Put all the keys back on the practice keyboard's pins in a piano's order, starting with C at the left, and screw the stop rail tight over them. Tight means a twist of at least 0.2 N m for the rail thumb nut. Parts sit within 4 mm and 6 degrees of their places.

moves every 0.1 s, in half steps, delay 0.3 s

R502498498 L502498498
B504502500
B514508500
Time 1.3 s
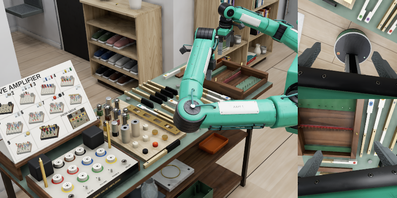C530 R595706717500600500449500414110e677690736 L550693597500600500551500586110e527675515

B527514500
B537519500
B542522501
B542522501
B536519500
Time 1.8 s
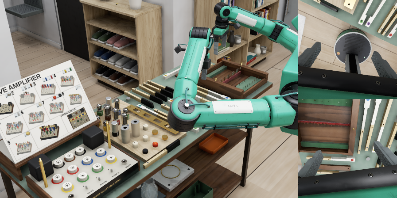C530 R583706718500600500449500414110e665690736 L539693598500600500551500586110e516675516

B524513500
L512494497 B511506500
hold
hold
hold
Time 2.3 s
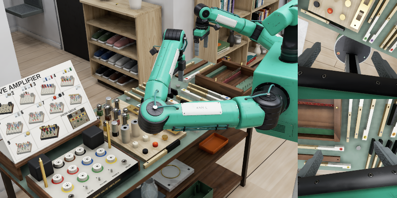C530 R564706718501600500449500414110e647689737 L519693598501600500550500586110e498675516

hold
hold
hold
hold
hold
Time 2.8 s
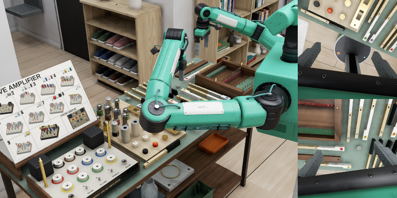C530 R564706718500600500449500414110e647690737 L520693599500600500550500586110e498675517

hold
R491514484500502500491e492496500 L500478498e502478500
R482532465500506500473e488490499 L502452498e506448496
R474546447500510500500e482482499 L500430494e512424491
R469558435500512500481e474480497 L497424486500498500500e519418481
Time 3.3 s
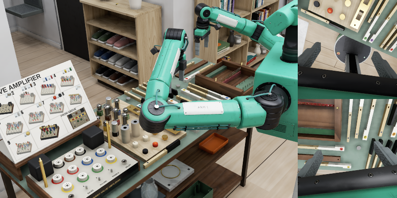C530 R564707717500600500449500414101e647689737 L520691599500600500551500586110e498673516

R463568426500514500500e458498494 L480438459500494500500e526428447
R459574422500516502480e446522490 L463458430500488500500e536440413
R456576418500516502500e439534485 L450474410502484500500e545452394
R457576420500514500486 L444482399502484500500e551466390
R463570428500512500500 L445486395500484500500e550482400
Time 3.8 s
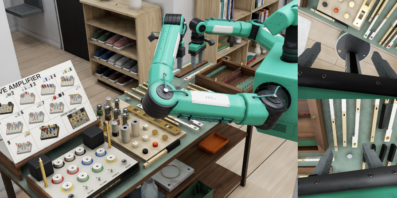C530 R555724700500600500439500421044e638688736 L516675590500600499546501589110e505653504

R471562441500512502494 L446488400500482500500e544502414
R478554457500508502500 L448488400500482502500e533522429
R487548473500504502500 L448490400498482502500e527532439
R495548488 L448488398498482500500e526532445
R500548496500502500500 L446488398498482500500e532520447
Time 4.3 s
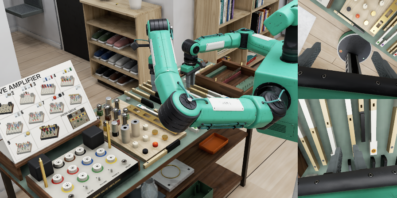C530 R545743682500600500430500428023e624697730 L501672563500600501531499595110e518651478

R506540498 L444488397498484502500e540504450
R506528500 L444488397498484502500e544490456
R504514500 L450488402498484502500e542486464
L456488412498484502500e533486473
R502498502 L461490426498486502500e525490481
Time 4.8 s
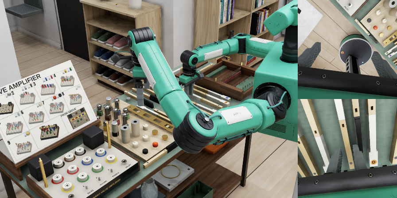C530 R545755680500600500429501429023e624703729 L485669534501600501515499599110e528655462

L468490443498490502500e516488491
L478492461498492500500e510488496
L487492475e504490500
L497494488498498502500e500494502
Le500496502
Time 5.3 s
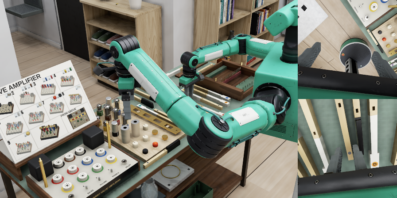C530 R545755680500600500429501429023e624703729 L475668515501600501504499600110e535653457

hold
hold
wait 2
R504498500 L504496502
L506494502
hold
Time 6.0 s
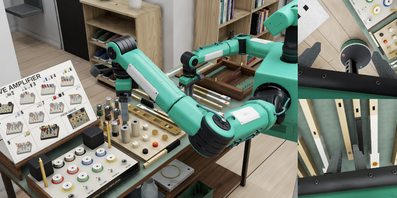C530 R545755680500600500429501429023e624703729 L474667514500600500503500600110e536653457

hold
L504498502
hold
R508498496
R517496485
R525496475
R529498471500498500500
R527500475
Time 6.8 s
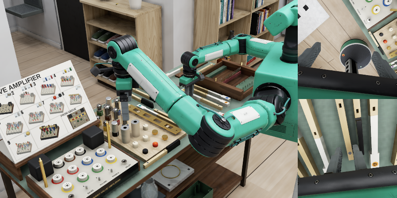C530 R546755680500600500429501429023e624703729 L474667514500600500503500600110e536653457

R521500481
R515500487
hold
hold
hold
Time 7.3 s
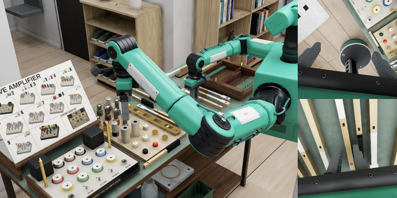C530 R552755673500600501430501429023e625704729 L475667514500600500503500600110e536653457

R504512500
R504528500498500502500
R504532502
R504526502
R502514500
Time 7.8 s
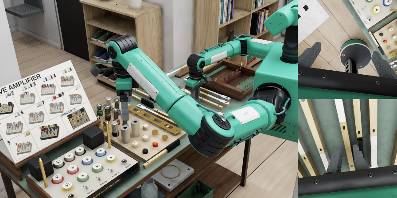C530 R552757673500600500430500429023e626706729 L474667514500600500503500600110e536653457

R502504500
hold
R504498500500500500476
hold
R502498502
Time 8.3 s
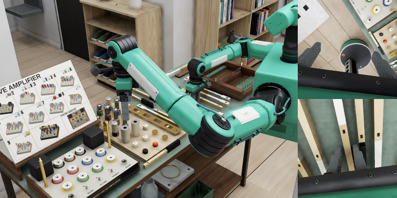C530 R552762673500600500430500429023e627708729 L474667514500600500503500600110e536653457

hold
hold
R502498500
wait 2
R502474500
R502448502e496472506
R502426500e490458506
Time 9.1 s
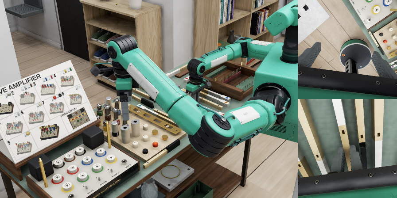C530 R552762673500600500430500429012e627708729 L474667514500600500503500600110e536653457

R506414500e492460506
R513412515
R522422535
R541448566
R558472591
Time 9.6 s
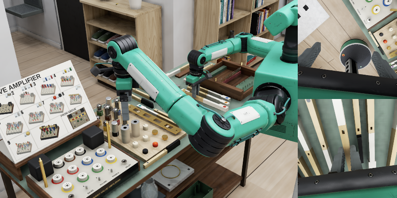C530 R553745673500600500430500429012e626698731 L474667514500600500503500600110e536653457

R568486603
R568494603e607482517
R568496599
R566496595
R558500585
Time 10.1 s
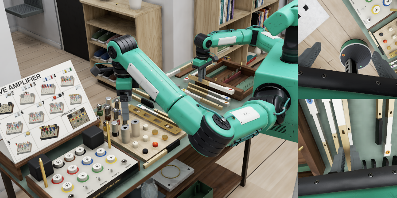C530 R566735695500600499430499429012e651692737 L475667514500600500503500600110e536653457

R551504572
R538508554
R524514535
R513522519
R508526508
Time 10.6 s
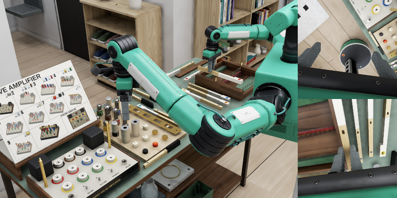C530 R581735718500600499430499429012e673690737 L475667514500600500503500600110e536653457

R504526502
R502524500
hold
R502502498
hold
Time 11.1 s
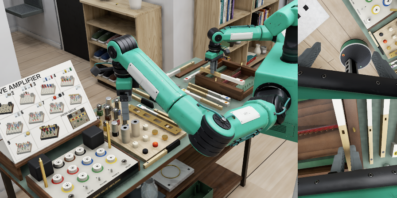C530 R583742722500600500430500429012e675692736 L475667514500600500503500600110e535653457

hold
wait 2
R500498500
hold
hold
R502498498
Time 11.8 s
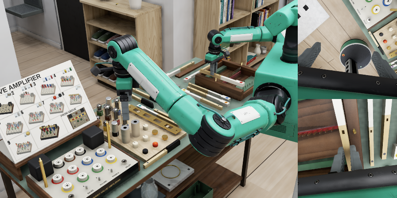C530 R583743722500600500430500429012e675692736 L475667514500600500503500600110e535653457

hold
hold
R502506500500502498500
R504514502
hold
R502502500
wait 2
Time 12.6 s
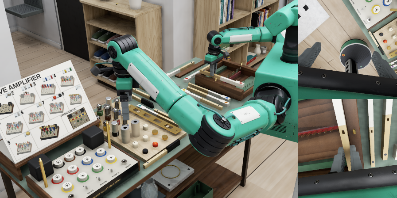C530 R583745722501600500429500429012e675693736 L475667514500600500503500600110e535653457

R502504498
R502512498500498502500
R502516500
R502516500
hold
hold
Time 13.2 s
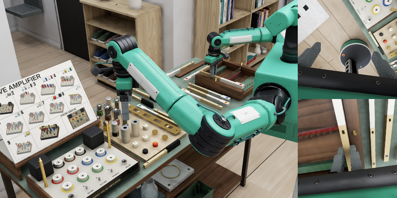C530 R583748722500600500430500429012e675693736 L475667514500600500503500600110e535653457

hold
R502498498506502504500
R504498498510502508500
R504498498510500510500
R504498498508500508514
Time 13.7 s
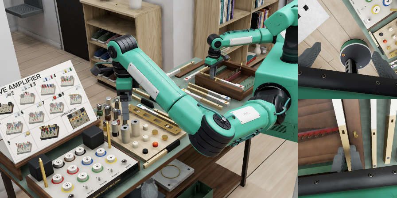C530 R583749722500600500430500429012e676693736 L475667514500600500503500600110e535653457

R502498498504500504505
hold
hold
hold
hold
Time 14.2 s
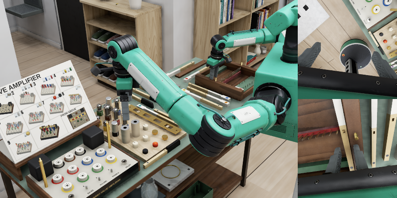C530 R583749722493600507429500429017e678693736 L475667514500600500503500600110e536653457

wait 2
R504476498496500496500
R502452494492500492505e484482505
R485446475490500492500e462484508
R466452452492500492500e434502509
R447474432494502494500e414510508
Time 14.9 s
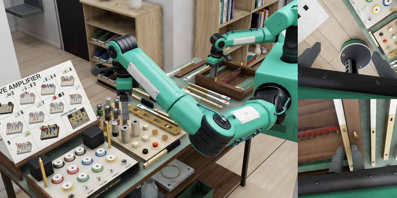C530 R584744721496600504429500429023e677691736 L475667514500600500503500600110e535653457

R437496423
R443514431500502500500
R458526450500502502503
R475536469
R487546483
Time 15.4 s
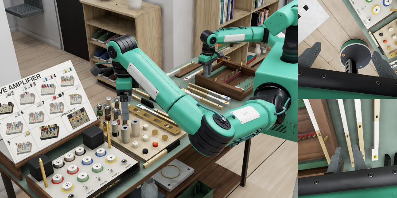C530 R570739704501600500428501430022e656693737 L474667514500600500503500600110e535652457

R496552494
R502552500
R504542502
R504530500
R504516500
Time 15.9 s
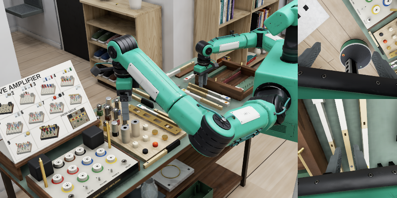C530 R566752700500600500428500431025e651699736 L475667514500600500503500600110e536653457

hold
hold
hold
R500510502
R500524504
R500526502
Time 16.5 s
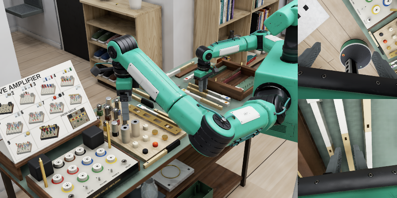C530 R566757700500600500428500430025e652701736 L475667514500600500503500600110e536653457

R500522502
hold
R502502500
R502498500502500500474
Re496492502
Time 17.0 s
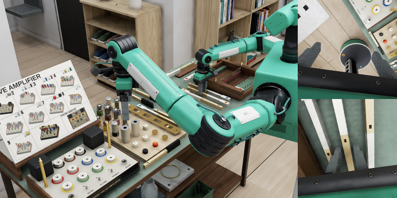C530 R565762700500600500428500430025e652703736 L474667514500600500503500600110e536653457

R502498500500500500500
hold
hold
hold
R502476498
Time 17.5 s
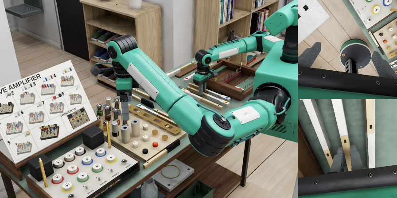C530 R565762701500600500428500430014e651702736 L475667514500600500503500600110e536653457

R502452498
R500430498
R504418500
R514416511
R525422523
R548442542
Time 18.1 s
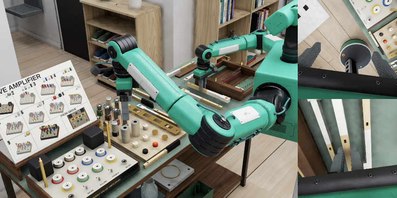C530 R565751700500600500428500430014e651698737 L475667514500600500503500600110e536653457

R568466557500498500500
R577486567
R573498567500498500500e590478494
R562504555e572484491
R550506542e554492490
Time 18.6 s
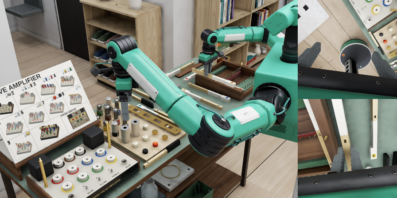C530 R577735711500600500429500430014e668691737 L475667514500600500503500600110e536653457

R535514528
R521520517
R512524507
R508524502
R504522500
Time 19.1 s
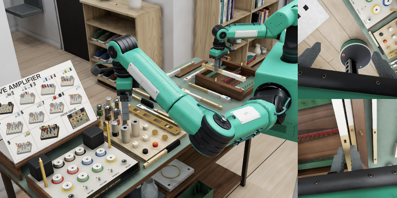C530 R590738723500600500429500429014e683689735 L475667514500600500503500600110e535653457

R502520498
R502512498
hold
hold
R502502500500498500500
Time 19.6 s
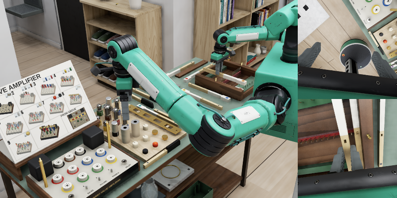C530 R591745724500600500429500429014e684690735 L475667514500600500503500600110e535653457

R502508500
R502514498
R502518498
R502518498
R502518498
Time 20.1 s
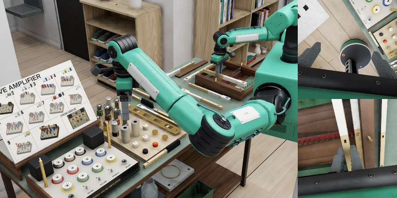C530 R591747724500600500430500429014e684690735 L475667514500600500503500600110e535653457

R502510498
hold
hold
R502504500
R502510500
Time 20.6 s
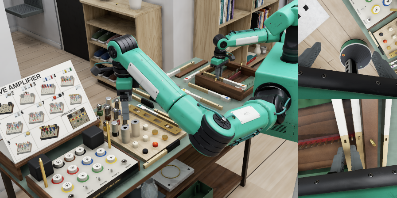C530 R591751724500600500430500429014e684691735 L475667514500600500503500600110e535653457

R500512500
R500512500500500500514
R502506498500500500505
hold
hold
hold
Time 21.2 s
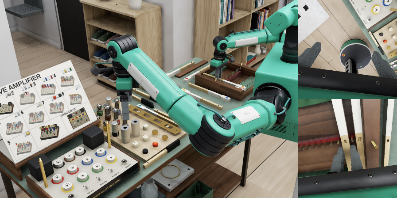C530 R591754724500600500430501429026e684692735 L475667514500600500503500600110e535653457

hold
hold
hold
hold
R502474500
R500452504500504500500
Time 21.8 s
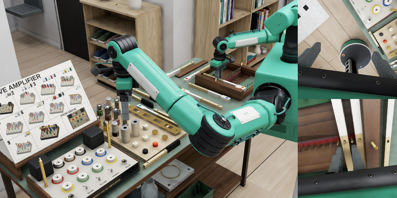C530 R591754724500600500430500429019e683692735 L475667514500600500503500600110e535653457

R487448523500518500500
R468460547500534500504
R449478572500552500500
R438492591500566500500e433504511
R432498601500574500500e421502511
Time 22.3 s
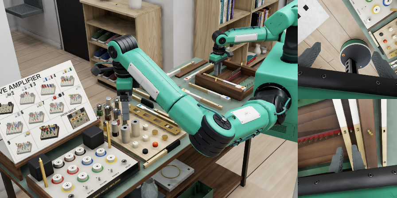C530 R588744729500600500421500439023e680691736 L475667514500600500503500600110e536653457

R430496601502576500500
R428498601502576500500
R428500599502574502500
R428500599504574502500
R432500595504570500504
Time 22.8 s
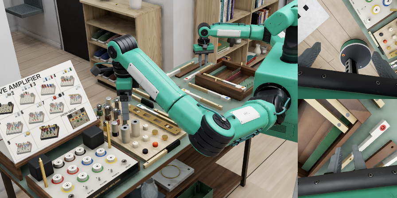C530 R568743755501600499400501502023e659693738 L475667514500600500503500600110e536653457

R440498583502564500500
R451500570502554500500
R462512554504540500497
R472528539504528500500
R487540523504516500500
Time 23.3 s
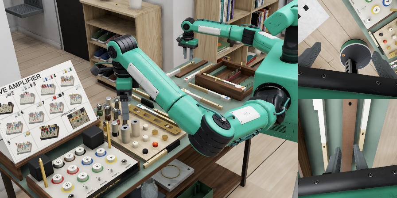C530 R550744779501600498420502560027e631693733 L474667514500600500503500600110e536653457

R496546510502508502500e474512489
R500542502502502502500
R504530500
R504516498
hold
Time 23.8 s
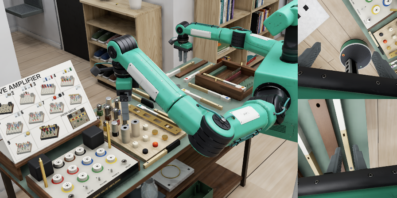C530 R546754785500600499430501572024e621695729 L475667514500600500503500600110e536653457

hold
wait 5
R504506496
R506516492
R506520494
R504520498
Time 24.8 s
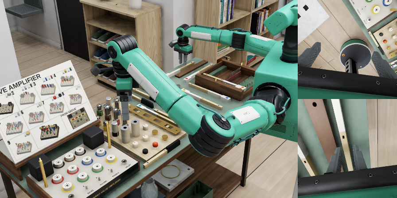C530 R546757785500600500430500571024e622697729 L475667514500600500503500600110e536653457

R502520498
R502516498
R502508500
hold
hold
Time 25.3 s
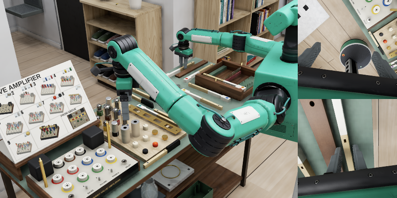C530 R547763784500600500430500571024e622700729 L475667514500600500503500600110e536653457

R504498498500500500476
hold
hold
hold
hold
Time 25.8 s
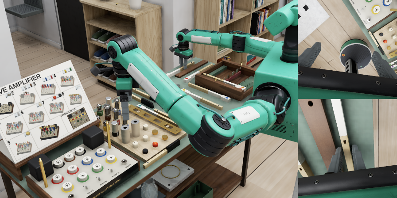C530 R547763784500600500430500571013e622700729 L475667514500600500503500600110e536653457

hold
R502472498
R500446498
R502424498
R504414496500498500500
R513414489500490500500e516462511
R523422473500478500500e539466518
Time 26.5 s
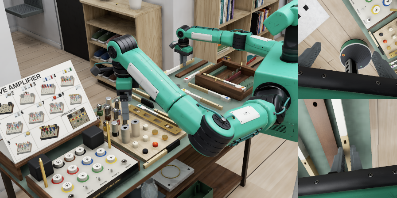C530 R547753784500600500430500571012e623696730 L475667514500600500503500600110e536653457

R544452450500460500500
R563478429498444500500
R578492417498432500500
R584498410498426500500
R584500406498424498500
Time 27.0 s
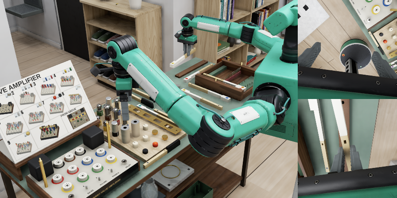C530 R555737774500600501412499548012e641691736 L475667514500600500503500600110e536653457

R582500406496422498500e592492500
R580500407496424498500
R580498411498428500500
R574498419498434500500
R563500427498442498500
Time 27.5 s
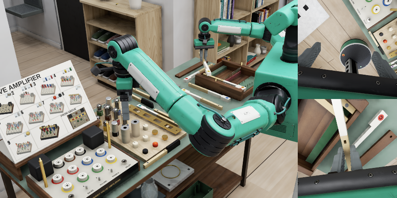C530 R578737749500600501402500479012e670690737 L475667514500600500503500600110e536652457

R551502440498454498500
R542504454498462500500
R529512469498474500500
R519520479498484500500
R511526488
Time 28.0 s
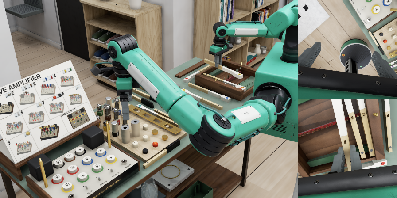C530 R593737732500600500425500434012e687688734 L475667514500600500503500600110e535652457

R504528496500498500500
R502526498
R502520498
R502512498
hold
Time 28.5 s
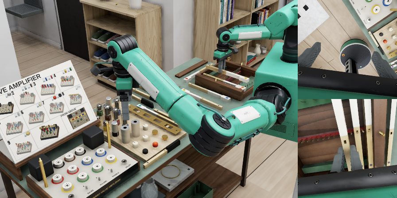C530 R596744729500600500430500429012e689689734 L475667514500600500503500600110e535652457

R502498500
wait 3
R504502498
R504506498
R502512500
R502518500
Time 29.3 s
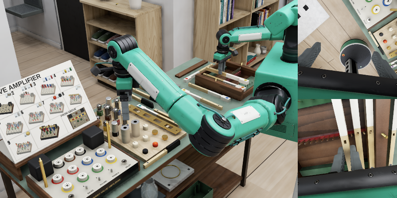C530 R596746729500600500430500429012e689689733 L475667514500600500503500600110e535652457

R502518498
R502514498
R502508498
hold
R502498500
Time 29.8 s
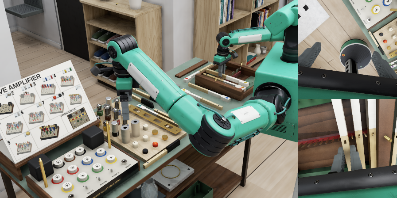C530 R596751729500600500430500429012e689690733 L475667514500600500503500600110e535652457

hold
hold
R502504498
R502510498
R502514498
R502512500502500500515
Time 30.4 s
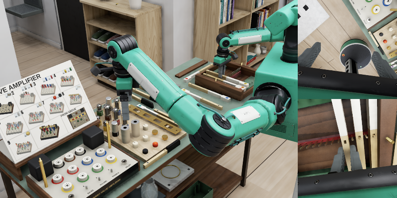C530 R596752729500600500430500429012e689690733 L475667514500600500503500600110e535652457

R502506500502500500505
R502502498
hold
hold
hold
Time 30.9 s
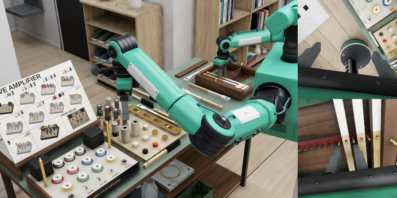C530 R596755729500600501430501429017e689691733 L475667514500600500503500600110e535652457

hold
R504474500
R502450498
R492432490
R477428479498500500500e472486511
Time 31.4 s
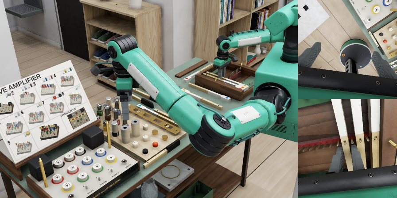C530 R596753729500600501430500429017e689690733 L475667514500600500503500600110e535652457

R452446454e441498515
R431470431e415512520
R421490418
R416494416
R414494416
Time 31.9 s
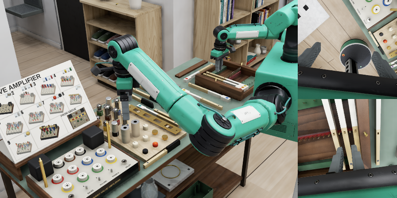C530 R587738719500600500430500429017e678689736 L475667514500600500503500600110e535652457

R416498416500500500504
R416500416
R415502420500500502497
R414502416e383510473
R416502414e383504465
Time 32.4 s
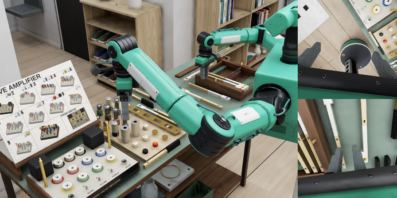C530 R563738696501600500430501429021e645694736 L475667514500600500503500600110e535653457

R418500414e386504457
R416498416e390504451
R414498416e392502443
R416500416500500502504e399504438
R419500420e407502434
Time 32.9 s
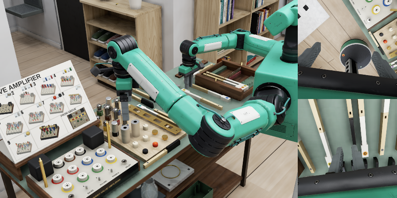C530 R539738672501600500430500429019e614696726 L474667514500600500503500600110e536653457

R427502427500500502497e419502434
R444514444e438502445
R462526458
R477538477
R489546487
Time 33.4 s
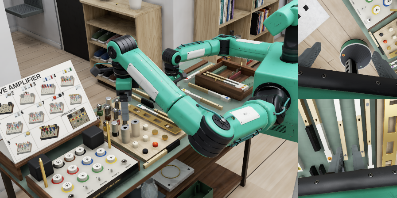C530 R518740651501600500430501429020e590696709 L474667514500600500503500600110e536652457

R496550496
R500548500
R502538500
R502526500
R504514498
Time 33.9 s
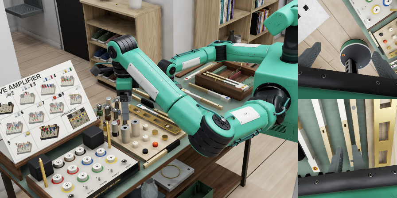C530 R514752647500600500430500429020e588702704 L474667514500600500503500600110e536652457

R504504500
hold
hold
hold
hold
R502496502
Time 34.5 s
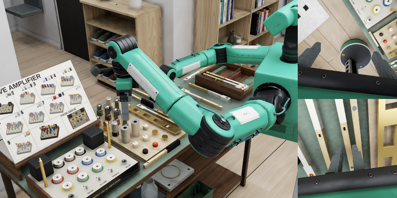C530 R514756647500600500430500429020e588705704 L474667514500600500503500600110e536652457

hold
R502498502
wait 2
R502512500
R502524502
R502526502
R502520500
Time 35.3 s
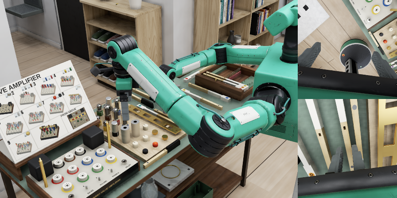C530 R514757648500600500430500429020e588705704 L474667514500600500503500600110e536652457

R504512498
R504502500
hold
R502496500500500500480
hold
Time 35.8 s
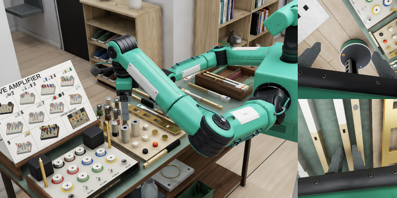C530 R514762648500600500430500429020e588708704 L474667514500600500503500600110e536652457

hold
hold
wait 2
R502474500
R502448498e492470502
R502428498
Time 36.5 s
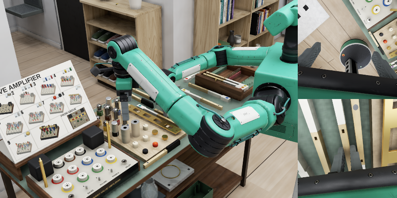C530 R514762648500600500430500429012e588707703 L474667514500600500503500600110e536652457

R504418500
R511416513
R525424527
R550446554
R573470575e567484563
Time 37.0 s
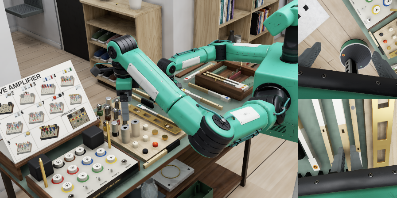C530 R514743648500600500430500429012e587698705 L474667514500600500503500600110e536653457

R586484588
R590494590
R590500592
R588502590
R588500588e606494547
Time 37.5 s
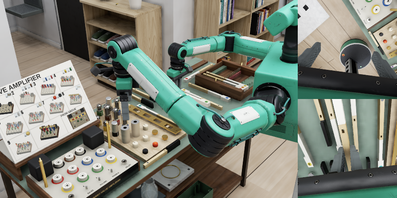C530 R532735668499600500430500429012e607695722 L475667514500600500503500600110e536652457

R586498586
R586500590
R584502592
R586500592
R586498588
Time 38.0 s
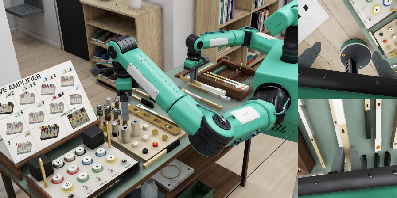C530 R555736692500600500430500429012e638694735 L475667514500600500503500600110e536653457

R588498588e608484503
R586498586e602480496
R581496582e594480492
R577496577
R565496565
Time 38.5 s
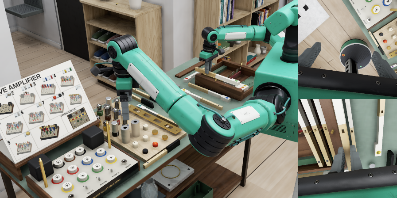C530 R578736717500600500430500429012e669691737 L475667514500600500503500600110e536652457

R552500552
R534510536
R523520521
R512526509500498500500
R506526502
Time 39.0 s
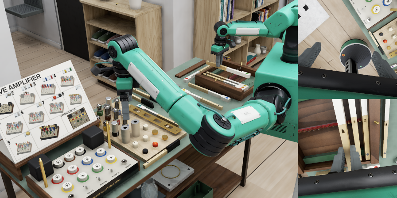C530 R594736734500600500430500429012e687688734 L475667514500600500503500600110e535653457

R504526498
R502522498
R502512498
hold
hold
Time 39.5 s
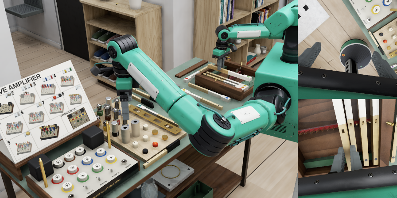C530 R595744735500600500430500428012e689689734 L475667514500600500503500600110e535653457

hold
hold
R500498498
hold
hold
R502498498
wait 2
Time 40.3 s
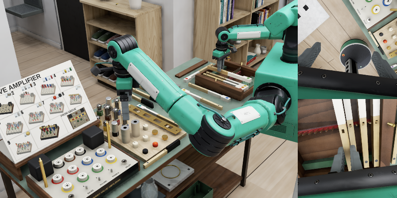C530 R595744735500600500430500428012e689689734 L475667514500600500503500600110e535653457

R500504500
R500510500
R500514500
R502516500
R502520500
R502520500502502500500
R502512498
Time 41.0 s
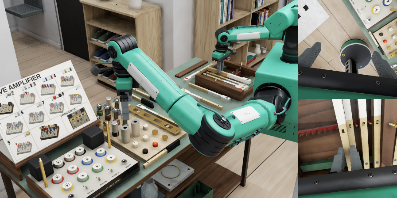C530 R595748735500600500430500428012e688689734 L475667514500600500503500600110e535653457

R502502498500500500500
hold
hold
R502500498502500504500
R504502498506500506500
R504502498506500506500
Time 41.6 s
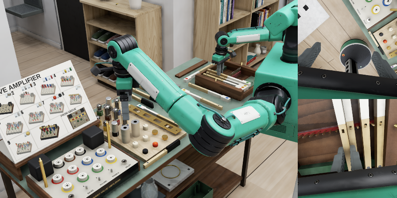C530 R595751735500600500430500429012e688690734 L475667514500600500503500600110e535653457

R502502498506500506515
R502502498504500504505
hold
hold
hold
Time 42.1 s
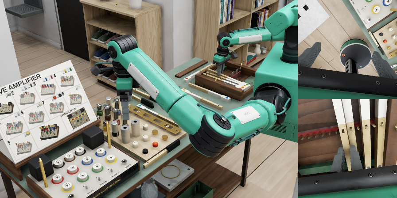C530 R595752735495600505430500429024e691689733 L475667514500600500503500600110e535653457

hold
R502474498496500496500
R498452494492500492500
R471456473492500494500
R442472449496500496500
R421488432498500496500e405516520
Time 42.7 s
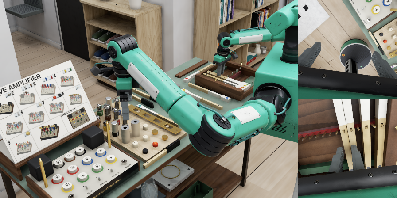C530 R595748734497600503430500429017e690689733 L475667514500600500503500600110e535653457

R409496422e391514517
R405500420
R406498418500500502504
R407496420
R409498422
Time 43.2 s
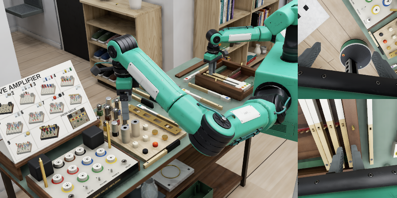C530 R576743718501600500430500429017e664693737 L474667514500600500503500600110e535653457

R411500426500500500497e385510481
R409502424e383506473
R407500422e383506465
R409498422
R409498424
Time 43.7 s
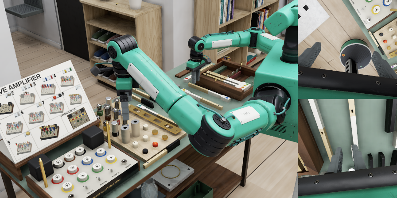C530 R551743697501600500430500429018e632697733 L475667514500600500503500600110e536652457

R407498424
R409498424500500502504
R409498422e403494432
R411498424e409488428
R415496430
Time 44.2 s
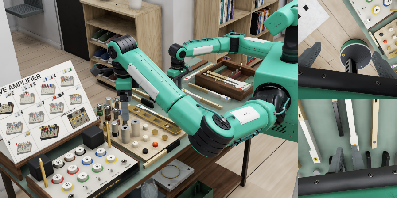C530 R525743675501600500430501429018e602699718 L474667514500600500503500600110e536653457

R430504443
R446514456
R469530475
R486540489500500502503
R498540498
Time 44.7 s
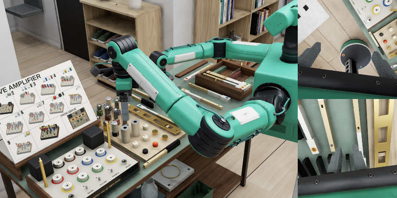C530 R502744656501600500430501429022e582697699 L474667514500600500503500600110e536653457

R502530500500500502495
R502516500
R502504500
hold
R504498500
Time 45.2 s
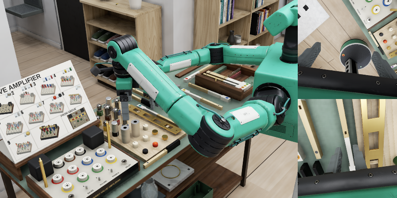C530 R499754653500600500430500429021e581702697 L475667514500600500503500600110e536653457

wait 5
R504498502
hold
hold
hold
R502510500
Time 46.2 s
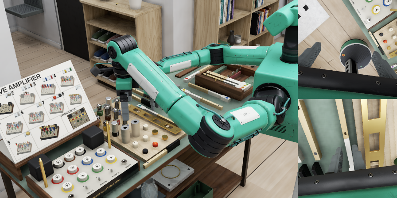C530 R499754653500600500430500429021e581702697 L474667514500600500503500600110e536653457

R502524502
R504528502
R504526502
R504524502
R504518502e498504496
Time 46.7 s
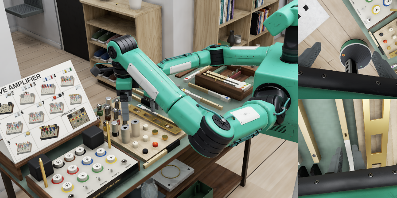C530 R499758653500600500430500429021e582704697 L474667514500600500503500600110e536653457

R502510500
hold
hold
R504498500500500500479
hold
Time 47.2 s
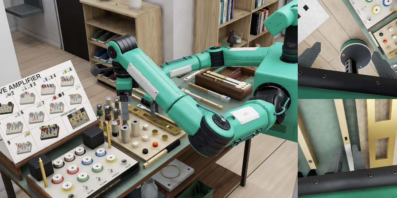C530 R499763653500600500430500429021e582706696 L474667514500600500503500600110e536652457

hold
hold
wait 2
R502472500
R502444500
R502420502
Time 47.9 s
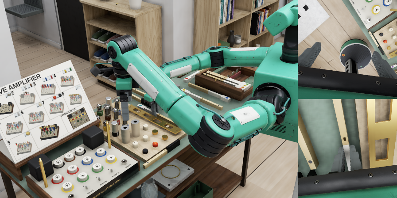C530 R499763653500600500430500429011e582706696 L474667514500600500503500600110e536652457

R504410504500498500500
R516410509500490500500e499454512
R531422519500478500500e513456527
R556448537500456500500
R582476550498438498500
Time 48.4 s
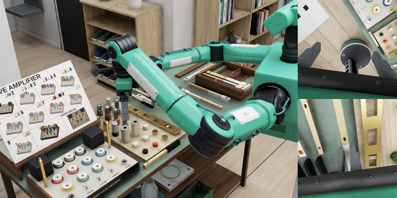C530 R500743654500600500432500427011e582696699 L474667514500600500503500600110e536652457

R595492560498430498500
R601498562500424498500
R601500560500422498500
R599500560500424498500e591494560
R599500562500424498500
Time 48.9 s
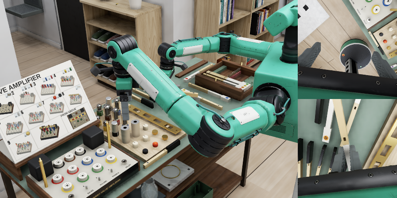C530 R521736668499600500483500401011e599694717 L475667514500600500503500600110e536653457

R603500563500422498500
R603502561498422498500
R603500561498422498500
R601498562500422500500
R599498564500424500500
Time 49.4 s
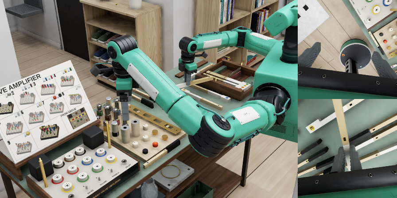C530 R548736685500600500554500416011e627693732 L475667514500600500503500600110e536653457

R601498564500424498500e619484515
R601498564502424498500
R601498564502422500500
R599500562500422500500
R596498558500424500500
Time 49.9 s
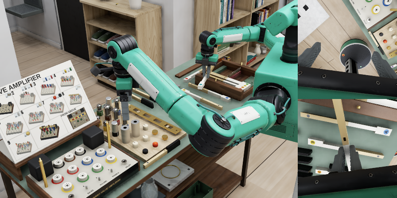C530 R575736702500600500597500474011e661690738 L475667514500600500503500600110e536653457

R596500556500424498500
R586502552500432498500
R576502551500440500500
R562502543502450500500
R551504530502462500500
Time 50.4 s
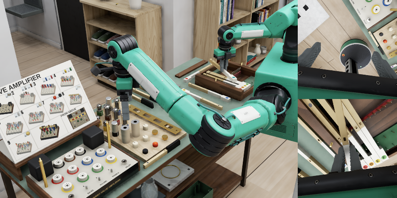C530 R600736719500600499590500544011e692686733 L475667514500600500503500600110e535652457

R535512520502474500500
R522520511500484500500
R510526504500492500500
R504526500
R502526498
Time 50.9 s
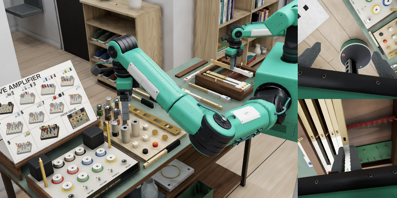C530 R612739727500600500571500570011e705683727 L475667514500600500503500600110e535652457

R502524498
R502514498
hold
R502498500500498500500
hold
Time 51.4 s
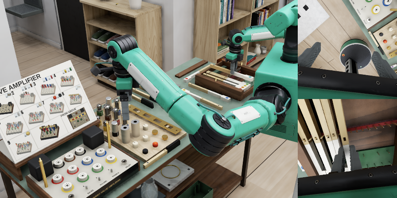C530 R612746727500600500570500571011e705684727 L475667514500600500503500600110e535652457

hold
R502498498
hold
R502498498
hold
R500498498
hold
R502498498
hold
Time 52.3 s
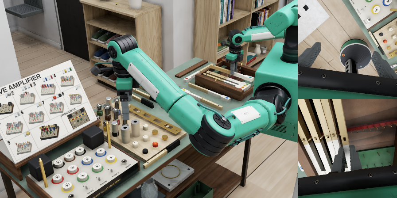C530 R613746727500600500570500572011e705684727 L475667514500600500503500600110e535652457

hold
R504500502
hold
hold
hold
R502502500
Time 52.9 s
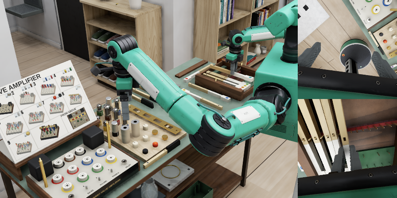C530 R613746727500600500570500572011e706684727 L475667514500600500503500600110e535652457

R502506500
R502512500
R502516500
R502516500
R502512500
R502506500
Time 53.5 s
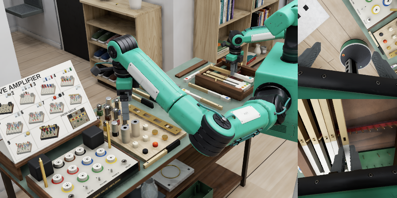C530 R613748727500600500570500572011e705684727 L475667514500600500503500600110e535652457

hold
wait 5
R504498502
hold
hold
R502506500502502500500
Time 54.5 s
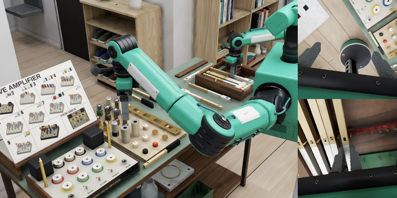C530 R613751727500600500570500572011e705684727 L475667514500600500503500600110e535652457

R502512500
R502514500
R502512500500502500515
R502508500500502500505
hold
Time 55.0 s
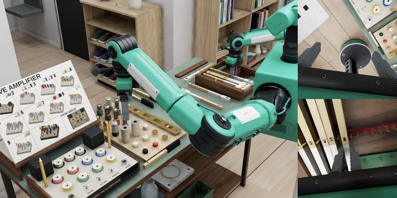C530 R613753727500600500570500572011e705684727 L475667514500600500503500600110e535652457

hold
hold
hold
hold
R502476500
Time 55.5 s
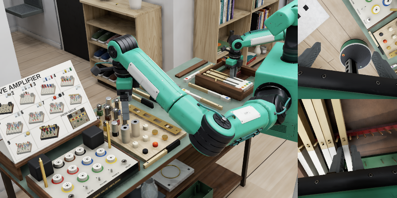C530 R613754727500600500570500571016e705684727 L475667514500600500503500600110e535652457

R500452500
R494436494
R483432485500500500505
R455448466
R428470449e418516536
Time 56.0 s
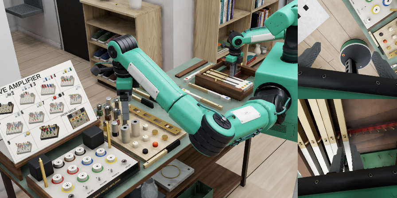C530 R612746727500600500571500571016e705684727 L475667514500600500503500600110e535652457

R411488440e394516539
R407496436
R415502440
R426506447500500500505
R446518460
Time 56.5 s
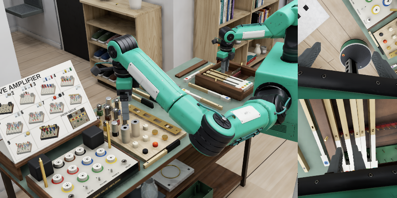C530 R593738713500600500571500571021e683688735 L474667514500600499503500600110e535652457

R463530472
R479540483500500502497
R491546488
R498546494
R502546496
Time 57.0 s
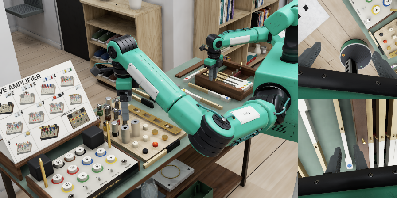C530 R578745703501600500571499571026e665693737 L474667514500600500503500600110e536652457

R502538498e498506500
R504526500
R502512500
hold
hold
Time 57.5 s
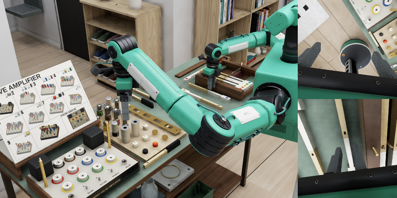C530 R578756702500600500570500571023e664696737 L475667514500600500503500600110e536653457

hold
R502512500
R502526500
R502530500
R502524500
R504512500
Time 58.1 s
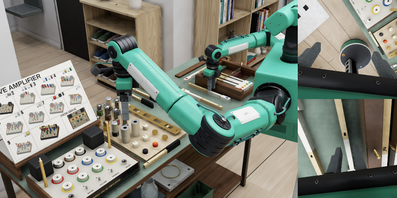C530 R578758702500600500570500571023e664697737 L475667514500600500503500600110e536653457

hold
hold
R502498500500500500477
hold
hold
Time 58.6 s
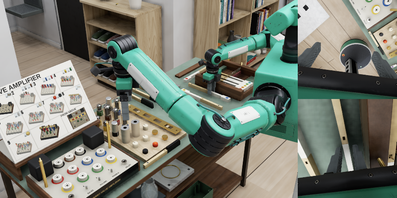C530 R578763702500600500570500571023e664698737 L475667514500600500503500600110e535653457

hold
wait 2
R502476500
R500450500
R500428500
R502418500
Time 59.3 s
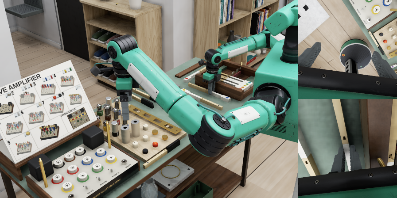C530 R578762703500600500570500571011e664698737 L475667514500600500503500600110e536653457

R514416507
R529424515
R554446536
R580470556
R595486566
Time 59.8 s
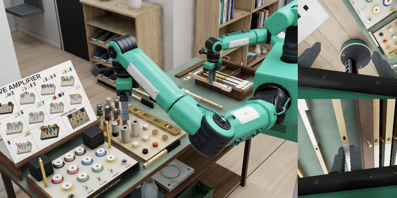C530 R580742704500600500570500571011e668691737 L474667514500600500503500600110e535653457

R599494568
R595498566
R587500560
R570502549
R552506538
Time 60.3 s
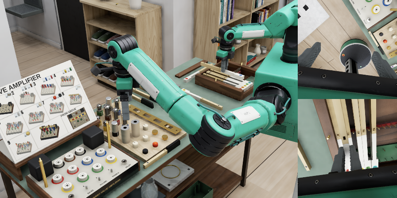C530 R602736720500600500570500571011e697685731 L475667514500600500503500600110e536653457

R535514526
R519520513500500500500
R510526506
R506526502
R504524500
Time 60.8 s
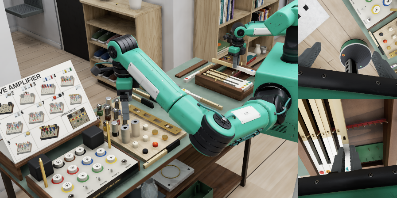C530 R617739731500600500570500571011e710682725 L475667514500600500503500600110e535652457

R502522500
R502512500
hold
hold
hold
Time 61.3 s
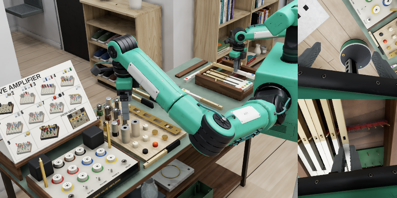C530 R618746732501600500570500571011e710682724 L475667514500600500503500600110e535652457

hold
hold
R500498498
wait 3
R500498498
R498498496
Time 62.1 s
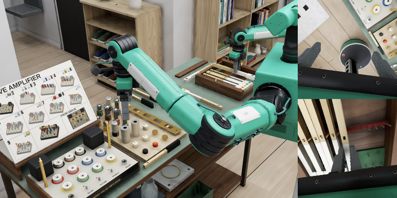C530 R618746732500600500570500571011e710682724 L475667514500600500503500600110e535652457

hold
hold
R502498498
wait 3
R502502500
R504508500
R504512498
R504516498
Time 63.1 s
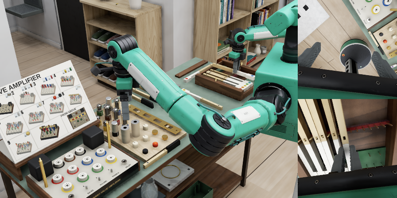C530 R617746731500600500570500571011e710682725 L475667514500600500503500600110e535652457

R502516498
R500514498
R502508498
hold
hold
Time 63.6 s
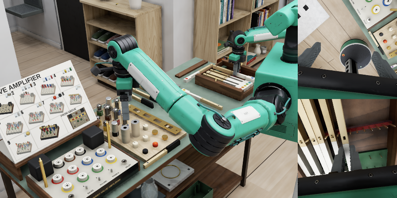C530 R618750731500600500570500571011e710682725 L475667514500600500503500600110e535652457

R500506500
R500512500
R502514498502500502500
R502512498502500502515
R502506498500500500505
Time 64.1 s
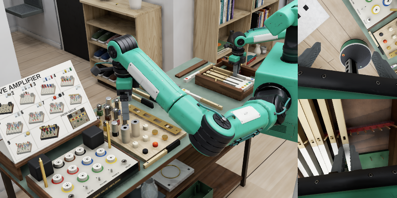C530 R618752731500600500570500571011e709683725 L475667514500600500503500600110e535652457

hold
hold
hold
hold
R502498500
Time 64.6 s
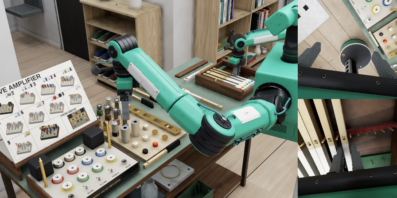C530 R618754731500600500570500571016e709683725 L475667514500600500503500600110e535652457

hold
hold
R502474500
R500450496
R481448477
R458458456500502500504
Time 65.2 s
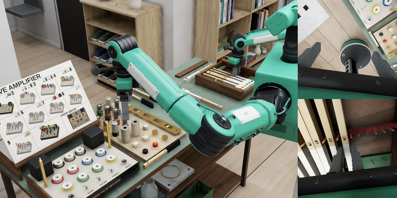C530 R618752731500600500570500571016e710682725 L475667514500600500503500600110e535652457

R435474435
R421488422e408522542
R416496412e392518541
R416496410500502500500
R416498408
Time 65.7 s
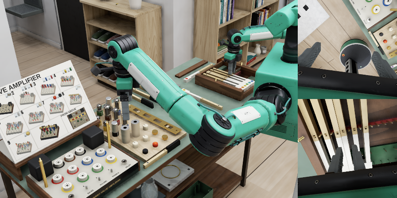C530 R604743718500600500571500570020e696686731 L475667514500600500503500600110e535652457

R416498410
R416500410498502500500
R416502410498502500504
R418502410500502502500e364516490
R418500410e365510480
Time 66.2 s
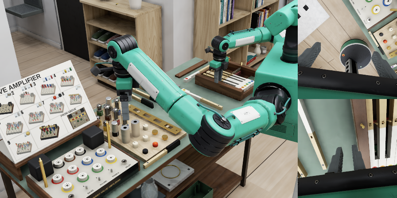C530 R581743693501600500572500569020e662692738 L475667514500600500503500600110e535652457

R418500410
R416502410
R416502412500502500500
R418498414
R423496421
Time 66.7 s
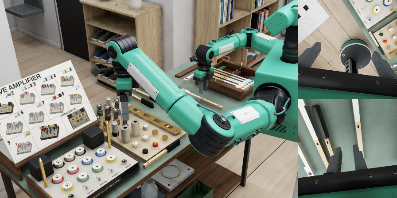C530 R557744668500600500573500569024e625696731 L474667514500600500503500600110e536653457

R431498427
R448512446500502502500e438506455
R466528462e461512468
R483540481e483518483
R494548494
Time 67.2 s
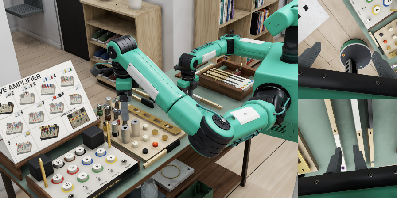C530 R537745647501600501574499567024e599698716 L474667514500600500503500600110e536652457

R500542502
R502528502
R504514500
R502504500
hold
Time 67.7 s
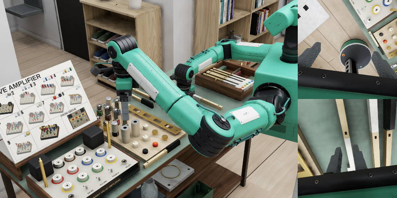C530 R534756644501600500574499567024e597703713 L474667514500600500503500600110e536652457

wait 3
R504498502
hold
R504498502
hold
hold
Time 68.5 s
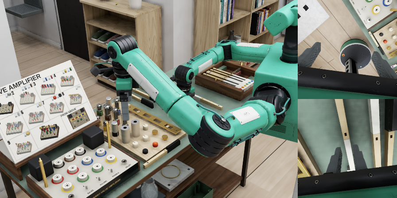C530 R534756645500600500574500567024e597704713 L474667514500600500503500600110e536652457

hold
R504512500
R506524500
R506526502
R504524502
R504514502
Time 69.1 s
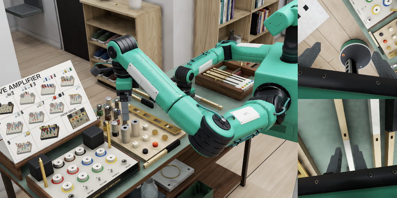C530 R535759645500600500574499567024e598705713 L474667514500600500503500600110e536653457

hold
R502498500
R502498500498500500476
hold
hold
hold
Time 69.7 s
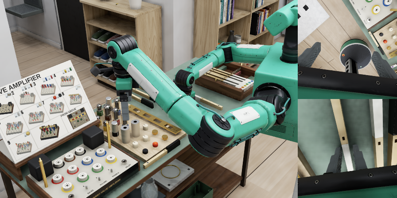C530 R535763645500600500574500567024e598707713 L474667514500600500503500600110e536652457

hold
hold
R502474500
R502446498
R502424498
R506416500
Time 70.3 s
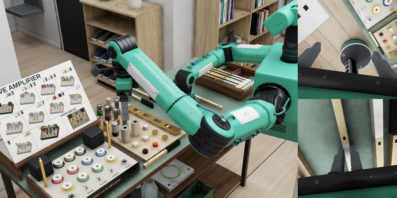C530 R535761645501600499574500567012e598706713 L474667514500600500503500600110e536653457

R517414513
R533426529
R558448555500498500500e556472544
R579474578e586480558
R590488590
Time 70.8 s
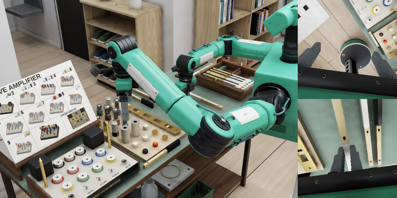C530 R538740648500600500574500567012e600696717 L474667514500600500503500600110e536653457

R592494594500498500500
R592498594
R590502594
R588502594
R588498592500498498500e631486518
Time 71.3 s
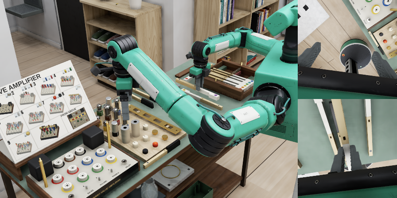C530 R561736671500600499573501568012e630693733 L475667514500600500503500600110e536653457

R590498592e638480510
R590498590502498500500e634482498
R588498590e629484488
R590498588500498500500e625480477
R592498588
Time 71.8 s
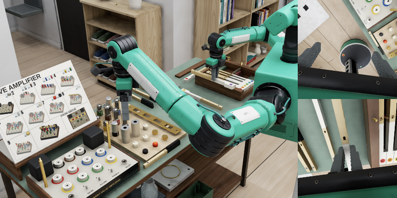C530 R585736697500600499572500569012e668690737 L475667514500600500503500600110e536653457

R590496588
R588496590
R582498586502498500500
R569502573e564488467
R556504556e543494476
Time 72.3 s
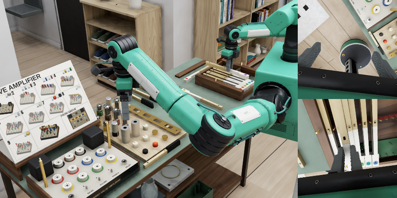C530 R609736722500600499571501570012e702683729 L475667514500600500503500600110e536652457

R536512538
R523518523
R514526511500500498500
R506528504
R502528500
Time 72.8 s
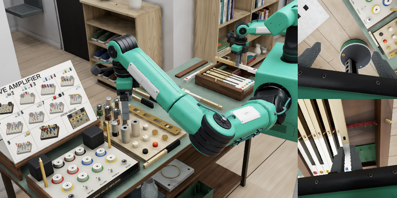C530 R622739736500600499571500571012e714681722 L475667514500600500503500600110e535652457

R502526498
R502514498
hold
hold
hold
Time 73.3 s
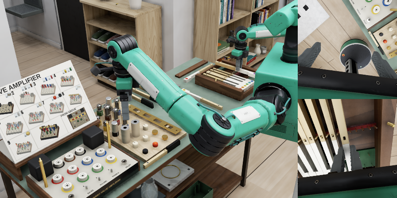C530 R622746737501600499571500571012e713681722 L475667514500600500503500600110e535652457

hold
R500498498
R498498496
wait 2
R502498500
hold
R502500500
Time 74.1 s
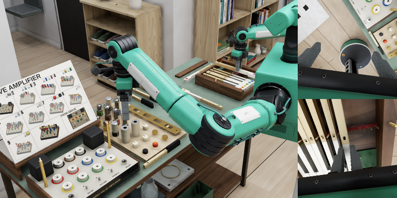C530 R622746736501600499571500571012e713681723 L475667514500600500503500600110e535652457

R504502498502500502500
R504508498
R504516496
R502518496
R502518498
R502512500
hold
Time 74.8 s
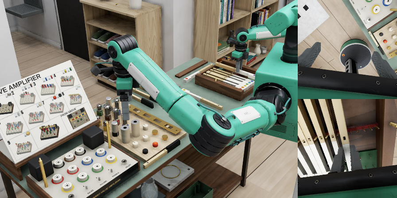C530 R622749736500600500571500571012e714681722 L475667514500600500503500600110e535652457

hold
hold
R502504498
R500510500
R500514500
R500512498500500500514
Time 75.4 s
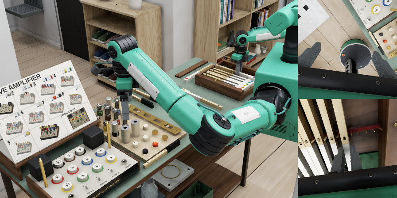C530 R622751736500600500570500571012e713681723 L475667514500600500503500600110e535652457

R502506498500500500505
hold
hold
hold
hold
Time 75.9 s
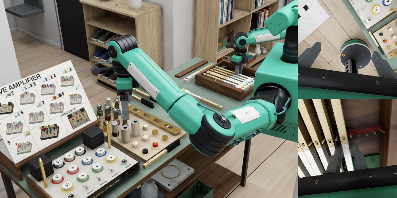C530 R622754736500600500571500571017e713681723 L475667514500600500503500600110e535652457

hold
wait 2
R500476500
R498454502500502500500
R485452513500516500500
R469460529500534500505
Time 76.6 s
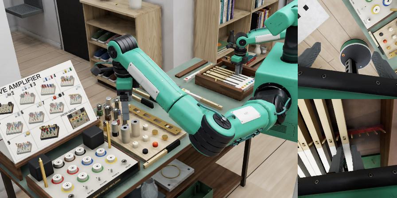C530 R622752736500600500571500571017e713681723 L475667514500600500503500600110e535652457

R448476544500552500500
R432492555500566500500
R427498559500572500500e420522539
R427498559502572500500e418514534
R427498559502574500500
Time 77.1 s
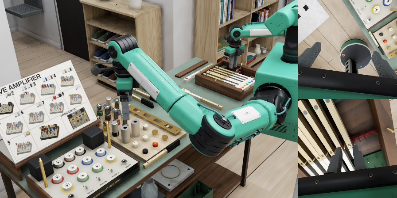C530 R611744745500600500592500540022e702685729 L475667514500600500503500600110e535652457

R429498557502572500500
R427498559502572500500
R427500559502570500504
R434500553502562500500
R442500546502554502497
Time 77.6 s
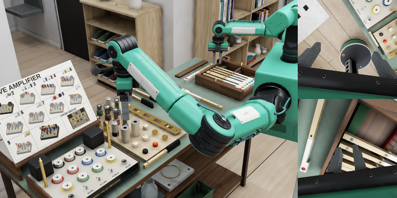C530 R590744762501600499596499471022e680689736 L475667514500600500503500600110e535652457

R459512532502542502500
R473528521502530500500
R487542511502516500500e474508501
R498546504
R500538500
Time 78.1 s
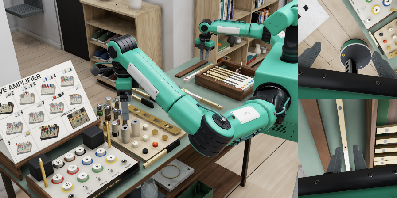C530 R576747772500600499573499432024e662693737 L475667514500600500503500600110e536653457

R502530498500500500500
R502514498
R502504498
hold
hold
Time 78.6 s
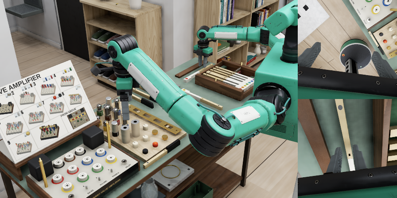C530 R575757773501600500571499430024e661695737 L475667514500600500503500600110e536653457

R504508500
R504520500
R504524500500502502500
R504518500
R504508500
hold
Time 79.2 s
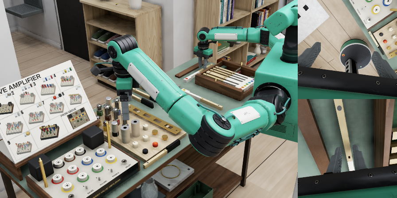C530 R576760773500600500571500430024e661696737 L475667514500600500503500600110e536653457

hold
R502498500500500500476
hold
hold
hold
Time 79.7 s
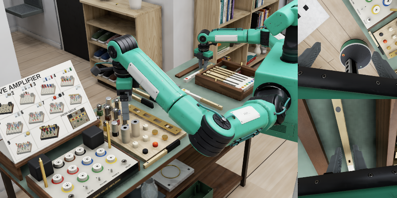C530 R576762773500600500571500429018e662696737 L475667514500600500503500600110e536653457

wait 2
R500476498
R502450498
R502430498500498500500
R506420496500496500500
R514418491500484500500
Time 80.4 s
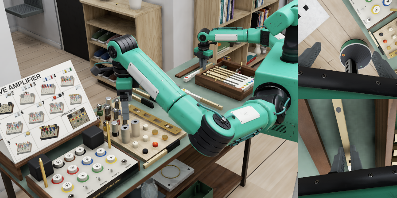C530 R576757773500600500571500429012e662695737 L475667514500600500503500600110e536653457

R527424483500470500500e524472501
R543450472500450498500e542476498
R558474462500436498500
R562492459498430500500
R560498459498428500500
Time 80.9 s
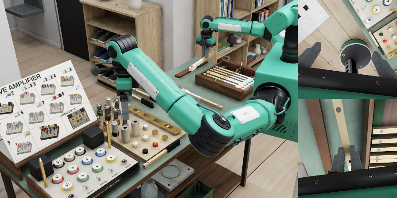C530 R581738770500600500585500448012e669688737 L475667514500600500503500600110e536652457

R560500459498428500500
R562502459498428500500
R562500461500428500500
R562500461500430500500 L502498498
R558500462498436500500
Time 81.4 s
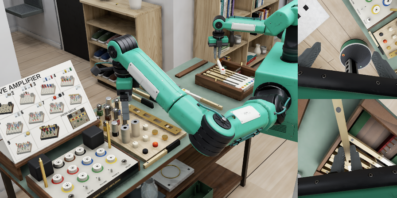C530 R598737759500600500599500514012e688687734 L475667514500600500503500600110e536652457

R549500468498446500500
R537502476500458500500
R529510483500468500500
R519518489500480500500
R510524492500492500500
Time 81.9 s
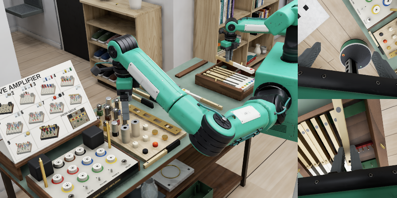C530 R612738750500600500577500564012e703684728 L475667514500600500503500600110e535652457

R506526496
R502522498
R502510498500500500500
R502502498
hold
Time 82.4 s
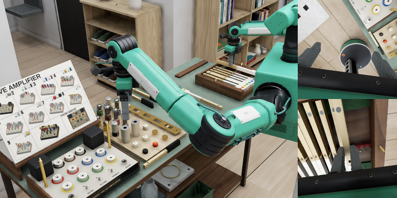C530 R614744748500600500570500571012e705683727 L475667514500600500503500600110e535652457

hold
R500502502
R500506502
R500512502
R502516500
R502516500
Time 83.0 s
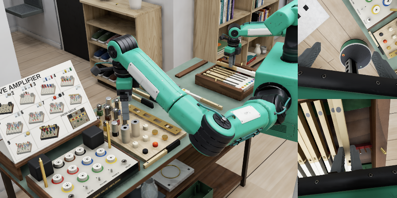C530 R614746749500600500570500571012e705684727 L475667514500600500503500600110e535652457

R502514498
R502508498
hold
hold
R502500498504500504500
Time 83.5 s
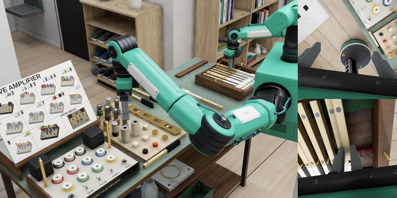C530 R614750749500600500570500571012e704684728 L475667514500600500503500600110e535652457

R502502498506500506500
R502504498506500506500
R502504498506500506514
R502502498504500504504
hold
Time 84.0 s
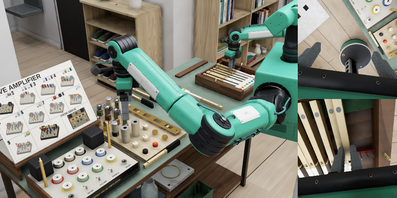C530 R614751749497600503570500571012e706683727 L475667514500600500503500600110e535652457

hold
hold
hold
R502474498498500498500
R500450496496500496500
R493438482494500494500
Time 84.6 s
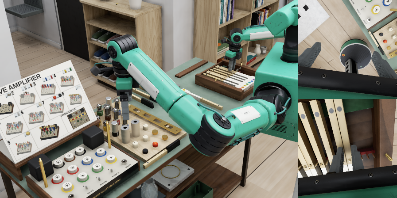C530 R614751749495600505570500571016e707683726 L475667514500600500503500600110e535652457

R480440461492500494504
R457460432
R438486407498500498500
R432498399e431512529 Le498500502
R436500401
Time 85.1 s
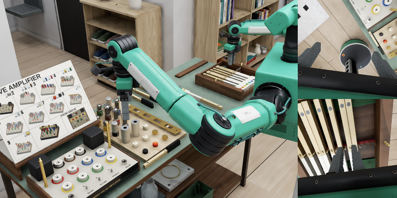C530 R610738740499600500570500571020e702684729 L475667514500600500503500600110e535652457

R436500399
R434504397
R430502399
R430498405e385514515
R428496405e378510509
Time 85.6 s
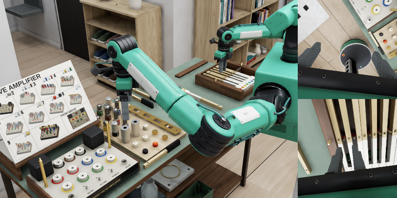C530 R591738712500600500570500571020e681688736 L475667514500600500503500600110e535653457

R428496403500500500505e374510502
R430498403
R430498403
R432500403
R434500403
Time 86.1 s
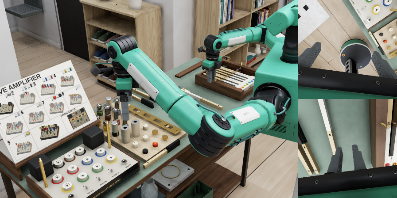C530 R571738686501600500570499571025e648692737 L474667514500600500503500600110e535653457

R442500411
R450502418e406502462
R461514438500500502503
R472526459
R485538475498500502495
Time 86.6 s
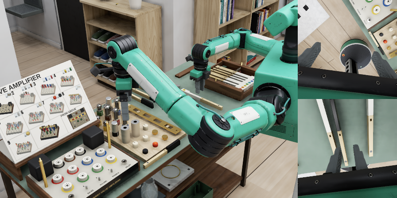C530 R554739660501600500570499571025e617694728 L474667514500600500503500600110e535653457

R495544488
R498548494
R502550498500498500500
R504542500
R502532500
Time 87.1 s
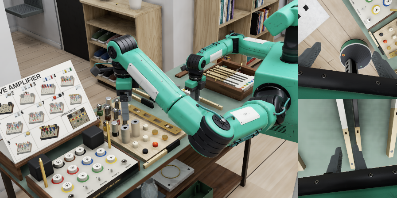C530 R549749653500600500571500571024e610700723 L475667514500600500503500600110e535653457

R502516500
hold
hold
hold
hold
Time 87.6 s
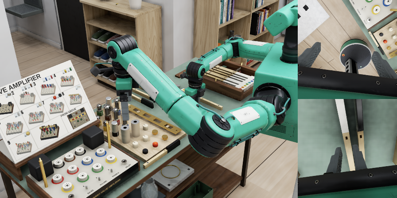C530 R549757653500600500570500572024e611704723 L474667514500600500503500600110e535653457

R504500502
hold
hold
R504498500
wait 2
R502512500
R502524500500502500500
R504526498
R504520500
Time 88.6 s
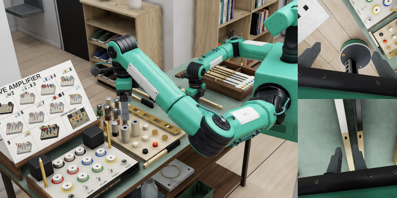C530 R549757653500600500570500571024e611705723 L474667514500600500503500600110e535653457

R504512500500500502500
hold
hold
R502498500500500500476
hold
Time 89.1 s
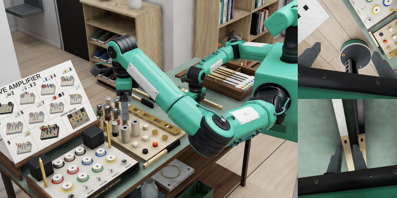C530 R550763653500600500571500571024e612707722 L474667514500600500503500600110e535653457

hold
hold
hold
hold
R502474502
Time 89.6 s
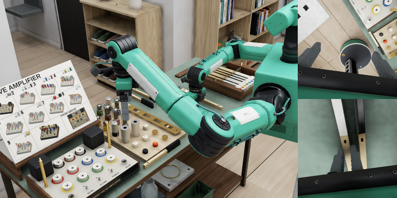C530 R550763653500600500571500571014e612707722 L474667514500600500503500600110e535653457

R502448502
R502426500
R504416500500502500500
R510414510500510500500
R521424525500524500500e519460517
R538446548500544500500e547468528
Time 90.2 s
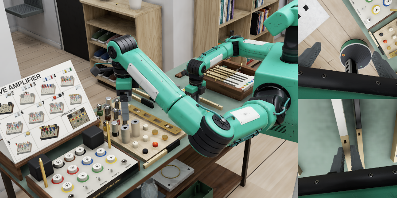C530 R550748653500600500571500570014e611700723 L474667514500600500503500600110e535653457

R553470568500562498500e576482539
R561490579500570498500
R562498583500576500500
R562500583500574500500
R562498583500574500500
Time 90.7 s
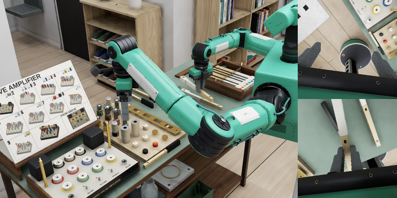C530 R560736667500600500595500531014e626693732 L474667514500600500503500600110e535653457

R564498583500574500500
R566500583500576498500
R564500583500576498500
R558498587500576500500e600480498
R560498587500576500500
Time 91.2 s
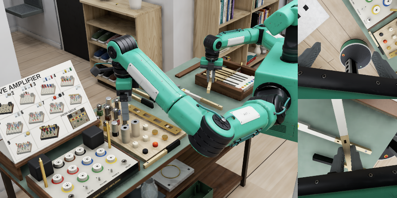C530 R577736690500600500592500460014e657692737 L475667514500600500503500600110e535653457

R560498585500574500500
R562498585500574498500
R560498585502574498500
R558498587502576500500
R558500587500576500500
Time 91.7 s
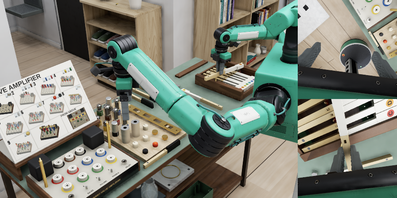C530 R593736714500600499543499410014e684688735 L475667514500600500503500600110e535653457

R560500583500574500500
R560500583502574500500
R557500575502568500500
R553498564500562500500
R544498554500552500500
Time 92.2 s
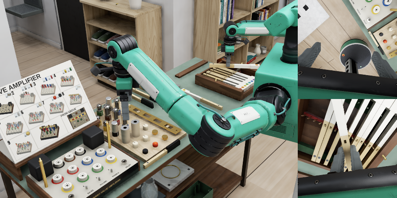C530 R609737738500600500471500404014e701685729 L475667514500600500503500600110e535653457

R534502544502540500500
R523510527502526500500
R515518517500516500500
R508524508500508500500
R504524502
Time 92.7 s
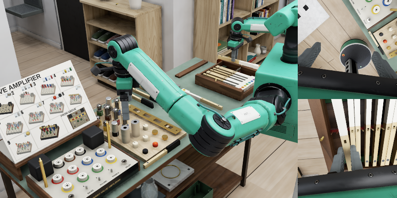C530 R619738752500600500433500426014e709683725 L475667514500600500503500600110e535653457

R502524500
R502522498
R502514498
R502502498500502500500
hold
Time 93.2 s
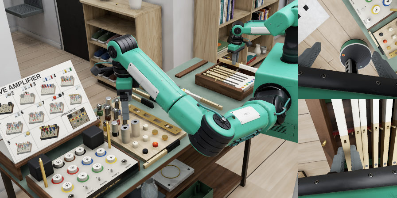C530 R620745753500600500430500428014e709683725 L475667514500600500503500600110e535653457

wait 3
R500498498
hold
R500498498
hold
hold
R504502496
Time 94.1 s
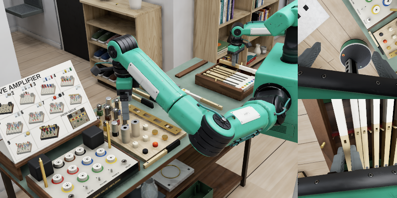C530 R620746753500600500430500429014e709683725 L475667514500600500503500600110e535653457

R504506496
R504512498
R502516498
R502518498
R502516498
R500508498
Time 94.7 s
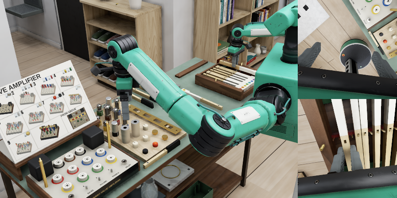C530 R620748753500600500430500429014e709683725 L475667514500600500503500600110e535653457

hold
R502498498
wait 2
R500504498
R500512500
R500514500
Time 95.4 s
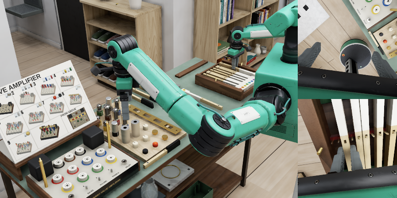C530 R620751753500600500430500429014e709683725 L475667514500600500503500600110e535653457

R502512500500500500515
R502506498500500500505
hold
hold
hold
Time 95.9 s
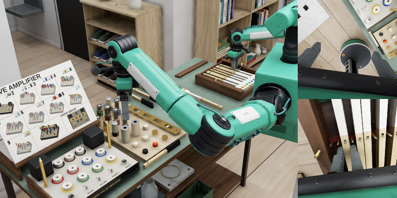C530 R620754753500600500430500429018e708684726 L475667514500600500503500600110e535653457

hold
R502474500
R500448498
R493430486
R481430469
R458450442
R440476417500502500505
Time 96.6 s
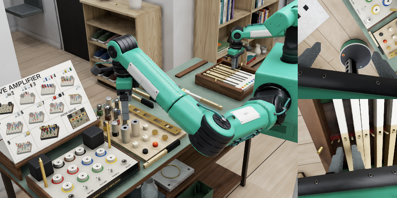C530 R620747752500600500430500429019e709683725 L475667514500600500503500600110e535653457

R430490405e445512530
R430498401e435508531
R430500399
R428500399500502500500
R428500399
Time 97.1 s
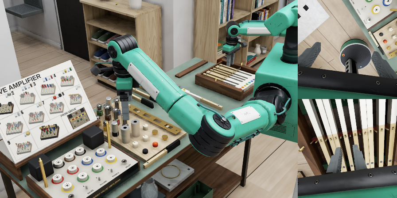C530 R605738733500600500429500430024e697685731 L474666514500600500503500600110e535652457

R430500399
R430498399
R430498401e383514511
R436498407498502502500
R444500415
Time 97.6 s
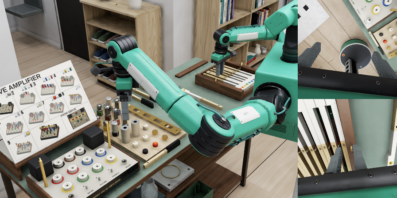C530 R586738705501600500428501430024e669691737 L474667514500600500503500600110e535653457

R455512432
R468526451
R481538469
R491546484
R496550494
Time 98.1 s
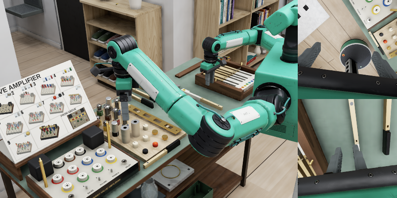C530 R570740682500600500428500431024e644696736 L474667514500600500503500600110e535653457

R502548498
R504540498
R504530500e500508498
R502516500
hold
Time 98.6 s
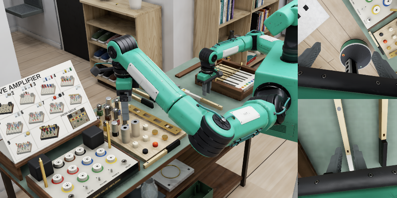C530 R568753679500600500428500431024e642702735 L474667514500600500503500600110e535653457

hold
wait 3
R504500502
hold
hold
hold
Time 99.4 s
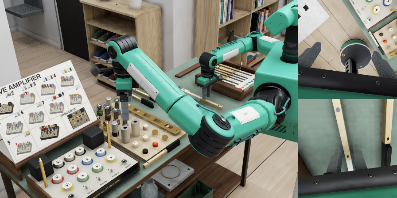C530 R568756679500600500428500431024e643702735 L474667514500600500503500600110e535653457

R504510504
R504522506502502500500
R504526504
R502524502
R502514502
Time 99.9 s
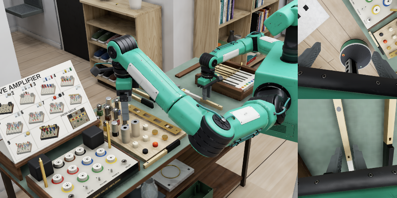C530 R568759680500600500427500431024e643703735 L474667514500600500503500600110e535653457

R502504500
hold
R502500500500500500476
hold
hold
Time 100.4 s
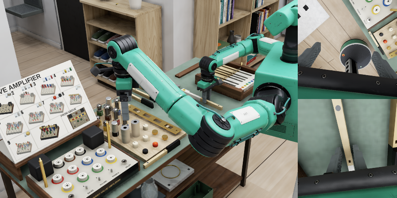C530 R568762680500600500427500431024e643705734 L474667514500600500503500600110e535653457

hold
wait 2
R504474500
R504448502
R502428502
R502418502
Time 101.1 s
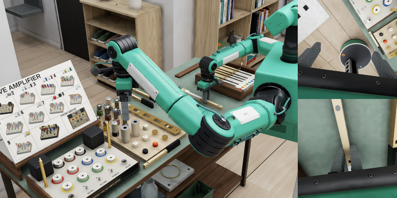C530 R568761680500600500427500431012e643704734 L474667514500600500503500600110e535653457

R508416508500510500500e504460508
R517424521498524500500e520458509
R532446539498544500500
R546470556500562500500
R551486562500572500500
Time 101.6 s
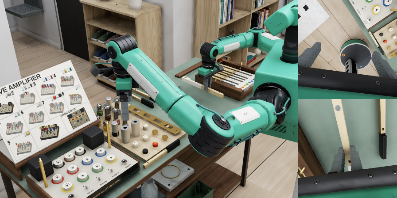C530 R570740682500600500422500438012e645694736 L474667514500600500503500600110e535653457

R551494562500574500500
R549498564500574500500
R549498564500574500500
R549500564500574498500
R549502566502574498500
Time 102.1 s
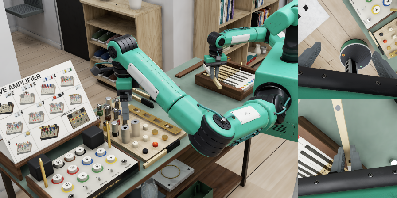C530 R582736699500600500400500499012e666691737 L475667514500600500503500600110e535653457

R549502566502574500500
R547500564500574500500
R549498564500574500500
R549498562502572500500
R549498564502574500500
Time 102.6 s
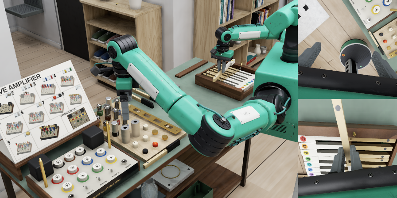C530 R595736717500600500424501565012e686688734 L475667514500600500503500600110e535653457

R549498562500570500500
R542496552500558500500
R532496537500542500500
R519498521500522500500
R508498506500506500500
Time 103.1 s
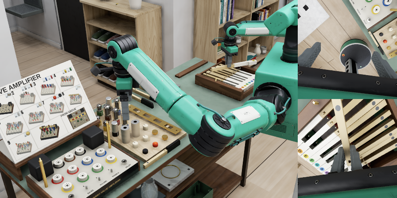C530 R607736734500600500480500598012e700685730 L475667514500600500503500600110e535653457

hold
hold
hold
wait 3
R502500500500482500500
R504500504500462500500
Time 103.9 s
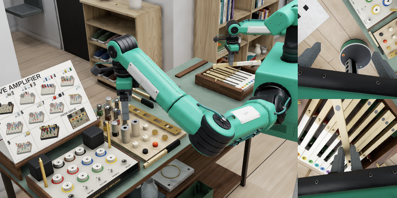C530 R610736736500600499490501599012e702684729 L475667514500600500503500600110e535653457

R506498508500444500500
R508498510500432500500
R508498508500426500500
R508496508502426500500
R508496510502426500500
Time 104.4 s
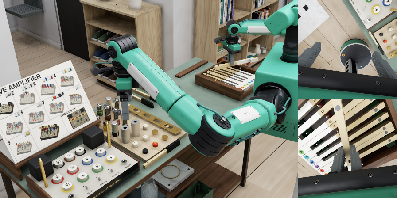C530 R610736738501600499451501587012e703684728 L475667514500600500503500600110e535653457

R508498508500424500500
R510498508498424500500
R510498510500424500500
R510498510500424500500
R510498508500424500500
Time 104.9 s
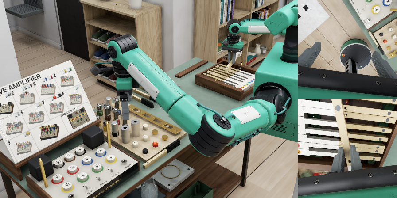C530 R612736741501600500406501533012e704683728 L475667514500600500503500600110e535653457

R510498510500424500500
R510498510500424500500
R510498508500426500500
R510498508500426500500
R510498510500424500500
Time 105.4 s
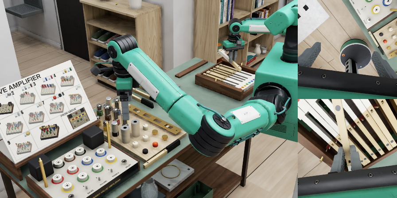C530 R614736744500600500408500461012e706683727 L475667514500600500503500600110e535653457

R510498510500422500500
R510498508502422500500
R510498508502424500500
R508498508500426500500
R508498510500424500500
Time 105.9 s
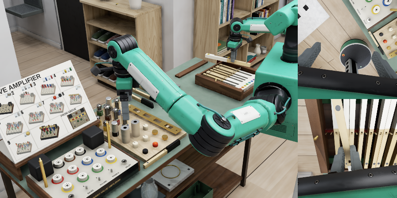C530 R616736747500600501457501410012e707682726 L475667514500600500503500600110e535653457

R510498510500424500500
R510498510500422500500
R510498508500424500500
R510498508502424500500
R510498510502424500500
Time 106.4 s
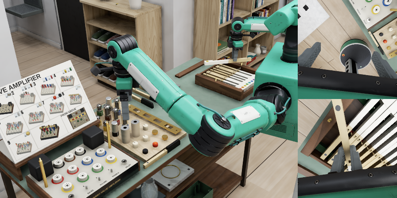C530 R618736750499600500528500404012e709681725 L475667514500600500503500600110e535653457

R510498510500424498500
R510500508500424498500
R510500506500424500500
R510498508500424500500
R510496508500424500500
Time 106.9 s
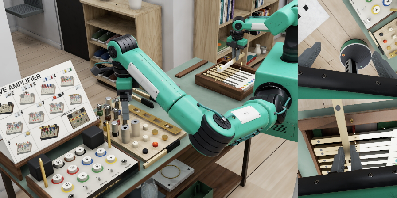C530 R620736753500600500585500447012e709681725 L475667514500600500503500600110e535653457

R510496508500424500500
R510498510502424500500
R510498510500424500500
R508498508500426500500e502506502
R508500506500432500500e500506502
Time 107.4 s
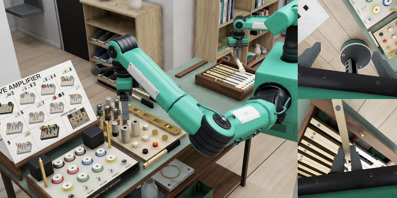C530 R622736756500600500599500517012e710680724 L475667514500600500503500600110e535653457

R508502506500444500500e500504502
R506512504500462500500
R502522502500478500500
R500528500
R500528500
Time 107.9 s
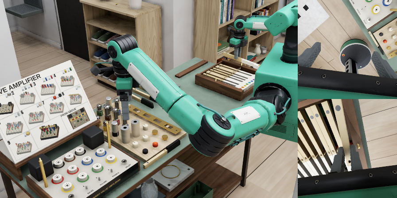C530 R624738758500600500574500568012e711681724 L475667514500600500503500600110e535653457

R500526498
R500522496502498502500
R502512498
R502502498500500500500
R502498498
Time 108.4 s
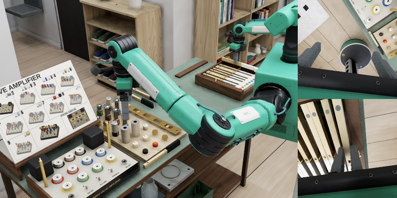C530 R624746758500600500571500571012e710681724 L475667514500600500503500600110e535653457

hold
hold
R504496500
R508494500
hold
hold
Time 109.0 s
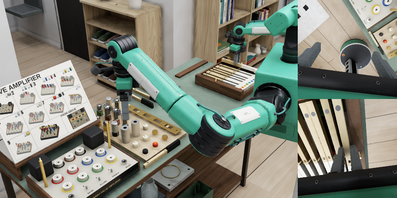C530 R624746758500600500571500571012e710681724 L475667514500600500503500600110e535653457

hold
R500504498
R500510498
R502516498
R502518498
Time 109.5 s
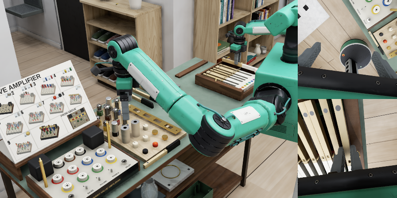C530 R625746758500600500571500571012e711681724 L475667514500600500503500600110e535653457

R502510498
hold
hold
R502500498504500506500
R502500496508500510500
R502500496508500508500
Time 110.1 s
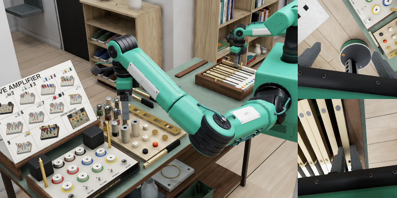C530 R625749758500600500571499571012e711681724 L475667514500600500503500600110e535653457

R502500496508500508514
R502500496504500506504
hold
R502500500500500500500
hold
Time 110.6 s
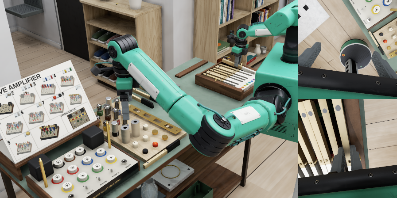C530 R625749758493599507570500571024e715678721 L475667514500600500503500600110e535653457

hold
R502478498496500496500
R498456496492500492500
R475448487490500492500
R447456476492500492504
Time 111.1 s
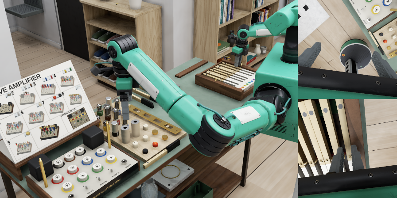C530 R625749757493600507570500571016e714679722 L475667514500600500503500600110e535653457

R415474466
R394492459498500498500
R386500453
R386498451
R386498453e391538527
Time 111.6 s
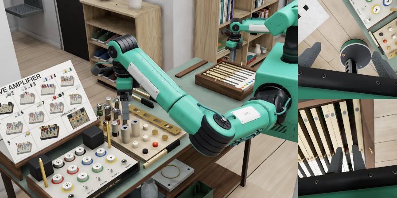C530 R611739752500600501570500571020e698687730 L475667514500600500503500600110e535653457

R386500453e385530521
R386500455e381524515
R386500457e380524507
R386500457
R386500455500500502504
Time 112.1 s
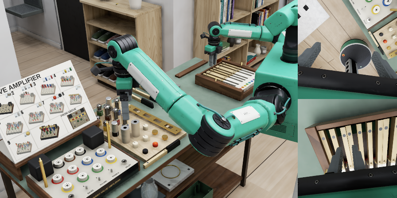C530 R579739739500600500570500571020e668697737 L475667514500600500503500600110e535653457

R388498455
R388496453
R386496453
R390498457
R405504464
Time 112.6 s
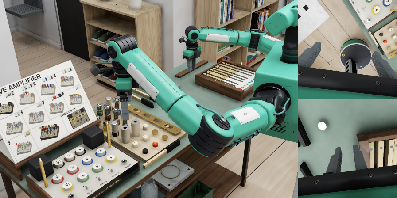C530 R547739727500600500571500571024e635701733 L474667514500600500503500600110e535653457

R425512473502502500503
R451526484
R472538493500500502495
R490548498
R500550500
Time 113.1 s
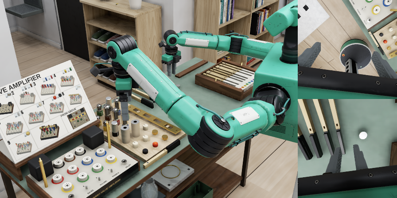C530 R521741716501600500571499570027e611702723 L474667514500600500503500600110e535653457

R502540502
R502530500e502506498
R502516500e498502498
hold
hold
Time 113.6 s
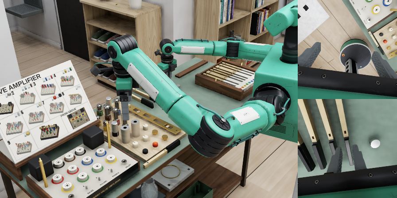C530 R518753715500600500571500571022e611707722 L474667514500600500503500600110e536653457

hold
hold
hold
R504498502
hold
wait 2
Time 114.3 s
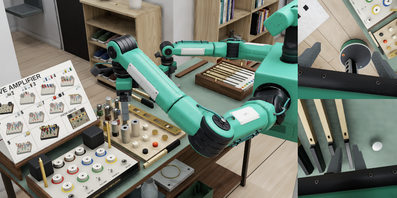C530 R518755716500600500571500571022e611707722 L474667514500600500503500600110e535653457

R504510498
R506522498
R506524498
R504520496
R504510496500498500500
hold
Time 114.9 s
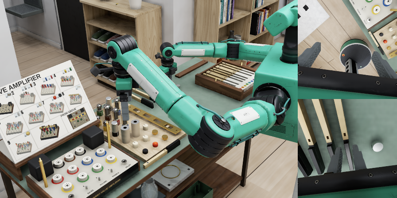C530 R518758715500600500571500571022e612709722 L474667514500600500503500600110e535653457

hold
R502498500500500502477
hold
hold
hold
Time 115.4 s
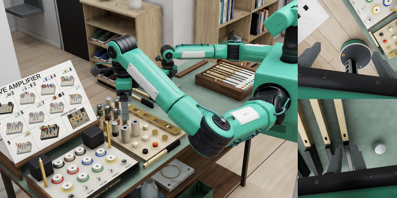C530 R519760715500600500570500571022e612710722 L474667514500600500503500600110e535653457

hold
hold
R502474502
R502448502
R504428500
R508422500
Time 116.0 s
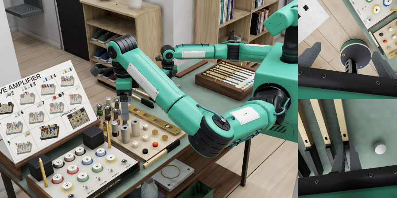C530 R519758715500600500570500571010e612709722 L474667514500600500503500600110e535653457

R522418505
R542426510
R573448519e559478533
R601472526
R615488529
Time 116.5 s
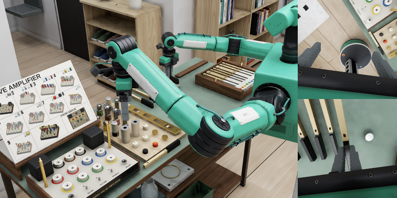C530 R523738716499600500570500571010e615701725 L474667514500600500503500600110e535653457

R619498531
R619502531
R619504531
R619504533
R621502533500500500500
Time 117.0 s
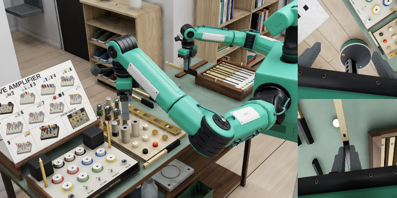C530 R552734724499600500570500571010e643700735 L475667514500600500503500600110e535653457

R621498533
R619494531
R621496529
R619496527
R617496525
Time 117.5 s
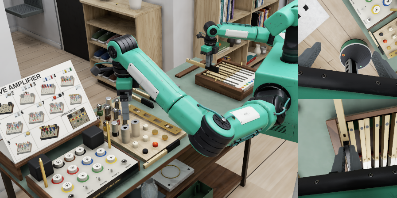C530 R584734733499600501570500571010e677695736 L475667514500600500503500600110e535653457

R615496527500500500500
R611498529
R605500527
R585502522
R565506517e548474466
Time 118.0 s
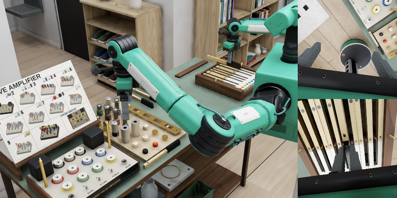C530 R616734741499600501570501571010e708682725 L475667514500600500503500600110e535653457

R544514512e531490477
R526520507e515496489
R512524503e506498496
R504526500e502498500
R502526498
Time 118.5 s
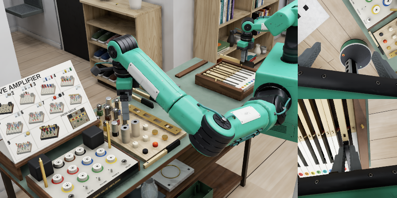C530 R632737746499600500570501571010e721675717 L475667514500600500503500600110e535653457

R502522498
R502512500
hold
hold
hold
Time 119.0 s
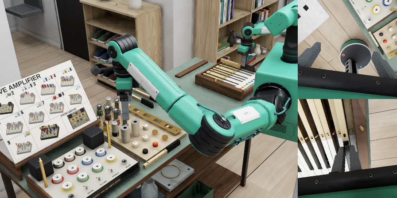C530 R632744746499600500570500571010e720675717 L475667514500600500503500600110e535653457

hold
R500498498
R500498496
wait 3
R502506502500500502500
R504514502
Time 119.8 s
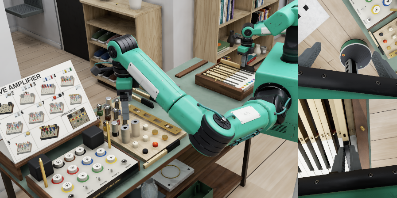C530 R632744746499600500570500571010e720675717 L475667514500600500503500600110e535653457

R504518502
R502518500
R502512498
hold
hold
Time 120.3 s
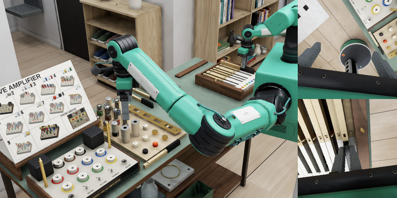C530 R632748746498600500570501571010e720675717 L475667514500600500503500600110e535653457

hold
R502504500
R502512500
R500514500500500498500
R500510498500500498515
R500506498500500500506
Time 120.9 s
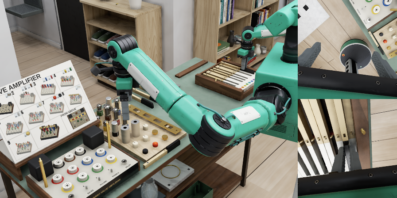C530 R632750746498600500570501571010e720675718 L475667514500600500503500600110e535653457

hold
hold
hold
hold
R502474500
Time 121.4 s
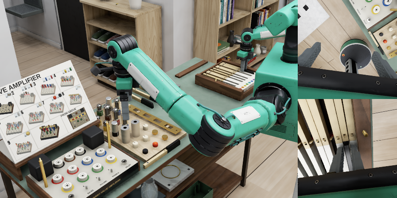C530 R632752746499600500570501571016e719675718 L475667514500600500503500600110e535653457

R496454496500500498500
R461460482
R419478470500500498504
R395492465
R387500465500500500500
R386502463
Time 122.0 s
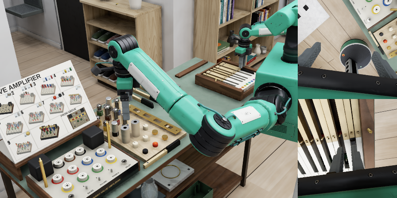C530 R623744743500600500570500571020e713679722 L475666514500600500503500600110e535653457

R386500461
R384498463
R382500463e377542527
R380500461
R384496461
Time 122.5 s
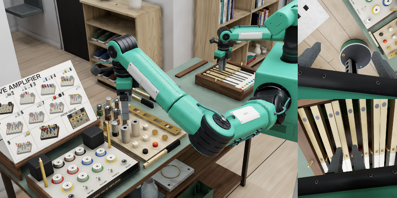C530 R591744733500600500570500571020e684694734 L475667514500600500503500600110e535653457

R386498461
R388498463
R389498465
R387496469502500502504
R387498469
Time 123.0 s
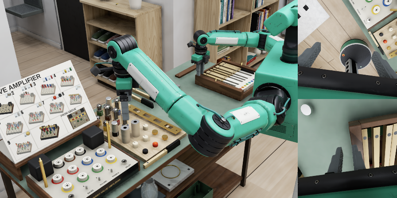C530 R559744722501600500570499571020e650703736 L474667514500600500503500600110e535653457

R389498469
R393498467e390492459
R401498468e402488458
R419504472
R439514481500500502503
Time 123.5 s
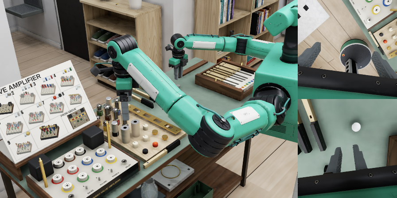C530 R527744713501600500570499571024e618703727 L474667514500600500503500600110e535653457

R462530492
R482542497500500502495
R496542500
R500530500
R502514500
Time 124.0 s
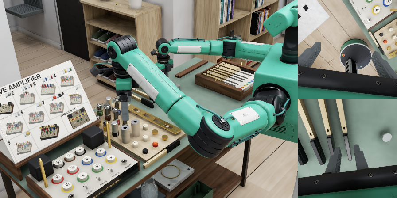C530 R512750708501600500570499571022e604705718 L474667514500600500503500600110e535653457

R502504500
hold
hold
hold
hold
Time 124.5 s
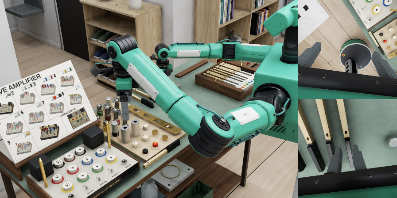C530 R512755708500600500570500571022e604707718 L474667514500600500503500600110e536653457

hold
hold
R504498500
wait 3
R504508502500502500500
R504518504
R504524504
R502520502
R502510500
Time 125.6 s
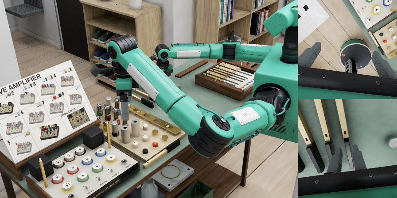C530 R512757708500600500571500571022e605708718 L474667514500600500503500600110e535653457

hold
R502498500500500502478
hold
hold
hold
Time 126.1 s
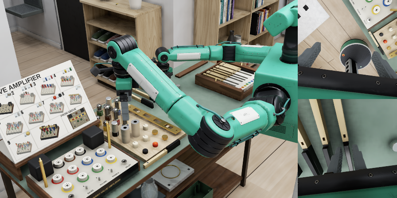C530 R512760708500600500571500571015e605709718 L474667514500600500503500600110e535653457

hold
R504498500500500500500
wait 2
R502474500
R502448500
R504426500
R510418500
R524418505e507462514
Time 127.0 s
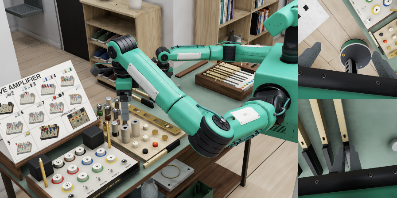C530 R512756708500600500571500571010e605707718 L474667514500600500503500600110e535653457

R542430512e525466523
R571450521
R599472528
R615490535
R619498535
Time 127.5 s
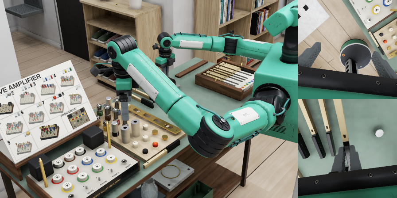C530 R518737710500600500571500571010e612699724 L474667514500600500503500600110e535653457

R621500535
R621500533
R625498533
R625498531500498500500
R623498531
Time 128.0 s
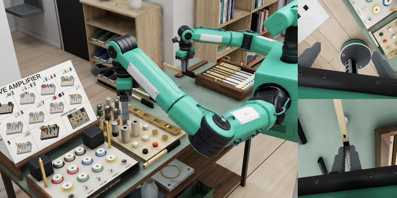C530 R549734719499600500571500571010e642700735 L475667514500600500503500600110e535653457

R621502533
R621504535
R619506533
R619500533
R619496533
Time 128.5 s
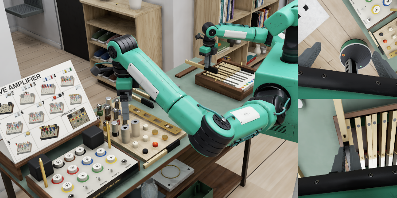C530 R582734729499600501570500571010e677695736 L475667514500600500503500600110e535653457

R613496531
R603496527
R587500520
R569504515
R548512510
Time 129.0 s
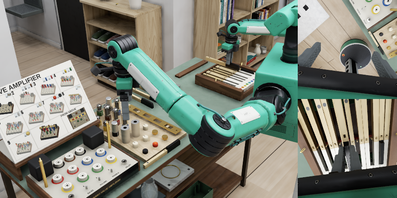C530 R613735738499600500570500571010e708682725 L475667514500600500503500600110e535653457

R528518507
R514522505e510500494
R508524502e506508498
R504524500e502504500
R502522498
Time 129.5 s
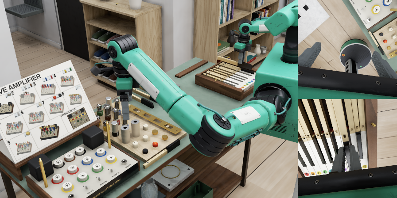C530 R627738741499600500570500571010e718676719 L475667514500600500503500600110e535653457

R502512498502500500500
R502502500
hold
hold
hold
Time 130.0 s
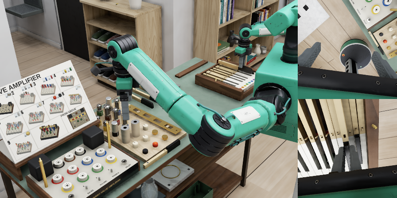C530 R627744742499600501570500571010e718676719 L475667514500600500503500600110e535653457

hold
R500498498
R498498498
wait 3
R502496496
R500496494500500502500
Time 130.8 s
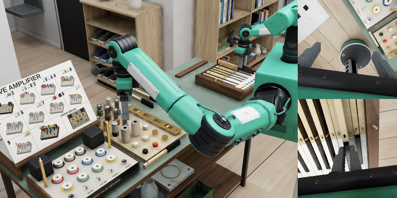C530 R627744742499600501570500571010e717677720 L475667514500600500503500600110e535653457

hold
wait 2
R502502500500500500500
R500508500
R500514498
R502516498
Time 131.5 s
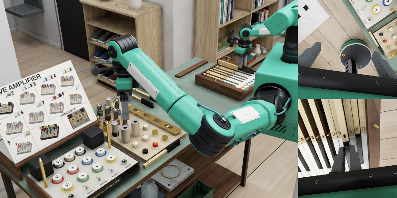C530 R627743741499600501570500571010e718676719 L475667514500600500503500600110e535653457

R502516498
R502514498
hold
hold
hold
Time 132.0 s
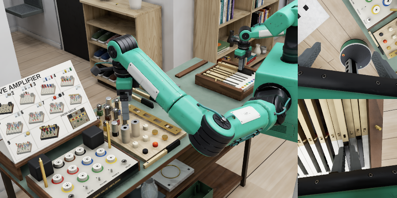C530 R627748741499600501570500571010e717677720 L475667514500600500503500600110e535653457

R500504500
R500510500
R500512500498500500500
R502510500498500500515
R502506498500500500506
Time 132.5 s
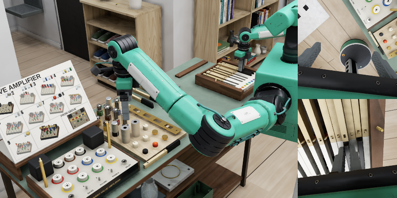C530 R627750741499600501570500571010e717677720 L475667514500600500503500600110e535653457

hold
hold
hold
R502498500
hold
hold
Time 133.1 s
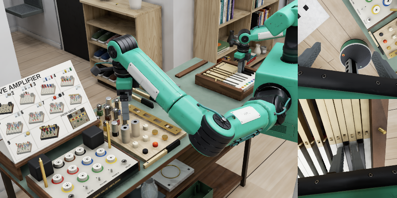C530 R627751741499600500570501571016e716677720 L475667514500600500503500600110e535653457

hold
R502474498
R494452496500500498500
R457460484
R415482472500502500504
R391496467
R383500465
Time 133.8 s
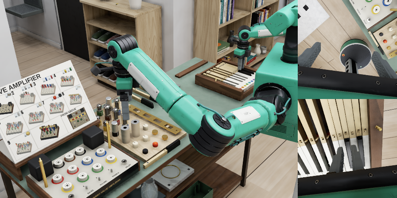C530 R623744740500600500570500571016e714679722 L475666514500600500503500600110e535653457

R384500461500502500500
R386500459e376546537
R388498459502502500500e377538527
R384494459
R384498459500502500500
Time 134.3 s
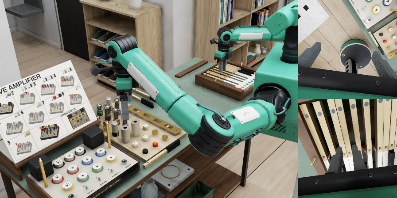C530 R592744730500600500572500570020e685694734 L475667514500600500503500600110e535653457

R384498463
R384498463500502502500
R386498463
R384498463502502502500
R384498463502502502504e377504469
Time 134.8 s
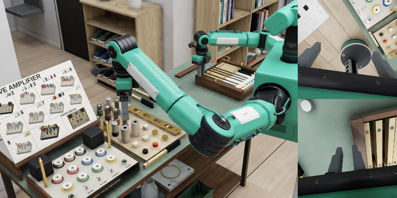C530 R559744719501600500573499568020e650702736 L474667514500600500503500600110e535653457

R384498463500502502500e382494463
R384498463500502502500
R389498465500502502500
R395500467500502502500
R413508472502502502500
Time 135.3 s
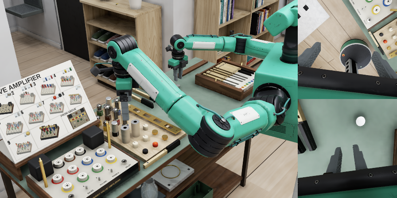C530 R526744708501600500574499567024e617703726 L474667514500600500503500600110e535653457

R435516479502502502503
R462530490
R484542499500500502496
R498540504
R502530502
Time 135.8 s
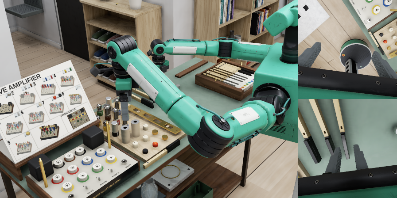C530 R504748701501600500575499566027e597703713 L474667514500600500503500600110e535653457

R504516500
hold
hold
hold
hold
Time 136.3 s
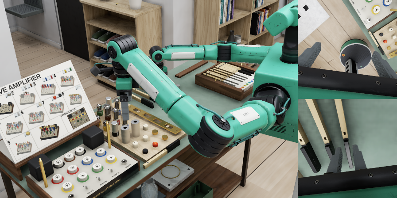C530 R504755701500600500575500566023e597706712 L474667514500600500503500600110e536653457

hold
hold
R504498502
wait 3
R502510498
R502520496
R502522496
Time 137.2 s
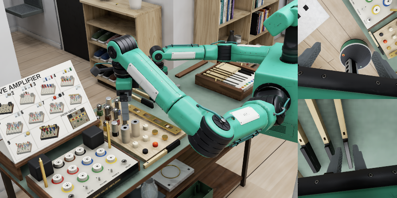C530 R504755701500600500575500566023e597706712 L474667514500600500503500600110e535653457

R504520498
R504512500
hold
hold
R504498500500500500477
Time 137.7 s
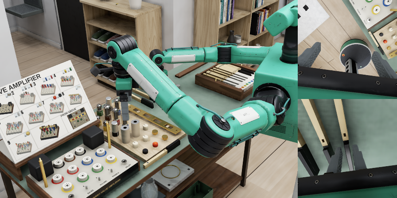C530 R504760700500600500575500566023e597709712 L474667514500600500503500600110e535653457

hold
hold
hold
hold
hold
R502474500
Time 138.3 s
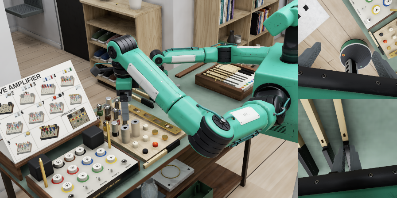C530 R504760700500600500575500566010e597709712 L474667514500600500503500600110e535653457

R502448500
R502426500
R506418500e494458506
R522418505
R544428512
R573450523
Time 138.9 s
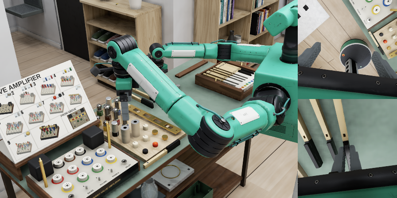C530 R504746700500600500575500566010e596702713 L474667514500600500503500600110e535653457

R601474530500498500500
R617490533
R621496533500498500500
R623500531
R623502529498498498500e610500537
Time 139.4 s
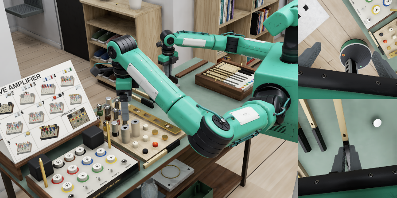C530 R525734707499600501575500566010e615700726 L475667514500600500503500600110e535653457

R623502531498496498500e615494531
R625500533e619494523
R627502534500498500500e623492515
R625500533500498500500e624484507
R623500531e626476500
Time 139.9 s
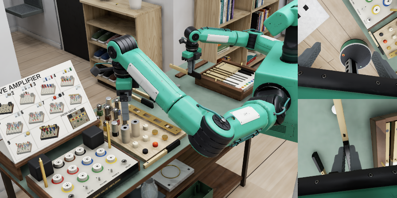C530 R558735715499600501573500568010e647700736 L474667514500600500503500600110e535653457

R621498533500498498500
R621498533500496498500
R617498531
R615500527500498500500
R609500525
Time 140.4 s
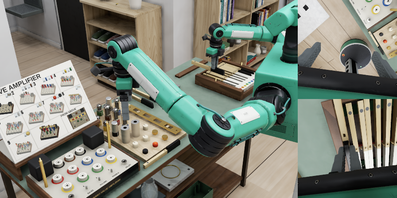C530 R591735725500600501571500570010e683693735 L475667514500600500503500600110e535653457

R591500522
R571502519500498500500
R549508514
R530516509
R516524505
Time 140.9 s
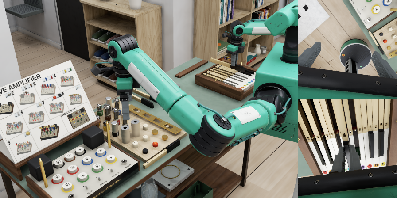C530 R617735732499600501570500571010e710681724 L475667514500600500503500600110e535653457

R508526502
R504524500
R500520500
R500512498
hold
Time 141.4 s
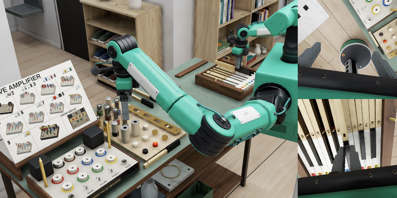C530 R621742733500600501570500571010e714679722 L475667514500600500503500600110e535653457

hold
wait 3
R500498498
hold
hold
R500498500
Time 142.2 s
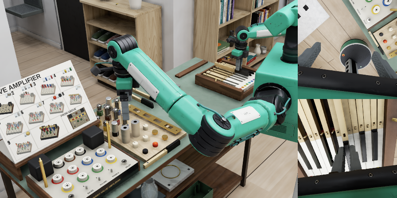C530 R621743733499600501570500571010e713679722 L475667514500600500503500600110e535653457

hold
hold
R498500500
R494500500
hold
hold
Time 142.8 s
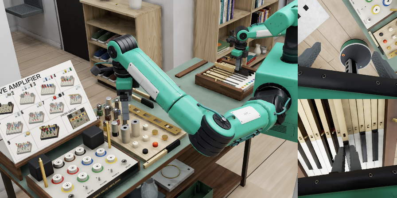C530 R621743733499600501570500571010e713679723 L475667514500600500503500600110e535653457

hold
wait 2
R502504498
R504508498
R504512498
R502514498
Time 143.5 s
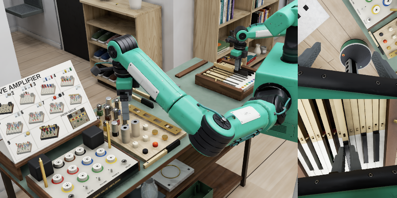C530 R620744733499600501570500571010e712680723 L475667514500600500503500600110e535653457

R500516498
R500514500
R500506500500500502500
hold
R502498498
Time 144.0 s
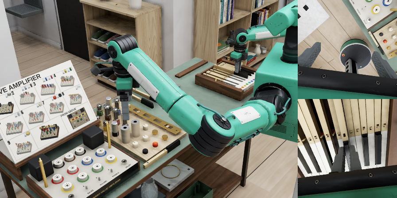C530 R620748733500600501570499571010e712680723 L475667514500600500503500600110e535653457

hold
hold
R502504498
R502510498498500500500
R502512500
R500512500500500498514
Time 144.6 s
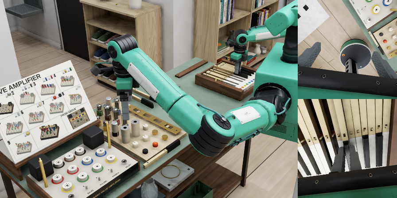C530 R620749733499600501570500571010e712680723 L475667514500600500503500600110e535653457

R502506500500500498506
R502500498
hold
hold
hold
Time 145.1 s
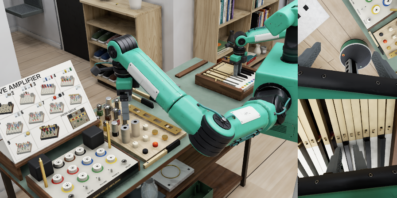C530 R620751733500600500570500571016e711680724 L475667514500600500503500600110e535653457

R500474500
R496450498
R476440491
R451446482
R417468474
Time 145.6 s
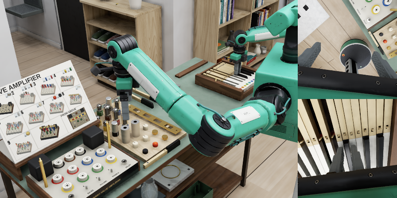C530 R619746733500600500570500571016e712680724 L475667514500600500503500600110e535653457

R391488465500500500504
R384498463e374550545
R384498461
R384498459
R384500457
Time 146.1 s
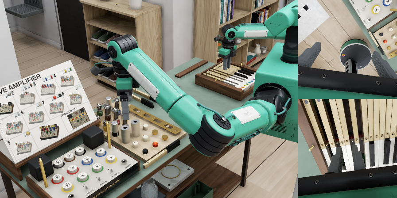C530 R596739726500600500570500571020e689692733 L474667514500600499503501600110e535653457

R382500459
R382500461
R384498461
R382496461
R384498463
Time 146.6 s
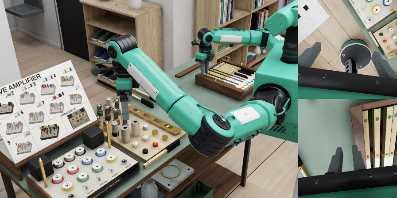C530 R563739714501600500570500571020e652701736 L474667514500600500503500600110e535653457

R384500461502500502504
R384498463
R382498461
R386498463e388484441
R388500463e395480435
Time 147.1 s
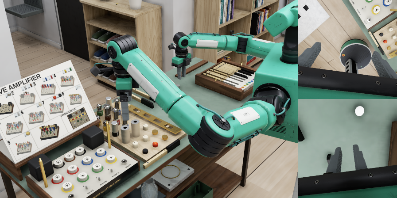C530 R530739703501600500570499571024e618703727 L474667514500600500503500600110e535653457

R401504470
R423512477500500502503
R445524486
R466538495500500502495
R484548499
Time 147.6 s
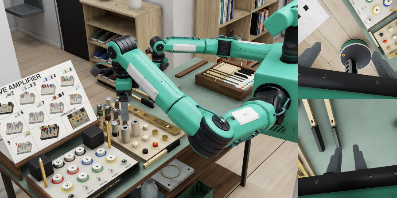C530 R501740693501600500570499571027e592699710 L474667514500600500503500600110e535653457

R496550502
R502542502
R504532502
R502516502
R502504502
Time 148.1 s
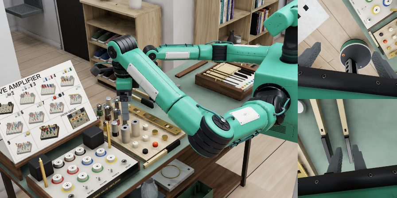C530 R496752692501600500570499571022e588704705 L474667514500600500503500600110e536653457

hold
hold
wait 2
R506498502
hold
hold
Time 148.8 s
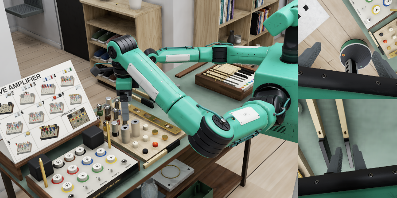C530 R496755692500600500570500571022e589705705 L474667514500600500503500600110e535653457

hold
R502508500
R500520498
R502524498
R502520500
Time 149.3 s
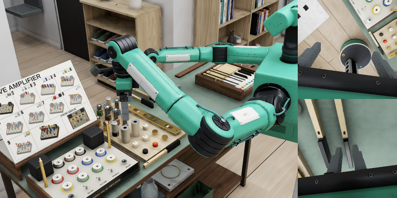C530 R496755693500600500570500571022e589705705 L474667514500600500503500600110e535653457

R502510502500500502500
hold
hold
R504498500500500500478
hold
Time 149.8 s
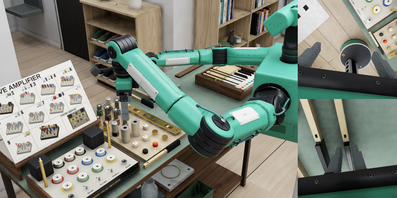C530 R496760692500600500570500571022e589708704 L474667514500600500503500600110e535653457

hold
R502498500
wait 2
R504474500
R504448500
R504428502
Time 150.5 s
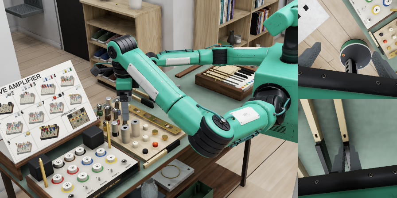C530 R496760692500600500570500571010e589708704 L474667514500600500503500600110e535653457

R508418502e492456506
R520416505
R542422512
R575448521
R605470533
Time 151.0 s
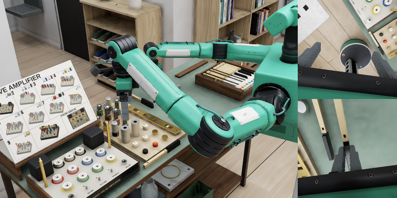C530 R498741693500600500570500571010e590699708 L474667514500600500503500600110e535653457

R620490537
R625496535
R623498535e608496557
R622496537e612476553
R624496537e618478545
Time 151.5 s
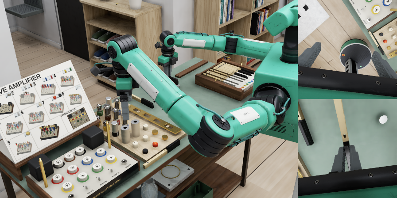C530 R524734701499600501570500571010e613700725 L475667514500600500503500600110e536653457

R626500538500500500500
R623500535
R619500535
R618498537
R618498537
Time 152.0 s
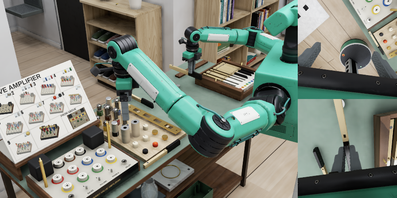C530 R557733711499600501570500571010e646696736 L475667514500600500503500600110e535653457

R622498537
R623502533
R621502533
R613502529
R597500524
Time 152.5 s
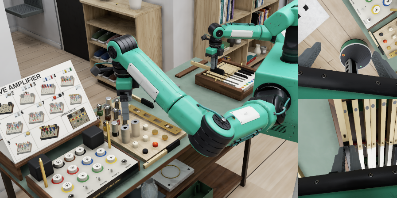C530 R590733722499600501570500571010e681691735 L475667514500600500503500600110e535653457

R575502519
R551510514
R534520509
R518526505
R508528502
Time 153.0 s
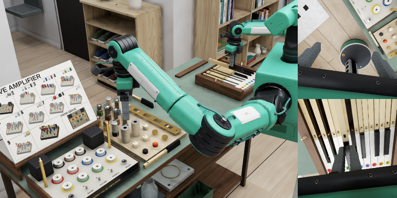C530 R613735728499600501570500571010e706683727 L475667514500600500503500600110e535653457

R504526500
R502524498
R502514498
hold
hold
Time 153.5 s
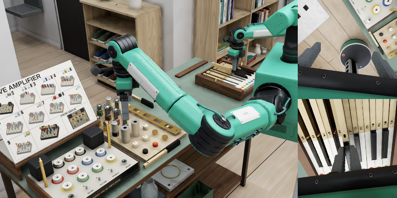C530 R615742729500600501570500571010e709682725 L475667514500600500503500600110e535653457

hold
hold
R500498498
R498498498
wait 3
R504502500
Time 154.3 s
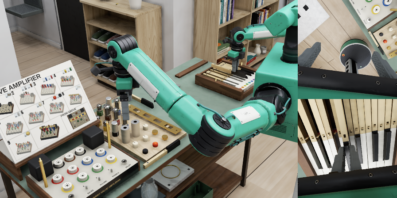C530 R615743729500600501570500571010e708682726 L475667514500600500503500600110e535653457

R504506502
R504512502
R502518500
R500518498
R502514498
R502508498
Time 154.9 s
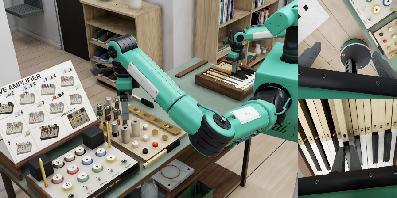C530 R615746729499600500570500571010e708682726 L475667514500600500503500600110e535653457

hold
hold
hold
R502504500
R502510500
R502512500
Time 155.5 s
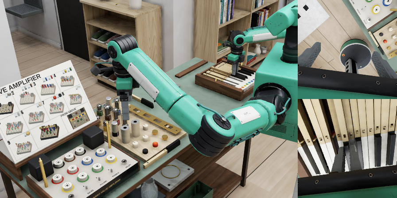C530 R615748729500600501570500571010e708683726 L475667514500600500503500600110e535653457

R502510500500500500514
R502506500500500500506
hold
hold
hold
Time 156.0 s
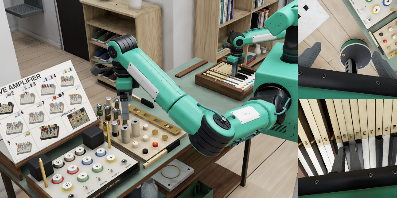C530 R615751729500600500570500571020e707683726 L475667514500600500503500600110e535653457

R502500498
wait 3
R502474500
R498450498
R478440491
R451446484
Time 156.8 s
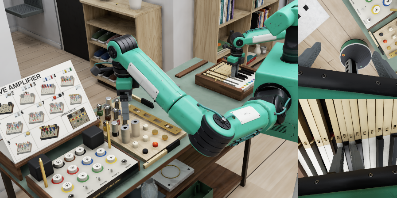C530 R615751729500600500570500571016e708683726 L475667514500600500503500600110e535653457

R417466472
R394488463500502498504
R386500459e370546538
R384502457e367538528
R390502457e373528518
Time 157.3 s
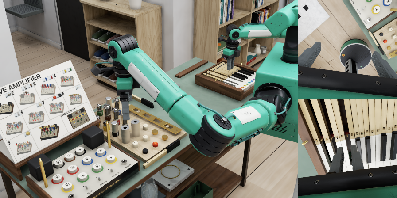C530 R601738725500600500570500571016e691690733 L475667514500600500503500600110e535653457

R390500459e370530508
R386498463e374524500
R385500465500502502500
R387500465
R390500463
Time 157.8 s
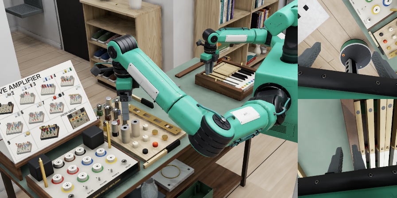C530 R570739713501600500571499570020e655698737 L475667514500600500503500600110e535653457

R388500461
R388502459
R390500459500502502500
R390500459500502502504
R388498463
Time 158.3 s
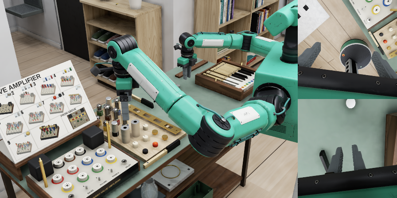C530 R538739703501600500572499570020e622701729 L474667514500600500503500600110e535653457

R387496465
R388496463
R393496465502502502500e402474416
R409504470e417478418
R427512475500500504503e435488427
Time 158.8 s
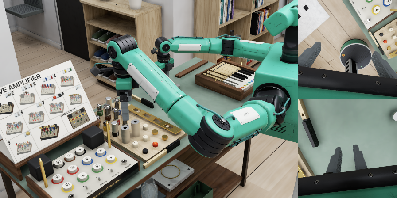C530 R506739691501600500572499569024e593698711 L474667514500600500503500600110e535653457

R453526486500500504500e456498446
R472538493500500502495
R488550499
R496550502
R502542504
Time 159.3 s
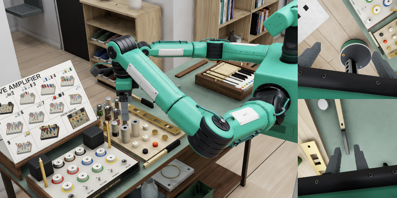C530 R486743684501600500573499569027e578696694 L474667514500600500503500600110e535653457

R504530502
R504514500
hold
R502498500
hold
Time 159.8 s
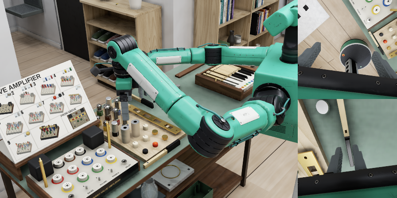C530 R484755684501600500573500569023e577701692 L474667514500600500503500600110e536653457

R504500502
R504508504
R504518504502502502500
R504522502
R504518502
R504510502
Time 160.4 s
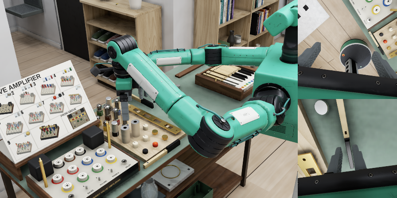C530 R484756684500600500573500568023e578702692 L474667514500600500503500600110e536653457

hold
hold
R502498500500500500477
hold
hold
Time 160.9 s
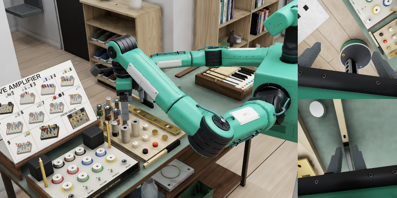C530 R484760684500600501573500568023e578703692 L474667514500600500503500600110e535653457

hold
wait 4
R506498500
hold
hold
hold
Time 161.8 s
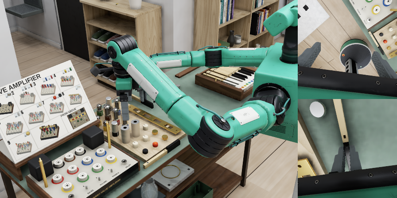C530 R484760684500600501573500568010e578703692 L474667514500600500503500600110e535653457

R504474500
R504448500
R504426502
R508416502
R522416507
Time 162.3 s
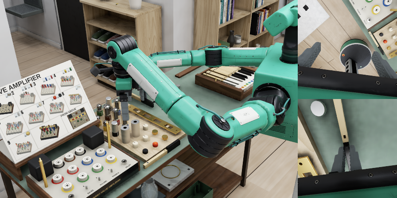C530 R484755684500600501573500568010e578701693 L474667514500600500503500600110e535653457

R541428514e520472537
R571452525e551490564
R599476534498498500500e573506581
R614496537
R618502537
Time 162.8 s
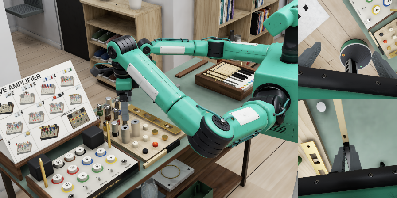C530 R493736687499600501573500568010e585694703 L474667514500600500503500600110e535653457

R621500535
R619496535500498498500
R620494537
R618496539
R616496539e608498541
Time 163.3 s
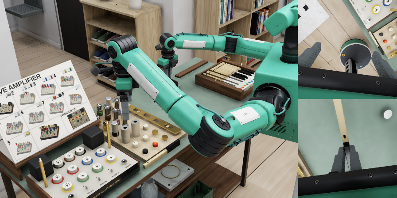C530 R524735698499600501572500569010e612699724 L474667514500600500503500600110e536653457

R618498537e613492535
R621498533500498500500
R621498531
R621498533
R618500537
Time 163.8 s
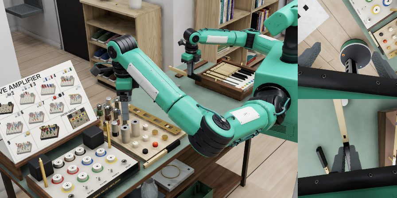C530 R556734708499600502572500570010e643698735 L474667514500600500503500600110e535653457

R622500537
R623500535500498500500
R615500533
R601500526
R585500522
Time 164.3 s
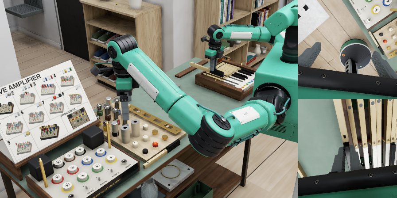C530 R588734718499600502571500570010e679693736 L475667514500600500503500600110e535653457

R565504517
R543512514
R528520509
R516524505500498500500
R508526502
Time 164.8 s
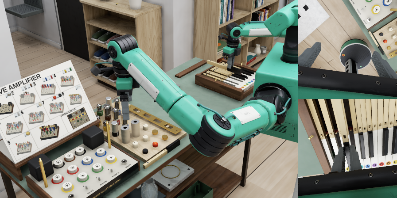C530 R609736724499600501571500571010e702685729 L475667514500600500503500600110e535653457

R504524500
R502520498
R502512498
hold
hold
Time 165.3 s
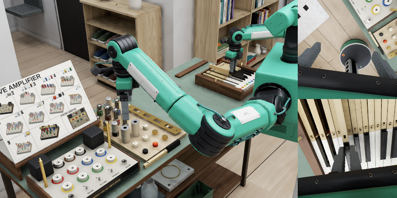C530 R611743725499600501570500571010e704684728 L475667514500600500503500600110e535653457

hold
hold
hold
R500498498
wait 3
R500502500
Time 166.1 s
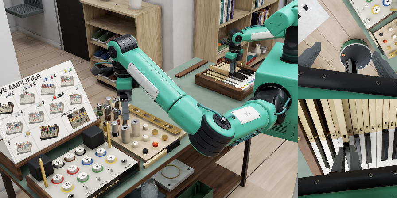C530 R611743724499600501570500571010e704684728 L475667514500600500503500600110e535653457

R498508500
R498514500
R500516500
R500518500
R500518498
hold
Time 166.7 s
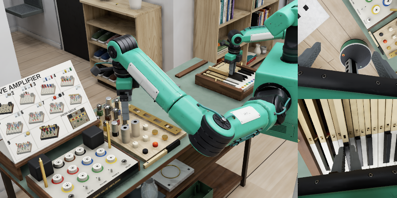C530 R610746725499600501570500571010e704685728 L475667514500600500503500600110e535653457

R500502498
hold
hold
R500506500
R500512500
R500512500
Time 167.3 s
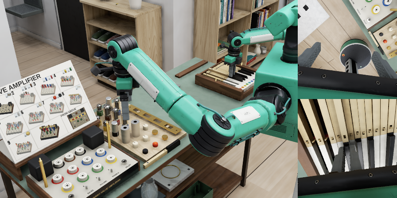C530 R610749725499600502570499571010e703686728 L475667514500600500503500600110e535653457

R502512500498500500515
R502508500498500500506
hold
hold
hold
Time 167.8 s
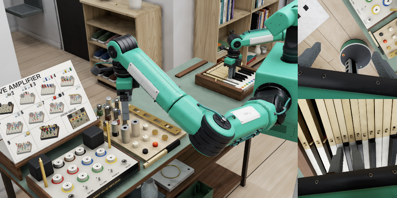C530 R610752725500600500570500571016e703686728 L475667514500600500503500600110e535653457

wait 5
R504476498
R502452494
R485440481
R461444466500500498504
R436466445
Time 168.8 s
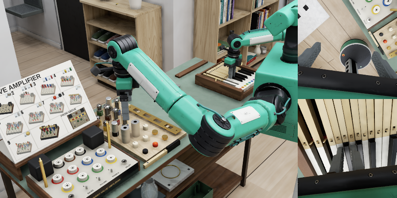C530 R610748725499600500570500571016e704685728 L475667514500600500503500600110e535653457

R417488430500502500500e396534535
R409498422e377536531
R407500420e367540522
R410504418e363540512
R411502420e370532504
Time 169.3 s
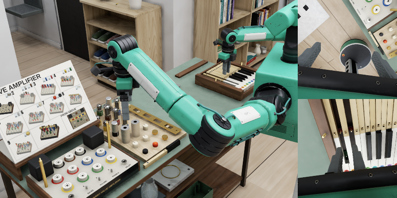C530 R594739711500600501571500570020e681693735 L474667514500600500503500600110e535653457

R412500418
R410498416500502500504
R411500420
R413502424
R425506433
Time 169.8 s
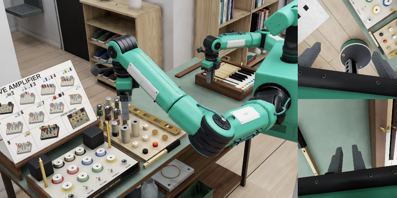C530 R569740689500600501571499570020e644702735 L474667514500600500503500600110e535653457

R440510445e421492473
R462522462e451482484
R479536479500500502503e476496491
R492546492e494518494
R500548498498500502497
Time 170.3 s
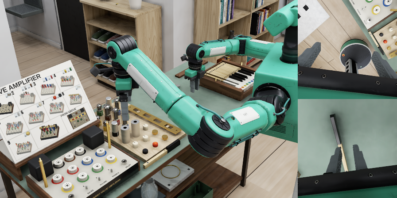C530 R548742670501600501572499570024e619702727 L474667514500600500503500600110e535653457

R502540500
R502530500
R502514500
hold
hold
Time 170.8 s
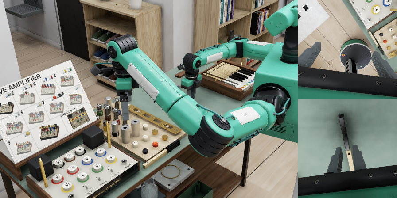C530 R546754668500600500572500570022e619707726 L474667514500600500503500600110e535653457

hold
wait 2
R504510500
R504522498
R502524498
R502518500
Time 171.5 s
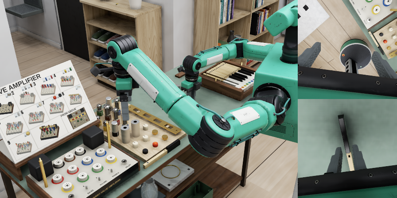C530 R546755668500600500572500570022e619708726 L474667514500600500503500600110e535653457

R502508500
hold
hold
R502500500500500500477
hold
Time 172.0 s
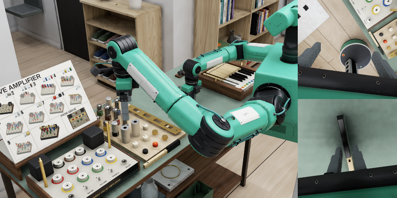C530 R546760668500600500572500570022e619710725 L474667514500600500503500600110e535653457

hold
hold
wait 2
R504474500
R502448500
R502424502
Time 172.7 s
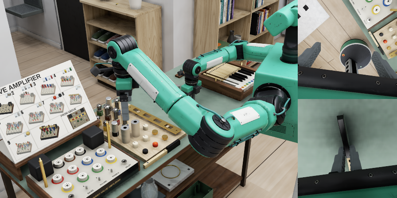C530 R546760668500600500572500570011e619710725 L474667514500600500503500600110e535653457

R504414506500504500500
R515414513500520500500
R529424521500538500500
R543452532500556500500
R550480538500570500500e549488520
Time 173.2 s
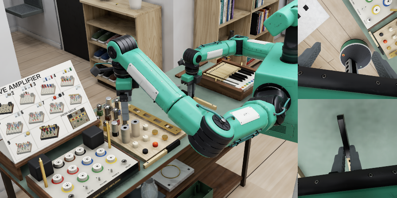C530 R547741669500600500576500565011e618702727 L474667514500600500503500600110e535653457

R552496540498576498500e559492523
R550500540498576500500
R548500540500576500500
R550498542500576500500
R552496542500576500500
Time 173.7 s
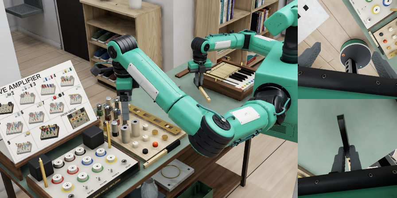C530 R559735679500600500600500506011e633698733 L475667514500600500503500600110e535653457

R552498544498576500500
R552500544498578500500
R550500542500578500500
R550500540500578500500
R550498540500578500500
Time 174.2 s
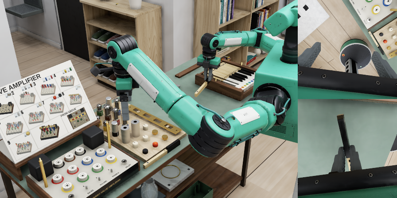C530 R572735691499600500578500437011e652698737 L475667514500600500503500600110e535653457

R550498540500576500500e568484499
R550498540500576500500e568480497
R550496542498576500500
R550496540498576500500
R550498540500576500500
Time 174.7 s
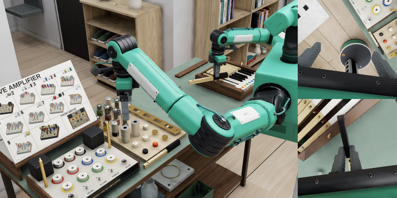C530 R586735702499600501515501401011e671694737 L475667514500600500503500600110e535653457

R548498540502574500500
R545498534500566502500
R539500528500556502500
R529510521500540500500
R517520513500526500500
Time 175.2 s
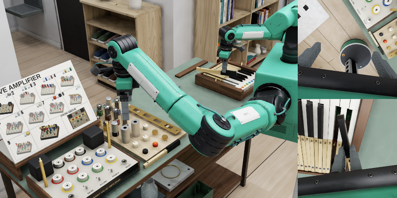C530 R598735713499600500448500414011e689690733 L475667514500600500503500600110e535653457

R510526506502514500500
R506528504502506500500
R504528500
R502524500
R502512500
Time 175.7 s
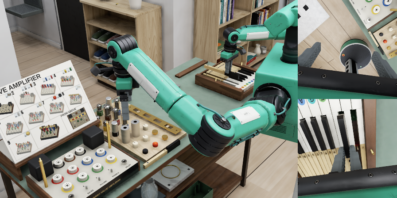C530 R603740717500600501430500429011e695689732 L474667514500600500503500600110e535653457

hold
hold
hold
R502506500
R504516500
R504520500
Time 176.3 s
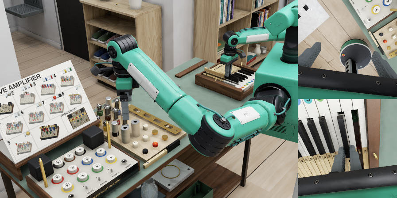C530 R603744717500600501430500429011e695689731 L475667514500600500503500600110e535653457

R502518500
R502512498
R502504498
hold
hold
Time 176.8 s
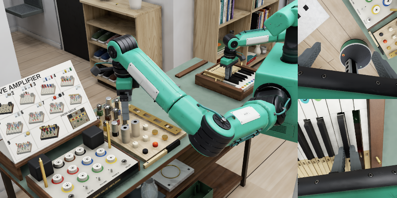C530 R603749717500600501430500429011e695690731 L475667514500600500503500600110e535653457

hold
R502504500
R500508502498500500500
R500512502
R502510500500500500515
R502506500500500500505
hold
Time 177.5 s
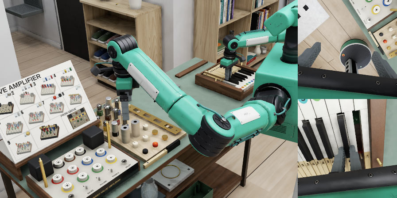C530 R603750717500600500430500429011e695690731 L475667514500600500503500600110e535653457

hold
hold
hold
R502474498
R498454494500498500500
R479460467502490500500
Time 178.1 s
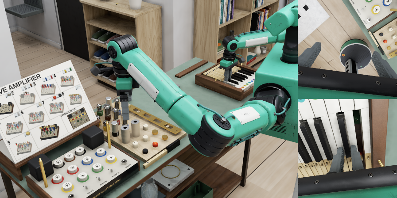C530 R603751717500600500430500429016e695690731 L475667514500600500503500600110e535653457

R459476434500478500504e435520519
R440490411500470500500e403530524
R430498399500468500500e381534523
R431500395500466500500
R432498399500466500500
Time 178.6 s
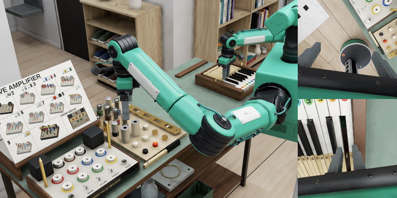C530 R595743705500600500441500420020e683694735 L475667514500600500503500600110e535652457

R434498401500468500500
R434498401500468500500
R436500397498466500500e365520476
R437502393498466500500
R436500399500468502500
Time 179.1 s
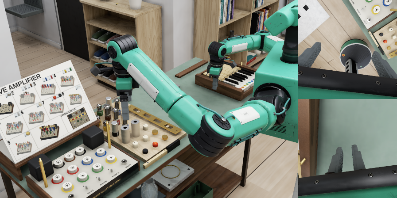C530 R576743677500600501469501405020e646703735 L475667514500600500503500600110e535653457

R434498403500466502500e378484457
R436500405500466500500e384474451
R434500403498468500500e389488439
R436500403498468502500
R436498399498466502504
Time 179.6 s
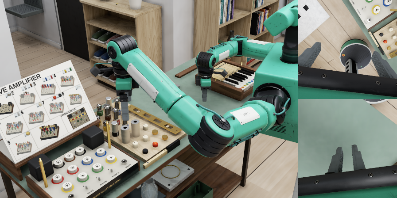C530 R557744649501600501501501400020e610702723 L474667514500600500503500600110e535653457

R434496399500466502500
R434496401500468502500
R432498399498468502500
R432500399498466502500
R434500399500466502500
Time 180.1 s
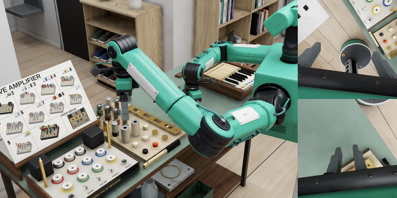C530 R539744621501600501532501405024e584702701 L474667514500600500503500600110e535653457

R436502401500468502503e442484397
R440502409498470502500
R444500417498472502500
R455506436500476502496
R468514453500482502500
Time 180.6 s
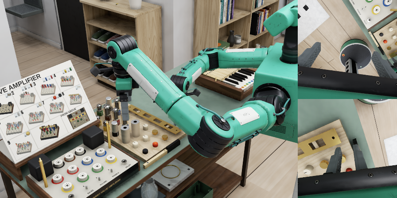C530 R521745593501600501559500419027e567699673 L474667514500600500503500600110e535653457

R481528473498490502500
R490540490498496502500
R498538498
R502530500500500500500
hold
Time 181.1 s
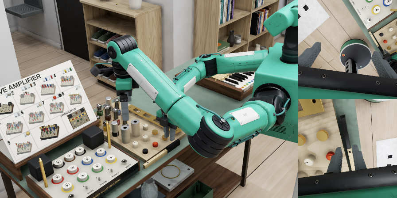C530 R512751581500600500570500429023e564701659 L474667514500600500503500600110e535653457

R502502500
hold
hold
R504498502
hold
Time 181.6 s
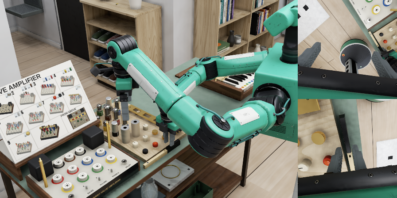C530 R512755581500600501570500429023e564703658 L474667514500600500503500600110e535653457

R504504500
R504514500
R504518500
R504516500498500502500
R502512500
hold
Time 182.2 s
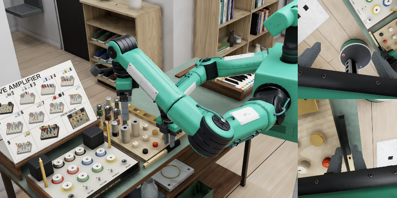C530 R513758581500600501570500429023e564704658 L474667514500600500503500600110e535653457

hold
R504498500500500500477
hold
hold
hold
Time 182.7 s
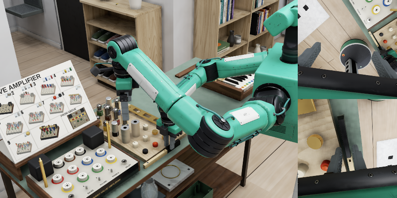C530 R513760581500600500570500429011e565706659 L474667514500600500503500600110e535653457

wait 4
R504496502
hold
hold
hold
R502472500e494478498
R502444500
R504426500
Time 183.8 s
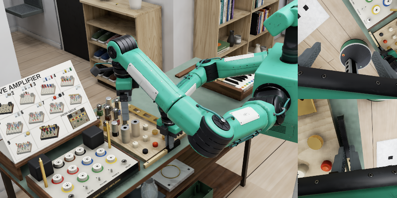C530 R513760581500600500570500429010e565706659 L474667514500600500503500600110e535653457

R508418504500502500500
R517418521502508500500
R530430541500514500500
R549454572500524500500
R564482595500532498500e536502598
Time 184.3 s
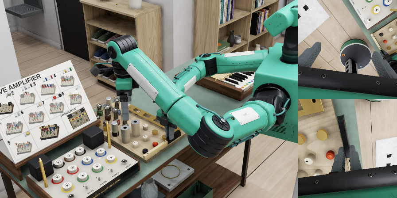C530 R514743582500600500569500428010e563696661 L474667514500600500503500600110e535653457

R571496605500534498500e547510606
R574500603500536500500e555488609
R574500601500536500500e563476609
R573498605500536498500e572490603
R571496607500536498500e580502598
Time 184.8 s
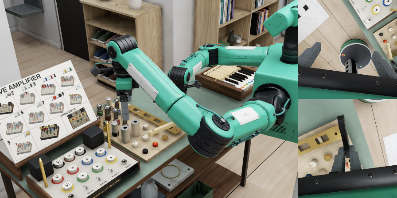C530 R528735604499600500548500412010e574694688 L474667514500600500503500600110e535653457

R571494609500538500500
R573496611500538500500
R573500611500536498500
R573502611500538498500
R573502609500538500500
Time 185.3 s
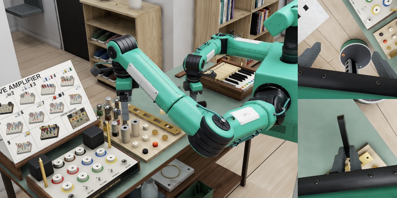C530 R547734633499600500515500401010e597692715 L474667514500600500503500600110e535653457

R575502609500536500500
R575498607500536500500e632488548
R573500605500536498500
R571502605500536500500
R571502605500536500500
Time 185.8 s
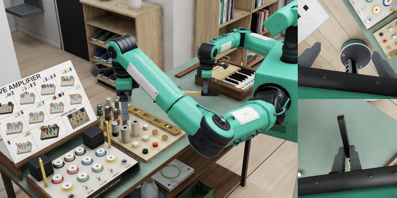C530 R566734663499600500481500402010e631692733 L474667514500600500503500600110e535653457

R571500605502536500500
R572498603502536500500
R568496595502534500500
R559496581500528500500
R545500564500522500500
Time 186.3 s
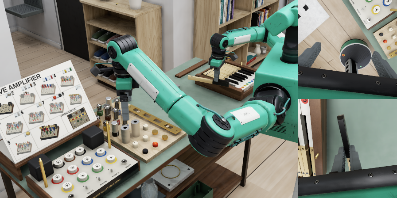C530 R585735692499600501449500414010e670690737 L475667514500600500503500600110e535653457

R530508545502516500500
R521518529502510500500
R511524515500506500500
R506526506
R504526500
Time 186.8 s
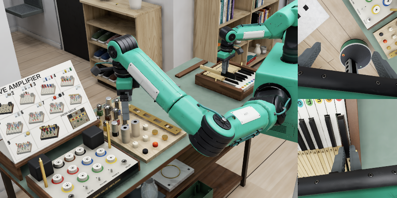C530 R597736711499600501431500428010e688688734 L475667514500600500503500600110e535653457

R502524500
R502512500
hold
hold
hold
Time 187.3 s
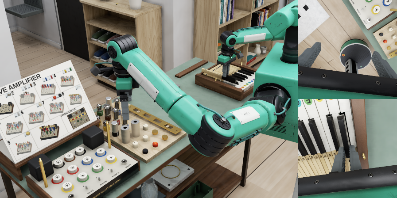C530 R598743712499600501430500429010e689689733 L475667514500600500503500600110e535653457

hold
hold
R500500498
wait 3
R502502498
R502508498
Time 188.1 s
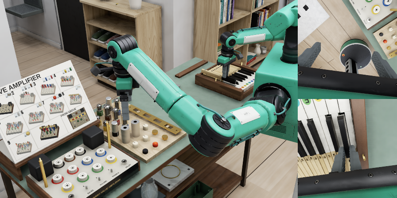C530 R598743712499600501430500429010e689689734 L475667514500600500503500600110e535653457

R502512498
R502514500
R502516500
R502516498
hold
hold
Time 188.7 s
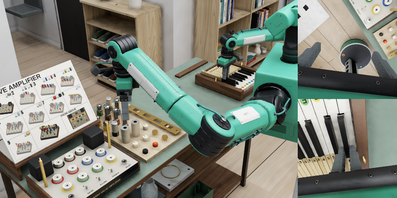C530 R598746712499600501430500429010e689690733 L475667514500600500503500600110e535653457

hold
R500504500500500500500
R500512500
R500514500
R500512500498500500514
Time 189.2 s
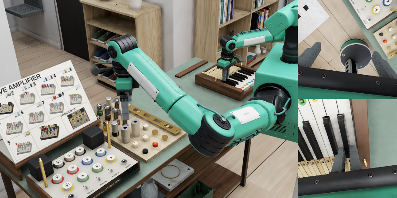C530 R598749712500600501430500429010e689690734 L475667514500600500503500600110e535653457

R502506498498500500506
R502502498500500500500
hold
hold
hold
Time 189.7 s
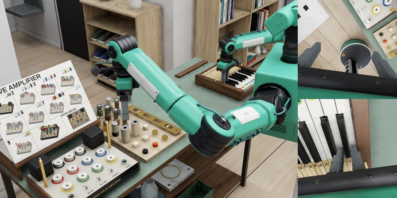C530 R598751712500600500429500429016e688691734 L475667514500600500503500600110e535653457

R502472498
R500448500500502500505
R485442515500514500500
R468450537500530500507
R445468564500550500500
R428488583500566500505e433504515
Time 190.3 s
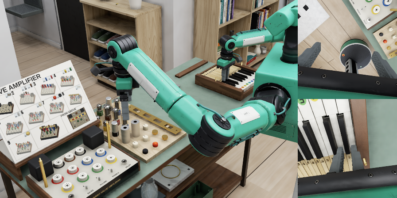C530 R597744712500600500428500430021e687689734 L475667514500600500503500600110e535653457

R420498591500574500500
R420498593502574500506
R418498592502574502500
R414500594502576502505
R416500594502574500500
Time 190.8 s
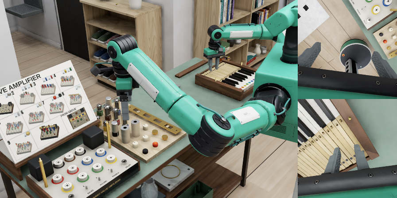C530 R579739732501600499402500479035e670691737 L474667514500600500503500600110e535653457

R422500591504570500504e402496496
R430500581504564502500
R441504567504554502500
R456520550502540502500
R468534537502530502500
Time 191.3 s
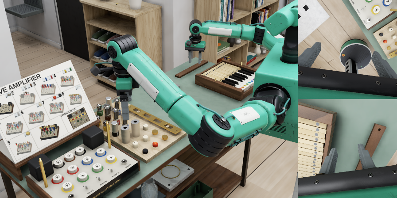C530 R557739757501600499411501546044e645692736 L474667514500600500503500600110e535653457

R481546523502518500500
R491550514502508500505
R498550508
R502550502502502502497
R502542500
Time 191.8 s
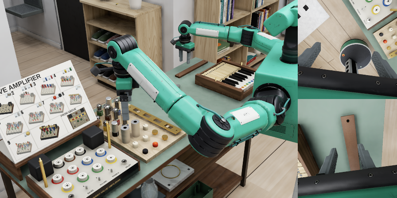C530 R546747768501600499429501570047e633696734 L474667514500600500503500600110e535653457

R502534500
R502516500
hold
R502498498
hold
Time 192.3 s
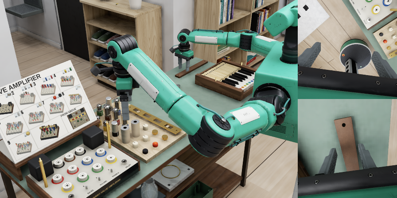C530 R546759768500600500430500571046e633701733 L475667514500600500503500600110e535653457

R502500500
R504508504
R506518506500498498500
R504522506
R502520502e490502496
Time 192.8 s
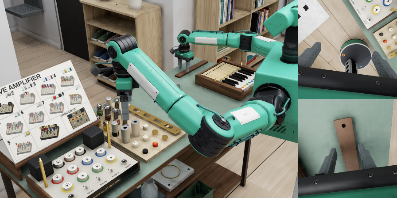C530 R546760769500600500430499571046e633701733 L475667514500600500503500600110e535653457

R502512500
R502502500
hold
R502498498500500502460
R502498498500500502460
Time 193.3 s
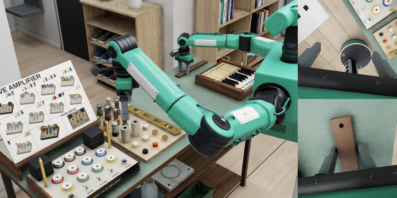C530 R547765770501600500429500570046e632702732 L475667514500600500503500600110e535653457

R502498500500500500464
hold
hold
hold
R504474498
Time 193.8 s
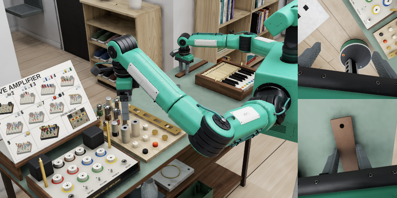C530 R546765770500600500429500570035e632702732 L475667514500600500503500600110e535653457

R504448498
R504426500
R506416500
R506410498
R510414490e506466504
R531430469e534470511
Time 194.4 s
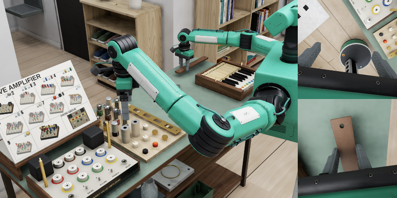C530 R547753770500600500429500570035e633697734 L475667514500600500503500600110e535653457

R554450446
R575474427
R586492416
R588500412
R588500410e592496500
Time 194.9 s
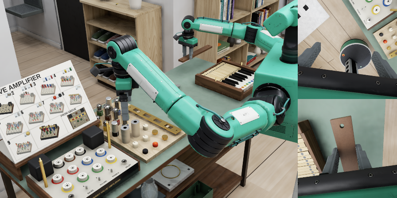C530 R555735761500600501429499570035e648691737 L474667514500600500503500600110e535653457

R586500412e584492496
R584502412e582494492
R578502419e568490491
R571500429 Le502496502
R554504444
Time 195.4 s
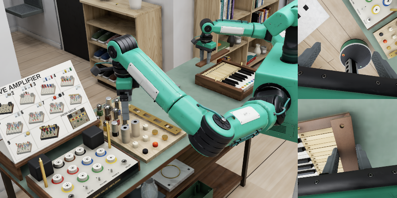C530 R579734738500600501429499570035e674690737 L475667514500600500503500600110e535653457

R538508458
R523520475
R512524491
R506526496
R504522498
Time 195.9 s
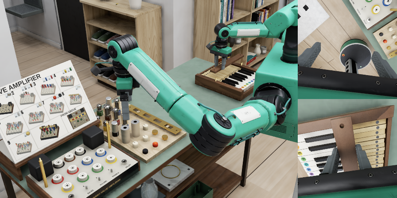C530 R593736722500600501429499570035e686688734 L475667514500600500503500600110e536652457

hold
hold
R500498500
hold
hold
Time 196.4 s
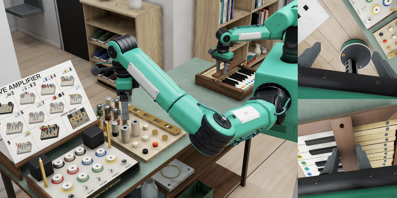C530 R594742721500600500429500570035e687689734 L475667514500600500503500600110e536652457

hold
R506500498
R508504498
R506506500500500502500
R504508500
R502510500
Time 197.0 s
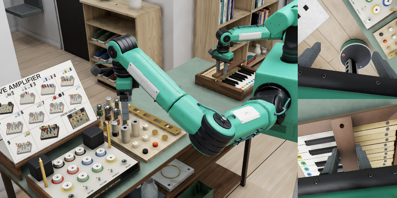C530 R595742721500600500429500570035e687689734 L475667514500600500503500600110e536652457

R502508500
R502504500
hold
hold
R504506498
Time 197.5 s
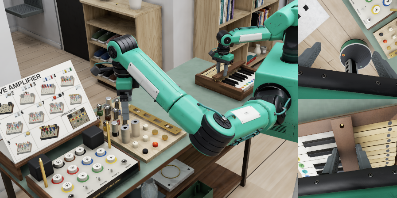C530 R595745722499600500429499570035e688689734 L475667514500600500503500600110e536652457

R502516498
R502518500500500498500
R502514500500500498515
R502506500500500500511
hold
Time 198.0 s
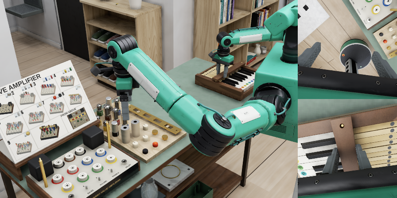C530 R595748721500600500429500570035e687690734 L475667514500600500503500600110e536652457

hold
R502500498
hold
hold
hold
R502474498
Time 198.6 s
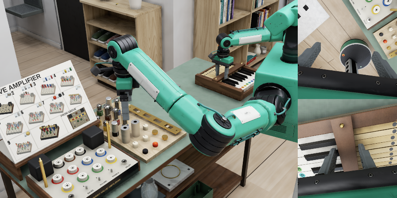C530 R595749722500600500429500570046e687690734 L475667514500600500503500600110e536652457

R496450498502496500503
R474452501502478500500
R450466502500456500494
R428484503500438500500
R414494504500428500500
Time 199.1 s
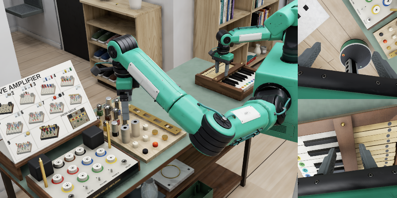C530 R593741721500600501424499565049e685689735 L475667514500600500503500600110e536652457

R412498504500424500500
R416500502500422500497
R416500500500424500507
R412500502502424500500e406504496
R412498504502424502500e408498492
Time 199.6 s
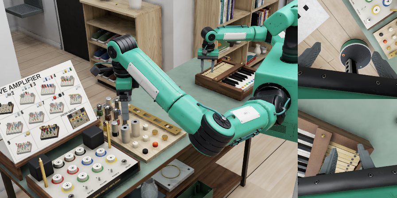C530 R570739722500600500400500504040e661694737 L474667514500600500503500600110e536652457

R414498506500424502500e410500488
R420498506500428500500e421496487
R426500507502432502497
R442512505502444502500
R456526504500458500500
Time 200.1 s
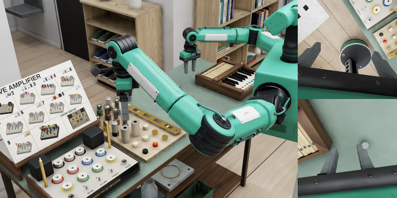C530 R545739723501600500422500437040e637694735 L474667514500600500503500600110e536652457

R472540503500474500500
R484548503502486502500
R494550502502494502500
R500550502
R502542500
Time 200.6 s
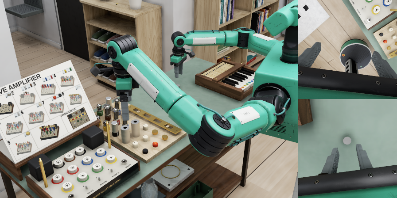C530 R534748724500600500449501414037e627697731 L474667514500600500503500600110e536652457

R504530500
R502516500
hold
hold
hold
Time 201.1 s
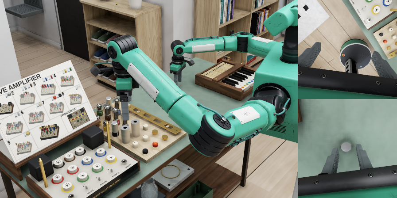C530 R533758724500600501450501414037e627701731 L474667514500600500503500600110e536652457

hold
hold
R504498502
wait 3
R504510502
R506522502498500500500
R506528502
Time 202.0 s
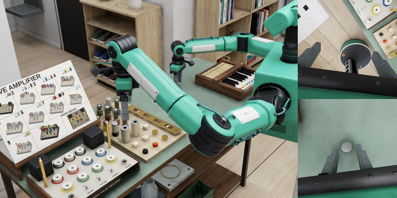C530 R533758725500600501449501414037e627701731 L474667514500600500503500600110e536652457

R504524502
R502514500
hold
hold
R502498500500500500463
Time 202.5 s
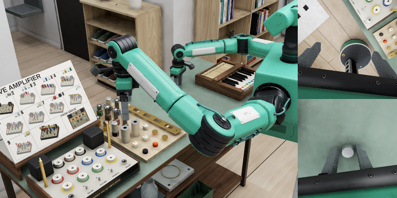C530 R534764725500600500449500414037e627704730 L474667514500600500503500600110e536652457

hold
hold
hold
hold
hold
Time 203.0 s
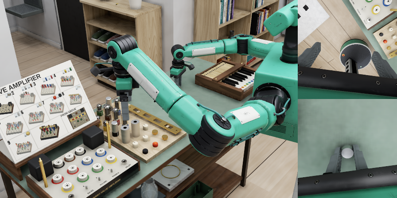C530 R534764725500600500449500414025e627704730 L474667514500600500503500600110e536652457

R502474498e498484502
R502446498
R504424498
R504414500500500500500
R506408502500498500500
R514414505500492500500
R538434510500472500500e526470511
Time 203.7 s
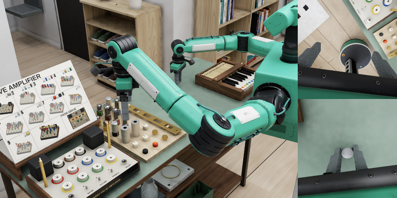C530 R534752725500600500449500414025e627698731 L474667514500600500503500600110e536652457

R561460517500450500500e553474518
R579482523500434500500
R585494530500426500500
R587498532500424498500
R591500532500424498500
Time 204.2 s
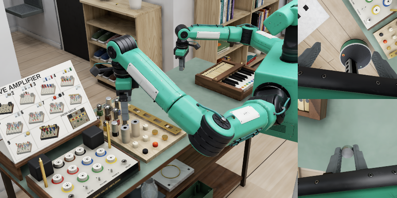C530 R543735728499600501475500403025e639691736 L474667514500600500503500600110e536653457

R591498530500422498500
R589496530500422500500e580486502
R589496530500424500500
R591498530500422498500
R591500528500422498500
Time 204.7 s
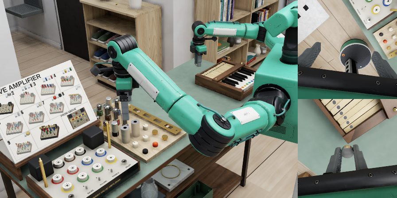C530 R567735736500600501547501411025e663689738 L475667514500600500503500600110e536653457

R589498528500424500500
R589498528500424500500
R591498530500422498500
R589498530500422498500
R589498530500422500500
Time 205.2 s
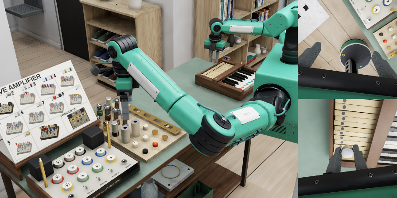C530 R592734745500600501594501466025e687687734 L475667514500600500503500600110e536653457

R591498530500422500500
R589498528500426500500
R581498526500432500500
R571500523500440500500
R555504518500452498500
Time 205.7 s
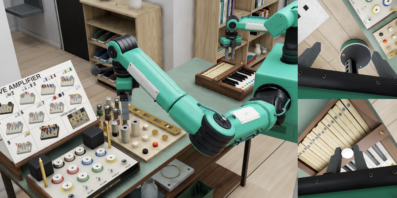C530 R616734753500600501593500538025e707684726 L475667514500600500503500600110e536653457

R542508512500464498500
R524516507500478500500
R512522505500490500500
R506526500502496500500
R502524498
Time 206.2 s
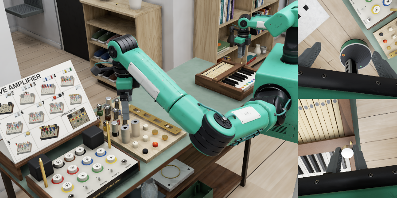C530 R631736759500600500566500575025e717681720 L475667514500600500503500600110e536652457

R502512498
hold
hold
hold
hold
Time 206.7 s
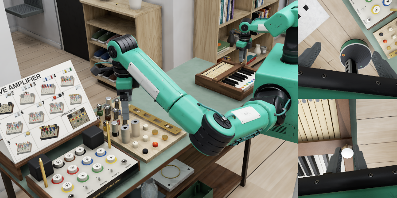C530 R632742759500600501564499577025e717681720 L475667514500600500503500600110e536652457

hold
R500498498
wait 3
R500502498
R498506498
R500510498
R500510498498500502500
R500510498
R498510498
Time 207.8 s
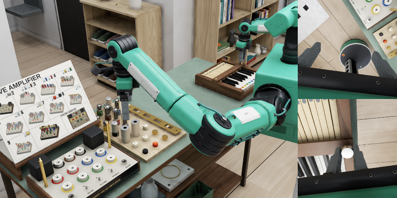C530 R632743759500600501564499577025e716681720 L475667514500600500503500600110e536652457

R498508496
R498508496500500500500
hold
hold
R498508498500542500500
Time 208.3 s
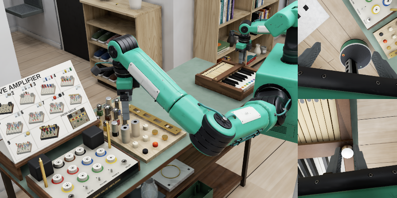C530 R632744759499600501564500577025e716681720 L475667514500600500503500600110e536652457

R498508498500586500500
R498506496498602502500
R498506496498604502500
R498506496500606500500
R498506496500604500500
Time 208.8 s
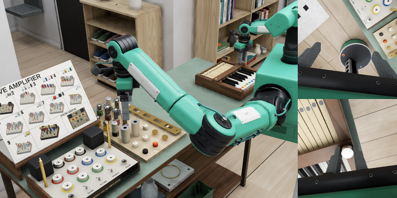C530 R632744759500600501590499545025e716681721 L475667514500600500503500600110e536652457

R498506496498604502500
R496506496498604502500
R496506496500604502500
R496506496500604502500
R496506496500604502500e498508502 Le500500498
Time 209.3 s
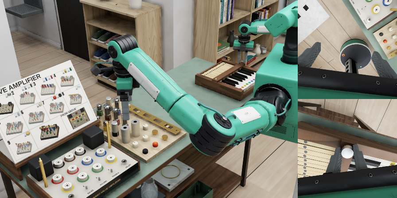C530 R632744759500600501587500450025e716680721 L475667514500600500503500600110e536652457

R496506496500604502500
R496506496500604502500
R496506496500604502500
R496506496500602502500
R498506496500604502500
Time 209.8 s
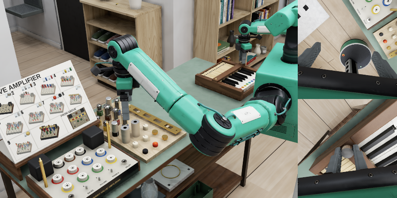C530 R632744759501600501506501400025e716681721 L475667514500600500503500600110e535652457

R496506496500604502500
R496506498500604502500
R496506498500604502500
R496506496500606502500
R496504496500604502500
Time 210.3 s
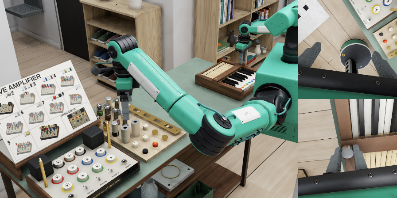C530 R632744759501600501421501439025e716680721 L475667514500600500503500600110e535652457

R496504496500602502500e500506502
R496504496500604502500
R496504496500604502500
R496504496500602502500
R498504496500604502500
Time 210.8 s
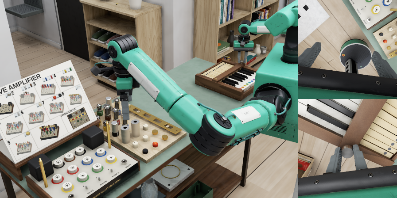C530 R632744759501600500406501533025e716681721 L475667514500600500503500600110e535653457

R498504496502604502500
R498504496502596502500
R498504496500560502500
R498504496500522502500
hold
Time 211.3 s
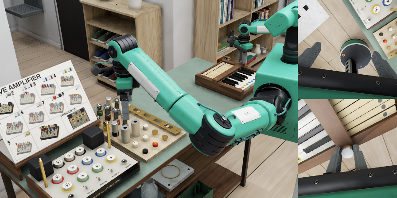C530 R632744759501600501474500597025e716680721 L475667514500600500503500600110e535652457

hold
R498504496500500500515
hold
hold
hold
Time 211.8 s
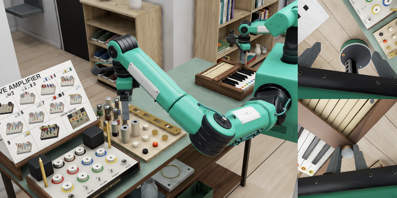C530 R632744759500600501491499600025e716680721 L475667514500600500503500600110e535653457

hold
R502500498
R502502498500492502500
R502502500500454500500
R502498500500412500500e498508504
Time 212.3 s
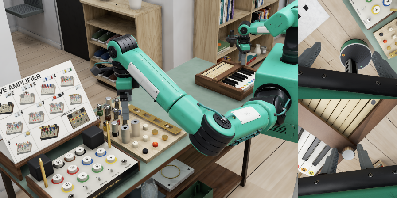C530 R631745758500600501491499600040e716680721 L475666514500600500503500600110e536653457

R500498498500394500500
R500498498500392500500
R502500498500390498500
R502498500500390500500
R502498500500392500500
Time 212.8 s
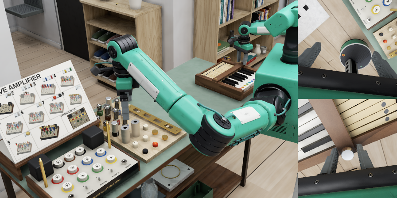C530 R631746758500600501433499574040e716681721 L475667514500600500503500600110e536653457

R502498498500390500500
R502498498500390500500
R502498498500390500500
R502498498500392498500e498508502 Le498498500
R502498500500390498500
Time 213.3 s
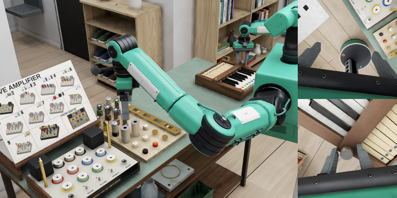C530 R632746759500600500402500478040e716680720 L475667514500600500503500600110e536653457

R500498500500388500500
R502502498500390500500
R502500498500392500500
R502498498500392500500
R500498498500390500500
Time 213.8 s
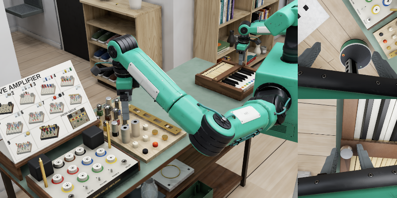C530 R631746759500600500470500405040e716681721 L475667514500600500503500600110e535653457

R502498498500390500500
R502498498500390500500
R502498498502390500500
R502498500502390500500e500506502
R502498500500392500500
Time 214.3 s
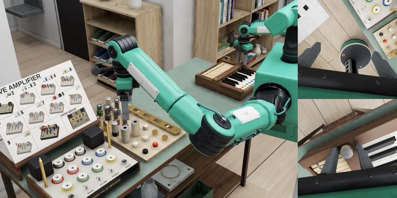C530 R632746758500600500567500426040e716680721 L475667514500600500503500600110e535653457

R500498500500390500500
R500500498500390500500
R500498498500388500500
R502498498500398500500
R502498498500438500500
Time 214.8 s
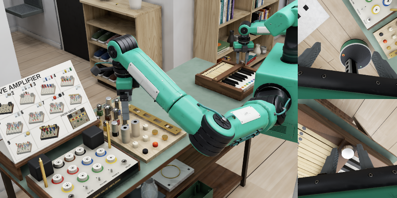C530 R631746759500600500598500521040e716680721 L475667514500600500503500600110e535653457

R502498500500480500500
hold
R500498498500500500460
R500498498
hold
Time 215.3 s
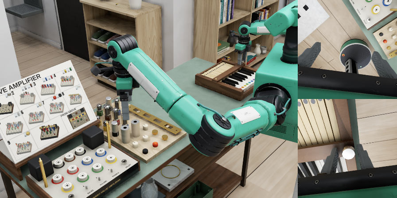C530 R632746759500600500569500572040e716680721 L475667514500600500503500600110e535653457

hold
R500498496500508502500
R500498496500544502500
R500498496500584500500
R500498496500602500500e500506502
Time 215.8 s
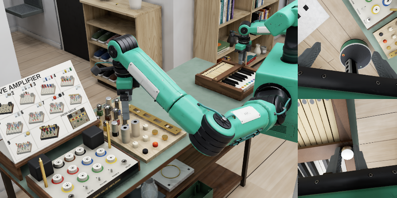C530 R632746759500600500570499572025e716680721 L475667514500600500503500600110e535653457

R498498494500604502500
R498498494500604502500
R498498494500604502500
R498498496500606502500
R498498496500604502500
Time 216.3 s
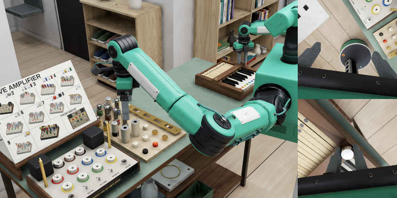C530 R632746759500600501600500499025e716680721 L475666514500600500503500600110e535653457

R498498496500604502500
R498498496500606502500
R498498496500606502500e498508502 Le496498502
R498498496500606502500
R496496496500606502500
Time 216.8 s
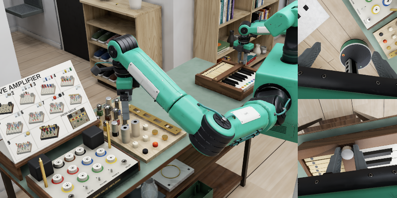C530 R632746759501600500555500416025e716680721 L475666514500600500503500600110e535653457

R498498496500606502500
R498498496500604502500
R498496496500604500500
R498496496500604500500
R498496496502606502500
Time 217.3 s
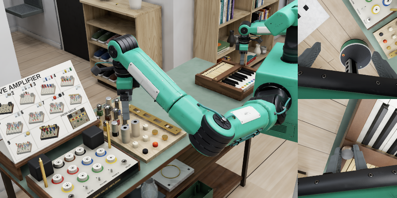C530 R632746759500600500460500408025e716681721 L475666514500600500503500600110e535653457

R498498496502606502500
R498498496500604500500
R498498496500604500500
R498498496500604502500e498506504
R498498496500606502500
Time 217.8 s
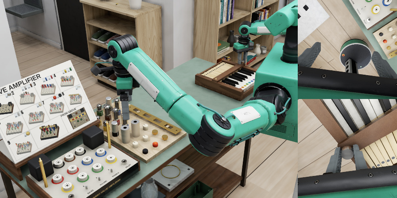C530 R632746759500600501401500483025e716680721 L475666514500600500503500600110e535653457

R498496496500606502500
R498496496500604502500
R500496496500604502500
R500496496500606502500
R500496496500600502500
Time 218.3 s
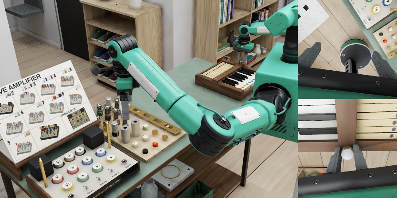C530 R632746759500600500431500573025e716680721 L475667514500600500503500600110e535653457

R500496496502562500500
R500496496502522500500
hold
hold
R500496496500502500515
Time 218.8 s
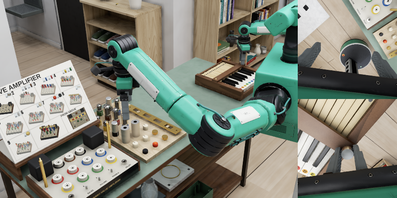C530 R632746759500600500500500600025e716680721 L475666514500600500503500600110e535653457

hold
hold
hold
R502498500500474502500
R500498500500430500500e500506502
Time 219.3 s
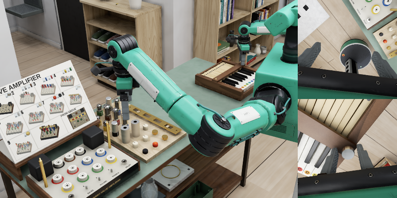C530 R632745758500600500501500600040e716680721 L475667514500600500503500600110e535653457

R500498498500400500500 Le502490502
R500500498500392500500
R502500498500390500500
R502498498500390500500e500506502
R502498498500392500500
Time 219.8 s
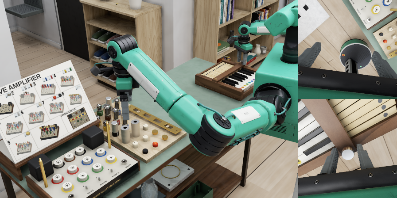C530 R632746759500600500440500580040e716680721 L475666514500600500503500600110e536652457

R500498500500392500500
R502500498500390500500
R502498498500390500500
R502498498500390500500
R500498498500390500500
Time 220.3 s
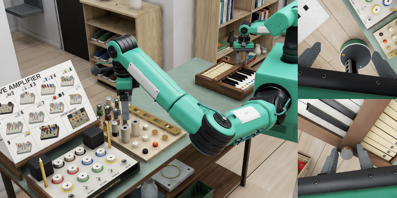C530 R632746759500600500401500488040e716680721 L475667514500600500503500600110e536652457

R500498500502392500500
R500498500502390500500
R502498498500390498500e498508504
R502498498500390498500
R502498500500390500500
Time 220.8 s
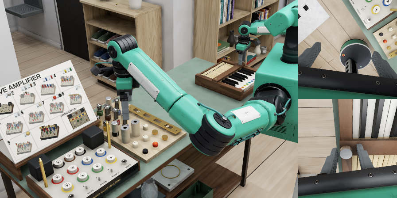C530 R631746759500600500460500408040e716680721 L475667514500600500503500600110e536652457

R502500500500392500500
R502500500500390500500
R502498498500390500500
R502498498500392500500
R502498498500390500500
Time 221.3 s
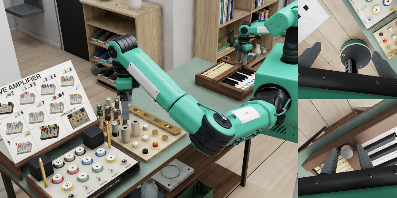C530 R631746759500600500560500420040e716680721 L475667514500600500503500600110e536652457

R500498500500390500500
R500498500502392500500e498508502 Le496498502
R500498498502392500500
R500496498500390500500
R502500498500414500500
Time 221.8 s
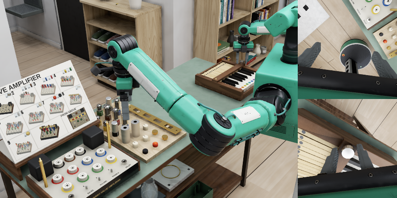C530 R631746759500600500599500511040e716681721 L475667514500600500503500600110e536652457

R502498498500458500500
hold
hold
R502498498500500500460
hold
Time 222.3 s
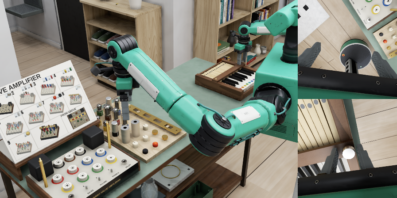C530 R631745758500600501576499565040e716681721 L475667514500600500503500600110e535652457

hold
hold
R498498496500524502500
R498498496500566502500
R498498496500594502500
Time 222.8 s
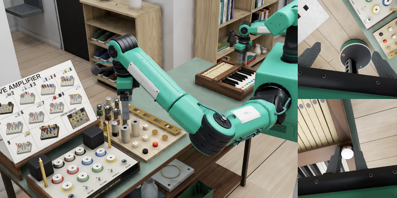C530 R632745759501600501576499565025e716681721 L475666514500600500503500600110e535652457

R498498496500604502500
R498498496500606502500
R498498496500604502500
R498498496500604502500
R498500496500606502500e498506504
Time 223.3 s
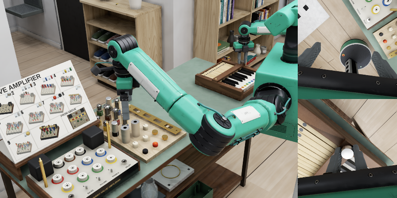C530 R632746759501600501599499490025e716680721 L475667514500600500503500600110e535652457

R498500496500606502500
R498498496500604502500
R498498496500606502500
R498498496500604502500
R498498496500604502500
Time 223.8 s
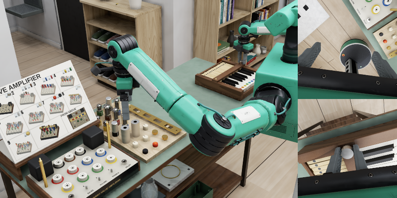C530 R632746759501600500546500411025e716681721 L475667514500600500503500600110e535652457

R498498496500606502500
R498498496500606502500
R498498496500604502500e500504502
R498498496500604500500
R498498496500604500500
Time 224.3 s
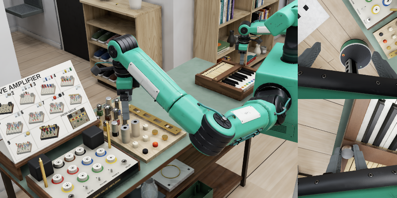C530 R632746759500600500452500412025e716680721 L475666514500600500503500600110e535652457

R498498496502606500500
R498498496502604500500
R498498496500604502500
R498498496500606502500
R498498496500606502500e500506502
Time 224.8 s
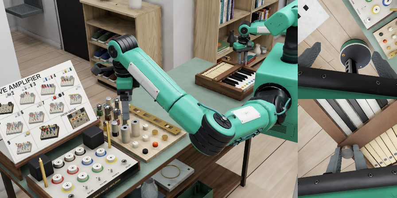C530 R632746759500600501400500491025e716680721 L475666514500600500503500600110e535652457

R498498496500604502500
R498498496500606502500
R498498496500606502500
R498498496502604502500
R498498496502604502500
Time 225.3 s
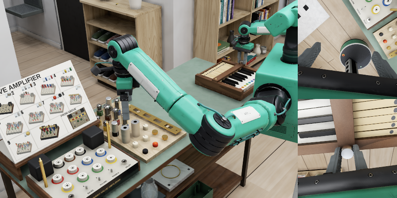C530 R632746759501600500439500579025e716681721 L475666514500600500503500600110e535653457

R498498496500582502500
R498498496500540502500
hold
R498498496500502500500
hold
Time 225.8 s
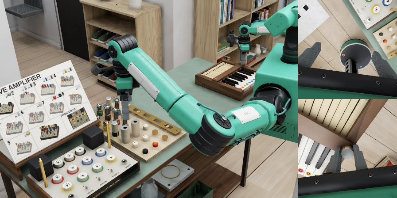C530 R632746759500600500510500600025e716680721 L475666514500600500503500600110e535653457

hold
R498498496500500500515
hold
hold
hold
R502498498500476500500
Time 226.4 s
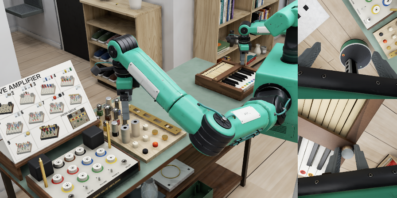C530 R632746759500600500510500599040e716680721 L475667514500600500503500600110e535653457

R502498498500434500500
R502498500500406500500e500506500 Le500498500
R500498500500396500500
R500498500500394500500
R502500498500396500500
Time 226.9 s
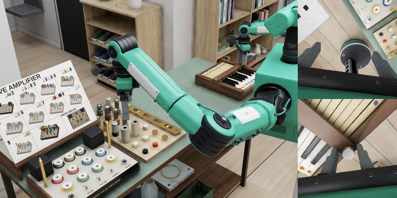C530 R632746758500600500468500595040e716681721 L475667514500600500503500600110e535653457

R502498498500396500500
R502498498500394500500
R502498498500394500500
R502498500500396500500
R502498500500394500500
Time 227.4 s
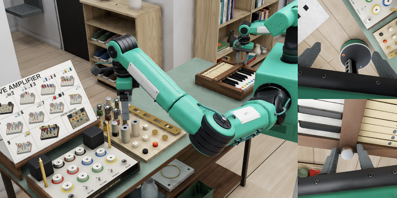C530 R632746759500600501403500524040e716680721 L475667514500600500503500600110e535653457

R502498500500394500500e498506504
R500498498500396500500
R500498498500396500500
R502500498500394498500
R502500498500394500500
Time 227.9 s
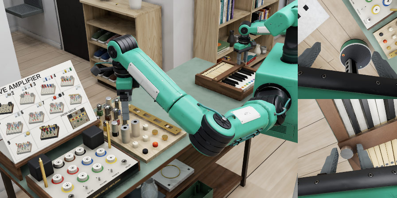C530 R631745759499600500427500431040e716681721 L475667514500600500503500600110e535653457

R500498498500396500500
R502498500502396500500
R502498500502394500500
R502498498500396500500e500506502
R500498498500396500500
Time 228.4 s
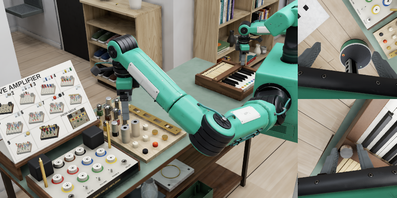C530 R631746759500600500519500402040e716680721 L475667514500600500503500600110e536652457

R500498500500396500500
R502498498500394498500
R502498498500394500500
R502498498500396500500
R502500500502394500500
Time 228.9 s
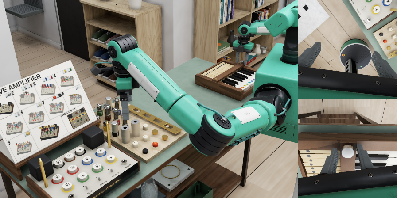C530 R631746759500600500593500463040e716680721 L475667514500600500503500600110e535653457

R502500500500396500500
R502498498500396500500e500506500 Le496498502
R500498498500418500500
R500498498500460500500
hold
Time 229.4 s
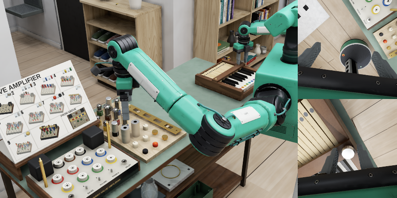C530 R632746759500600500582499558040e716681721 L475667514500600500503500600110e535653457

R502498498
R502498498500502502460
hold
R502498498500500500500
R498498496
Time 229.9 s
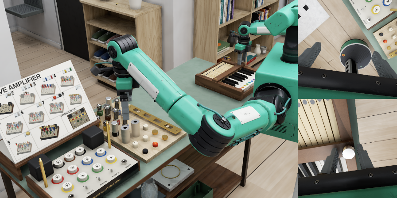C530 R631746758500600500571500571032e716681721 L475667514500600500503500600110e535653457

R498498496500522500500
R498498496500566500500
R498498496500594500500
R498496496500602500500
R498496496500604500500
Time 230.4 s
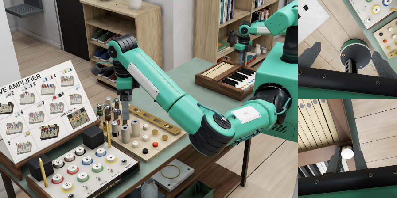C530 R632746759500600500585500553025e716681721 L475666514500600500503500600110e535653457

R498496496500606500500
R498496496500606502500
R498498496500604502500
R498498496500604500500e498506504
R498496496500606500500
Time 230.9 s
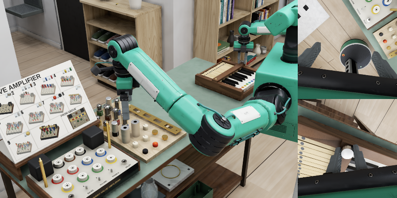C530 R632746759500600500591500459025e716680721 L475666514500600500503500600110e535653457

R498496496500606502500
R498496496500604502500
R498496496500606500500
R498496496500604500500
R498496496500604502500
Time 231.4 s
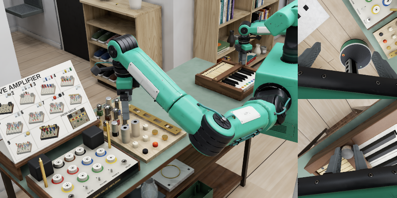C530 R632746759500600500516500401025e716680721 L475666514500600500503500600110e535653457

R498496496502606502500
R498498496500604500500e500506502
R498498496500606500500
R498498496500606500500
R498498496500604500500
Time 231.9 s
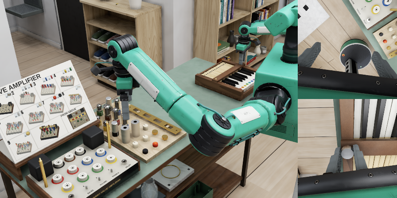C530 R632746759500600500427500432025e716680721 L475667514500600500503500600110e535653457

R498498496500606502500
R498498496500604502500
R498498496500604500500
R498496496500604500500
R498496496500606502500e498508502 Le500498500
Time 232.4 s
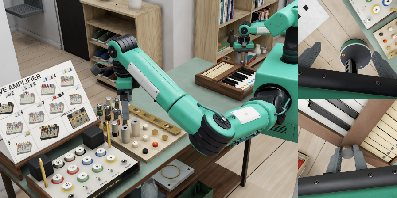C530 R632746759500600500403500523025e716680721 L475667514500600500503500600110e535653457

R498496496500606502500
R498496496502604500500
R498496496502606500500
R498496496500584502500
R498496496500540502500
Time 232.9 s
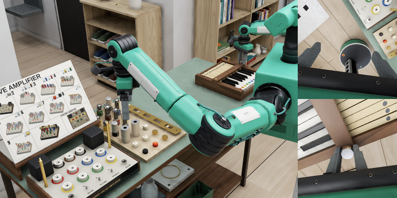C530 R632746759501600500465500594025e716681721 L475666514500600500503500600110e535653457

hold
hold
R498496496500500500515
hold
hold
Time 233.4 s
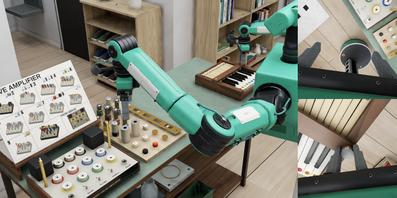C530 R632746759500600500502500600025e716681721 L475666514500600500503500600110e535653457

hold
R502498500500492502500
R502498500500454502500
R502498498502414500500
R502498498502394500500
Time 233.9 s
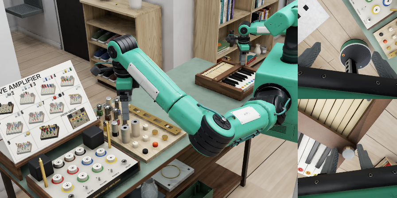C530 R631746758500600500500500600040e716681721 L475667514500600500503500600110e535653457

R502498498500390500500
R500500498500390498500
R500500498500390500500e498506504
R500498498500390500500
R502498500500392500500
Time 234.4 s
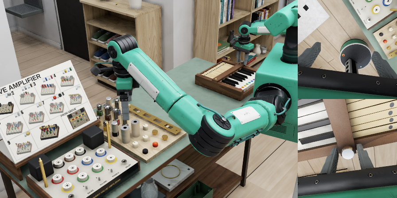C530 R632746758500600501419500559040e716680721 L475667514500600500503500600110e535653457

R502500498500390498500
R502498498500390500500
R502498498500392500500
R502498500500390500500
R502498500500390500500
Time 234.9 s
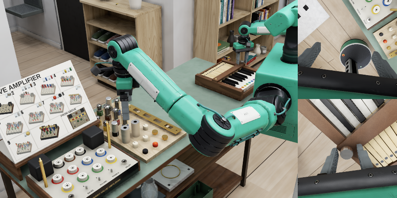C530 R632746758500600500409500459040e716680721 L475667514500600500503500600110e535653457

R502498500500392500500e498506504
R502498500502390500500
R500498500502390500500
R502498498500390498500
R502498498500390498500
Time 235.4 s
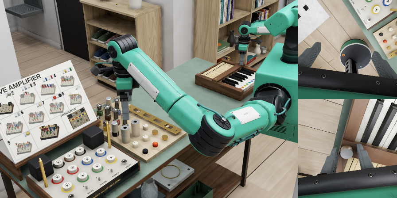C530 R632746759499600500489500401040e716680720 L475667514500600500503500600110e535653457

R502498498500390500500
R500498498500392500500
R502498498500390500500e500506502
R502500498500390500500
R502498500500390500500
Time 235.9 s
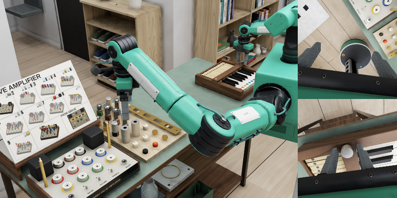C530 R632746759500600500580500440040e716680721 L475667514500600500503500600110e535653457

R502498498500390500500
R502498498500390500500
R500498498500398500500
R500498498500438500500
hold
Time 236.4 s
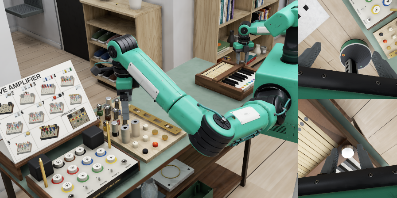C530 R632746758500600500591500541040e716680721 L475667514500600500503500600110e535653457

hold
R502498498500500502460
hold
hold
R498498496500500500500
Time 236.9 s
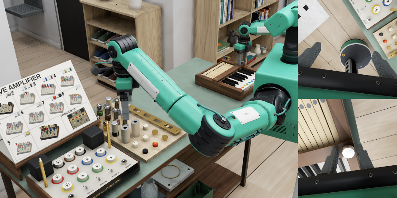C530 R632746758500600500577500564029e716680721 L475667514500600500503500600110e535653457

R498498496500508500500
R498498496500544500500
R498498496500582500500
R498498496500600500500
R500500496500606500500e498508502 Le500498500
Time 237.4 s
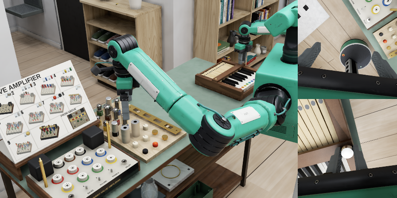C530 R632746759500600500585500552025e716680720 L475666514500600500503500600110e535653457

R500498496500604500500
R498498496500604500500
R498498496500604500500
R500498496500604500500
R500498496500606500500
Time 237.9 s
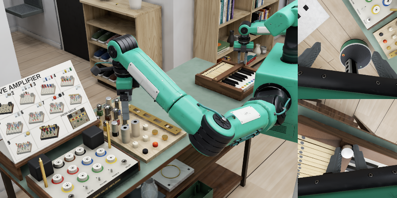C530 R632746759500600500592500460025e716681721 L475667514500600500503500600110e535653457

R500498496500606502500
R500498496500604502500
R500498496500606500500
R500498496500606500500
R500498496500604500500e500506502
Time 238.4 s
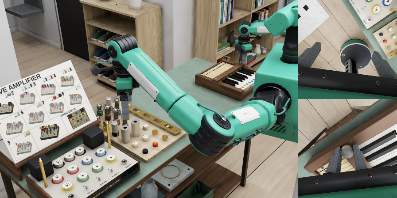C530 R632746759500600500517500401025e716680721 L475667514500600500503500600110e535653457

R500498496500604500500
R500498496500606500500
R500498496500606500500
R498498494500604500500
R498498496500606500500
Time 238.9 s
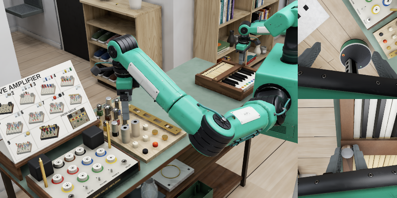C530 R632746759500600500427500432025e716680721 L475666514500600500503500600110e535653457

R498498496500606502500
R498498496500606502500
R498498498500606500500e498508502 Le500498500
R500498500500608500500
R500498500502606500500
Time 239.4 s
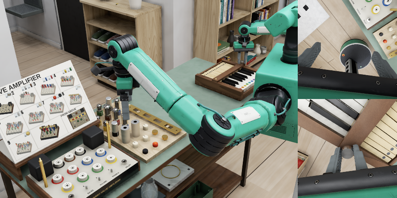C530 R632746759500600500402500522025e716680721 L475667514500600500503500600110e535653457

R500498498502606500500
R500498498500604502500
R502498498500606502500
R504498498500598500500
R504498496500562500500
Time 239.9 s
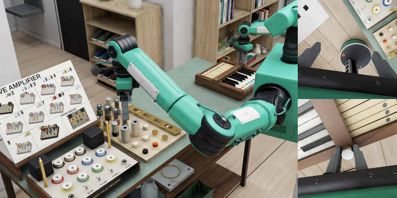C530 R631746759500600500465500594026e716681721 L474667514500600500503500600110e535653457

R502498496500524500500
hold
hold
R502498496500500500515
hold
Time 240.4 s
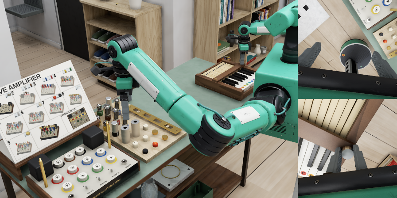C530 R631746759500600500512500599025e716680721 L475667514500600500503500600110e535653457

hold
hold
hold
hold
R502482498
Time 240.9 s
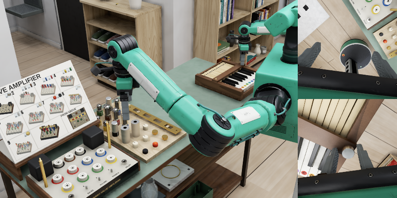C530 R632746758500600500512500599040e716680721 L475667514500600500503500600110e535653457

R502466498
R500458498
R500458498
R500466498
R502478498
R502488498
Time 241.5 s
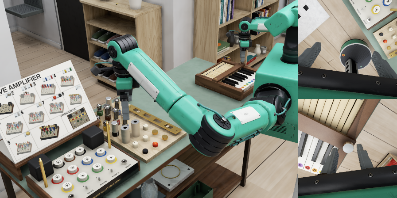C530 R631738758500600501512499599040e717680720 L475667514500600500503500600110e535653457

hold
hold
B500501500
B502508500
B505520500
B509533500
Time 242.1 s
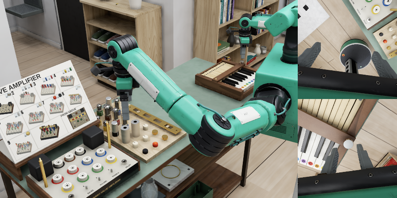C530 R632735758500600500512500599040e717680720 L475667514500600500503500600110e535653457

B512544500
B514552500
B515556500
B515557500
B514553499
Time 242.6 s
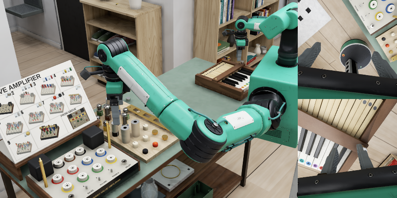C530 R619735746500600500512500599040e702680706 L463667502500600499503501600110e521653443

B512545499
B509535500
B506522500
hold
hold
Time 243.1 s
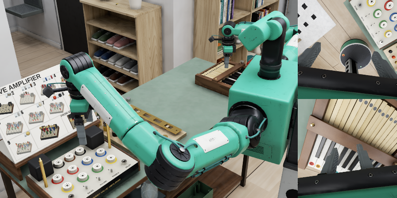C530 R599734725500600501512499599040e683680687 L441667481500600500503500600110e502653424

hold
hold
hold
hold
R500498498
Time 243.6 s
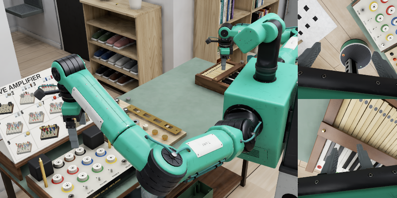C530 R597735724500600500512500599040e682680685 L440666480500600499504501600110e500653422

hold
hold
hold
R482498495500488500500
R458498490500472500500
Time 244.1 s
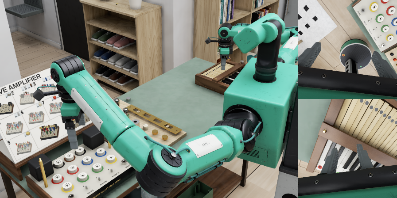C530 R596735723500600500512500599040e682680685 L439667480500600500503500600110e500653422

R433500483500456500500
R415500478500444500500
R401502474500434500500
R391502471500426500503
R387500473500422500500
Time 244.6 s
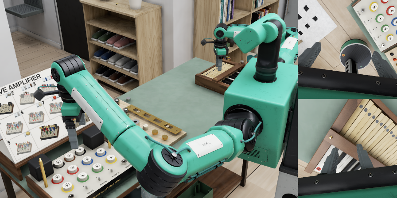C530 R585735721500600500487500599040e671683692 L439667480500600500503500600110e500653422

R385498475502422500496
R387500475500422500500e389518527
R385502473500422500500
R387502473500424502500
R385504473500422502500
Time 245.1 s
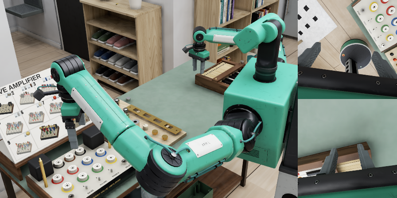C530 R555736714500600500425500566039e643691701 L439667480500600500503500600110e500653422

R385502475502422502500
R385504473502422500503e384504491
R383504473500420500500e379496485
R383504475500422500494
R385504477500422502500
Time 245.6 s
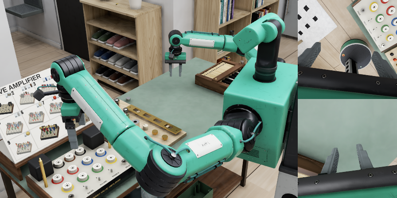C530 R522737706500600500400500497039e611694702 L439667480500600500503500600110e500653422

R385502475500420502500
R387500475502422502500
R389500475502424502500
R397500477500430502500
R411502484502440502500
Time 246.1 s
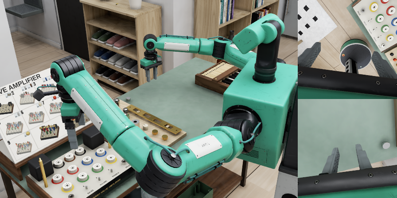C530 R490738699501600500429500429036e579693692 L439667480500600500503500600110e500653422

R432514489502454502500
R450528492502464502500
R472542497502478500500e458506458
R488552501500490500500
R500554502500496502500
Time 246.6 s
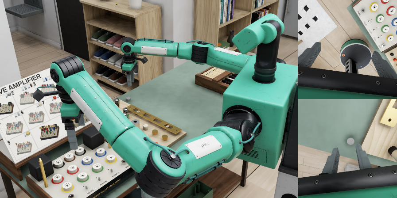C530 R465741693500600500478500402036e556691675 L439667479500600500503500600110e500653422

R504554502
R504542502
R502532500
R502516500
R504504500
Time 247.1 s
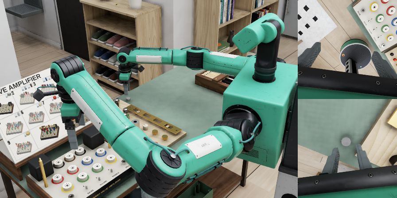C530 R462755693500600500486500401036e553697672 L439667479500600500503500600110e500653422

hold
hold
hold
hold
hold
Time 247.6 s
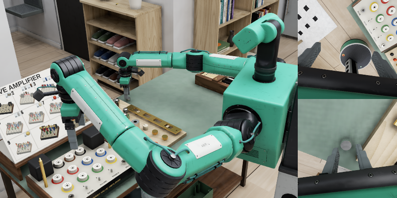C530 R462758693500600500486500401036e553698671 L439667479500600500503500600110e500653422

R506498500
hold
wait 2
R506510498
R510522498
R510526500
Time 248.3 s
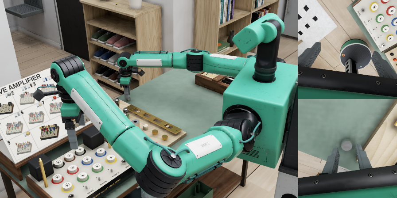C530 R462758694500600500486500401036e553698671 L439667479500600500503500600110e500653422

R506524500
hold
R502504498
R502498500
R504498500498500500464
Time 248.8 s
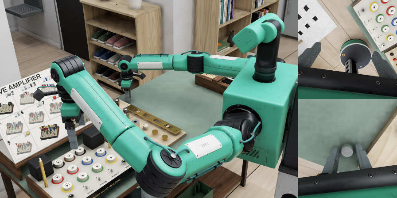C530 R463764693500600500486500401036e554701672 L439667479500600500503500600110e500653422

hold
R504498500500500500500
hold
hold
hold
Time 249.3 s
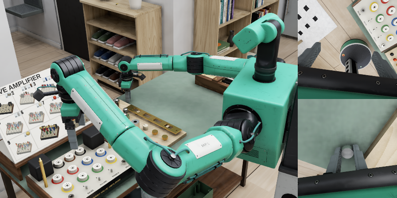C530 R463764693500600500486500401025e554701671 L439667479500600500503500600110e500653422

R504474498
R504448498
R504428500
R506418500e500454506
R506410500e498452504
R510412500500496500500e498460504
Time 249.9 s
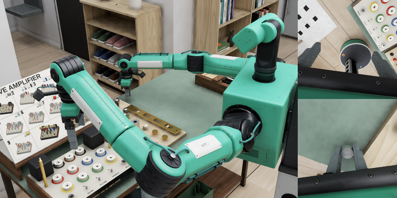C530 R463757693500600500486500401024e555697673 L439667479500600500503500600110e500653422

R530428503500480500500e523470523
R558448511500464500500
R589472516500446500500
R609490517498432500500
R621498517498426498500
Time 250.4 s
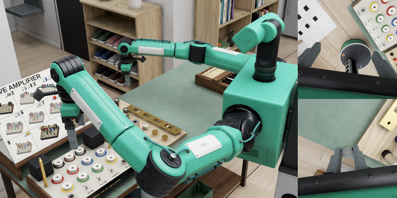C530 R467736694500600501497501400024e562688681 L439667479500600500503500600110e500653422

R623498517500426498500
R621498517500426498500e610502543
R621500517498424498500e613500535
R621500517498422498500e611500527
R621502517498422498500e611496521
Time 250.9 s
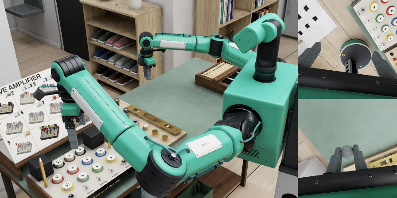C530 R497733699499600501557502418024e593690698 L439667479500600500503500600110e500653422

R621500517498424498500
R623502515500424498500
R624500513500424500500
R624502513498424500500
R624502513498424498500
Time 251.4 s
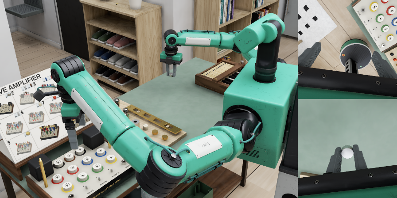C530 R529734704500600501597500476024e625689703 L439667480500600500503500600110e500653422

R619498515500426498500
R613498515500430500500
R608498513500434500500
R594496512500442498500
R576498509500452498500
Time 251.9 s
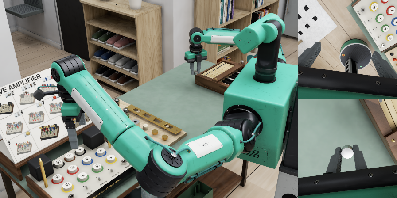C530 R562734708500600501589500546024e658686697 L439667480500600500503500600110e500653422

R558502509500462500500
R542506506500472500500
R526516503500484500500
R514524503500494500500
R508524500
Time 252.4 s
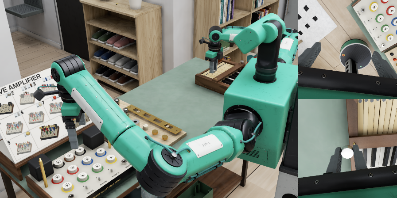C530 R583734711500600501559500581024e675683690 L439667480500600500503500600110e500653423

R502520500500500500500
R502512498
hold
hold
hold
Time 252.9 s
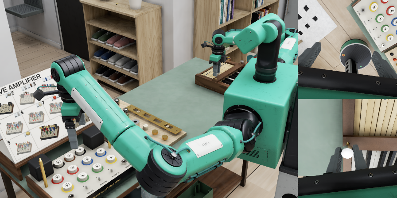C530 R585740712500600501555500584024e676683689 L439667480500600500503500600110e500653423

hold
R500498500
R498498500
R498498498
hold
hold
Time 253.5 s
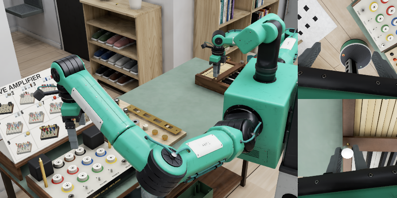C530 R585740712500600501555500584024e676683689 L439667480500600500503500600110e500653423

hold
R502502500
R502506500
R502508500
R502506500
R502506500
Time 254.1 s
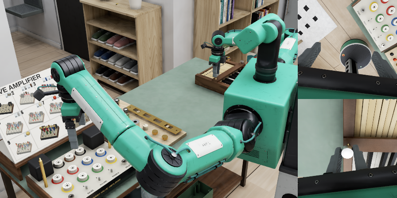C530 R585741712500600501555500584024e676683689 L439667480500600500503500600110e500653423

R504506500
R504508500
R502510500
R500510498
R500508498
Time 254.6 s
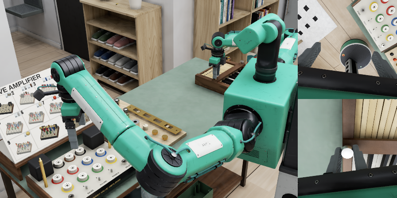C530 R585744712500600501555500584024e676683689 L439667480500600500503500600110e500653423

R502508498
hold
hold
hold
R502508498498542500500
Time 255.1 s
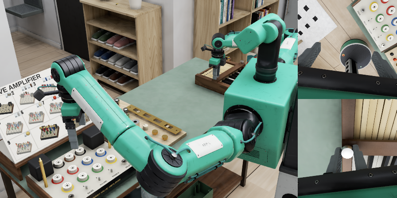C530 R585744712500600501555500584024e676683689 L439667479500600500503500600110e500653423

R500508498498586500500
R500508498500602500500
R500508498500602500500
R500508498498604500500
R502510498500604500500
R502508498500604500500
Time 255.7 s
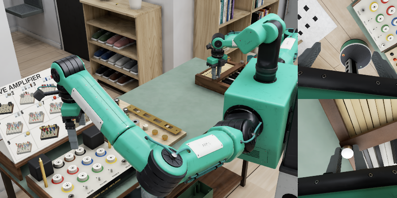C530 R585744712500600501593500537024e675683689 L439667479500600500503500600110e500653423

R502508498500604502500
R500508498500604502500
R500508498498604502500
R500508498498604502500
R500508498500604500500
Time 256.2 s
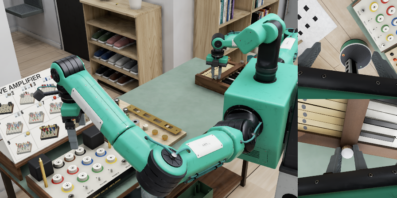C530 R585745712500600501583501444025e675683689 L439667479500600500503500600110e500653423

R500508498500604500500
R500508498500604502500
R500508498500604502500
R500508496498604502500
R500508496498604500500
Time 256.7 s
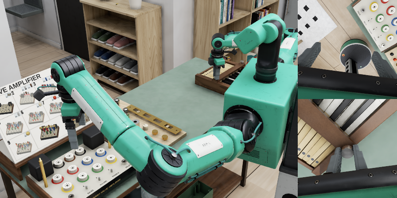C530 R585745712500600501499501400024e675682689 L439667479500600500503500600110e500653423

R500508496500604500500
R500508498500604502500
R500508498500604502500
R500508496498606502500
R500508496498604502500
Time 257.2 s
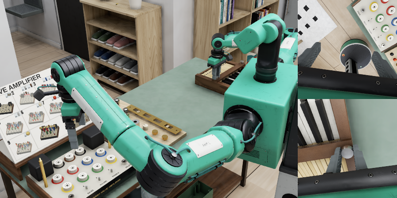C530 R585745712500600501416501445025e675682689 L439667480500600500503500600110e500653423

R500508496500604502500
R500506496500604500500
R500506496498604502500
R502506498500604502500
R502506498500604500500
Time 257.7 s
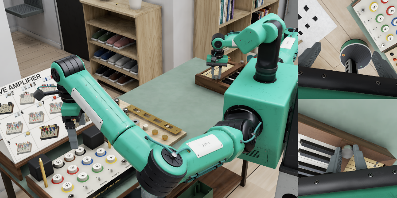C530 R585745712500600501408500539025e675682689 L439667480500600500503500600110e500653423

R502506496500596500500e498510502 Le500498500
R500506496500560502500
hold
R502506496500506500500
hold
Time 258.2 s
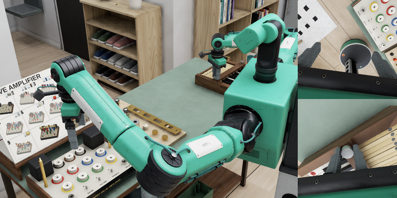C530 R585745712500600501473499596024e675683689 L439667479500600500503500600110e500653423

R502506496500500500515
hold
hold
hold
R502498500500494500500
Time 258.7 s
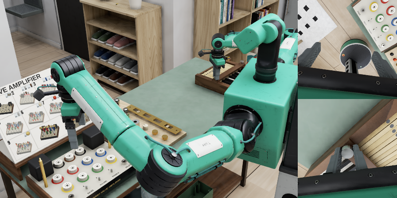C530 R585746712500600501479499598040e676683689 L439667480500600500503500600110e500653423

R500498500500454500500
R500498500500412500500
R502498500500394500500
R502498500500392500500
R502498498500392500500
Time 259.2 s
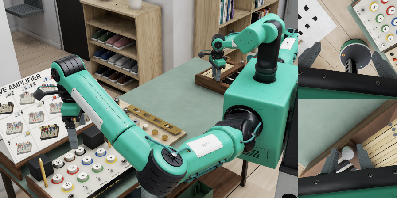C530 R585746712500600501456499590040e675683689 L439667480500600500503500600110e500653423

R500500498500390498500
R502500498500390498500
R502500500500390500500
R502498500500390500500
R502498498500392500500
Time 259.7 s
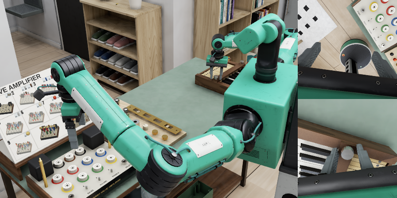C530 R585746712500600501400500508040e675683689 L439667480500600500503500600110e500653423

R500498498500392500500
R500498500500392500500
R502500500500390500500
R502500498500390500500
R502498498500388500500
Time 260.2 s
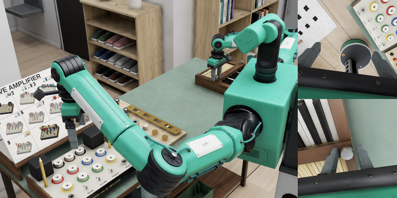C530 R585746712500600500443500418040e675682689 L439667480500600500503500600110e500653423

R502498498502390500500
R502500498502390500500
R502498498500390498500
R502498500500392498500
R500500500500390500500
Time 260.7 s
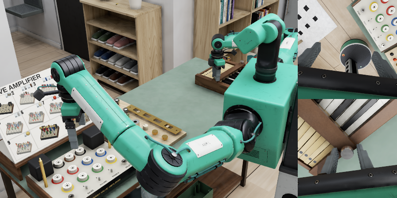C530 R585746712500600500542500409040e676682689 L439667480500600500503500600110e500653423

R502498500500388500500
R502498500500390500500
R502498498500392500500
R500500498500392500500
R502498498500390500500
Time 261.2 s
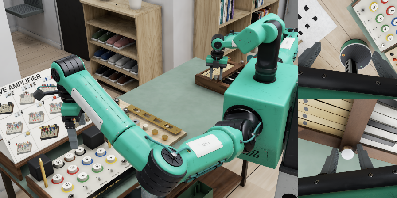C530 R585746712500600500600500492040e675682689 L439667480500600500503500600110e500653423

R502498498500396500500e500508500 Le498498500
R502498498500436500500
hold
R502500500500492500500
R502498500500500500460
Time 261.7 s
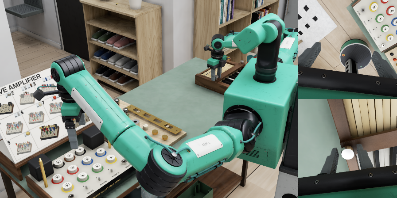C530 R585746712500600500566499575039e675683689 L439667480500600500503500600110e500653422

R502498498
hold
hold
R502500496500508502500
R502500498500544502500
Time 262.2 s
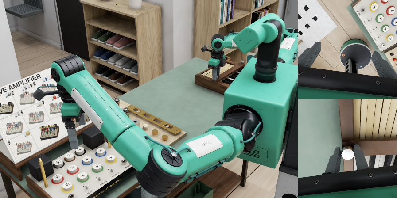C530 R585746712500600501560499580025e675683689 L439667480500600500503500600110e500653422

R502500498500584500500
R500500498500602500500
R500498498500604502500
R500498498500602502500
R502498496500602502500
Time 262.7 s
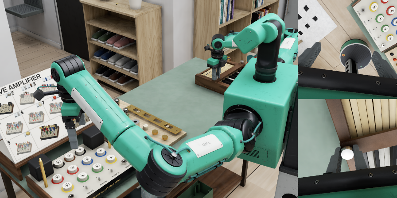C530 R585746712500600501588499548025e675683689 L439667480500600500503500600110e500653422

R502498496500604502500
R502498496500604502500
R500498496500602502500
R500498496500604502500
R500498498500602502500
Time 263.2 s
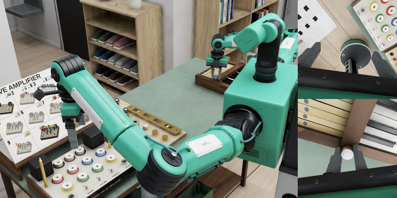C530 R585746712500600501588500453025e676683689 L439667480500600500503500600110e500653422

R500498498500604502500
R500498498500602500500
R500498498500604500500
R500498498500604502500
R502498498500602502500
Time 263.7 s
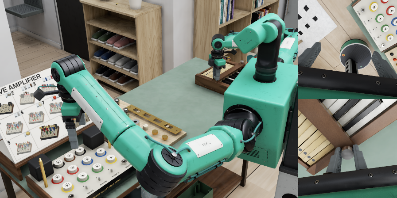C530 R585746712500600500510500400025e675682689 L439667480500600500503500600110e500653422

R502498498500604500500
R502498498500604500500
R500498498500604502500
R500498498500602500500
R500498498500604500500
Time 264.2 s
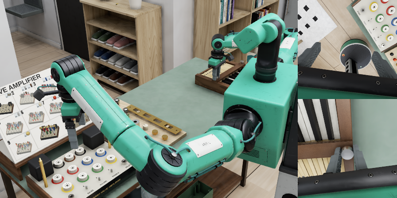C530 R585746712500600500422500437025e675682689 L439667480500600500503500600110e500653422

R500498500502604502500
R500498500502604500500
R500498500500604500500
R500498500500604502500e500508500 Le498498500
R502498500502602502500
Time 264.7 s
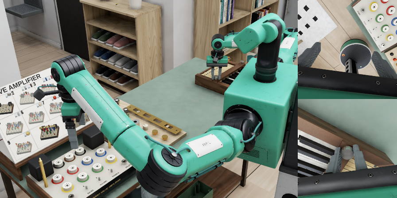C530 R585746712500600500405500530025e675682689 L439667480500600500503500600110e500653422

R502498500502612502500
R502498498500602502500
R502498498500562500500
hold
hold
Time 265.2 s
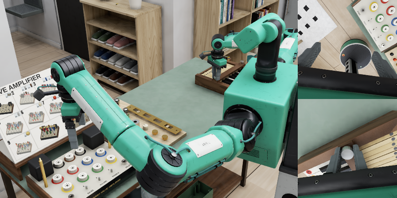C530 R585746712500600500471500596025e675683689 L439667480500600500503500600110e500653422

R502498498500500500500
R502498498500500500515
hold
hold
hold
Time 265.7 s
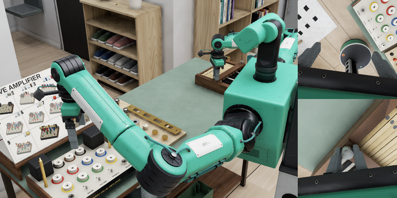C530 R585746712500600500489500599030e675683689 L439667480500600500503500600110e500653422

R500498500500492500500
R500498500500454500500
R502500500500414500500
R502500498500396500500
R502498498500392500500
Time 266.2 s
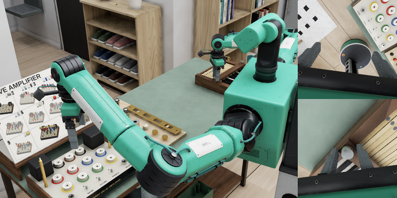C530 R585746712500600500474500596040e675683689 L439667480500600500503500600110e500653422

R500498500500388500500
R500498500500390500500
R502500498500392500500
R502498498500390500500
R502498498500388500500
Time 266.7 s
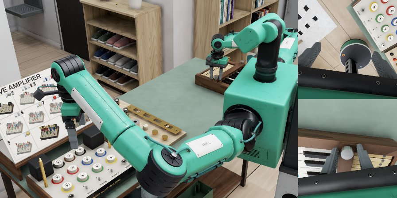C530 R585746712500600500404500528040e675683689 L439667480500600500503500600110e500653422

R502498498500388500500
R502498500500390500500
R502498500500390500500
R502498498500392500500
R502498498500390500500
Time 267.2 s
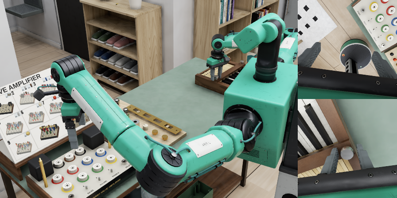C530 R585746712500600500428500430040e675682689 L439667480500600500503500600110e500653422

R500498498502390500500
R500498500502390500500
R502500500500390498500
R502500498500392498500
R502498498500392500500
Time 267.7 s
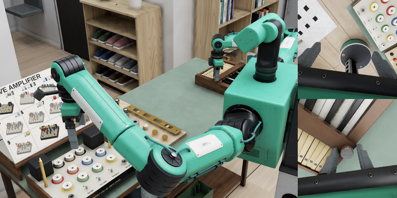C530 R585746712500600500524501403040e675682689 L439667480500600500503500600110e500653422

R502498500500390500500e500506502
R502498500500390500500
R500498498500390500500
R502498498500392500500
R502498498500390500500
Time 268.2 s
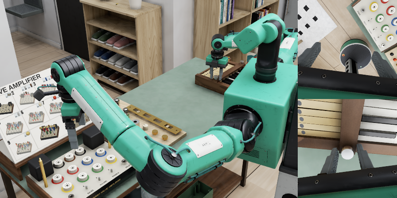C530 R585746712500600500596500472040e675683689 L439667480500600500503500600110e500653423

R502498500500390500500
R502500500500398500500
R502500498500436500500
R500498498500478500500
hold
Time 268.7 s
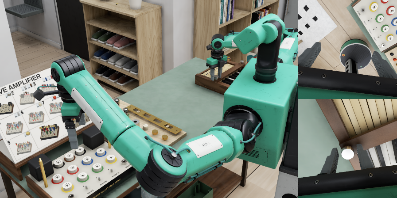C530 R585746712500600500574500567040e675683689 L439667480500600500503500600110e500653423

R502498500500500502460
hold
hold
hold
R500500498500508500500
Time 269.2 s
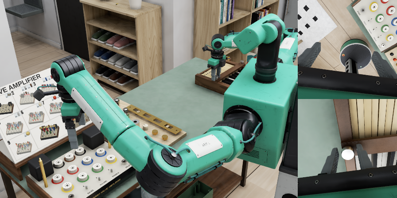C530 R585746712500600500567500574025e675682689 L439667480500600500503500600110e500653423

R500500498500544500500
R502500498500582500500
R502500496500600500500
R502500496500604500500
R502500496500606500500
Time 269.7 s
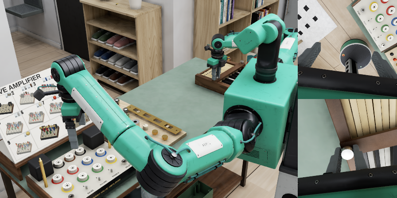C530 R585746712500600500587500548025e675682689 L439667480500600500503500600110e500653423

R502498496500602500500
R502498496500604500500
R500498496500602500500
R500498498500604500500
R500498498500604500500
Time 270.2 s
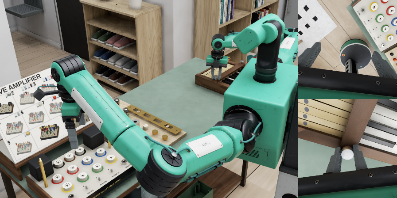C530 R585746712500600500589500454025e676682689 L439667480500600500503500600110e500653423

R500498498500602502500
R500498498500602502500e500508500 Le498498500
R500498498500604500500
R500498498500616500500
R500498498500608500500
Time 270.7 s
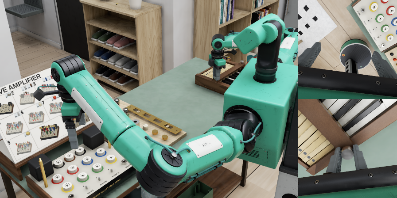C530 R585746712500600500515500401025e676682689 L439667480500600500503500600110e500653423

R500498498500604500500
R500498500500604502500
R500496500502604500500
R500496500502604500500
R500496500502604502500
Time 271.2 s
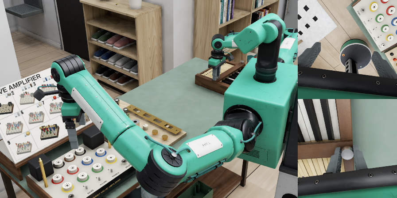C530 R586746712500600500423500436025e675683689 L439667480500600500503500600110e500653423

R500496500500602502500
R500496500500604502500
R500496500502604502500
R500496500502604500500
R500496498500604500500
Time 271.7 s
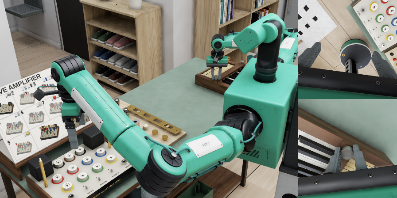C530 R585746712500600500404500529025e675683689 L439667480500600500503500600110e500653423

R500496498500604502500
R502496498502604502500
R502496498502596500500
R502496498500560500500
hold
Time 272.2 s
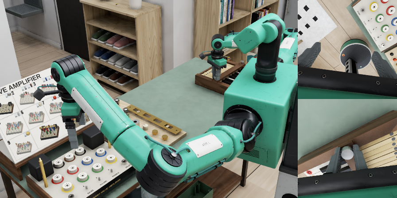C530 R585746712500600500472500596025e675682689 L439667480500600500503500600110e500653423

hold
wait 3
R504494496
hold
hold
hold
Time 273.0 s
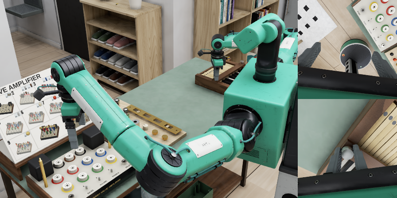C530 R585746712500600500498500600025e675682689 L439667480500600500503500600110e500653422

R504494496500500500515 Le502490502
hold
R502496498
hold
R500500500500476500500
R502500498500434500500
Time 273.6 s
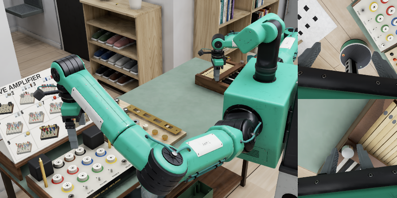C530 R586745712500600500498500600040e676682689 L439666480500600500504500600110e500652422

R502498498500406500500
R502498498500396500500
R500498500500394500500
R500498500500396500500
R502498500500396500500
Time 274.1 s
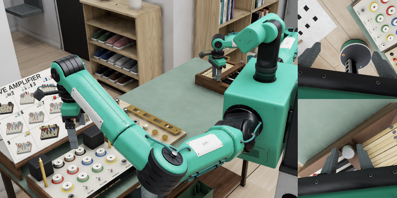C530 R586745712500600500448500585040e676682689 L439667480500600500503500600110e500652422

R502498500500396500500
R502498498500394500500
R502498498500394500500
R502500500500396500500
R502500500500396500500
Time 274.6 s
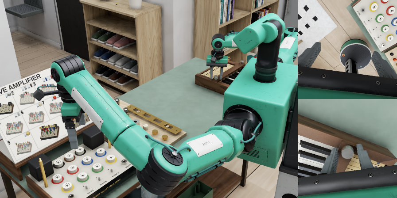C530 R585745712500600500400500502040e676682689 L439667480500600500503500600110e500652422

R500498498500394500500
R502498498500394500500
R502500498500396500500
R502500498502396500500
R500498498502396500500
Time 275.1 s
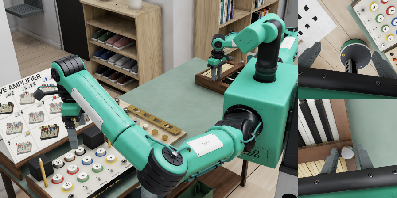C530 R585745712500600500445500417040e676681689 L439667480500600500503500600110e500652422

R500498498500396498500
R502498500500394498500
R502498500500396500500
R502498500500396500500
R502498498500394500500
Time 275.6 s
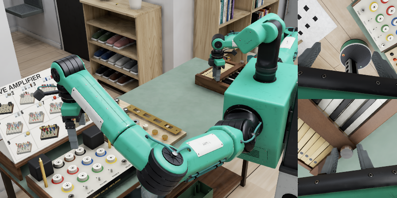C530 R585746712500600500540500408040e675681689 L439667480500600500503500600110e500652422

R502498498500394500500e500506502
R502498498500396500500
R500498500500396500500
R502498500500394500500
R502498498500394500500
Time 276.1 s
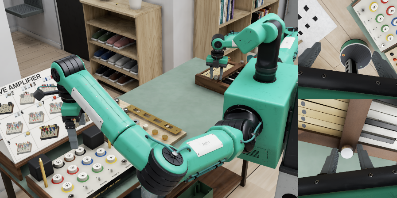C530 R585746712500600500599500484040e675682689 L439667480500600500503500600110e500652423

R502498498500396500500
R500500498500420500500
R500500500500460502500
hold
R502498498500500500500
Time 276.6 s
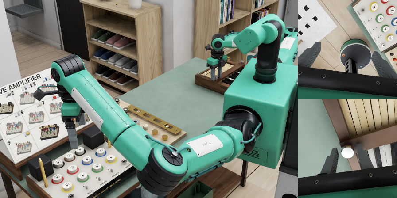C530 R585745712501600500569499573040e675682689 L439667480500600500503500600110e500652423

R502498498500500500460
hold
hold
hold
R500498496500524500500
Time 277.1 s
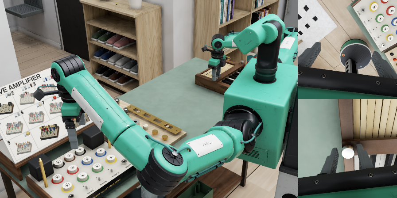C530 R585746712500600500561500579026e676681689 L439667480500600500503500600110e500652423

R502498496500566500500
R502498496500596500500
R502498496500604500500
R502498496500604500500
R502498496500604500500
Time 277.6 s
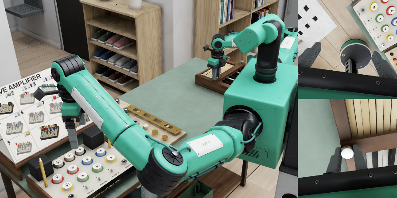C530 R585746712500600500583500556025e675681689 L439667480500600500503500600110e500652423

R502498496500604500500
R502498496500606502500
R502498496500606502500
R502498496500604500500
R502498496500604500500
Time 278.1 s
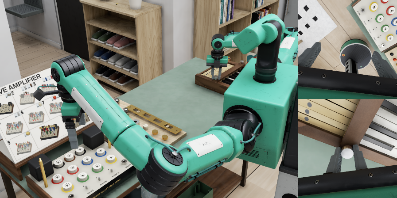C530 R585746712500600500592500462025e675681689 L439667480500600500503500600110e500652423

R502498496500606500500
R502498496500606500500e500508500 Le498498500
R502498496500606500500
R502498496500612500500
R502498496500608500500
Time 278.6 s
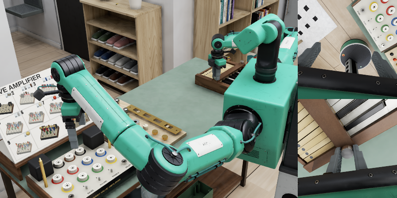C530 R585746712500600500520500402025e675682689 L439667480500600500503500600110e500652422

R502498496500604500500
R502498496500604500500
R502498496500606500500
R502498496500606500500
R502498496502604500500
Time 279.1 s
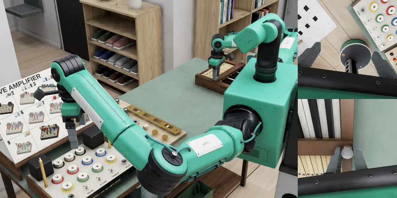C530 R585746712500600500429500430025e675682689 L439667480500600500503500600110e500652422

R502498496502606500500
R502498496500606500500
R502498496500604502500
R502498496500606502500
R502496496500604502500
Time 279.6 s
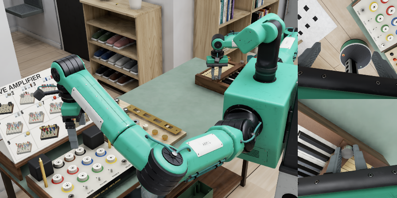C530 R585746712500600501402500521025e675682689 L439667480500600500503500600110e500652422

R502496496500604502500
R502496496500604502500
R502496498500582500500
R502496498500540500500
hold
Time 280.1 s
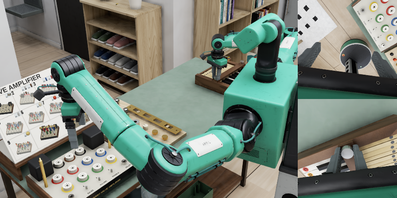C530 R586746712500600500463500593025e676681689 L439667480500600500503500600110e500652422

R502496498500502500500
hold
R502496498500500500515
hold
hold
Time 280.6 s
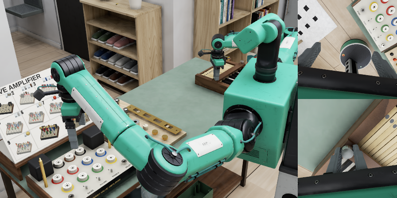C530 R586746712500600500490500600025e675681689 L439667480500600500503500600110e500652422

hold
R502498498500476500500
R502498498500434500500
R502500498500406500500
R500500500500396500500
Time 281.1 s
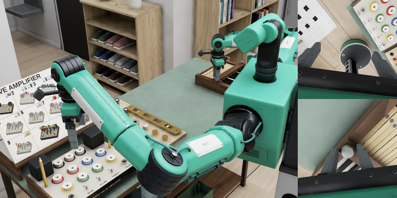C530 R586745712500600500483500598040e676681689 L439667480500600500503500600110e500652422

R500500500500396500500
R502500498500396500500
R502498498500394500500
R502498498500394500500
R502498498500396500500
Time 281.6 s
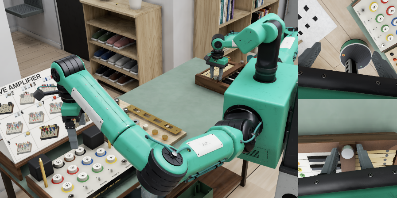C530 R586746712500600500410500543040e675681689 L439667480500600500503500600110e500652422

R502498498500396500500
R502498500500394500500
R500498500500396500500
R500498498500396500500
R502498498500394500500
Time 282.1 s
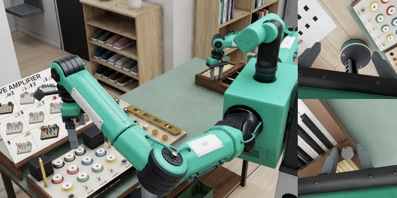C530 R586746712500600500415500447040e676681689 L439667480500600500503500600110e500652422

R502498500502394500500
R502498500502396500500
R502498498500394498500
R500498498500394498500
R500500500500396500500
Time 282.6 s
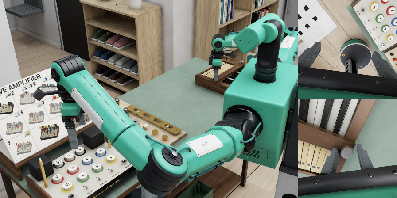C530 R585745712500600500499500400040e676680689 L439667480500600500503500600110e500652422

R502498500500396500500
R502498498500394500500
R502498498500394500500
R502498498500394500500
R502498498500396500500
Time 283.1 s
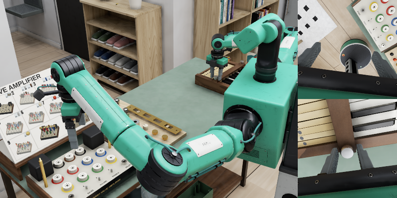C530 R585745712500600500584500445040e675681689 L439667480500600500503500600110e500652422

R502498498500396500500
R502498500500396500500
R502500500500396500500e500508502
R502500498500394500500
R502498498500420500500
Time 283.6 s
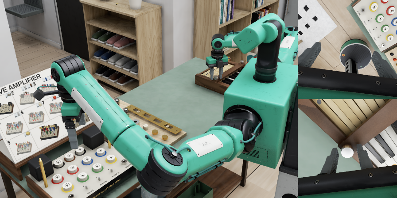C530 R585745712500600500591500541040e675680689 L439667480500600500503500600110e500652422

R502498500500462500500
hold
hold
R502498498500500502460
hold
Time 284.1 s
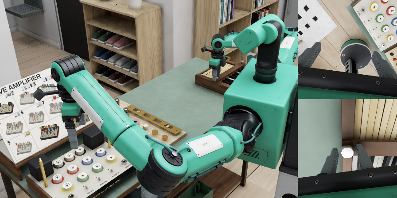C530 R586745712501600500555499584040e675681689 L439667480500600500503500600110e500653423

R502498498500500500500
hold
R502498498500524500500
R502498498500566500500
R502498498500594500500
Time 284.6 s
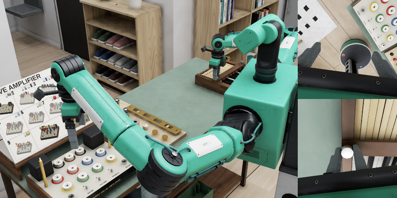C530 R586745712500600500555500584024e676681689 L439667480500600500503500600110e500653423

R502498498500602500500
R502498498500602500500
R502498498500604500500
R502498498500604500500
R502498498500602500500
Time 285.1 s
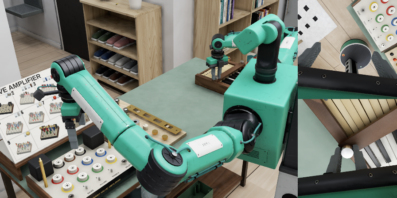C530 R585746712500600500599500517024e675681689 L439667480500600500503500600110e500653423

R502498498500602500500
R502498498500604500500
R502498498500604500500
R502498498500604500500
R502498498500602500500
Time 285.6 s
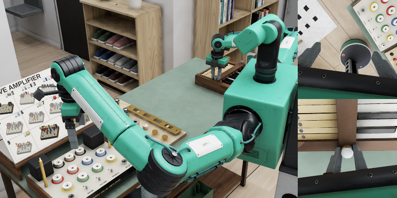C530 R585746712500600500569500427024e675681689 L439667480500600500503500600110e500653423

R502498498502602500500
R502498498502604500500
R502498498500604502500
R502498498500604502500
R502498496500602500500
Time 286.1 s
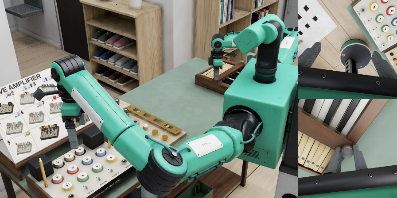C530 R585746712500600500478500403024e675681689 L439667480500600500503500600110e500653423

R502498496500606500500
R502498496500604500500
R502498498500604500500
R500498500500606500500
R502498500502606500500e498510502 Le498498500
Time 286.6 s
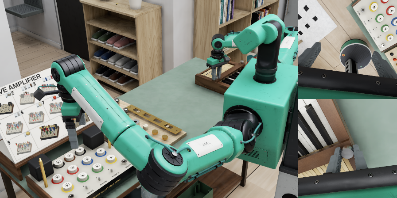C530 R586746712500600500407500464026e675680689 L439667480500600500503500600110e500653423

R502498498502606502500
R502498498500612502500
R502498498500610500500
R504498498500606500500
R504498498500606500500
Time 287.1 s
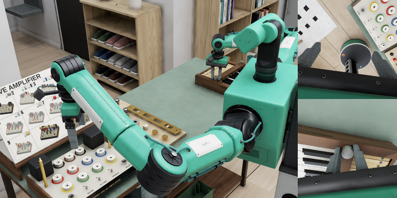C530 R585746712500600500419500558026e675681689 L439667480500600500503500600110e500653422

R504498498500582500500
R504498496500542500500
hold
R502498496500500500500
hold
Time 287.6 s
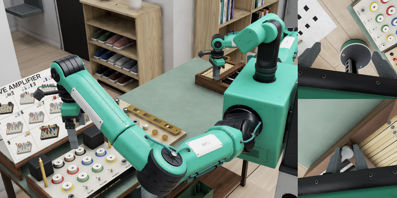C530 R585745712500600500482500598025e675681689 L439667480500600500503500600110e500653422

R502498496500500500515
hold
hold
hold
hold
hold
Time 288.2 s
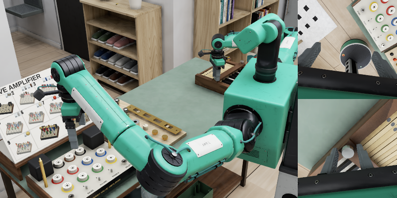C530 R586745712500600500483500599040e675681689 L439667480500600500503500600110e500653422

hold
hold
R502500500
R502502500
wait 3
R502474500
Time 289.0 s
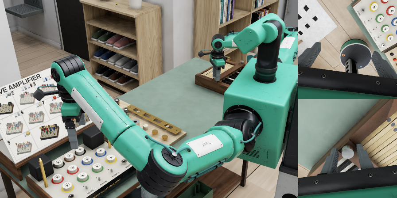C530 R585746712500600500483500598040e675681689 L439667480500600500503500600110e500653422

R504452500500500500506
R504438496
R506430492500500500523
R517418489
R525410485500500500512
R525418485
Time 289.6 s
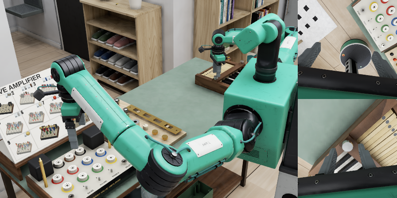C530 R586735711500600500483500598056e677680688 L439667480500600500503500600110e500653422

R521430487500500500505
R514448493e502504500
R510466494e498512504
R506484498e494508504
R502494498e496500502
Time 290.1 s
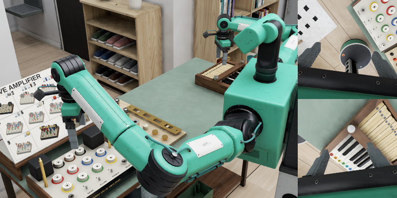C530 R591714708500600501483499598080e680678686 L439667480500600500503500600110e500653423

R502500498
hold
hold
hold
hold
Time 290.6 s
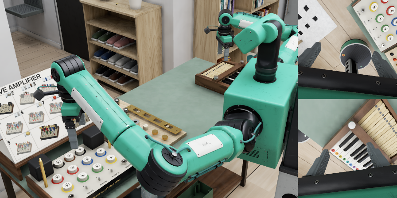C530 R592711708500600501483500598080e680678686 L439667480500600500503500600110e500653423

hold
hold
hold
hold
hold
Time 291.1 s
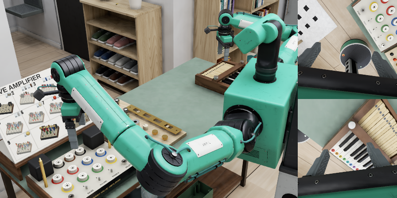C530 R592711708500600501483500598080e680678686 L439667480500600500503500600110e500653423

hold
hold
hold
hold
hold
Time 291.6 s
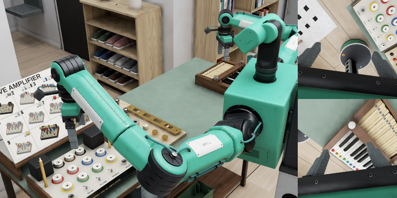C530 R592711708500600501483499598080e680678686 L439667480500600500503500600110e500653423

done
